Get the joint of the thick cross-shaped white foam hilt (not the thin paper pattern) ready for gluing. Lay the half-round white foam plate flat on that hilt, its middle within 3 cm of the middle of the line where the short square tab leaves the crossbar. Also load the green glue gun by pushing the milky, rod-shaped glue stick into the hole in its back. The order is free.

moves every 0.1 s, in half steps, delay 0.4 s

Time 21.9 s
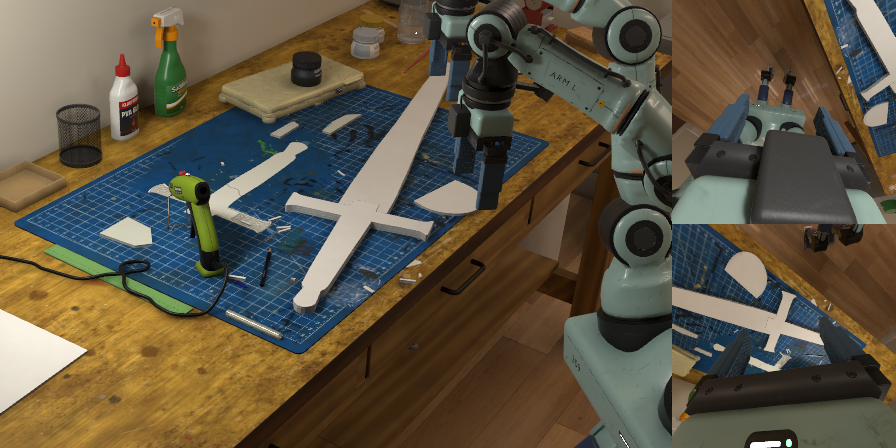C530 R560687682500600500520500402094e629657676 L563687594500600500480500598094e624661566

hold
R501508502
R501520506500498500500
R503538514500494500500
R504554520500492500500
R505572527500488500500
R506584528500486500500
R508594532500486500500
R510598535500486500500
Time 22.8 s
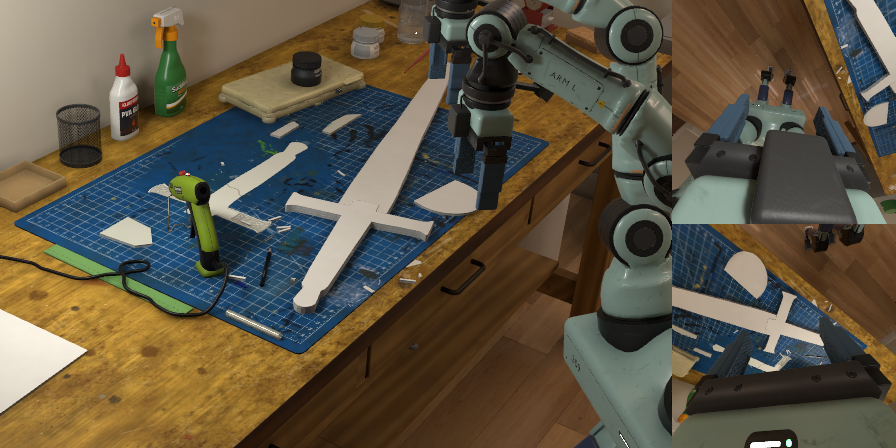C530 R561690683500600500522500402094e631657676 L563687594500600500480500598094e624661566

R510600535500486500500
R510600535500486500500
R509600534500484500500
R509600534500484500500
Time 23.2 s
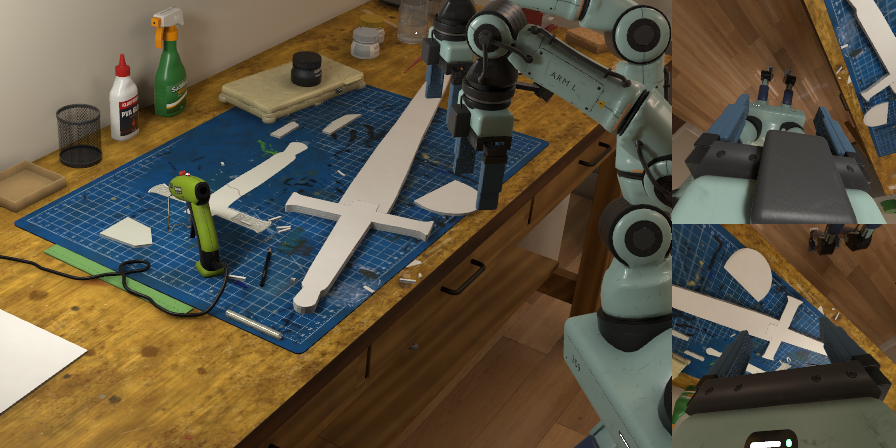C530 R562703687500600500529500404094e635657677 L563687594500600500480500598094e624661566

R508602532500484500500
R510602531500486500500
R512602530501486502500
R513600532501486502500
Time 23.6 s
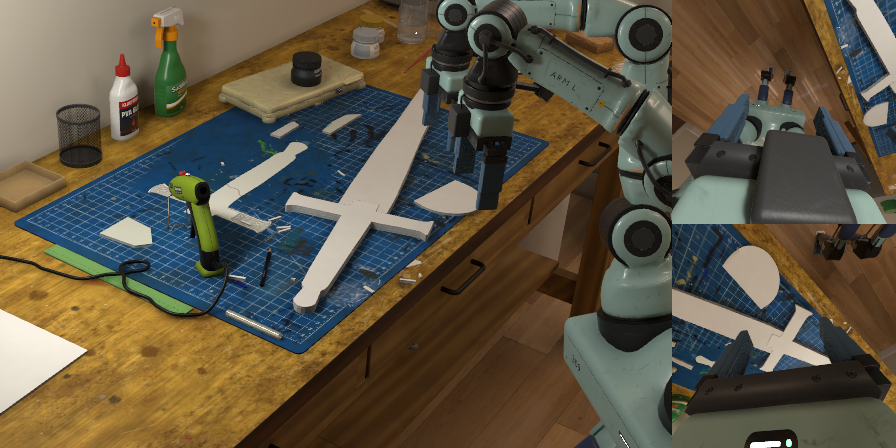C530 R563716692501600500535500406094e636657677 L563687594500600500480500598094e624661566

R511594533501486502500
R508590532500486500500
R506576528500488500500
R505562522500490500500
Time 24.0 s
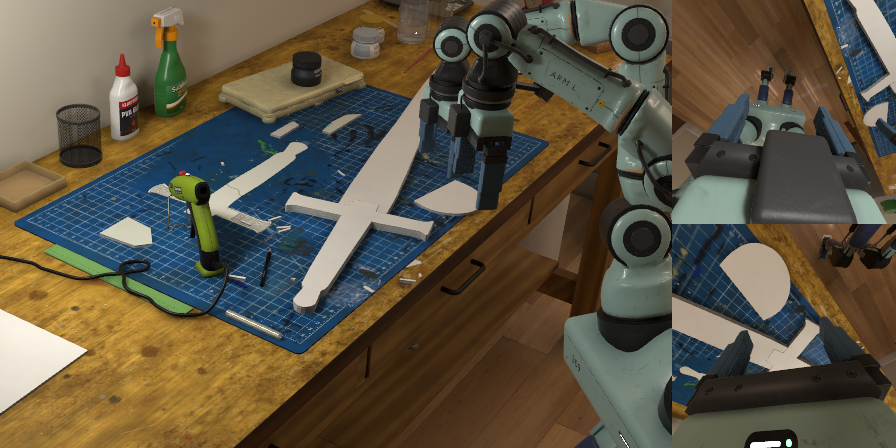C530 R564732697501600500542500409094e635657678 L563687594500600500480500598094e624661566

R503540514
R502522508
hold
hold
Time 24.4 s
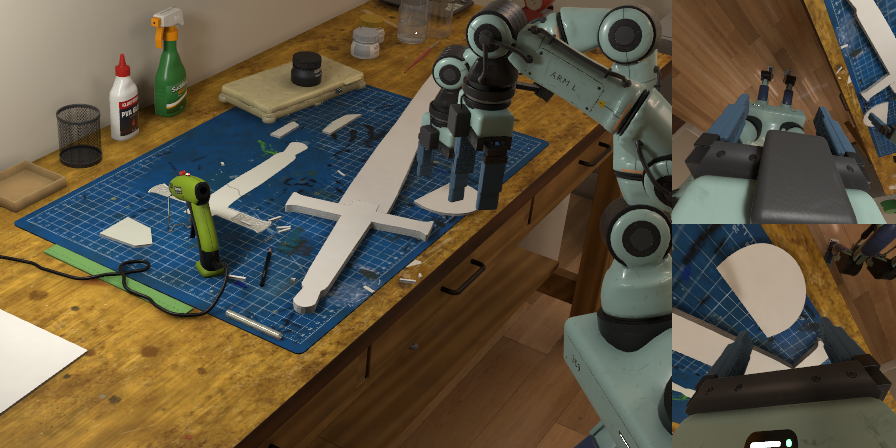C530 R566746702500600500549500413094e631658679 L563687594500600500480500598094e624661566

hold
hold
R500502500
R500506500
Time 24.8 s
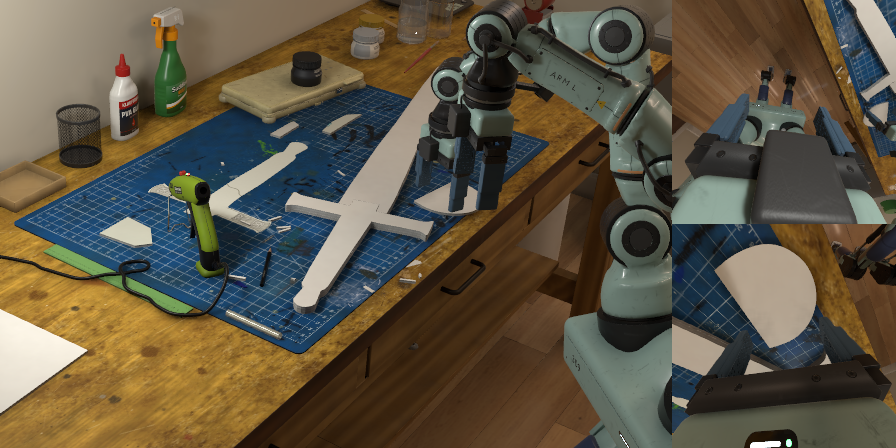C530 R566751704500600500551500414094e628659679 L563687594500600500480500598094e624661566

R500510500
R500514500
R502514499
R502516499
R502516499
R501514502
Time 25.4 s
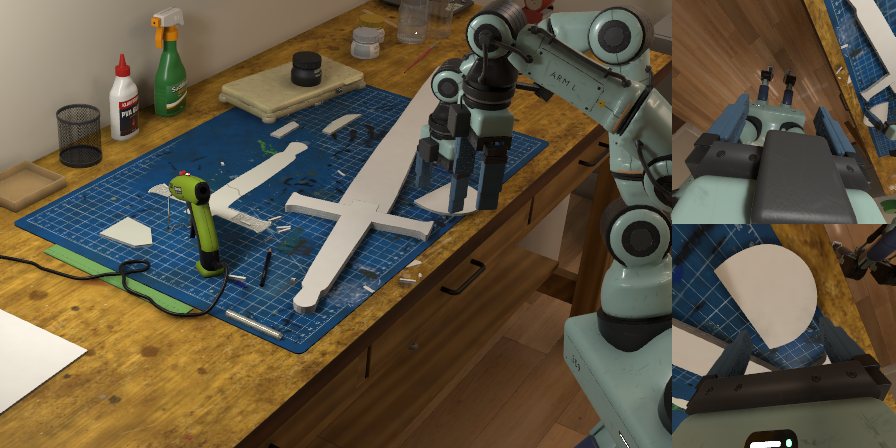C530 R566752704500600500551500414094e628659679 L563687594500600500480500598094e624661566

R501512502
hold
hold
R500502500
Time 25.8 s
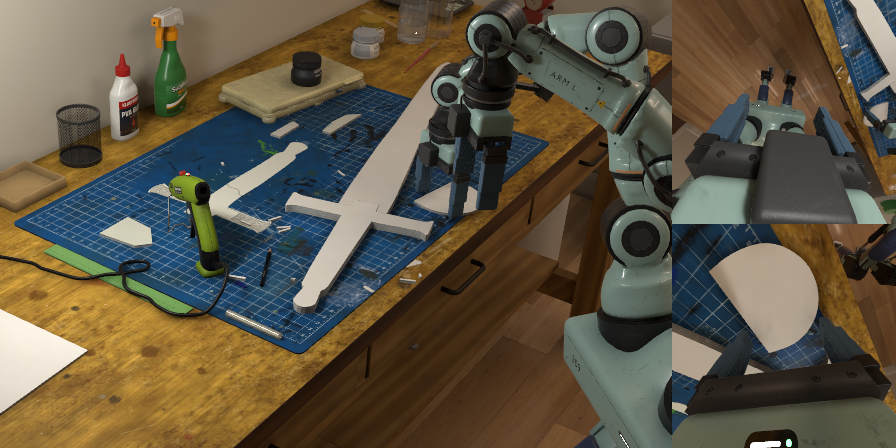C530 R566754704500600500551500414094e627659679 L563687594500600500480500598094e624661566

hold
hold
R500500500500500500497
R500500500500500500496
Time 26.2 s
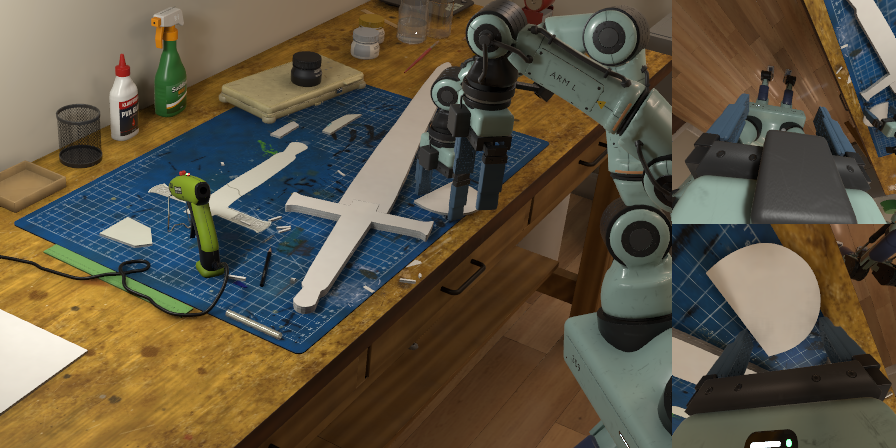C530 R566756704500600500551500414094e626659679 L563687594500600500480500598094e624661566

hold
R500500500500500500497
hold
hold
hold
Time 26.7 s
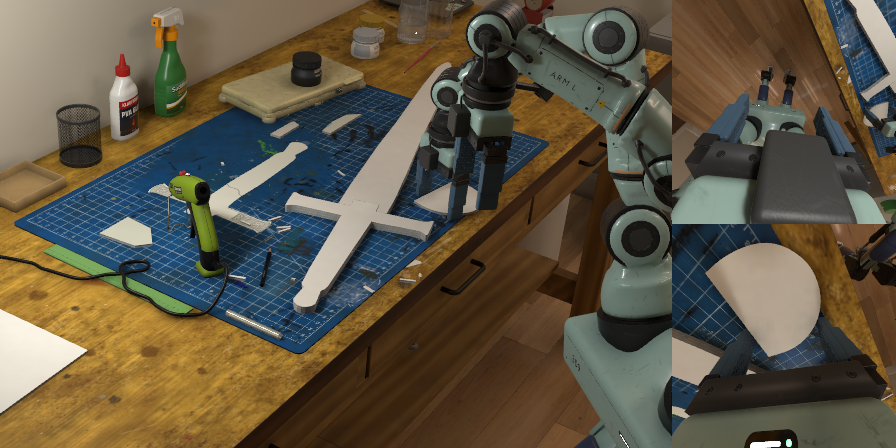C530 R566756704500600500551500414090e626659679 L563687594500600500480500598094e624661566

hold
R499496498
R497492499
R497484499
R497478499
R497474499
R497470499
R496470500
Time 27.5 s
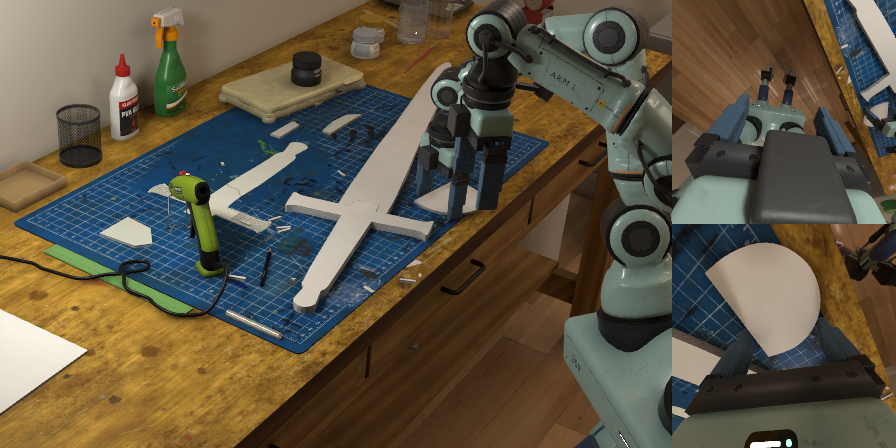C530 R566755704500600500551500414088e627659679 L563687594500600500480500598094e624661566

R496470500
R496476500
R497480499
hold
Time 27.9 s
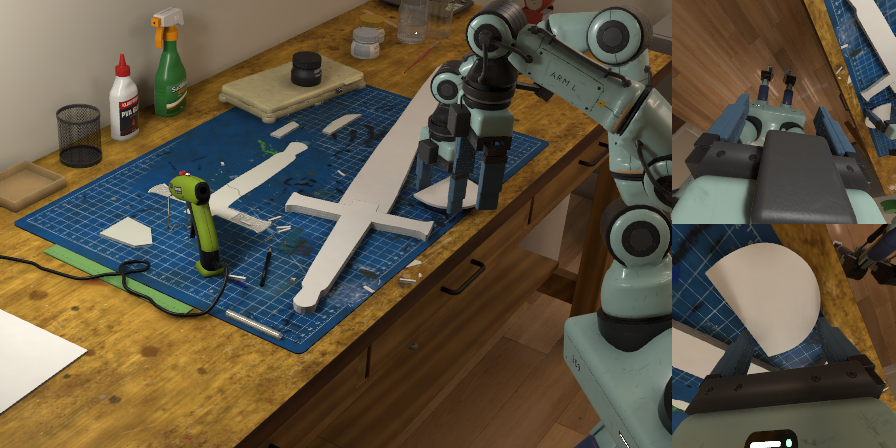C530 R566752704500600500551500414088e628659679 L563687594500600500480500598094e624661566

hold
R500498500
hold
hold
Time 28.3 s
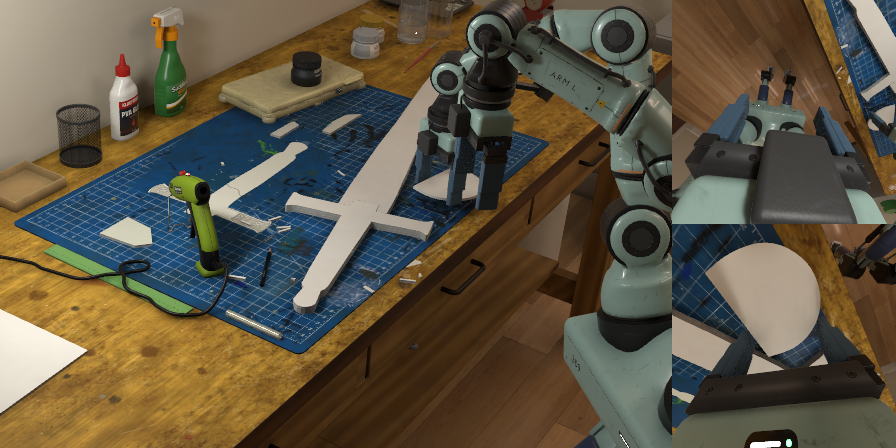C530 R565748704500600500551500414088e629659679 L563687594500600500480500598094e624661566

R493500499500504500500
R486498499500510500500
R475496496500518500500
R467494493500526500500
R457494492500532500500
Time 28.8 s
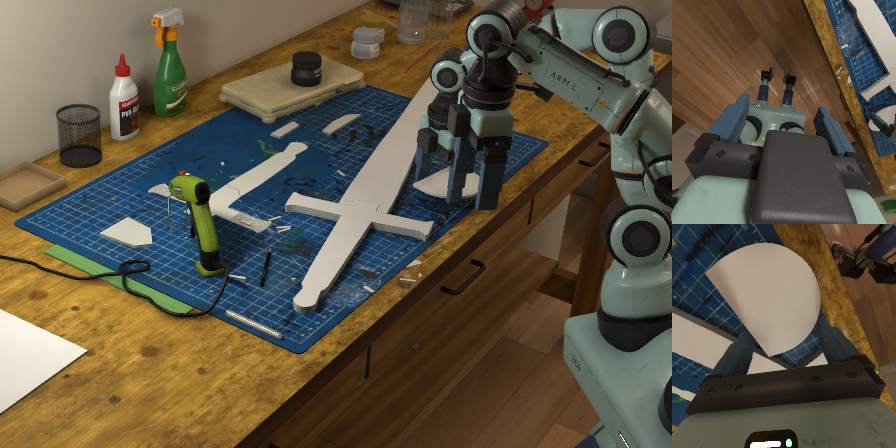C530 R565747704500600500551500414088e629658679 L563687594500600500480500598094e624661566

R452494492500536500500
R448494492500538500500
R447494490500540500500
R446496488500540500500
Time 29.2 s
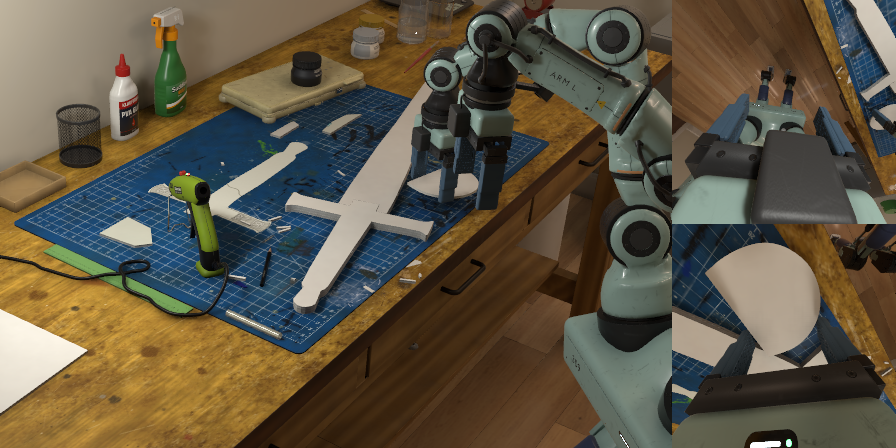C530 R561746703500600500541500409088e626659679 L563687594500600500480500598094e624661566

R446498488500540500500
R446500488501540502500
R447500490501540502500
R449500489500540500500
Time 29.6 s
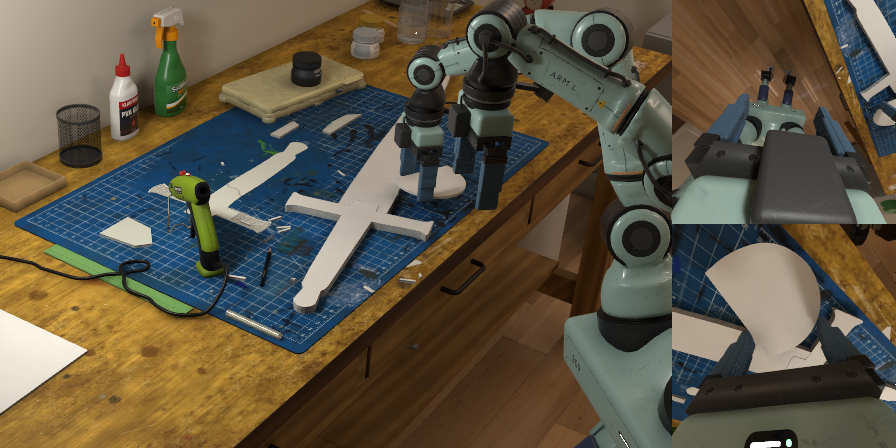C530 R553746702500600500521500402088e619661679 L563687594500600500480500598094e624661566

R447500490500540500500
R448502487500540500500
R448504487500542500500
R447506486500542500500
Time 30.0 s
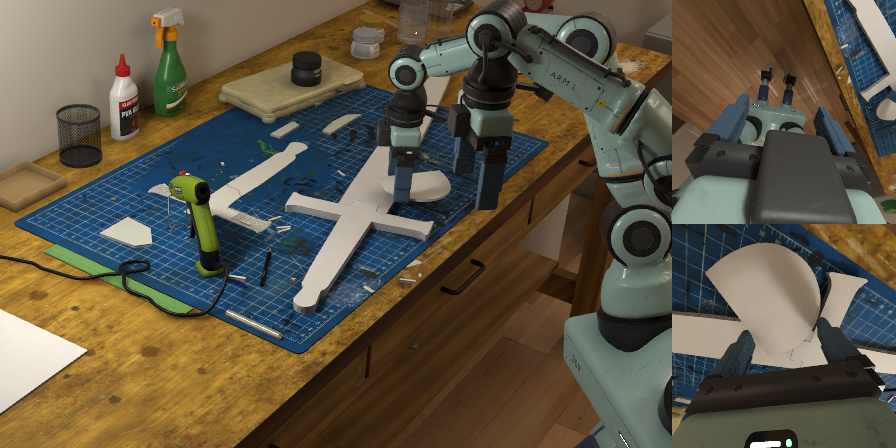C530 R545745700500600500500500400088e613663679 L563687594500600500480500598094e624661566

R445508487501540502500
R444510489501540502500
R445512491500540500500
R448512492500538500500
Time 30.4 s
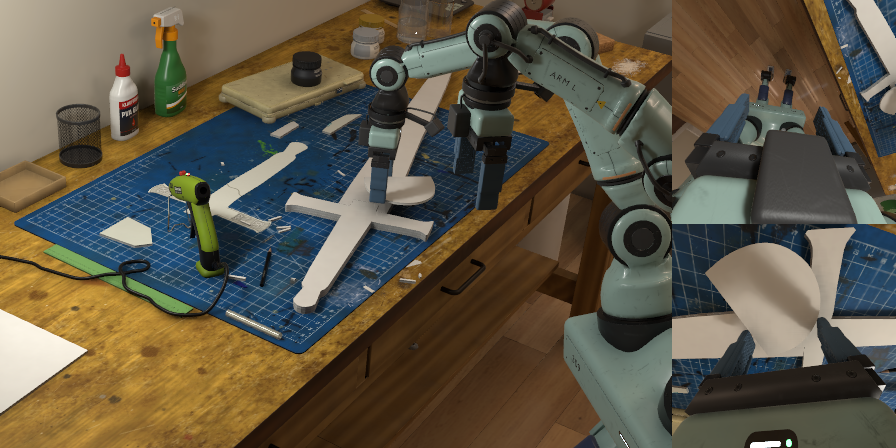C530 R538746698500600500481500402088e607665678 L563687594500600500480500598094e624661566

R452512492500534500500
R461510492501528502500
R471508493500522500500
R481504494
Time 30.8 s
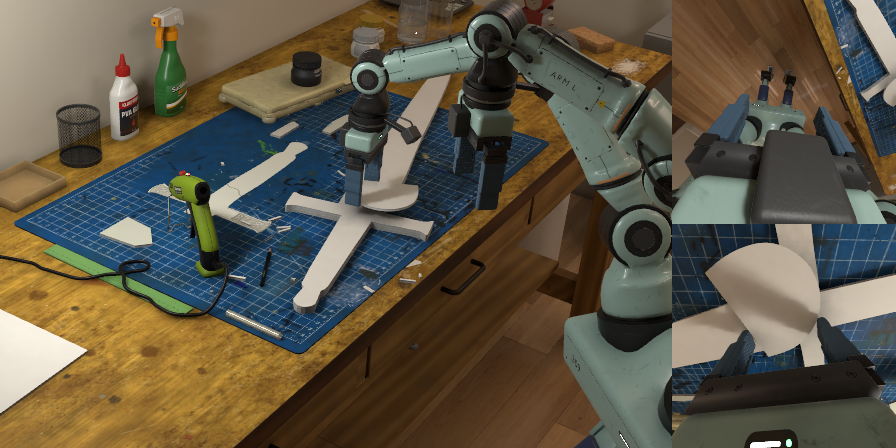C530 R529747697500600500460500408088e600669677 L563687594500600500480500598094e624661566

R489502497500508500500
hold
R498500501
hold
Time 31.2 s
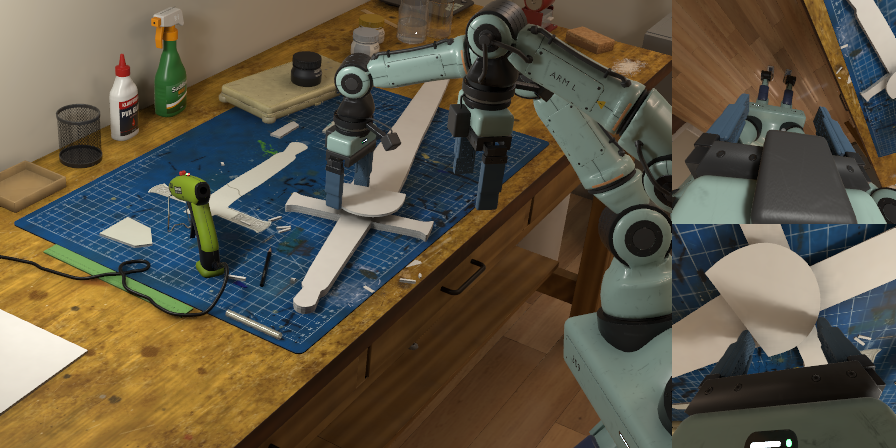C530 R523749695500600500447500415088e594673676 L563687594500600500480500598094e624661566

hold
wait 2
R500502500
R500504500
R502510499
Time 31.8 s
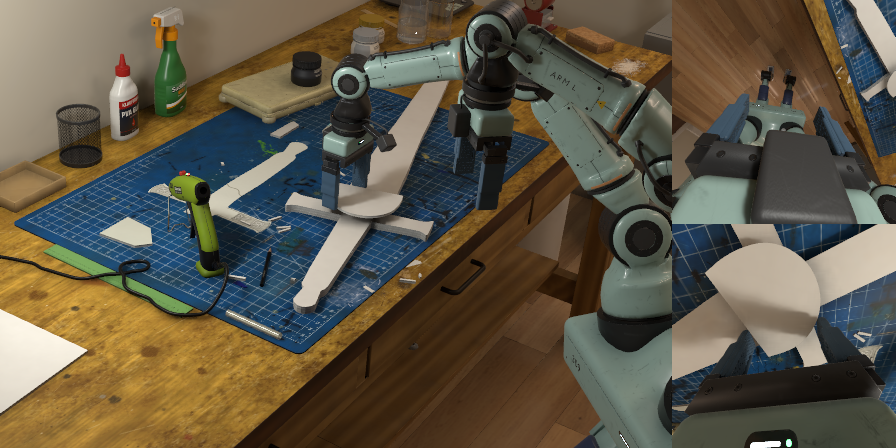C530 R522749695500600500445500417088e593674675 L563687594500600500480500598094e624661566

R502512499
R502514499
R500514500
R500512500
R500510500
hold
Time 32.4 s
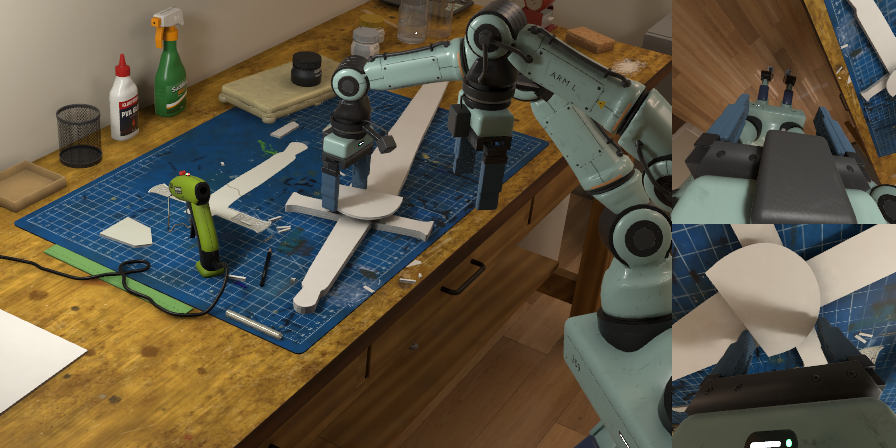C530 R522750695500600500445500416088e593674675 L563687594500600500480500598094e624661566

hold
hold
hold
R500500500498500501506
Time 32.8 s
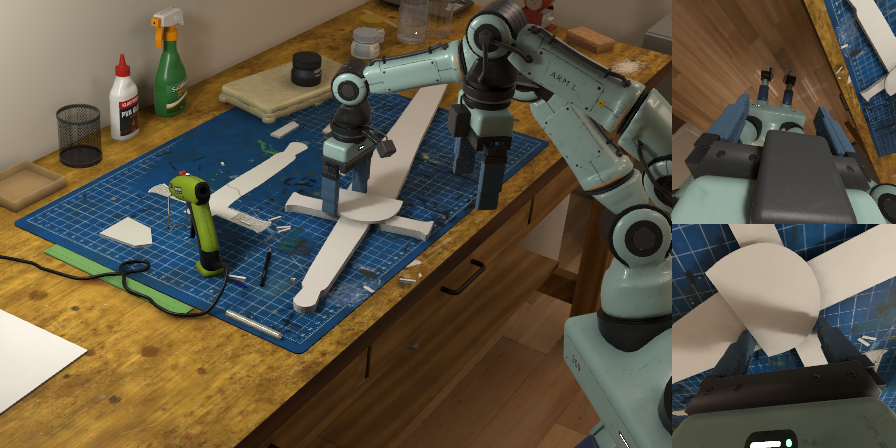C530 R523752695500600500445500416088e592674676 L563687594500600500480500598094e624661566

hold
hold
R500500500500500500500
R500496500
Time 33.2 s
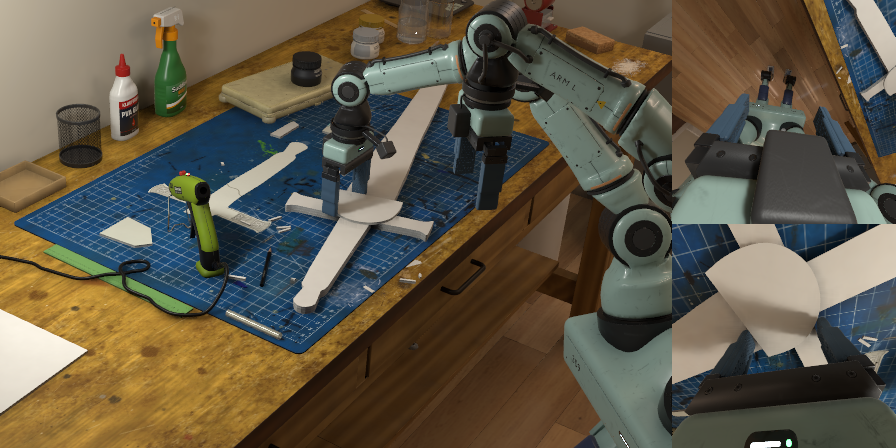C530 R523752695500600500445500416094e592675676 L563687594500600500480500598094e624661566

R498488501
R495474503
R491462505
R489452506
R489450506
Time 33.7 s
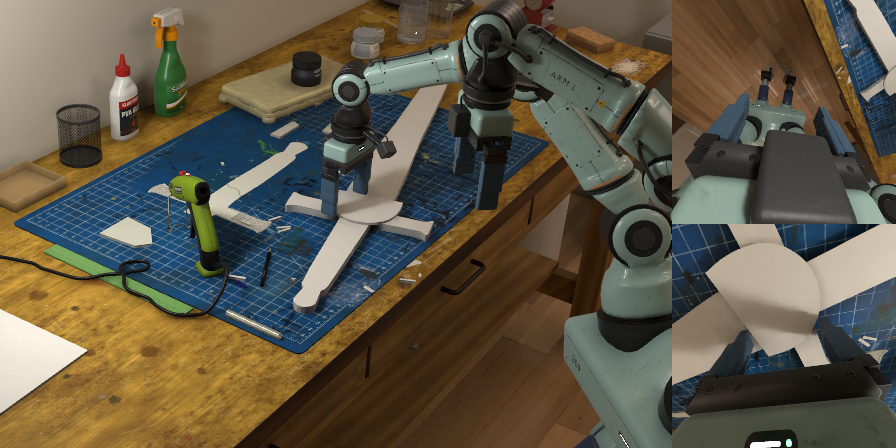C530 R523752695500600500445500417094e593674676 L563687594500600500480500598094e624661566

R489452506
R492460507
R494472506
R497484504
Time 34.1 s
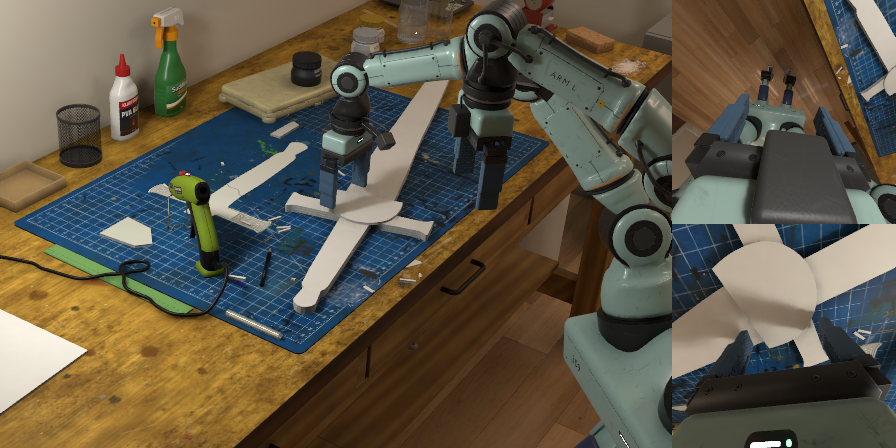C530 R521747696500600500445500417094e592674676 L563687594500600500480500598094e624661566

hold
hold
hold
R497498495497504499500
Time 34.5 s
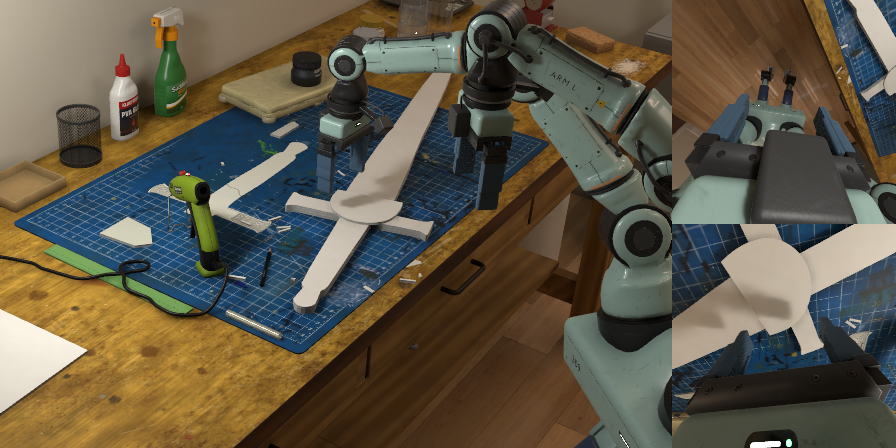C530 R520740697500600500445500416094e592675675 L563687594500600500480500598094e624661566

R493498490492510498500
R488496482485516494500
R483496477480524493500
R479494470476528490500
R476494468474534489500
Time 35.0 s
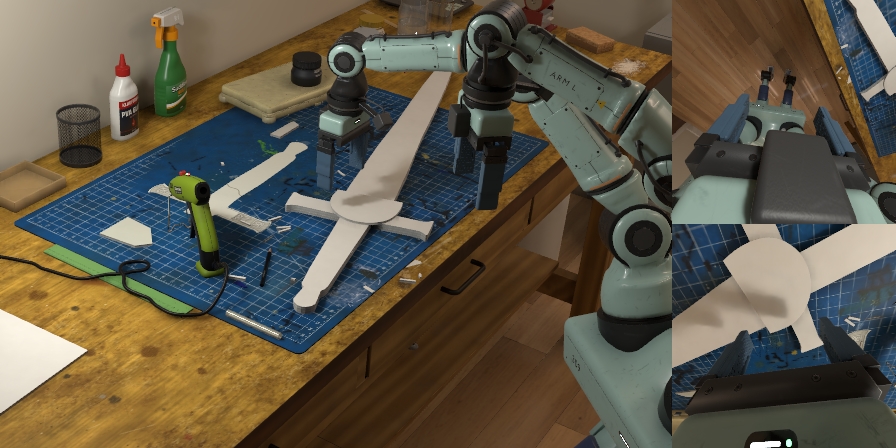C530 R520740697500600499444499417094e591675675 L563687594500600500480500598094e624661566

R474494464471534488500
R473494462471536488500
R473496462469536489500
R473496462471538488500
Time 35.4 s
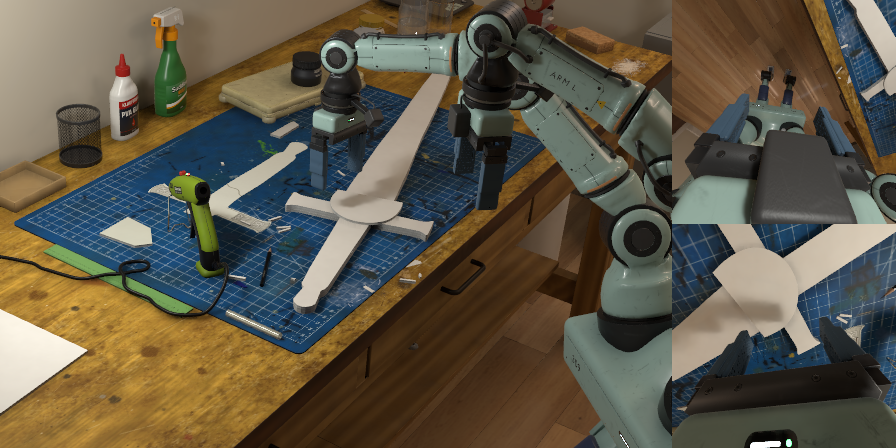C530 R517739693503599489435494425094e586681676 L563687594500600500480500598094e624661566

R470496462469538489500
R470496462469538489462
R469494464469536489500
R472494465469536489500
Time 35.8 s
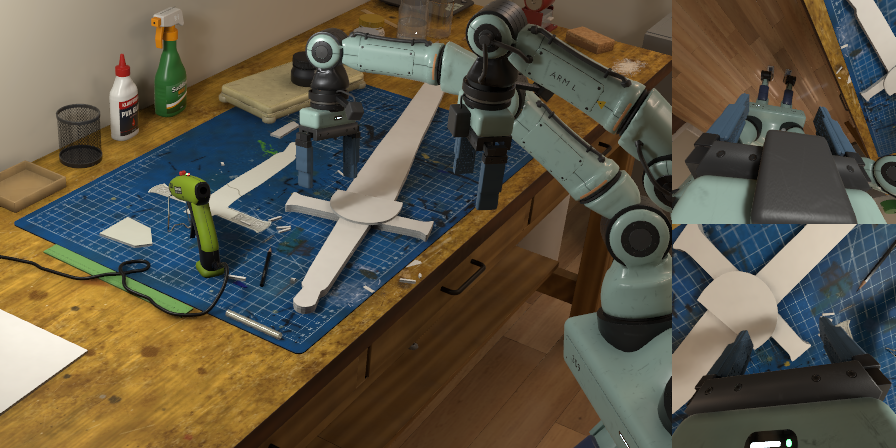C530 R513738688505596473421488440094e580690678 L563687594500600500480500598094e624661566

R472496465471536488500e467584515
R474498464469536489500
R474498464469536489500
R472496465469536489500e493530508
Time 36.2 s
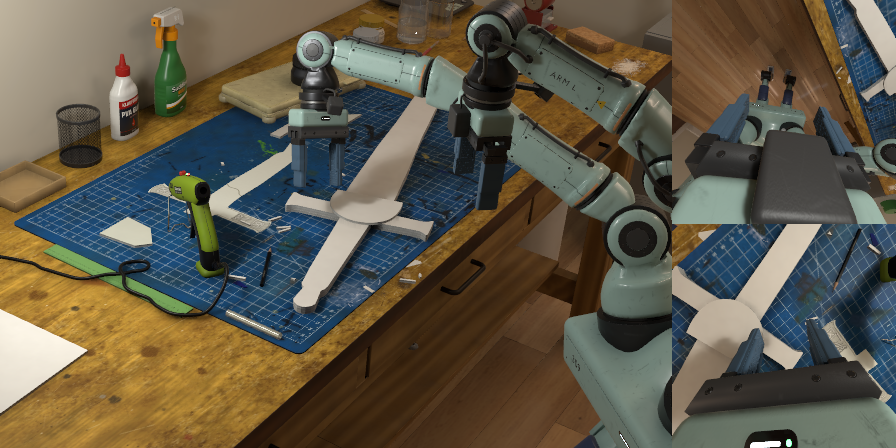C530 R509737682504590457410484459056e574701680 L563687594500600500480500598094e624661566

R469494464469538489500e494520506
R466494466471538488500e491526505
R463494465470538487500e503498505
R463492465469536489500e513472507
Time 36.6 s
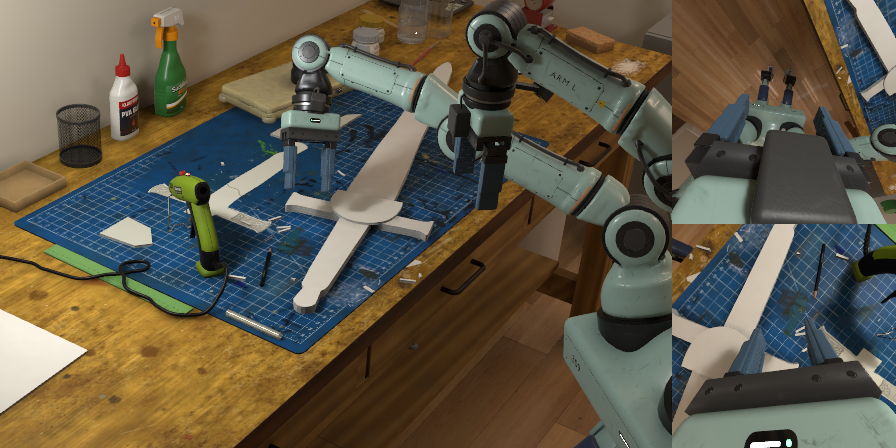C530 R505737677499582443403485480056e572707682 L563687594500600500480500598094e624661566

R465492465469536489500
R466492466469536489500
R467494468471538488500
R467494468471538488500
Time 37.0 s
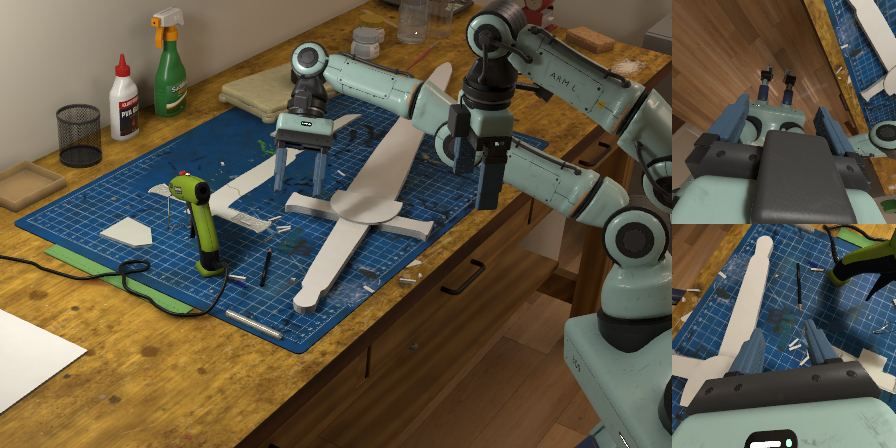C530 R500736671492573432401490501056e572709683 L563687594500600500480500598094e624661566

R465496469471538488500
R465498469469536489500
R466500471469536489500
R467502473469536489500
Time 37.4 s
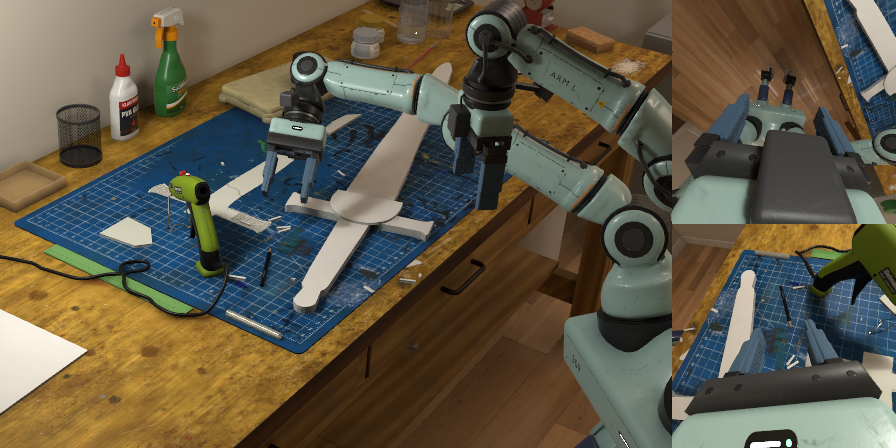C530 R494735666482562423402498521056e575702684 L563687594500600500480500598094e624661566

R467506473471538488500
R467508473471538488500
R464512472471538488500
R464512472471538488500
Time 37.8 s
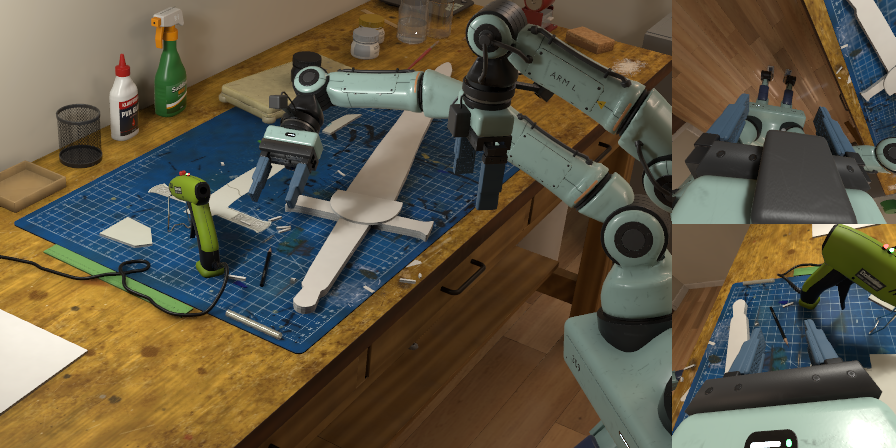C530 R490735662471552419407507537056e577699684 L563687594500600500480500598094e624661566

R462514473471536488500
R462514473471538488500
R462514473469536489500
R463516474469538489500
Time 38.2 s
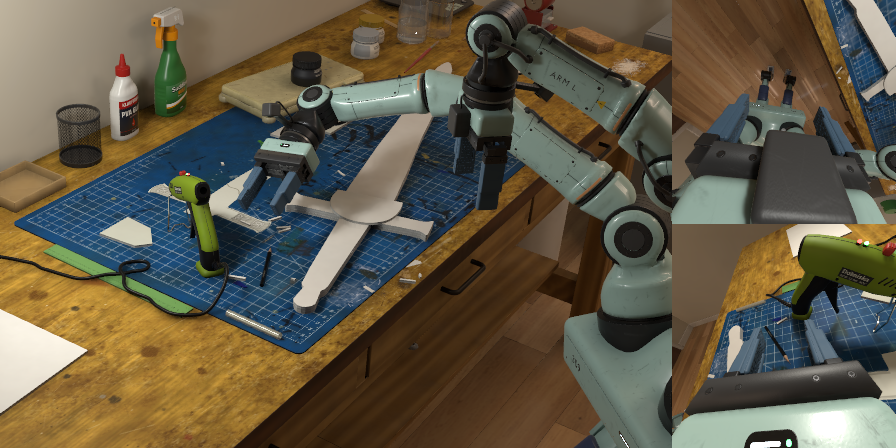C530 R484736657456540419419521554056e579694684 L563687594500600500480500598094e624661566

R467516477472536490500
R471516480475532491500
R475514484480526493500
R481512485485520492500
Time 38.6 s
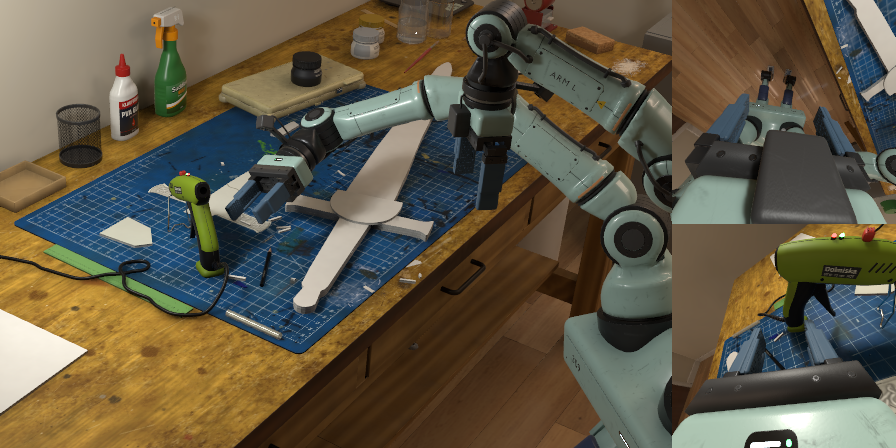C530 R479738653445532423430533563056e580693684 L563687594500600500480500598094e624661566

hold
R493504495495508498500
hold
R500500500
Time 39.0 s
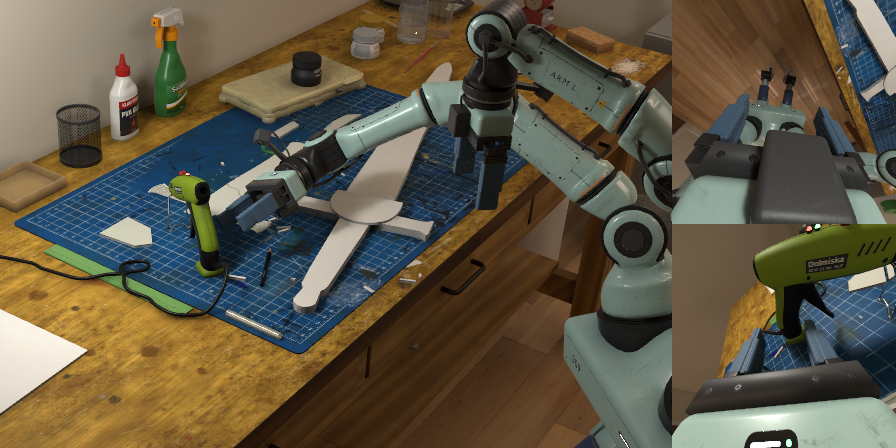C530 R474740650433524430444546569056e580693684 L563687594500600500480500598094e624661566

R500500500500500500500
hold
hold
R500500500
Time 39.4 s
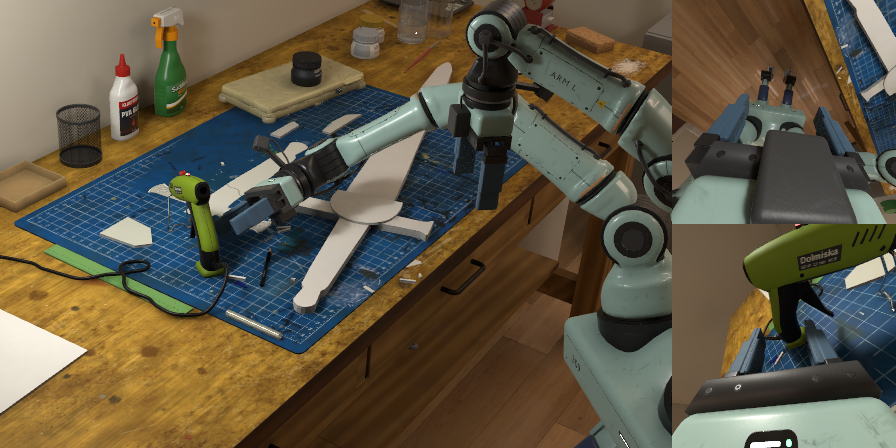C530 R472741649429522433449550570056e580693683 L563687594500600500480500598094e624661566

hold
R496502497
R494502494
R491504491
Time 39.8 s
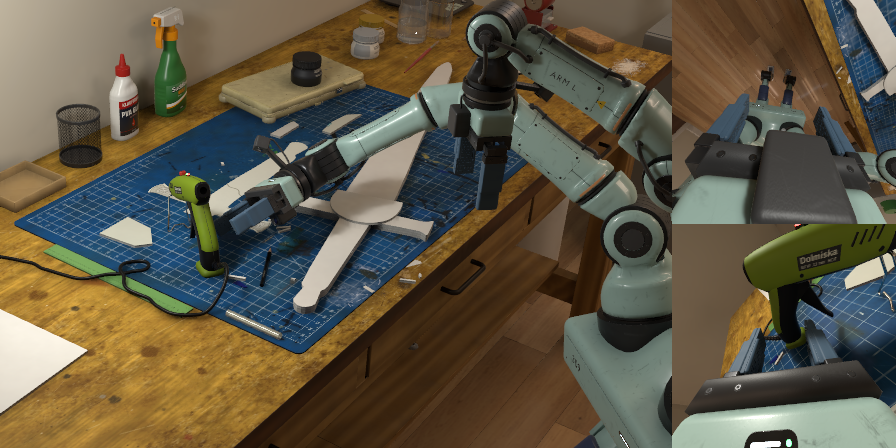C530 R472741648430522433449550570056e580693683 L563687594500600500480500598094e624661566

R490504490
R488504491
R487504489
R487504489
R489504488
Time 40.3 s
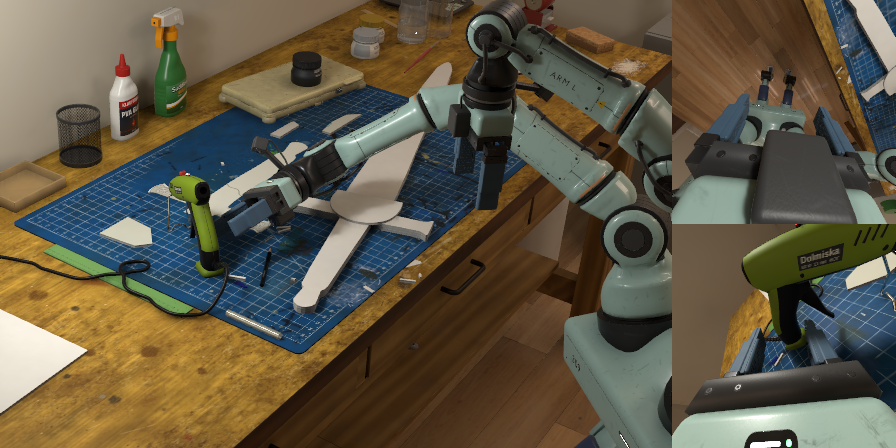C530 R471741647430522433449550570056e579694683 L563687594500600500480500598094e624661566

R489504488
R489504488
R489504488
R490506490
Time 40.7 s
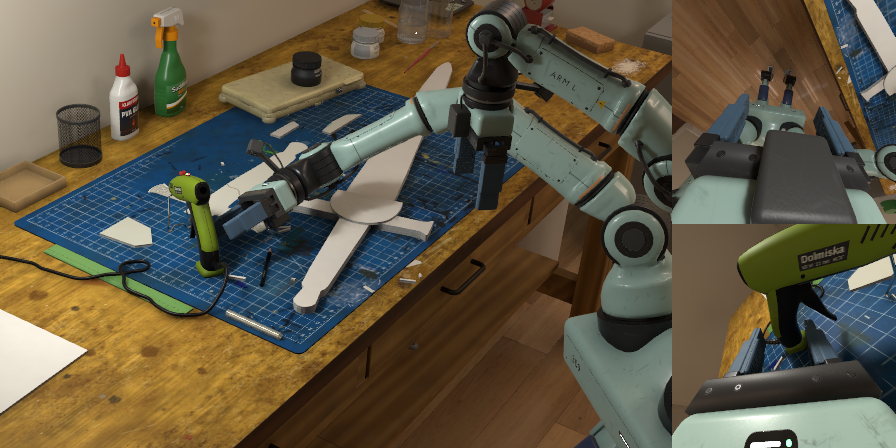C530 R469742646430522433449550570056e578695682 L563687594500600500480500598094e624661566

R490504490
R488504491
R488502491
R487504489
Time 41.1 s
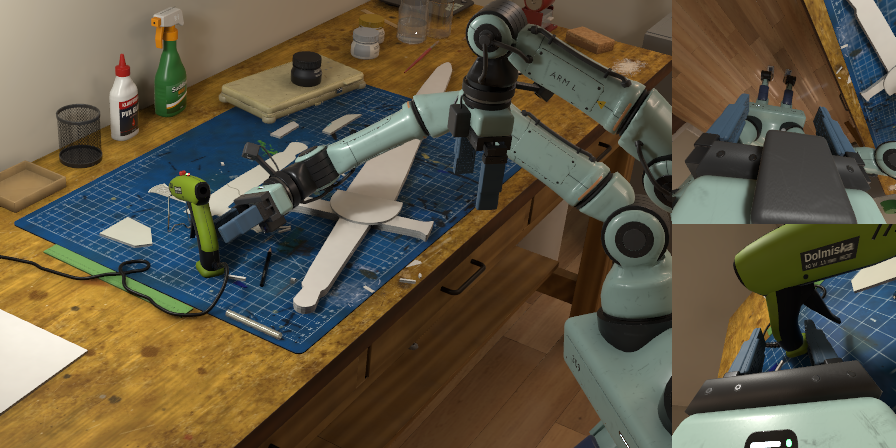C530 R468743644430522432449550570056e577697681 L563687594500600500480500598094e624661566

R487504489
R487504489
R488504491
R488504491
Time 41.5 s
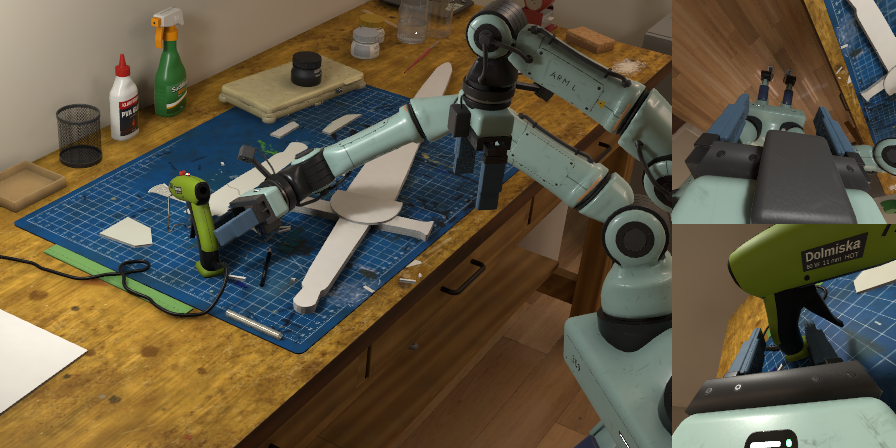C530 R466743643430522433449550570056e575698680 L563687594500600500480500598094e624661566

R488504491
R487506489
R490504490
hold
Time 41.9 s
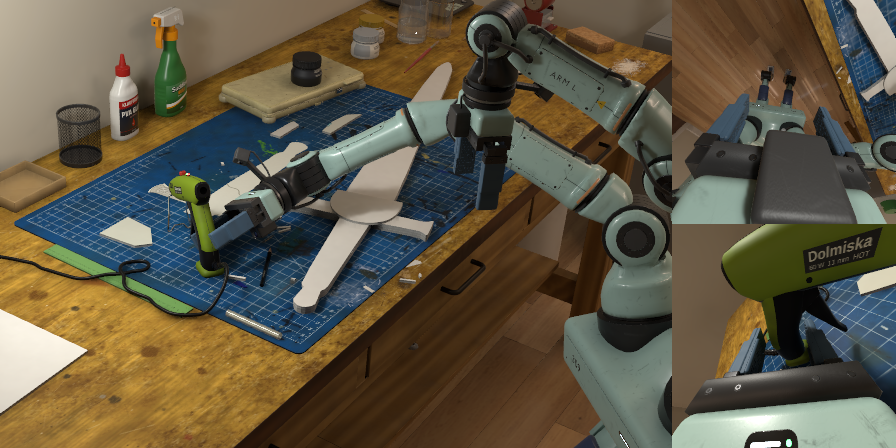C530 R464744641430522433449550570056e574700679 L563687594500600500480500598094e624661566

hold
hold
R500500500500500500490
hold
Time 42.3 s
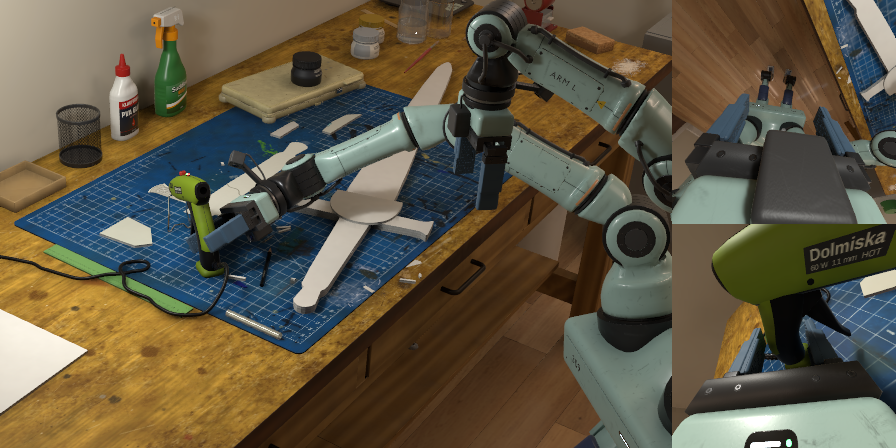C530 R462745639430522433449550570056e573702678 L563687594500600500480500598094e624661566

hold
hold
R500500500500500500494
hold
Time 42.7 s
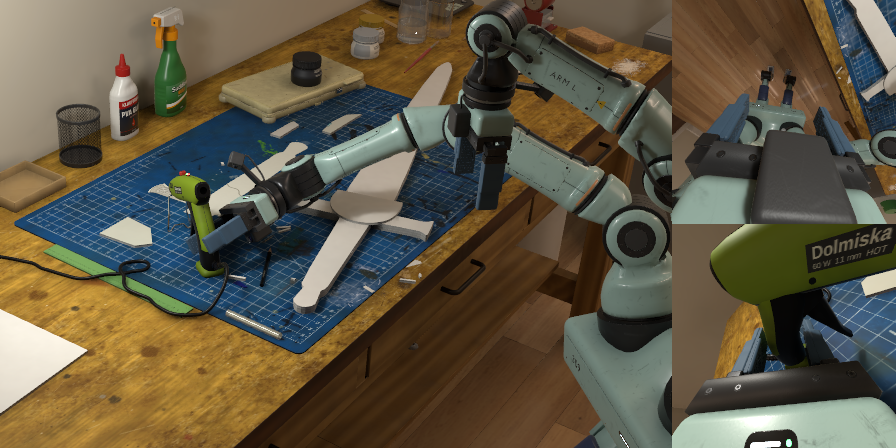C530 R462745639430522433449550570046e572702678 L563687594500600500480500598094e624661566

hold
R500498500500500500490
R500498500500500500490
R500498500500500500490
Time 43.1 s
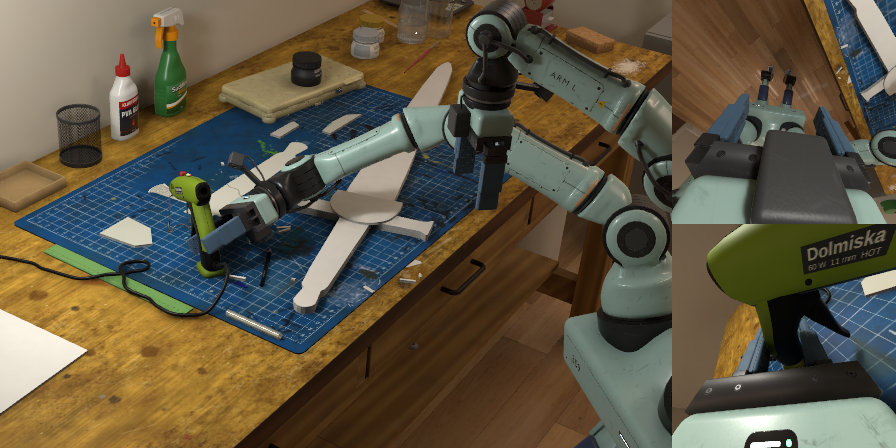C530 R462745639430522433449550570043e572702678 L563687594500600500480500598094e624661566

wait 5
L488508500500504504500
L472516499502508508500
L453530501503512514500
L435542501503516519500
L421554505503522523500
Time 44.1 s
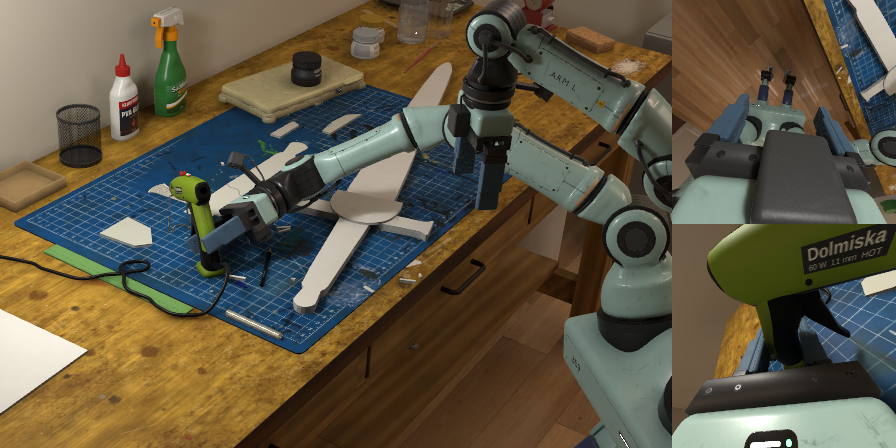C530 R462745639430522433449550570042e572702677 L563687594500600500480500598094e624661566

L410560506505526527460
L405566506505528529460
L404566504506528531460
L404570504506528531480
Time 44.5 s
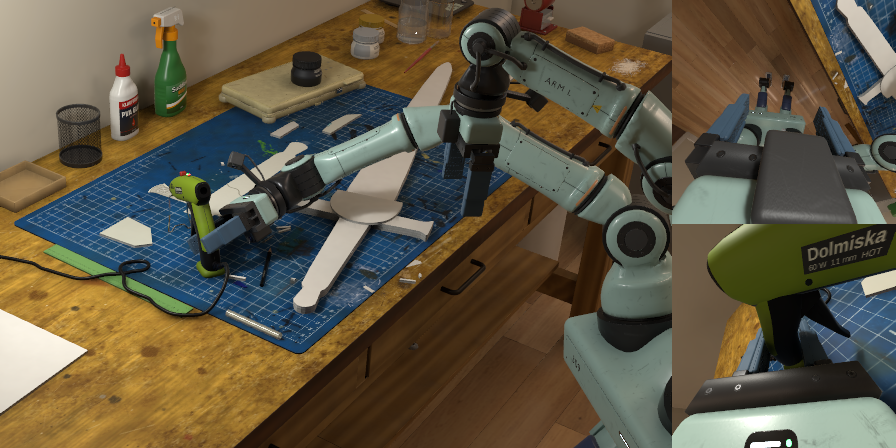C530 R462745639430522433449550570042e572702677 L557691594495600501485498599094e624661565

L406570503506528531500
L408572502506528531500
L411574503506528531500
L411574503506528531500
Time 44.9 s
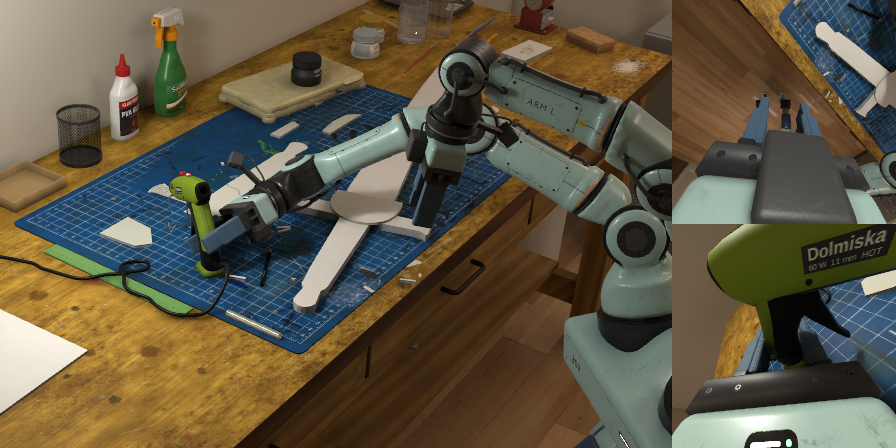C530 R462745639430522433449550570042e572702677 L543700595481598505499494600039e621663563

L410576506507528530500
L412580505507528530500
L414584506507528530500
L418584504506528531500
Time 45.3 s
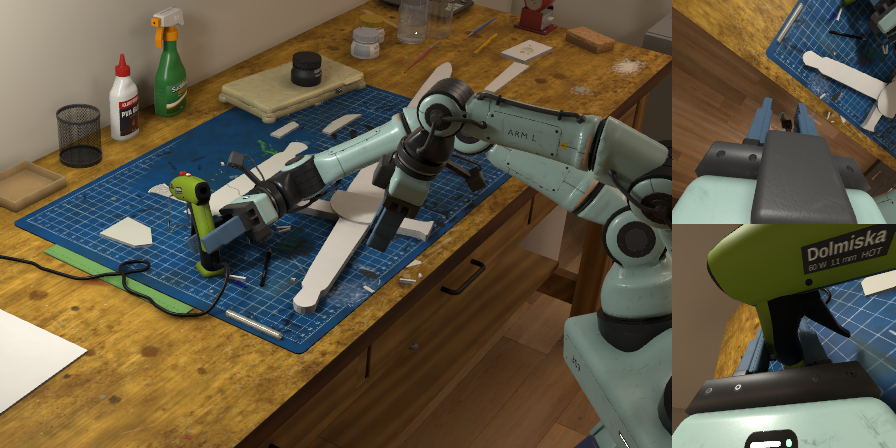C530 R462745639430522433449550570042e572702677 L529711595467594512515493599034e618664561

L421584505506528531500
L423584505505526529500
L426584506505524527500
L430582506506522524500
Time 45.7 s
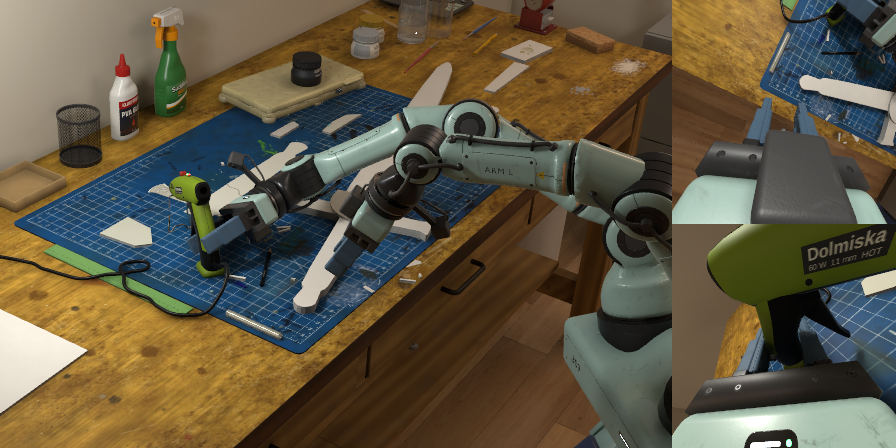C530 R462745639430522433449550570042e572702677 L516723596455587521530493595034e613668559

L435578506505520522500
L447566506503516519500
L459552504503512514500
L477532503503508510500
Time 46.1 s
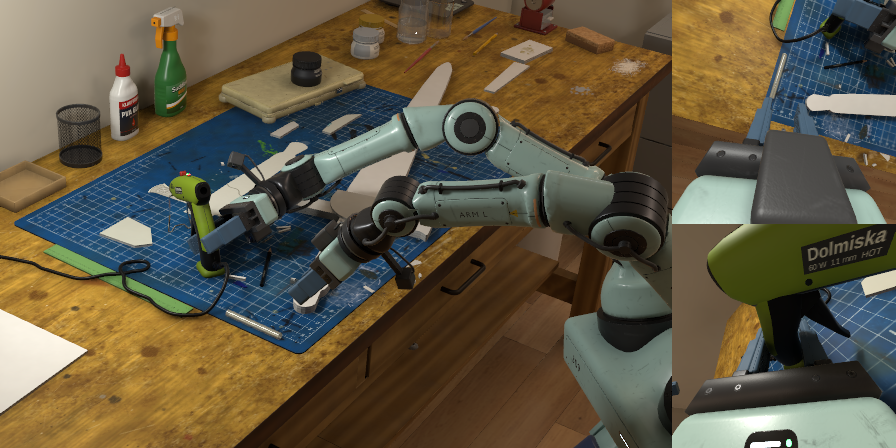C530 R462745639430522433449550570042e572702677 L504736597446579530544496590034e605675557

hold
hold
L500502500
hold
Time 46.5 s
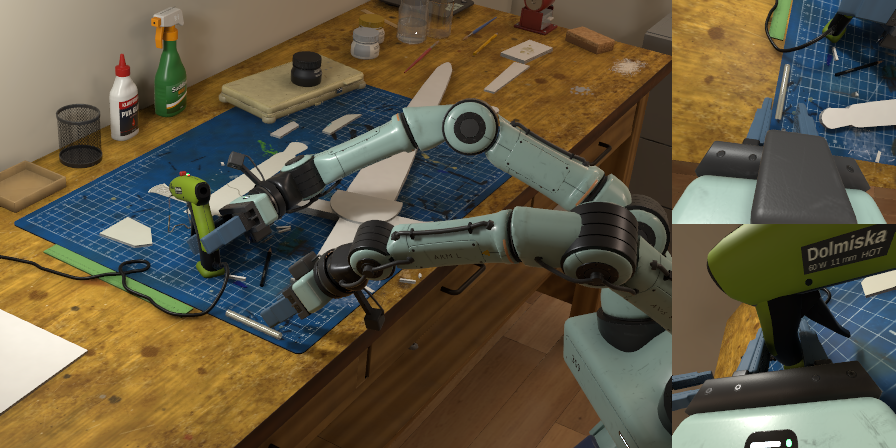C530 R462745639430522433449550570042e572702677 L495747598442573537553500585034e598684554

hold
L500502500
L500504500
L500508500
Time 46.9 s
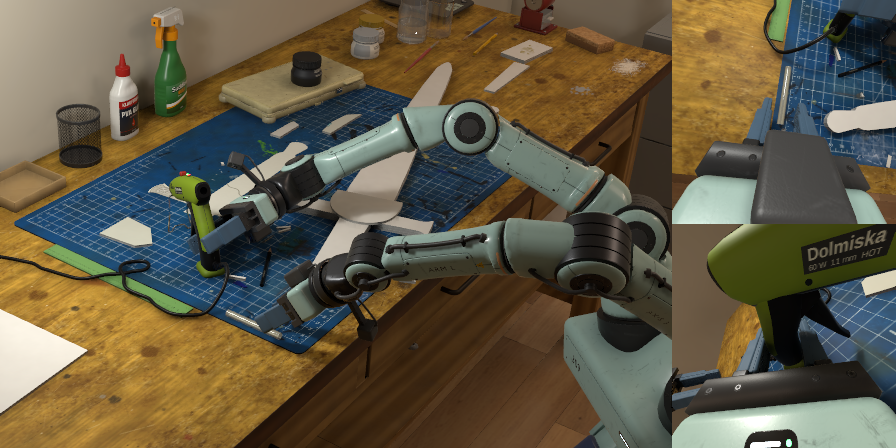C530 R462745639430522432449550570042e572702677 L493749598441571539555500584034e596686553

L500510500
L500514500
L500516500
L500516500
L500516500
L500516500
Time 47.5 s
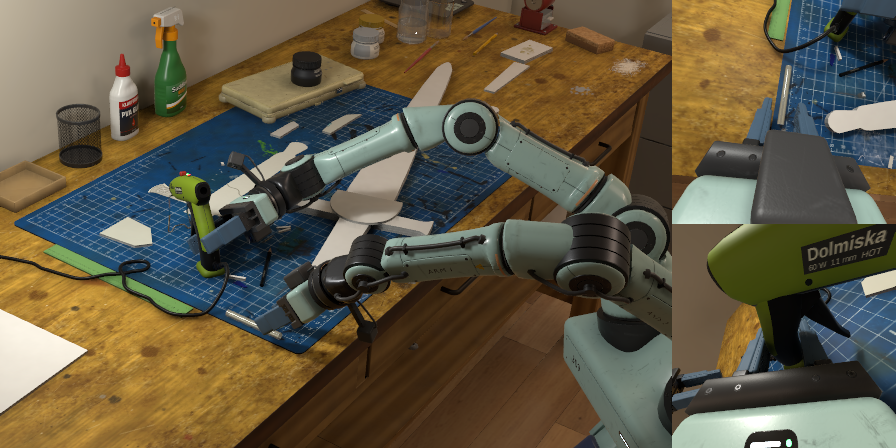C530 R462745639430522432449550570042e572702677 L493750598441571539555500584034e596686552

L500514500
L500510500
hold
hold
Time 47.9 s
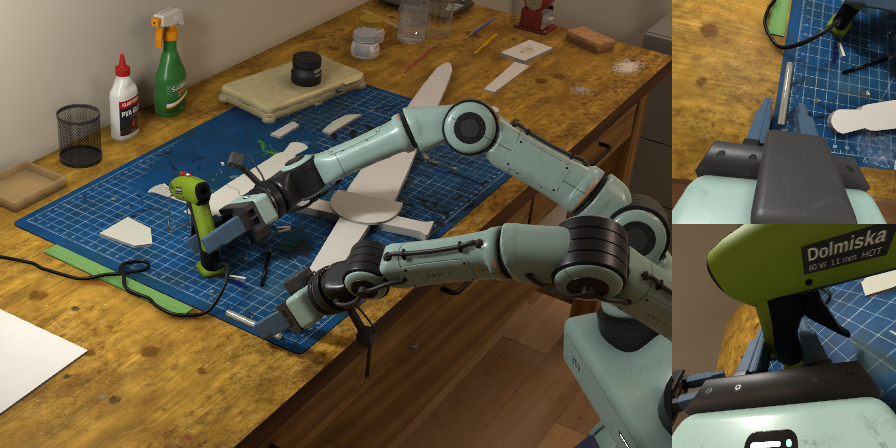C530 R462745639430522433449550570042e572702677 L493752598441571539555500584034e595687552

hold
L500502500500500500486
hold
hold
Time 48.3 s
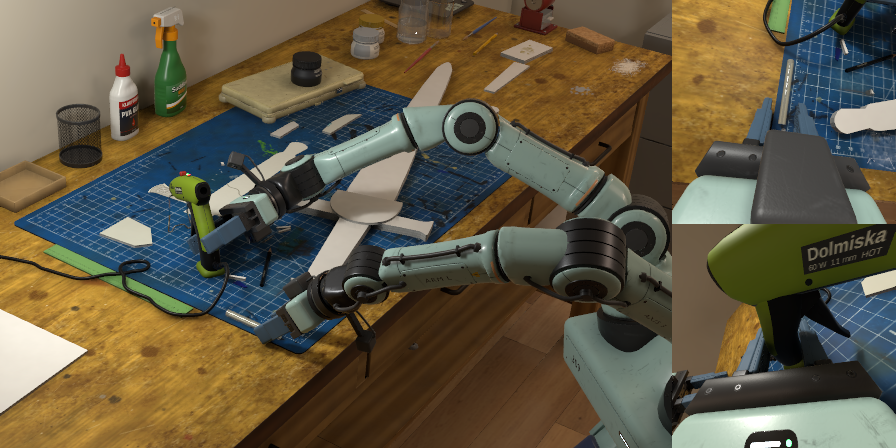C530 R462745639430522433449550570042e572702677 L493754598441571539555500584034e595688552

L500502500500500500480
hold
hold
hold
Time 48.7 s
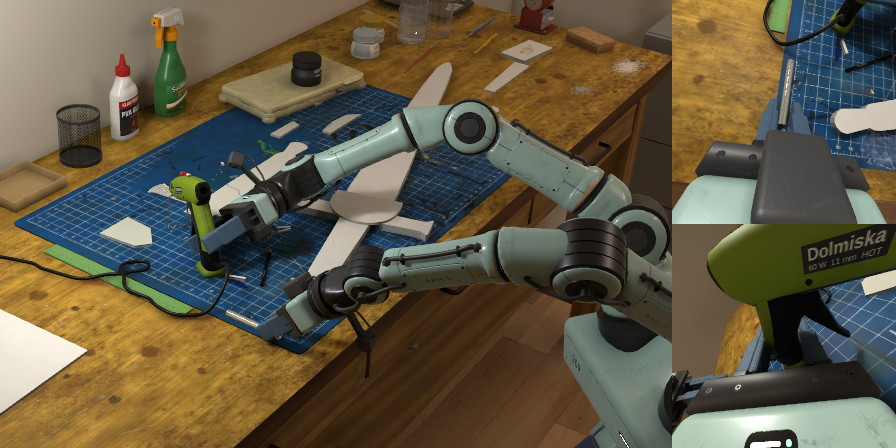C530 R462745639430522433449550570042e572702677 L493754598441571539555500584020e595688552

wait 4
L502494499
L503482501
L503466501
L501450502
L500444500496500502500
L502446499491504505500
L499450498484508513500
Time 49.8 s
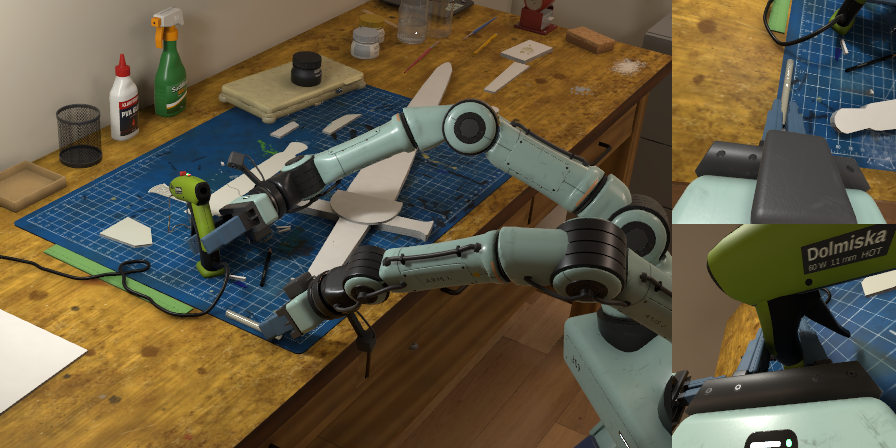C530 R462745639430522433449550570042e572702677 L493754598441571539555500584009e595687552

L497456499477512520500
L494464501469514523500
L491464505467516527500
L489466506467516527500
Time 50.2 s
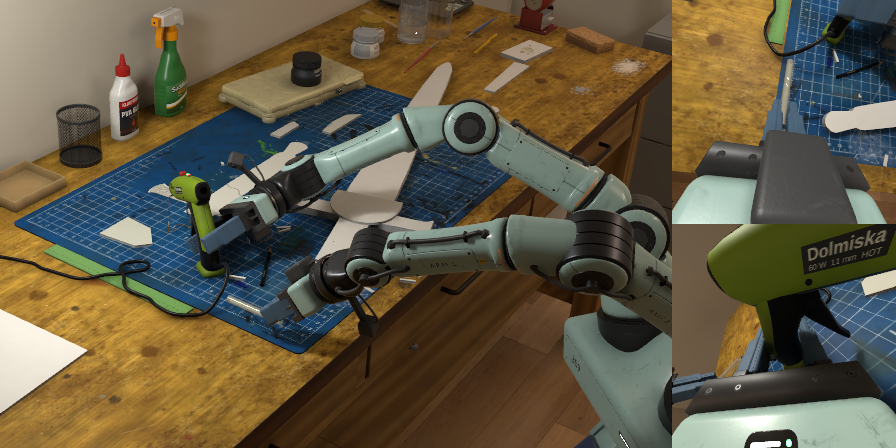C530 R462745639430522433449550570042e572702677 L493745598440571538555503583009e598683553

L490468507467516527500
L490470510467516527500
L491472512465516528500
L489474513465516528500
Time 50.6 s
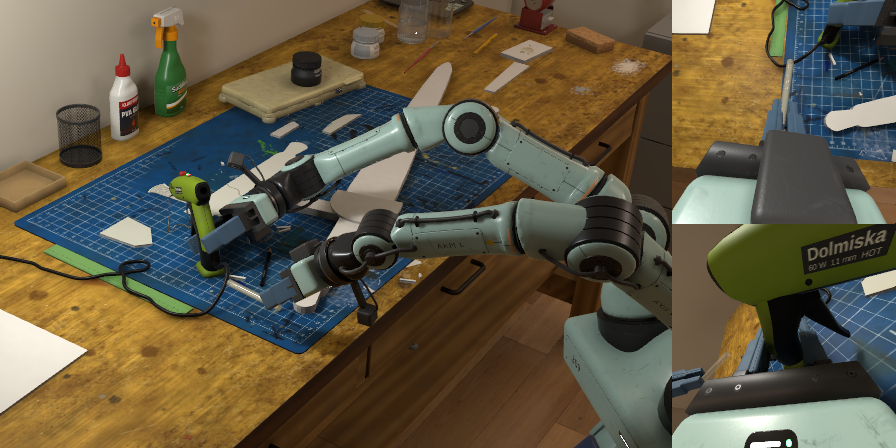C530 R462745639430522433449550570042e572702677 L493740598435569533559519578009e600681556

L487474514465516528500
L485476515467516527500
L486476517466516525500
L486478517466516525500
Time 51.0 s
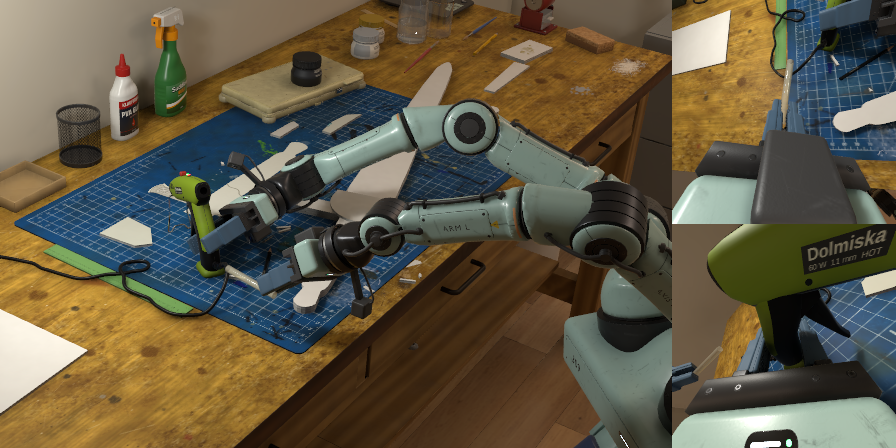C530 R462745639430522433449550570042e572702677 L491734599427563526561543566009e602677561

L487476518465516528500
L488478520465516528500
L487476523465516528500
L487474523467516527500
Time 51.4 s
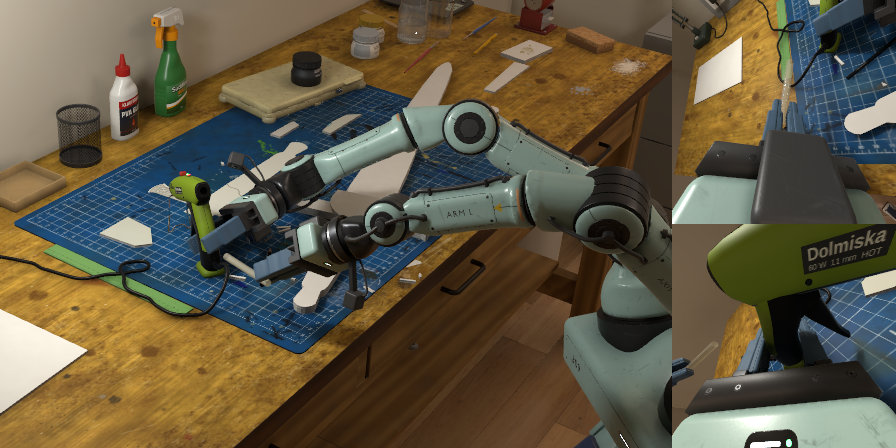C530 R462745639430522433449550570042e572702677 L489731601421558522559560553009e603676565

L486474521467518527500
L488472520467518527500
L488472520465518528500
L489470522465516528500
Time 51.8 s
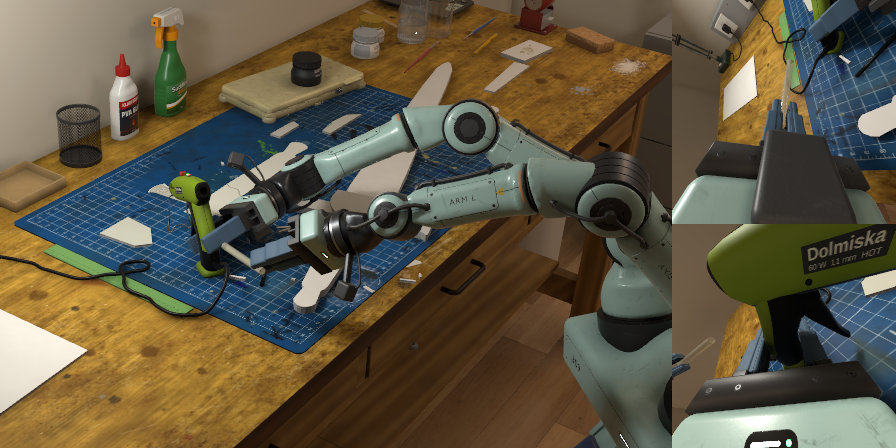C530 R462745639430522433449550570042e572702677 L487727605415549519552578533009e606674576

L488468525465516528500
L488466525465516528500
L487466526465516528500
L485466526465516528500
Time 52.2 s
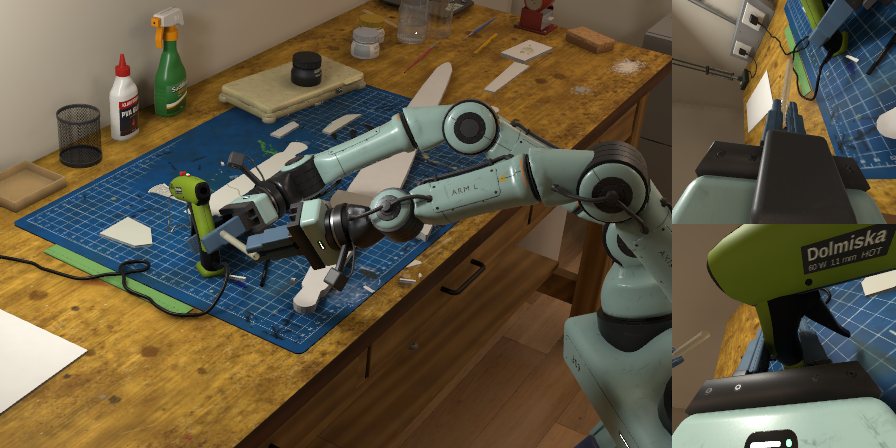C530 R462745639430522433449550570042e572702677 L485724608410540520543589514009e607675586

L485466526467516527500
L484468529467516527500
L484470529467516527500
L483474532465516528500
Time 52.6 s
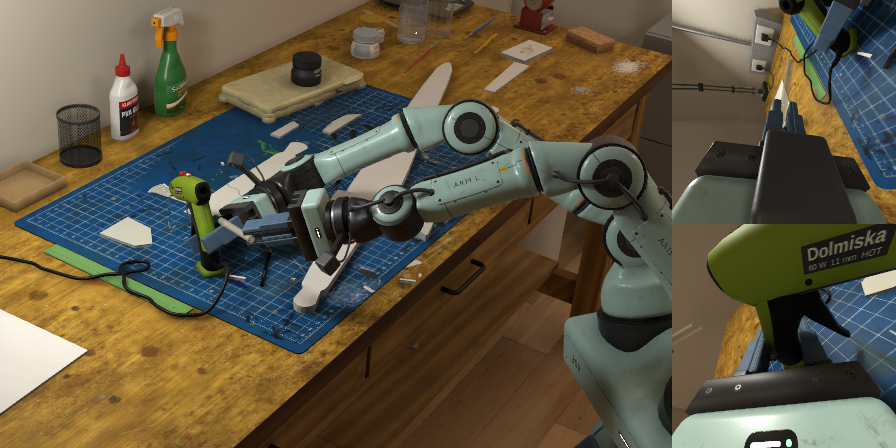C530 R462745639430522433449550570042e572702677 L483719611407531521531595496009e609677594

L484476534465516528500
L483482536465516528500
L484486538467516527500
L484494541471514522500
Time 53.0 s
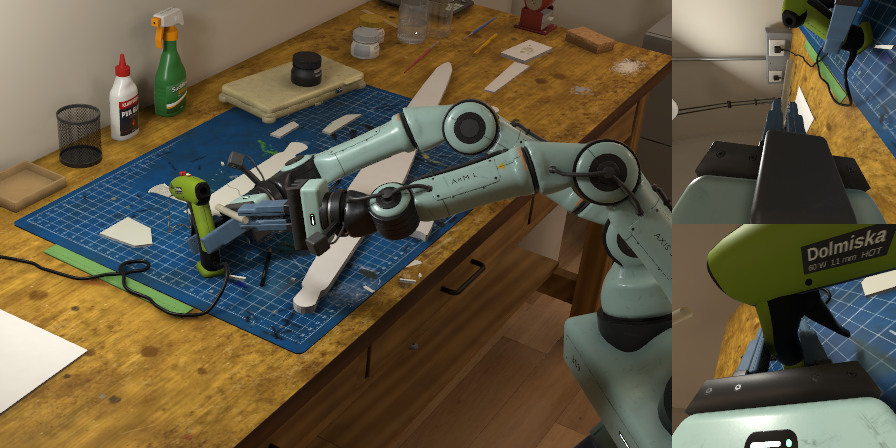C530 R462745639430522433449550570042e572702677 L480714616405521525514596474009e608683603

L481504540478512519500
L483510536484508513500
L484514529490506510500
L490510519
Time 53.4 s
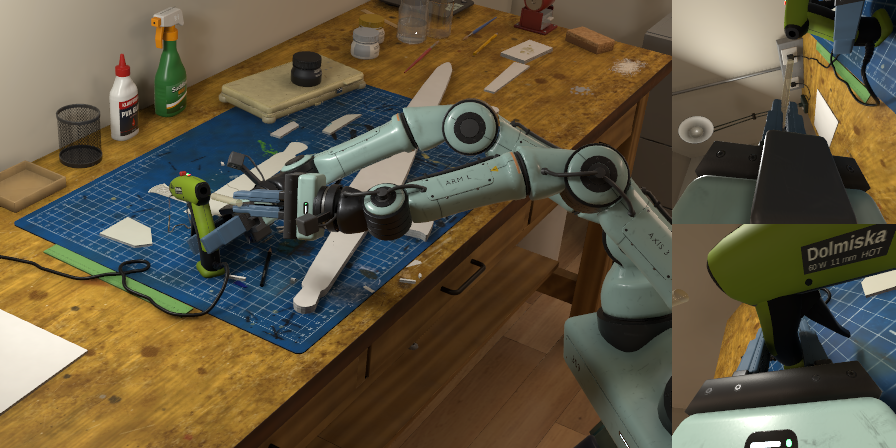C530 R462745639430522433449550570042e572702677 L478711621405513529500591458009e607688608

hold
hold
hold
hold
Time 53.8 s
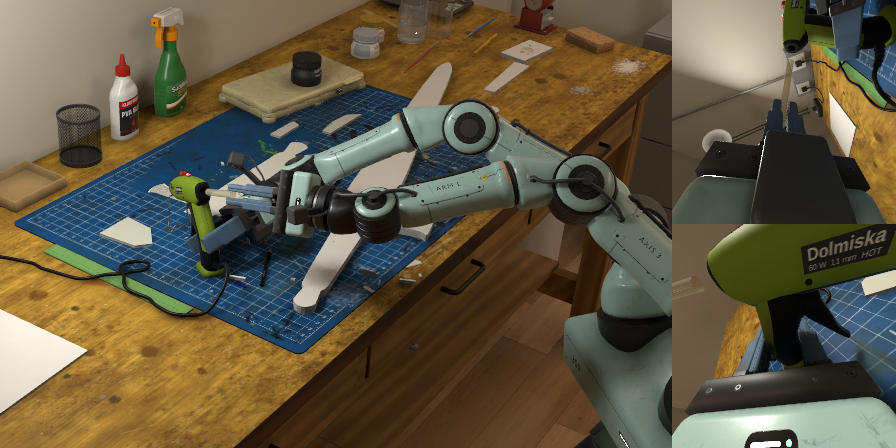C530 R462745639430522433449550570042e572702677 L475712626406508533490586449009e605695611

hold
L499502503
L498502505499502498500
L496504509
L496504509
L493504508502502499500
L495502507
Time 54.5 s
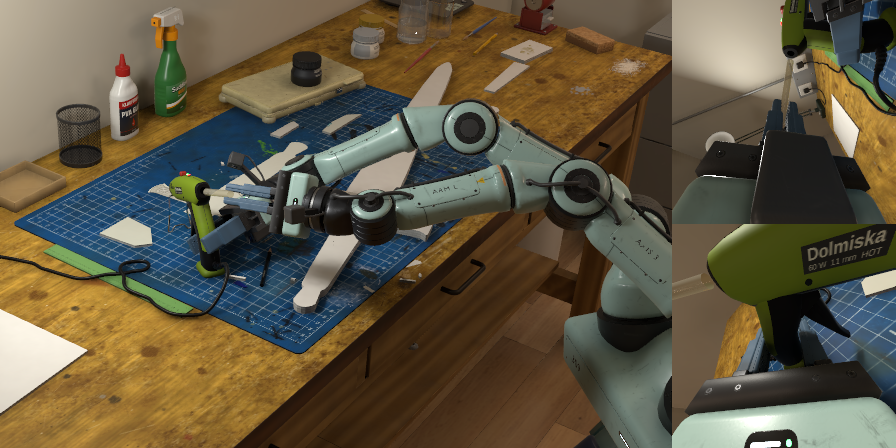C530 R462745639430522433449550570042e572702677 L475713628406507534488585449009e604696612

L495502507502502499500
hold
L497500504500502500500
hold
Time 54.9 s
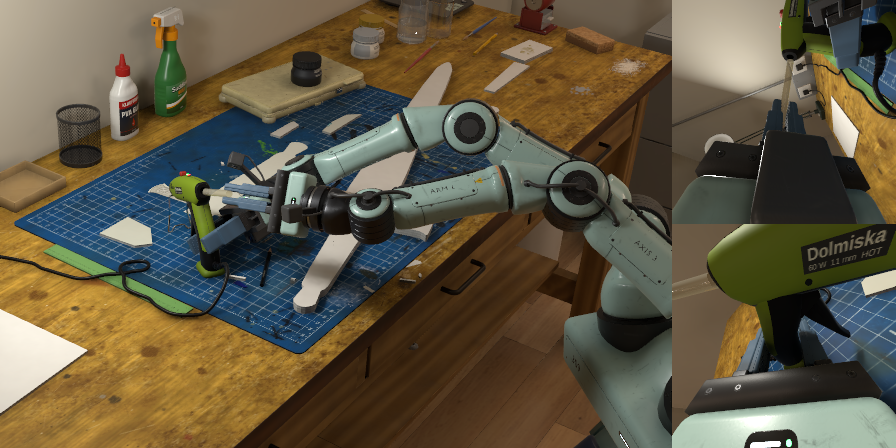C530 R462745639430522433449550570042e572702677 L474714629407508535489585449009e603697611

L500500500
hold
hold
hold
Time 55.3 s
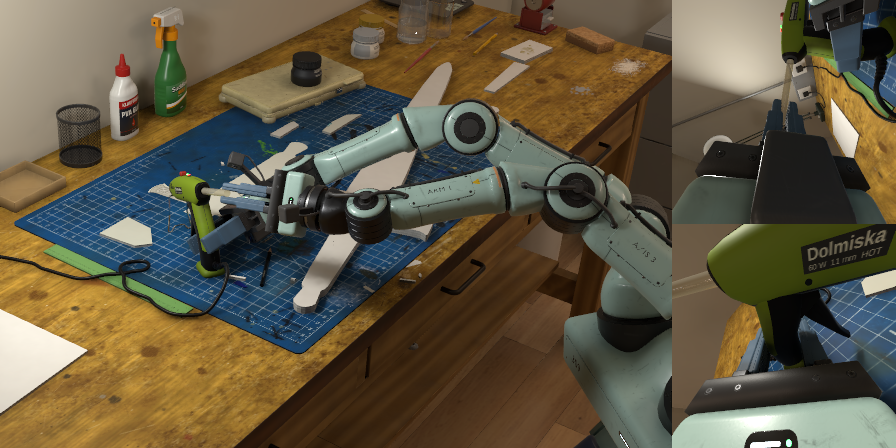C530 R462745639430522433449550570042e572702677 L473714630407508535488585449009e602697610

L501500502
L499502503
L498502505
L498504505
L498504505
L498504505
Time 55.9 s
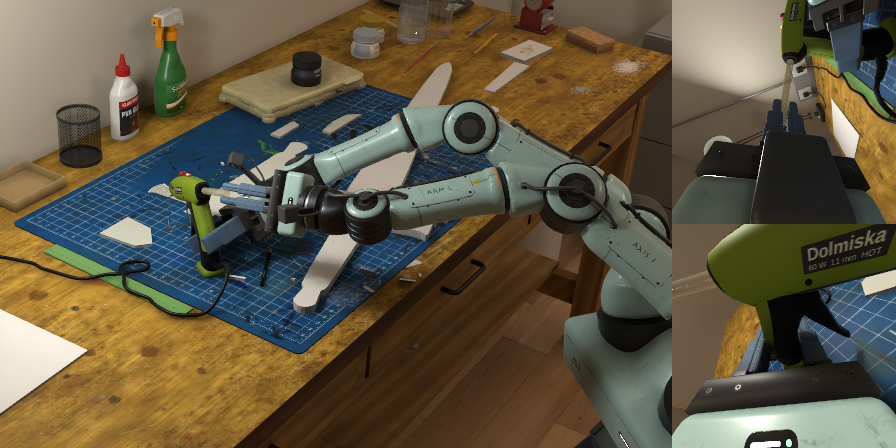C530 R462745639430522433449550570042e572702677 L473714630407508536488585449009e602697610

R500500500 L497504506
L496506509
L495508512
R502500499500500500500 L502500499
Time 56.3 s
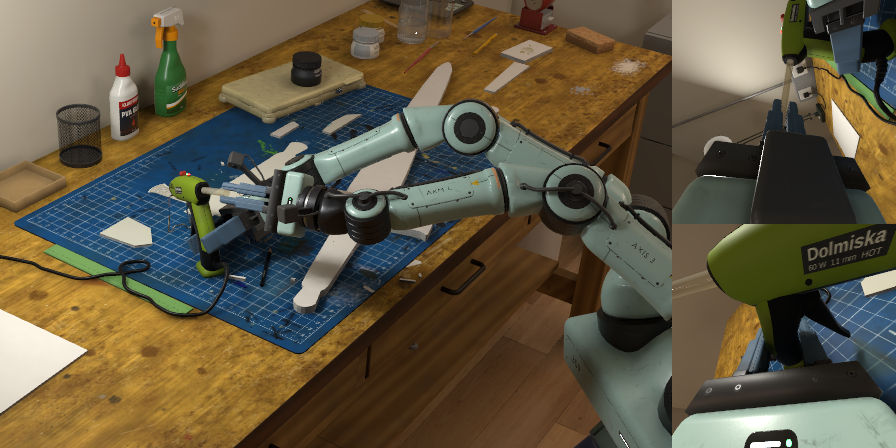C530 R462745639430522433449550570042e572702677 L473714631407508536488585449009e602698610

R501500497
hold
hold
hold
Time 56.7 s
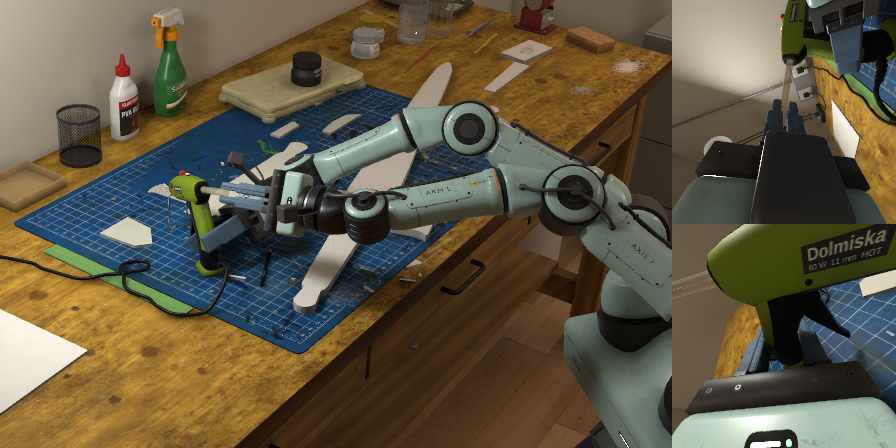C530 R462745640430522433449550570042e572703678 L473714631407508535488585450009e602698610

hold
hold
L499500498
hold
L496500497
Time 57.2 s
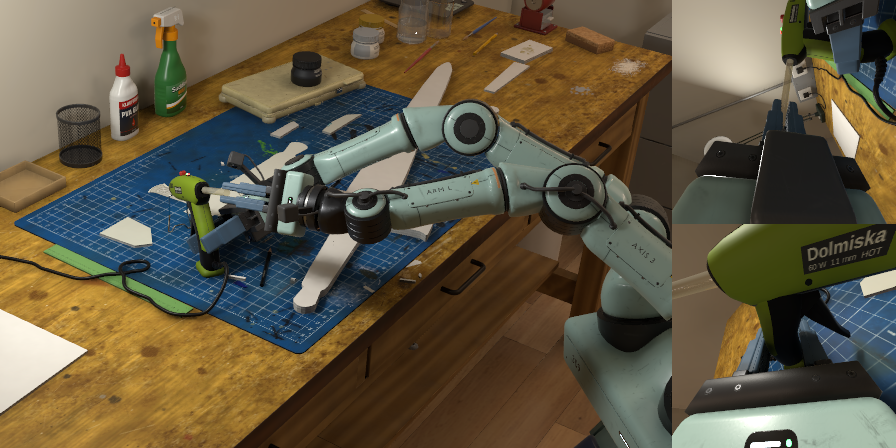C530 R462745639430522433449550570042e572702677 L473714631407508536488585449009e602698610

hold
hold
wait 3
L498498501
hold
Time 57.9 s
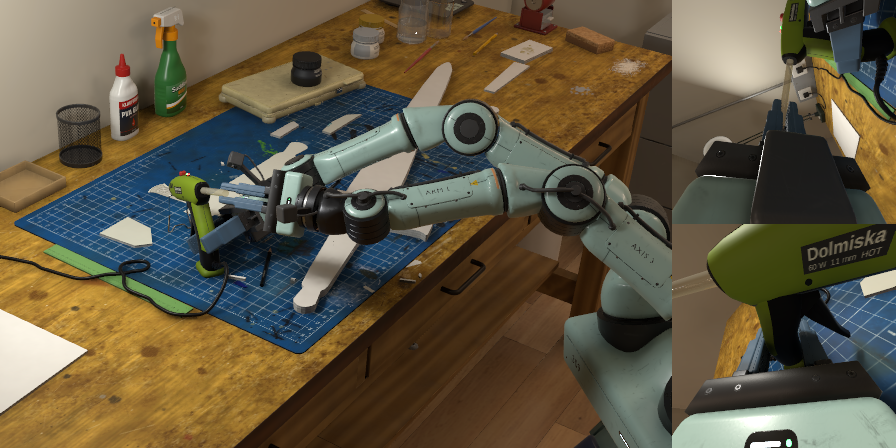C530 R462745639430522433449550570042e572702677 L473714631407508536488585449009e602698610

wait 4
L498500501
hold
L498502501
L499502503
L499502503
L497502504
L497504506
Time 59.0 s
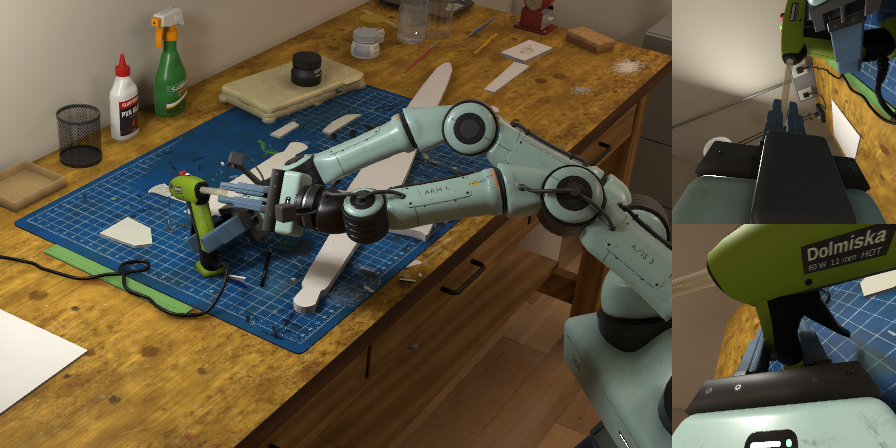C530 R462745639430522433449550570042e572702677 L472714631407508536488585449009e601698610

L495506507
L495506507
L495504507
L497504506
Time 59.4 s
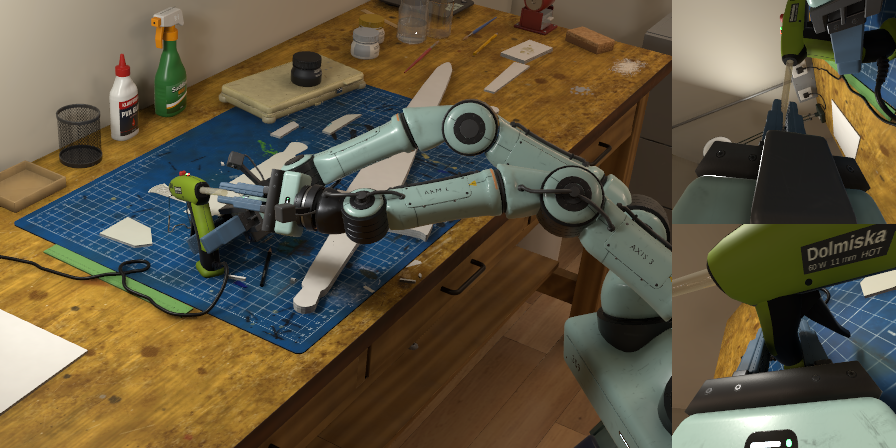C530 R462745639430522433449550570042e572702677 L472714631407508536488585449009e601699610

L497504506
L498504508
L496504509
L496504509
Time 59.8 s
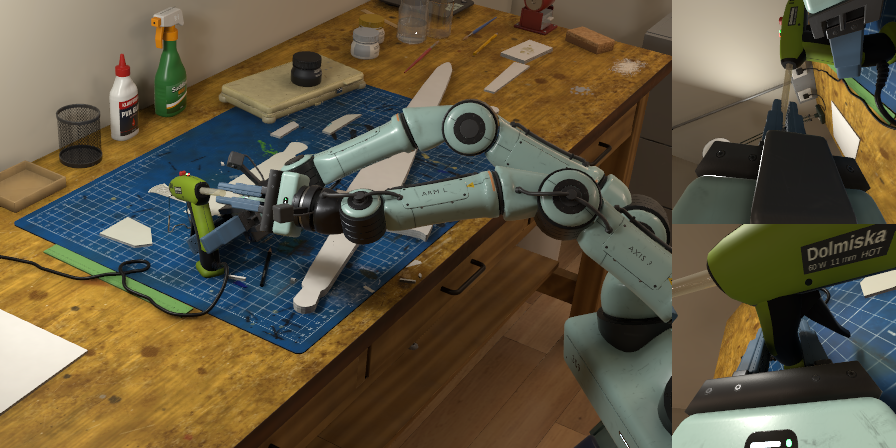C530 R462745639430522433449550570042e572702677 L471715632407508536488585449009e600700610

L495504507
L495506507
L495504507
L496504509
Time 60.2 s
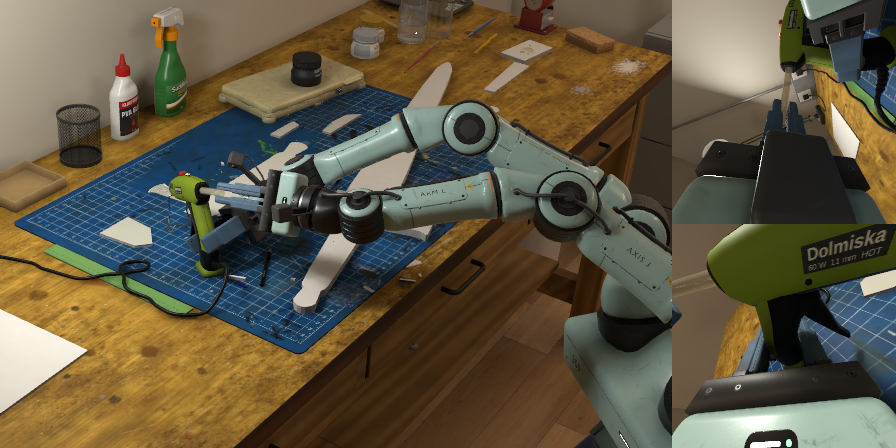C530 R462745639430522433449550570042e572702677 L471716634407508536488585449009e600701610

L495504507
L495504507
L495504507
L497504506
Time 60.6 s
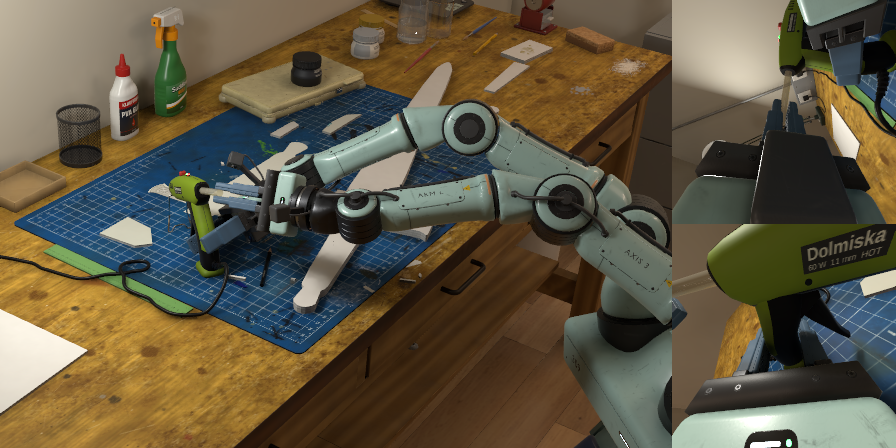C530 R462745639430522433449550570042e572702677 L470716635407508536488585449009e599702610

hold
L499502503
hold
hold
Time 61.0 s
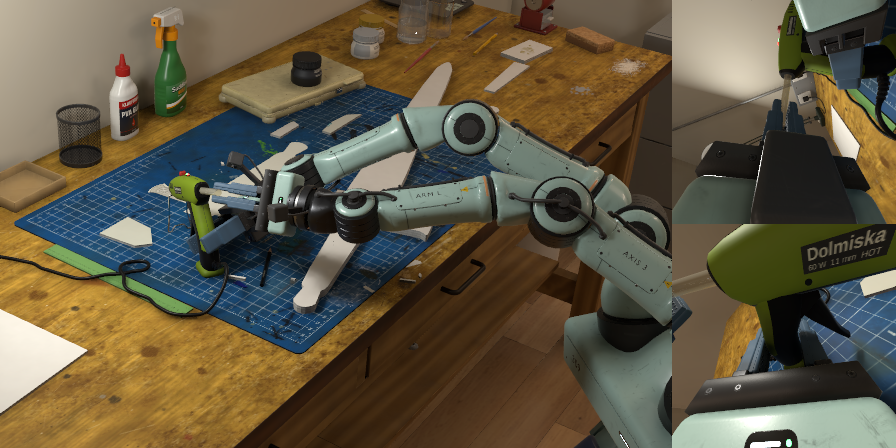C530 R462745639430523433449550570042e572702677 L469717636407508536488585449009e598703609

L498502501
L497502504
L497504506
L495504507
L495504507
L495504507
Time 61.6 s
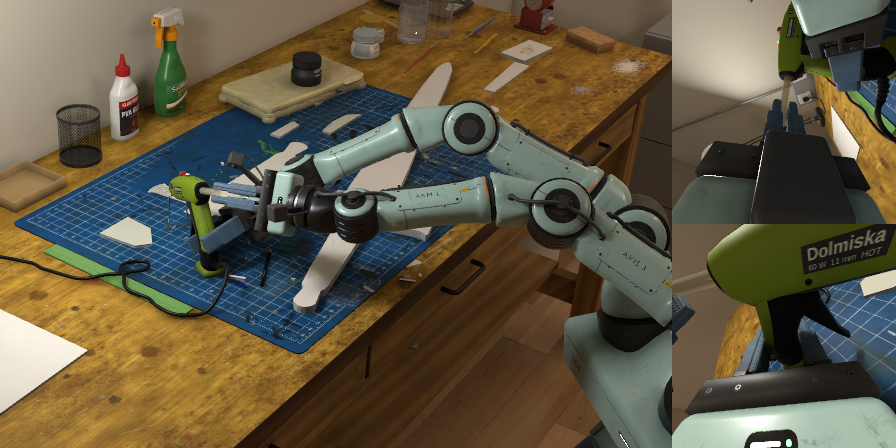C530 R462745639430522433449550570042e572702677 L469717637407508536488585449009e598704609

L495504507
L495504507
L495504507
L497504506
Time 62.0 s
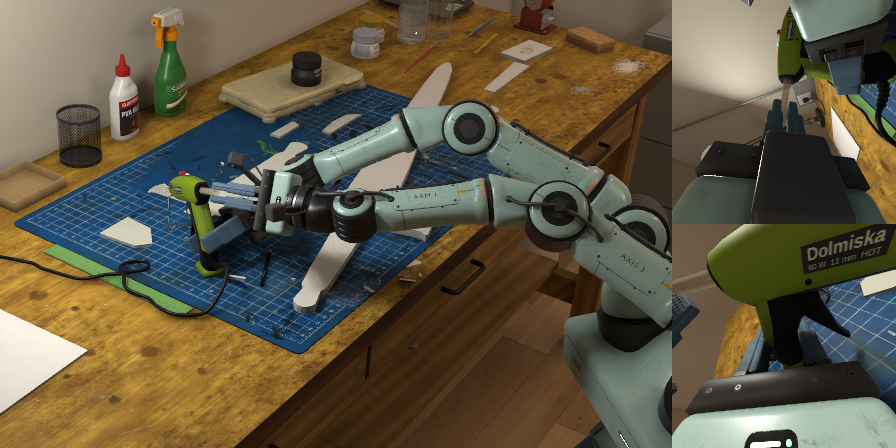C530 R462745639430523433449550570042e572702677 L469718638407508536488585449009e597705609

L495504507
L495504507
L495504507
L496504509
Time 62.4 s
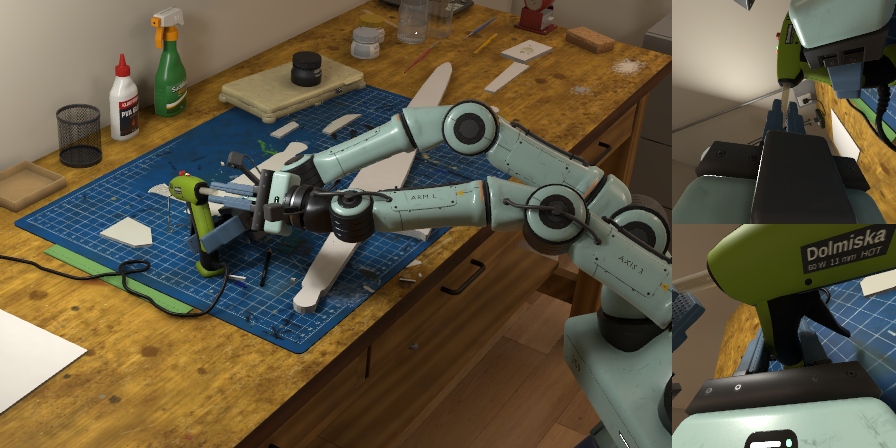C530 R462745639430523433449550570042e572702677 L468719639407508536488585449009e597706609

L497506511
L495508512
R500500500500500500500 L502500499
hold
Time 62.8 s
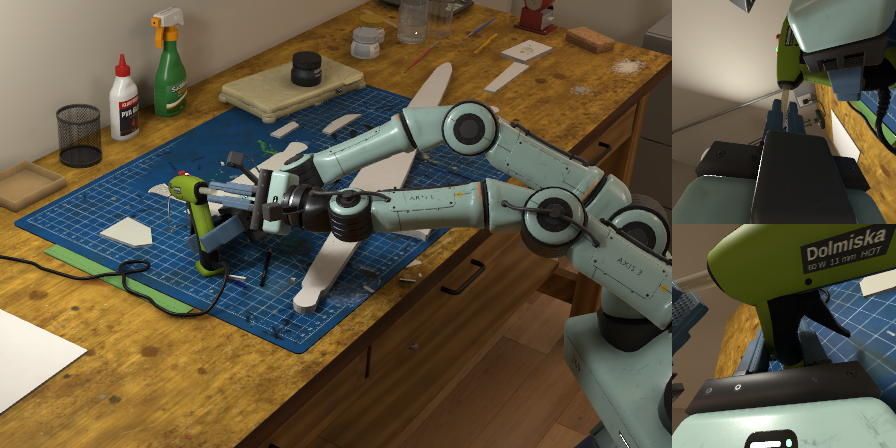C530 R462745640430523433449550570042e572703677 L467719640407508536488585449009e596707608

L503500496
hold
hold
hold
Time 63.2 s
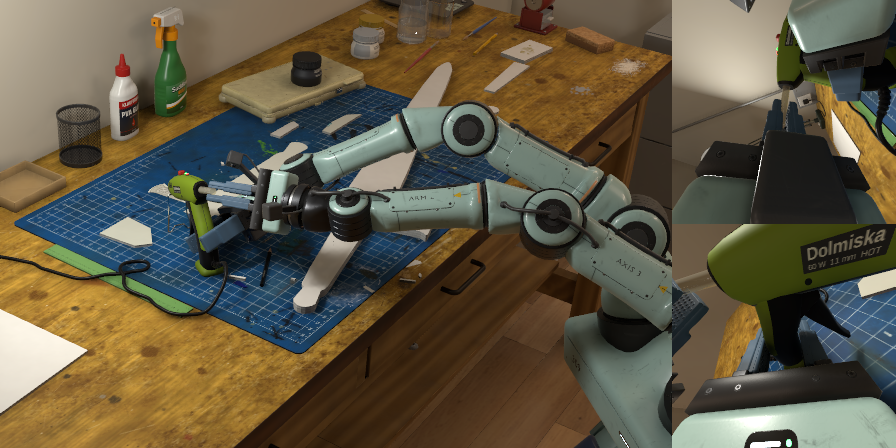C530 R462745640430523433449550570042e572703677 L467719640407508535488585449009e596708609

hold
L503502501
hold
L502502504
L500504504
hold
L499506507
hold
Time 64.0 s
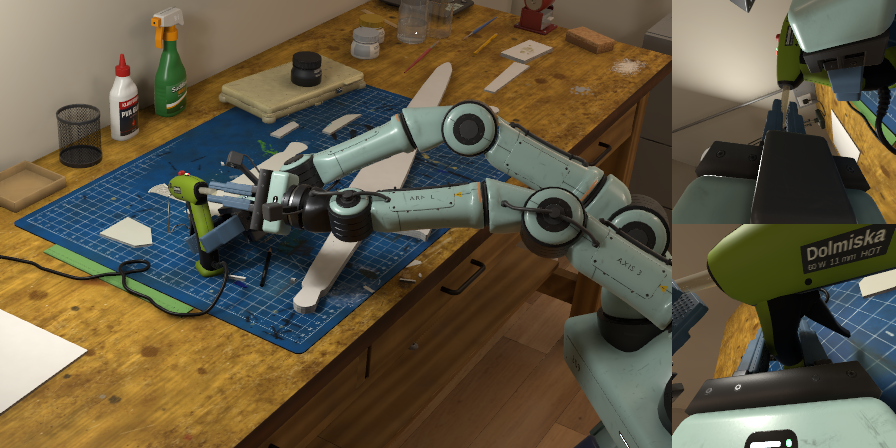C530 R462745640430522433449550570042e572703677 L467719640407508536488585449009e596707609

L499506507
L499508507
L498508508
L499510510
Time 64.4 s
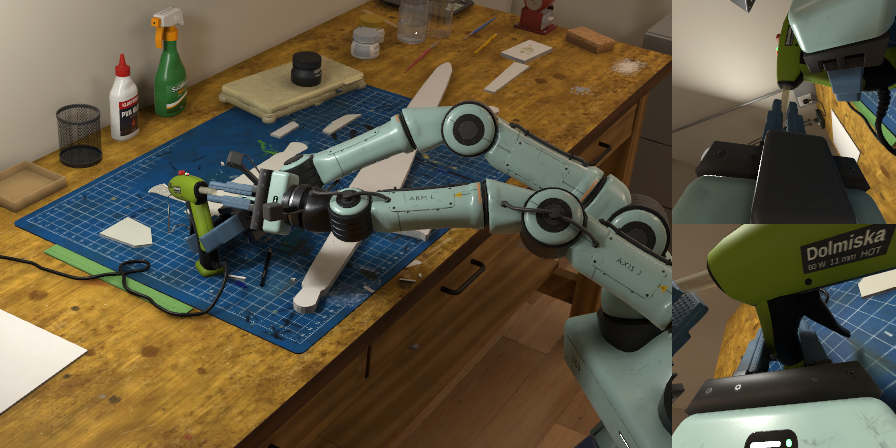C530 R462745640430522433449550570042e572703677 L467719640407508535488585449009e596708609

L497510511
L497510511
L495510512
hold
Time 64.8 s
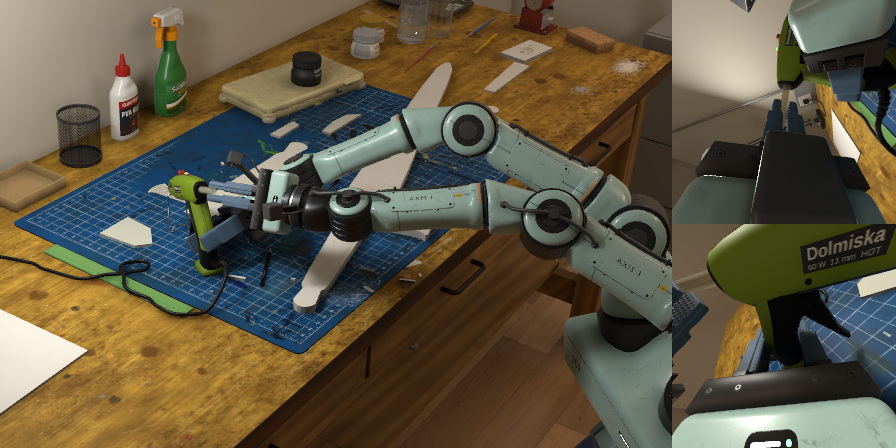C530 R462745640430522432449550570042e572703678 L467719641407507535488585449009e596708609

hold
hold
hold
hold
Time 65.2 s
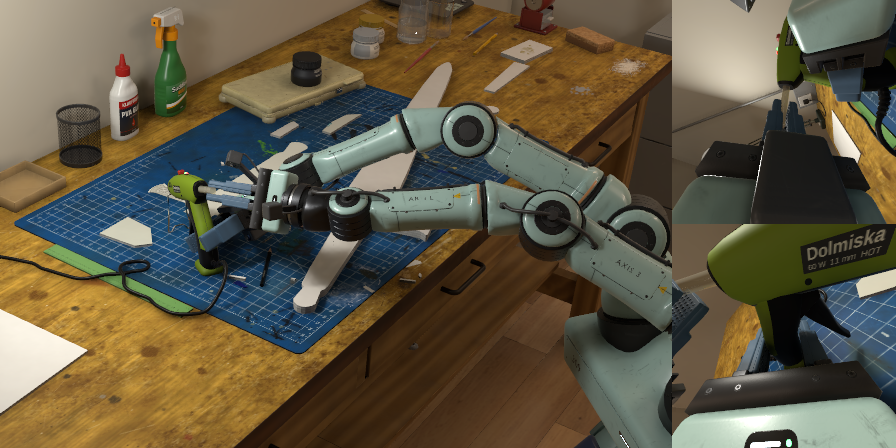C530 R461745641430522432449551570042e572704678 L467719641407507535488585449009e596709609

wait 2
L501510506
L502508504
L503508501
L504506498
L503506496
L504504495
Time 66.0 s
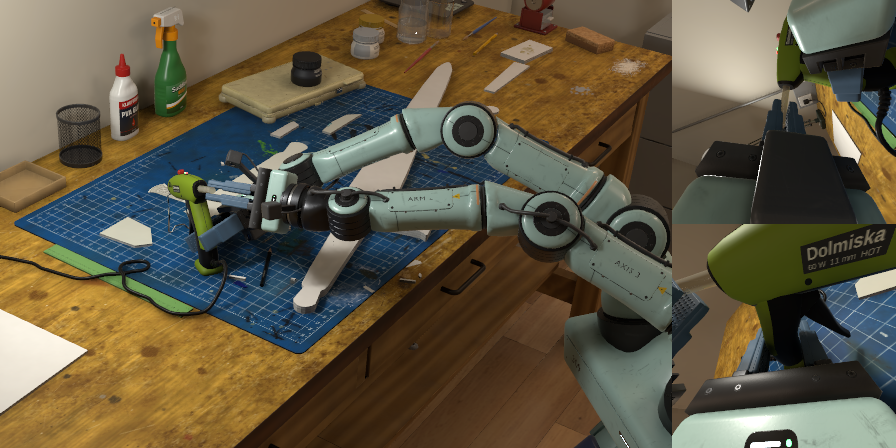C530 R461745641430522433450551570042e572703678 L467719641407507535488585449009e595709609

L504504495
L506502494
L505502493
L505500493
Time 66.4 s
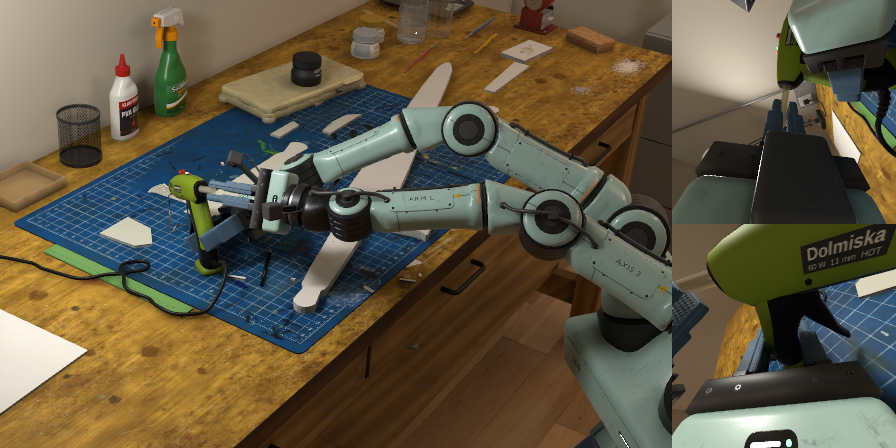C530 R462745641429522433450551570042e572703678 L467719641407507535487585449009e596708609

hold
hold
hold
hold
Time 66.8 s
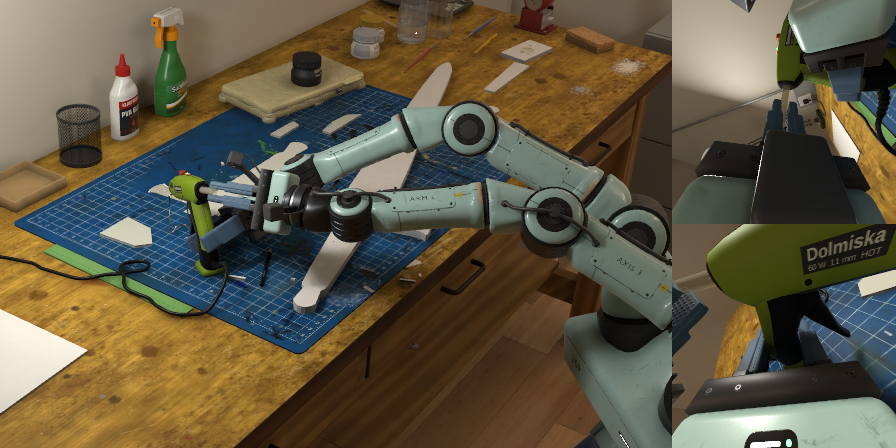C530 R462745640430522432449550570042e572703678 L468719640407508535488585449009e596707609

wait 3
R499500498 L502502499
R501498497 L501502502
R503500494 L500502504
R504500491 L498502505
R505500488 L500502504
R506498485
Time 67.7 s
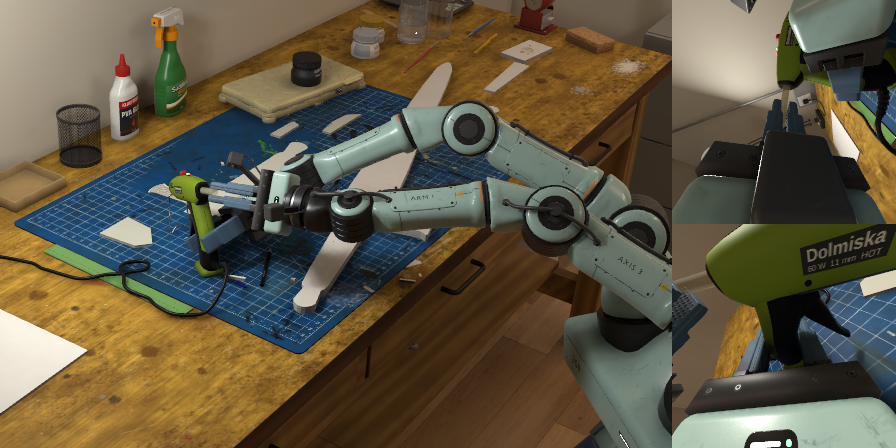C530 R462745640430522432449550570042e572703677 L468719640407508536488585449009e597707609

R506498485 L500502504
R507498483 L500502504
R508498482 L500502504
R509500479 L500502504
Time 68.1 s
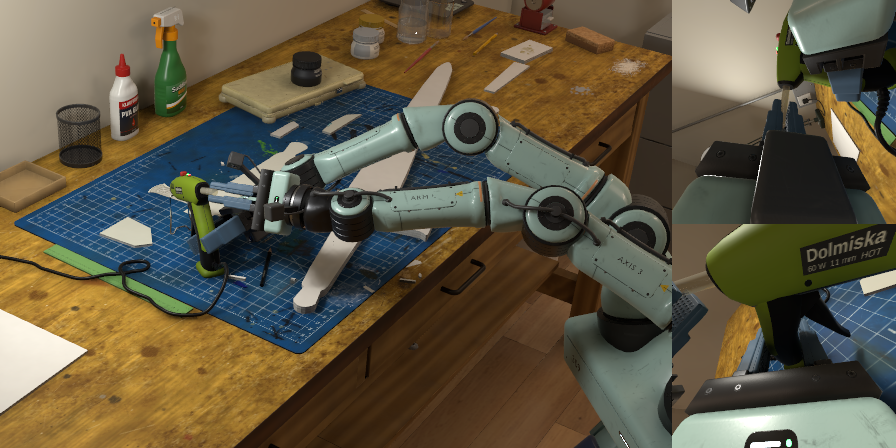C530 R462745639430523433450551570042e572702677 L468719640407508535488585449009e597707609

R509500479 L500504504
R509500479 L501504506
R508500482
L499504510
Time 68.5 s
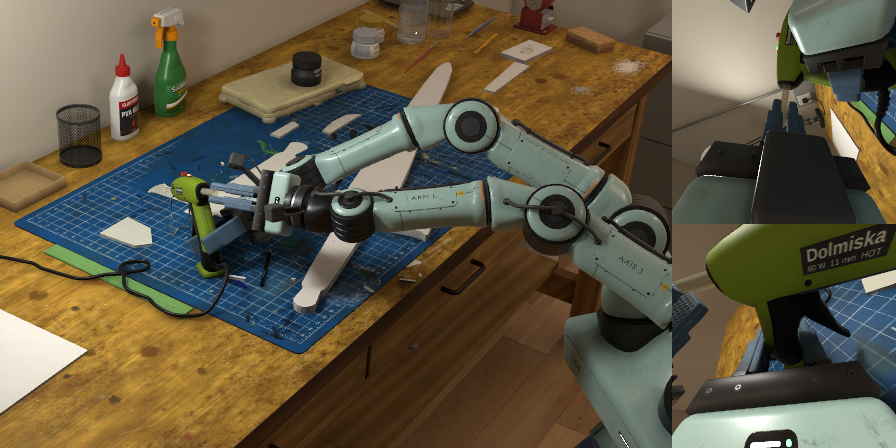C530 R463745639429523433450551570042e573701677 L468719639407508535488585449009e597706610

hold
hold
hold
R504500491
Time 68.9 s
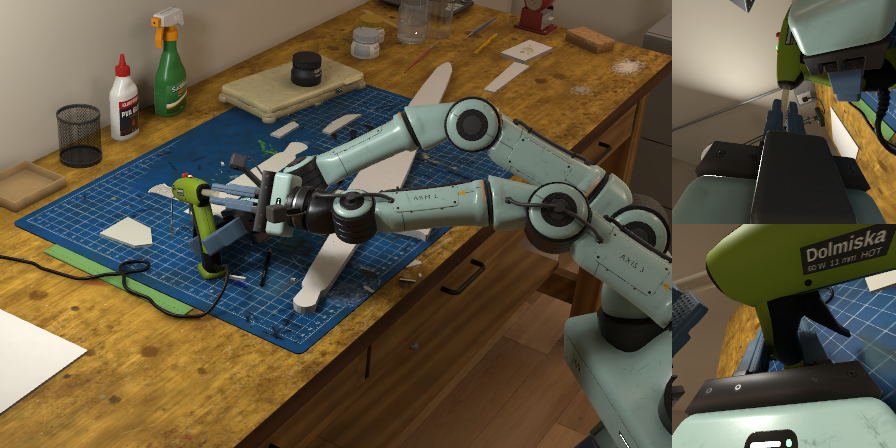C530 R463745638429523433450551570042e573701677 L469719638406508535488585449009e597706610

R503500494 L499504510
R501500497 L498504508
R500502500 L499504507499502498521
hold
hold
L501498497500500500500
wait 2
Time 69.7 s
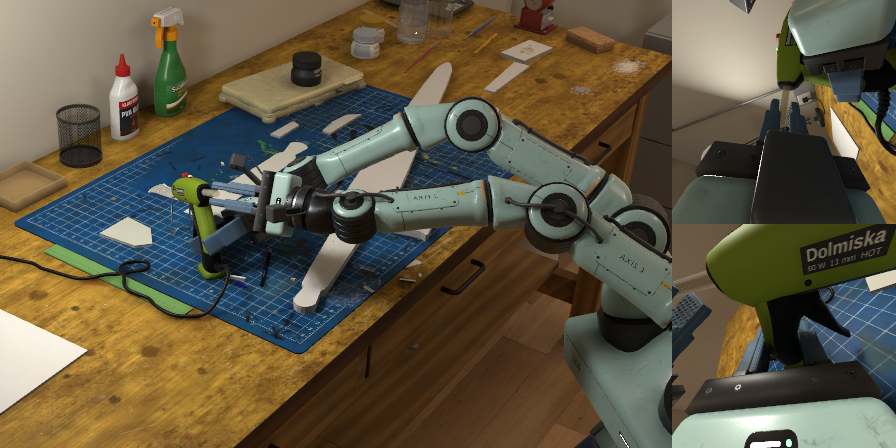C530 R463745637430523433450551570042e573701677 L469719639407508535488585449029e597706610

hold
hold
L508500498
L519498494
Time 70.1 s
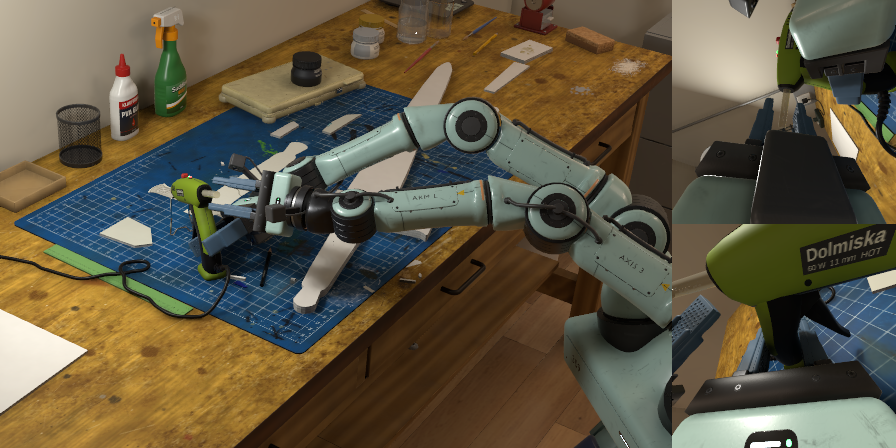C530 R463745638430523433449550570042e573701677 L469719639407509535488585449030e597706610

L534496488
L548494483
L558492477
L564490472
L565484469
L564482467
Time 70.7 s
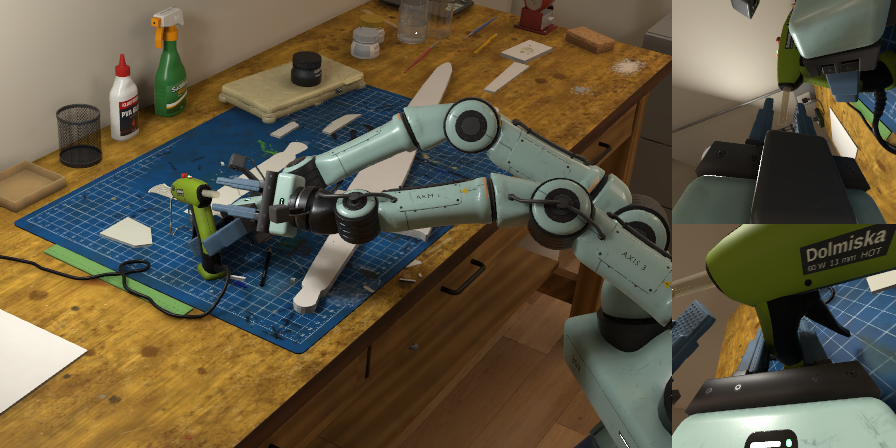C530 R463745638430523433449550570042e573701677 L471719638407509535488585449030e600704612

L563478466
L565474465
L562470464
L560466463
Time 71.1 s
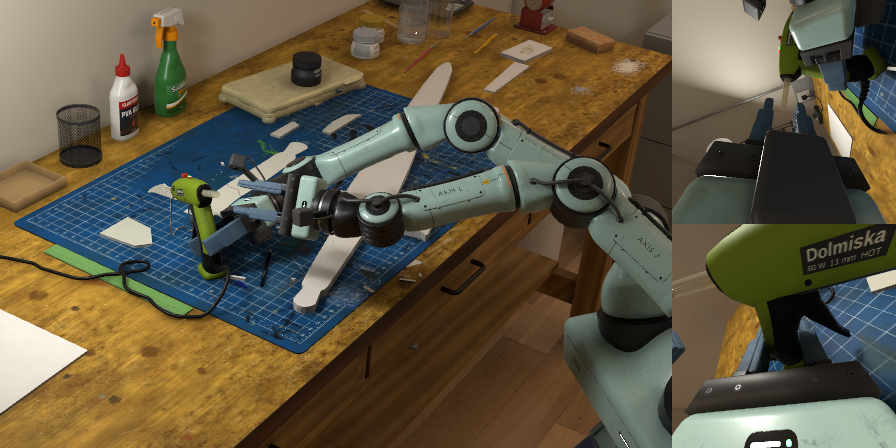C530 R463745638430523432449550570042e573701677 L480717634407508535488585449030e608697617

L555464463
L550466466
L541468471
L530476479
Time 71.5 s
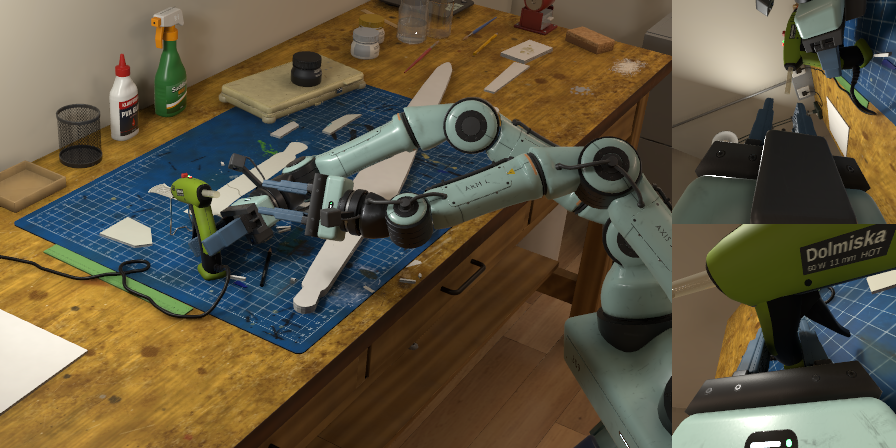C530 R463745638430523432449550570042e573701677 L490714629407508535488585449030e616689618

L518484488
hold
hold
L502500499
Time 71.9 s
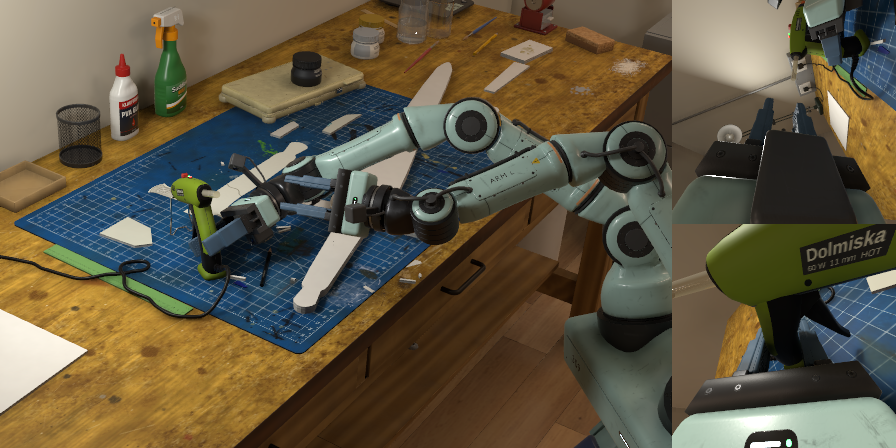C530 R463745638430523433449550570042e573701677 L498708623407508535488585449030e624681616

hold
hold
R500498500500500500514
R500498500500500500513
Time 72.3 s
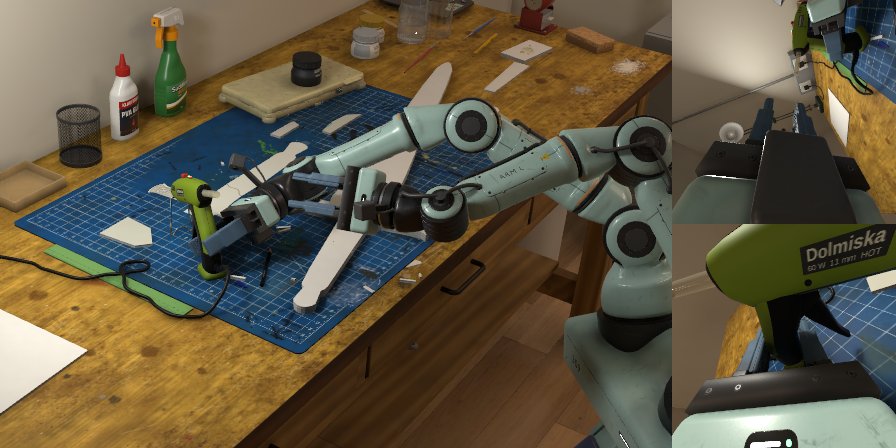C530 R463745638430523433449550570042e573701677 L500706622407509535488585449030e625680616

hold
hold
hold
hold
R506498506
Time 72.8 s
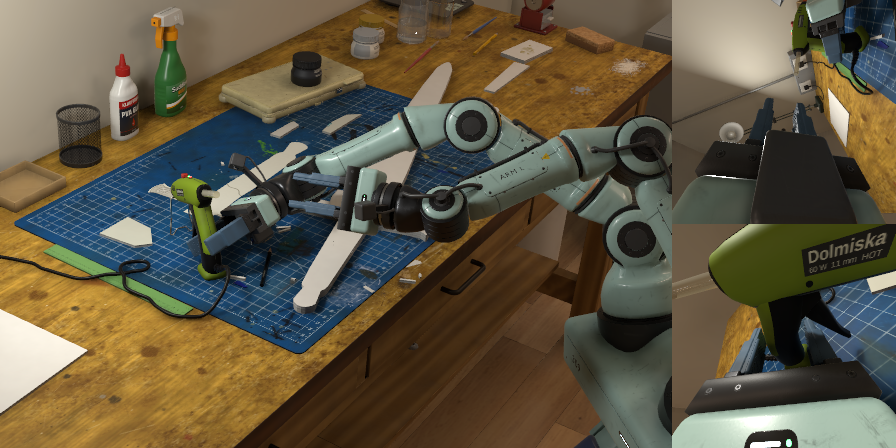C530 R463745638430523433449550570055e573701677 L500706622407508535488585449030e625680616

R513496511
R520494521
R529492528
R537490535
R543488541
R546486543
R544482542
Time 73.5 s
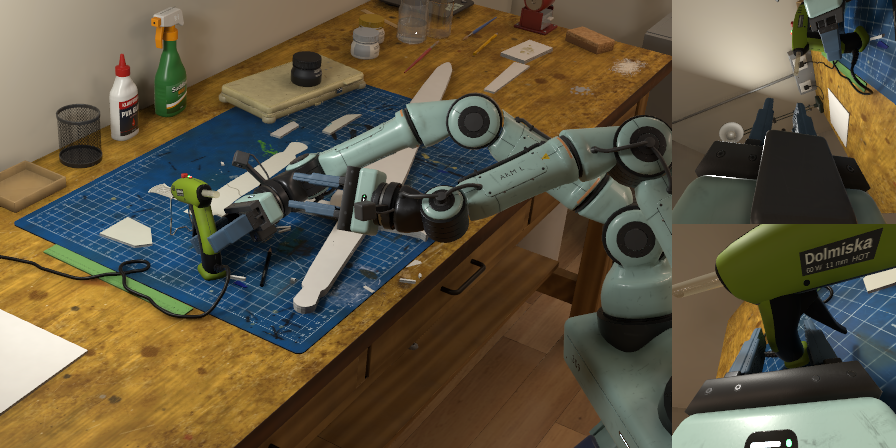C530 R465744640430523433449550570055e575699679 L500706622407508535488585449030e625680616

R539480542
R534478541
R529474541
R528468539
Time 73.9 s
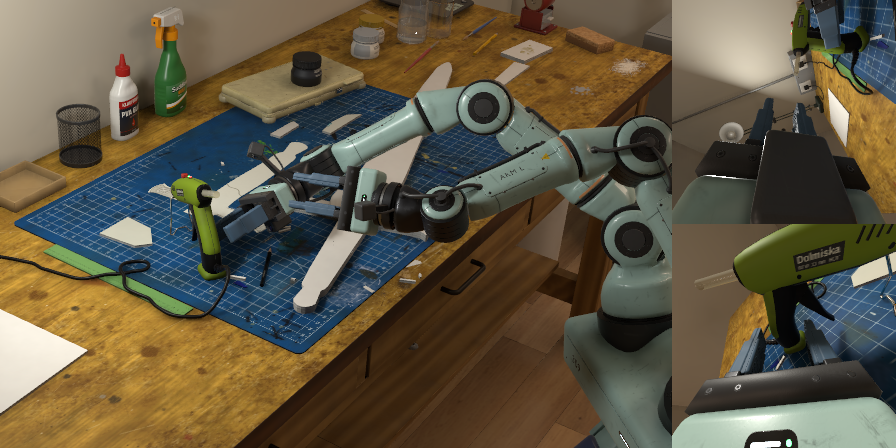C530 R471742646430523433449550570055e578695682 L500706622407508535488585449030e625680616

R526460538
R525454537
R522448536
R519444535
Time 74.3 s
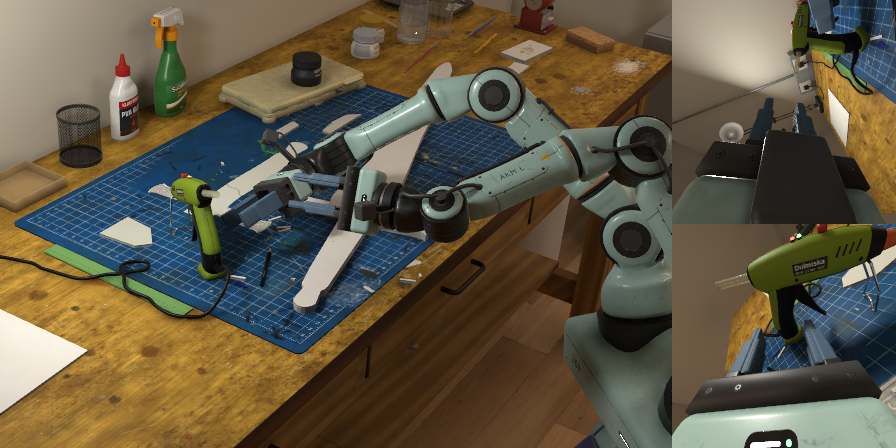C530 R476739652430523433449550570055e583690685 L500706622407508535488585449030e625680616

R516440534
R513438532
R510438531
R507440526
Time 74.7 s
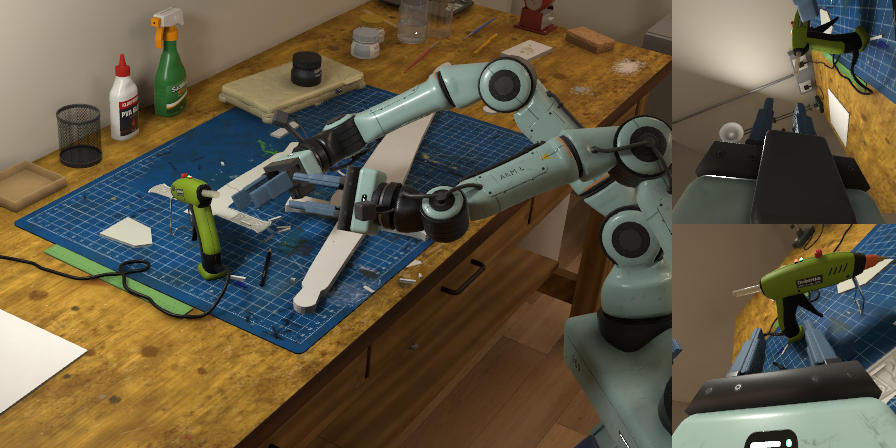C530 R480731658430523433449550570055e588684686 L500706622407508535488585449030e625680616

R503446523
R501456515
R499470510
hold
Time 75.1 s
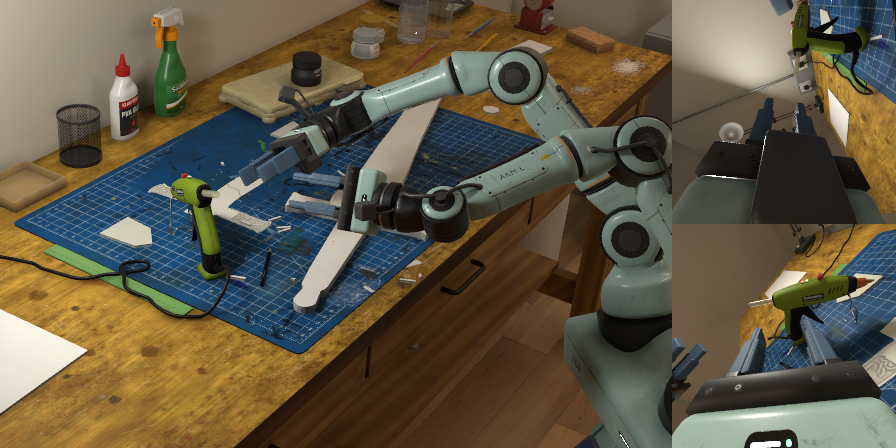C530 R482722662430523433449551570055e591682686 L500706622407508535488585449030e625680616

hold
hold
hold
hold
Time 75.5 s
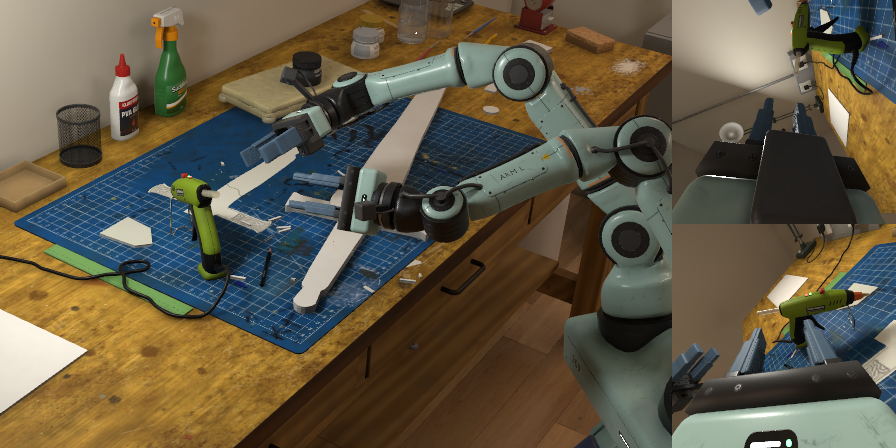C530 R482716665430523433449551570055e592680686 L500706622407508535488585449030e625680616

hold
hold
hold
hold
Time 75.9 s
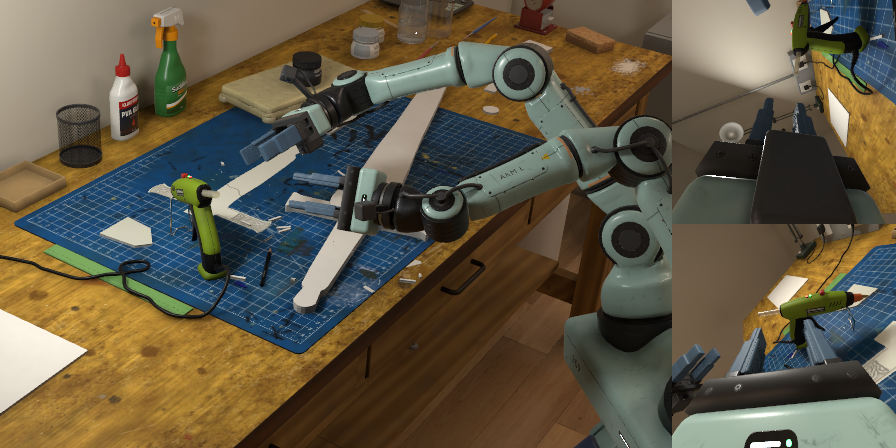C530 R482715665430523433449550570055e592680686 L500706622407508535488585449030e625680616

hold
hold
hold
hold
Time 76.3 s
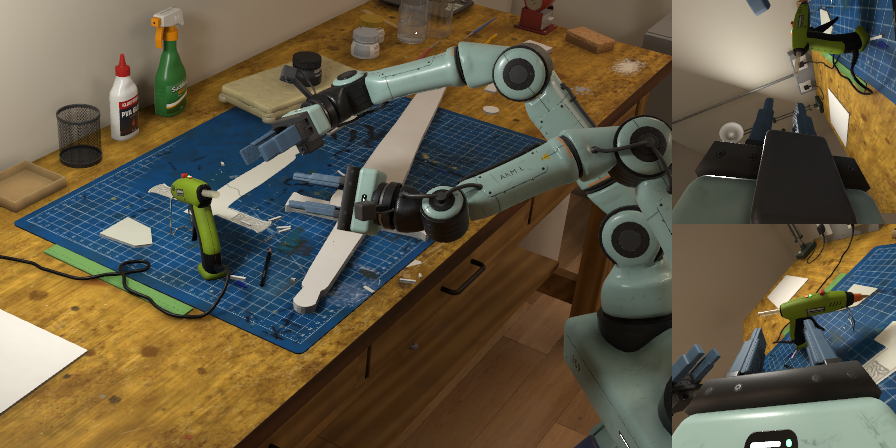C530 R482715665430523433449551570055e592680686 L500706622407508535488585449030e625680616

done
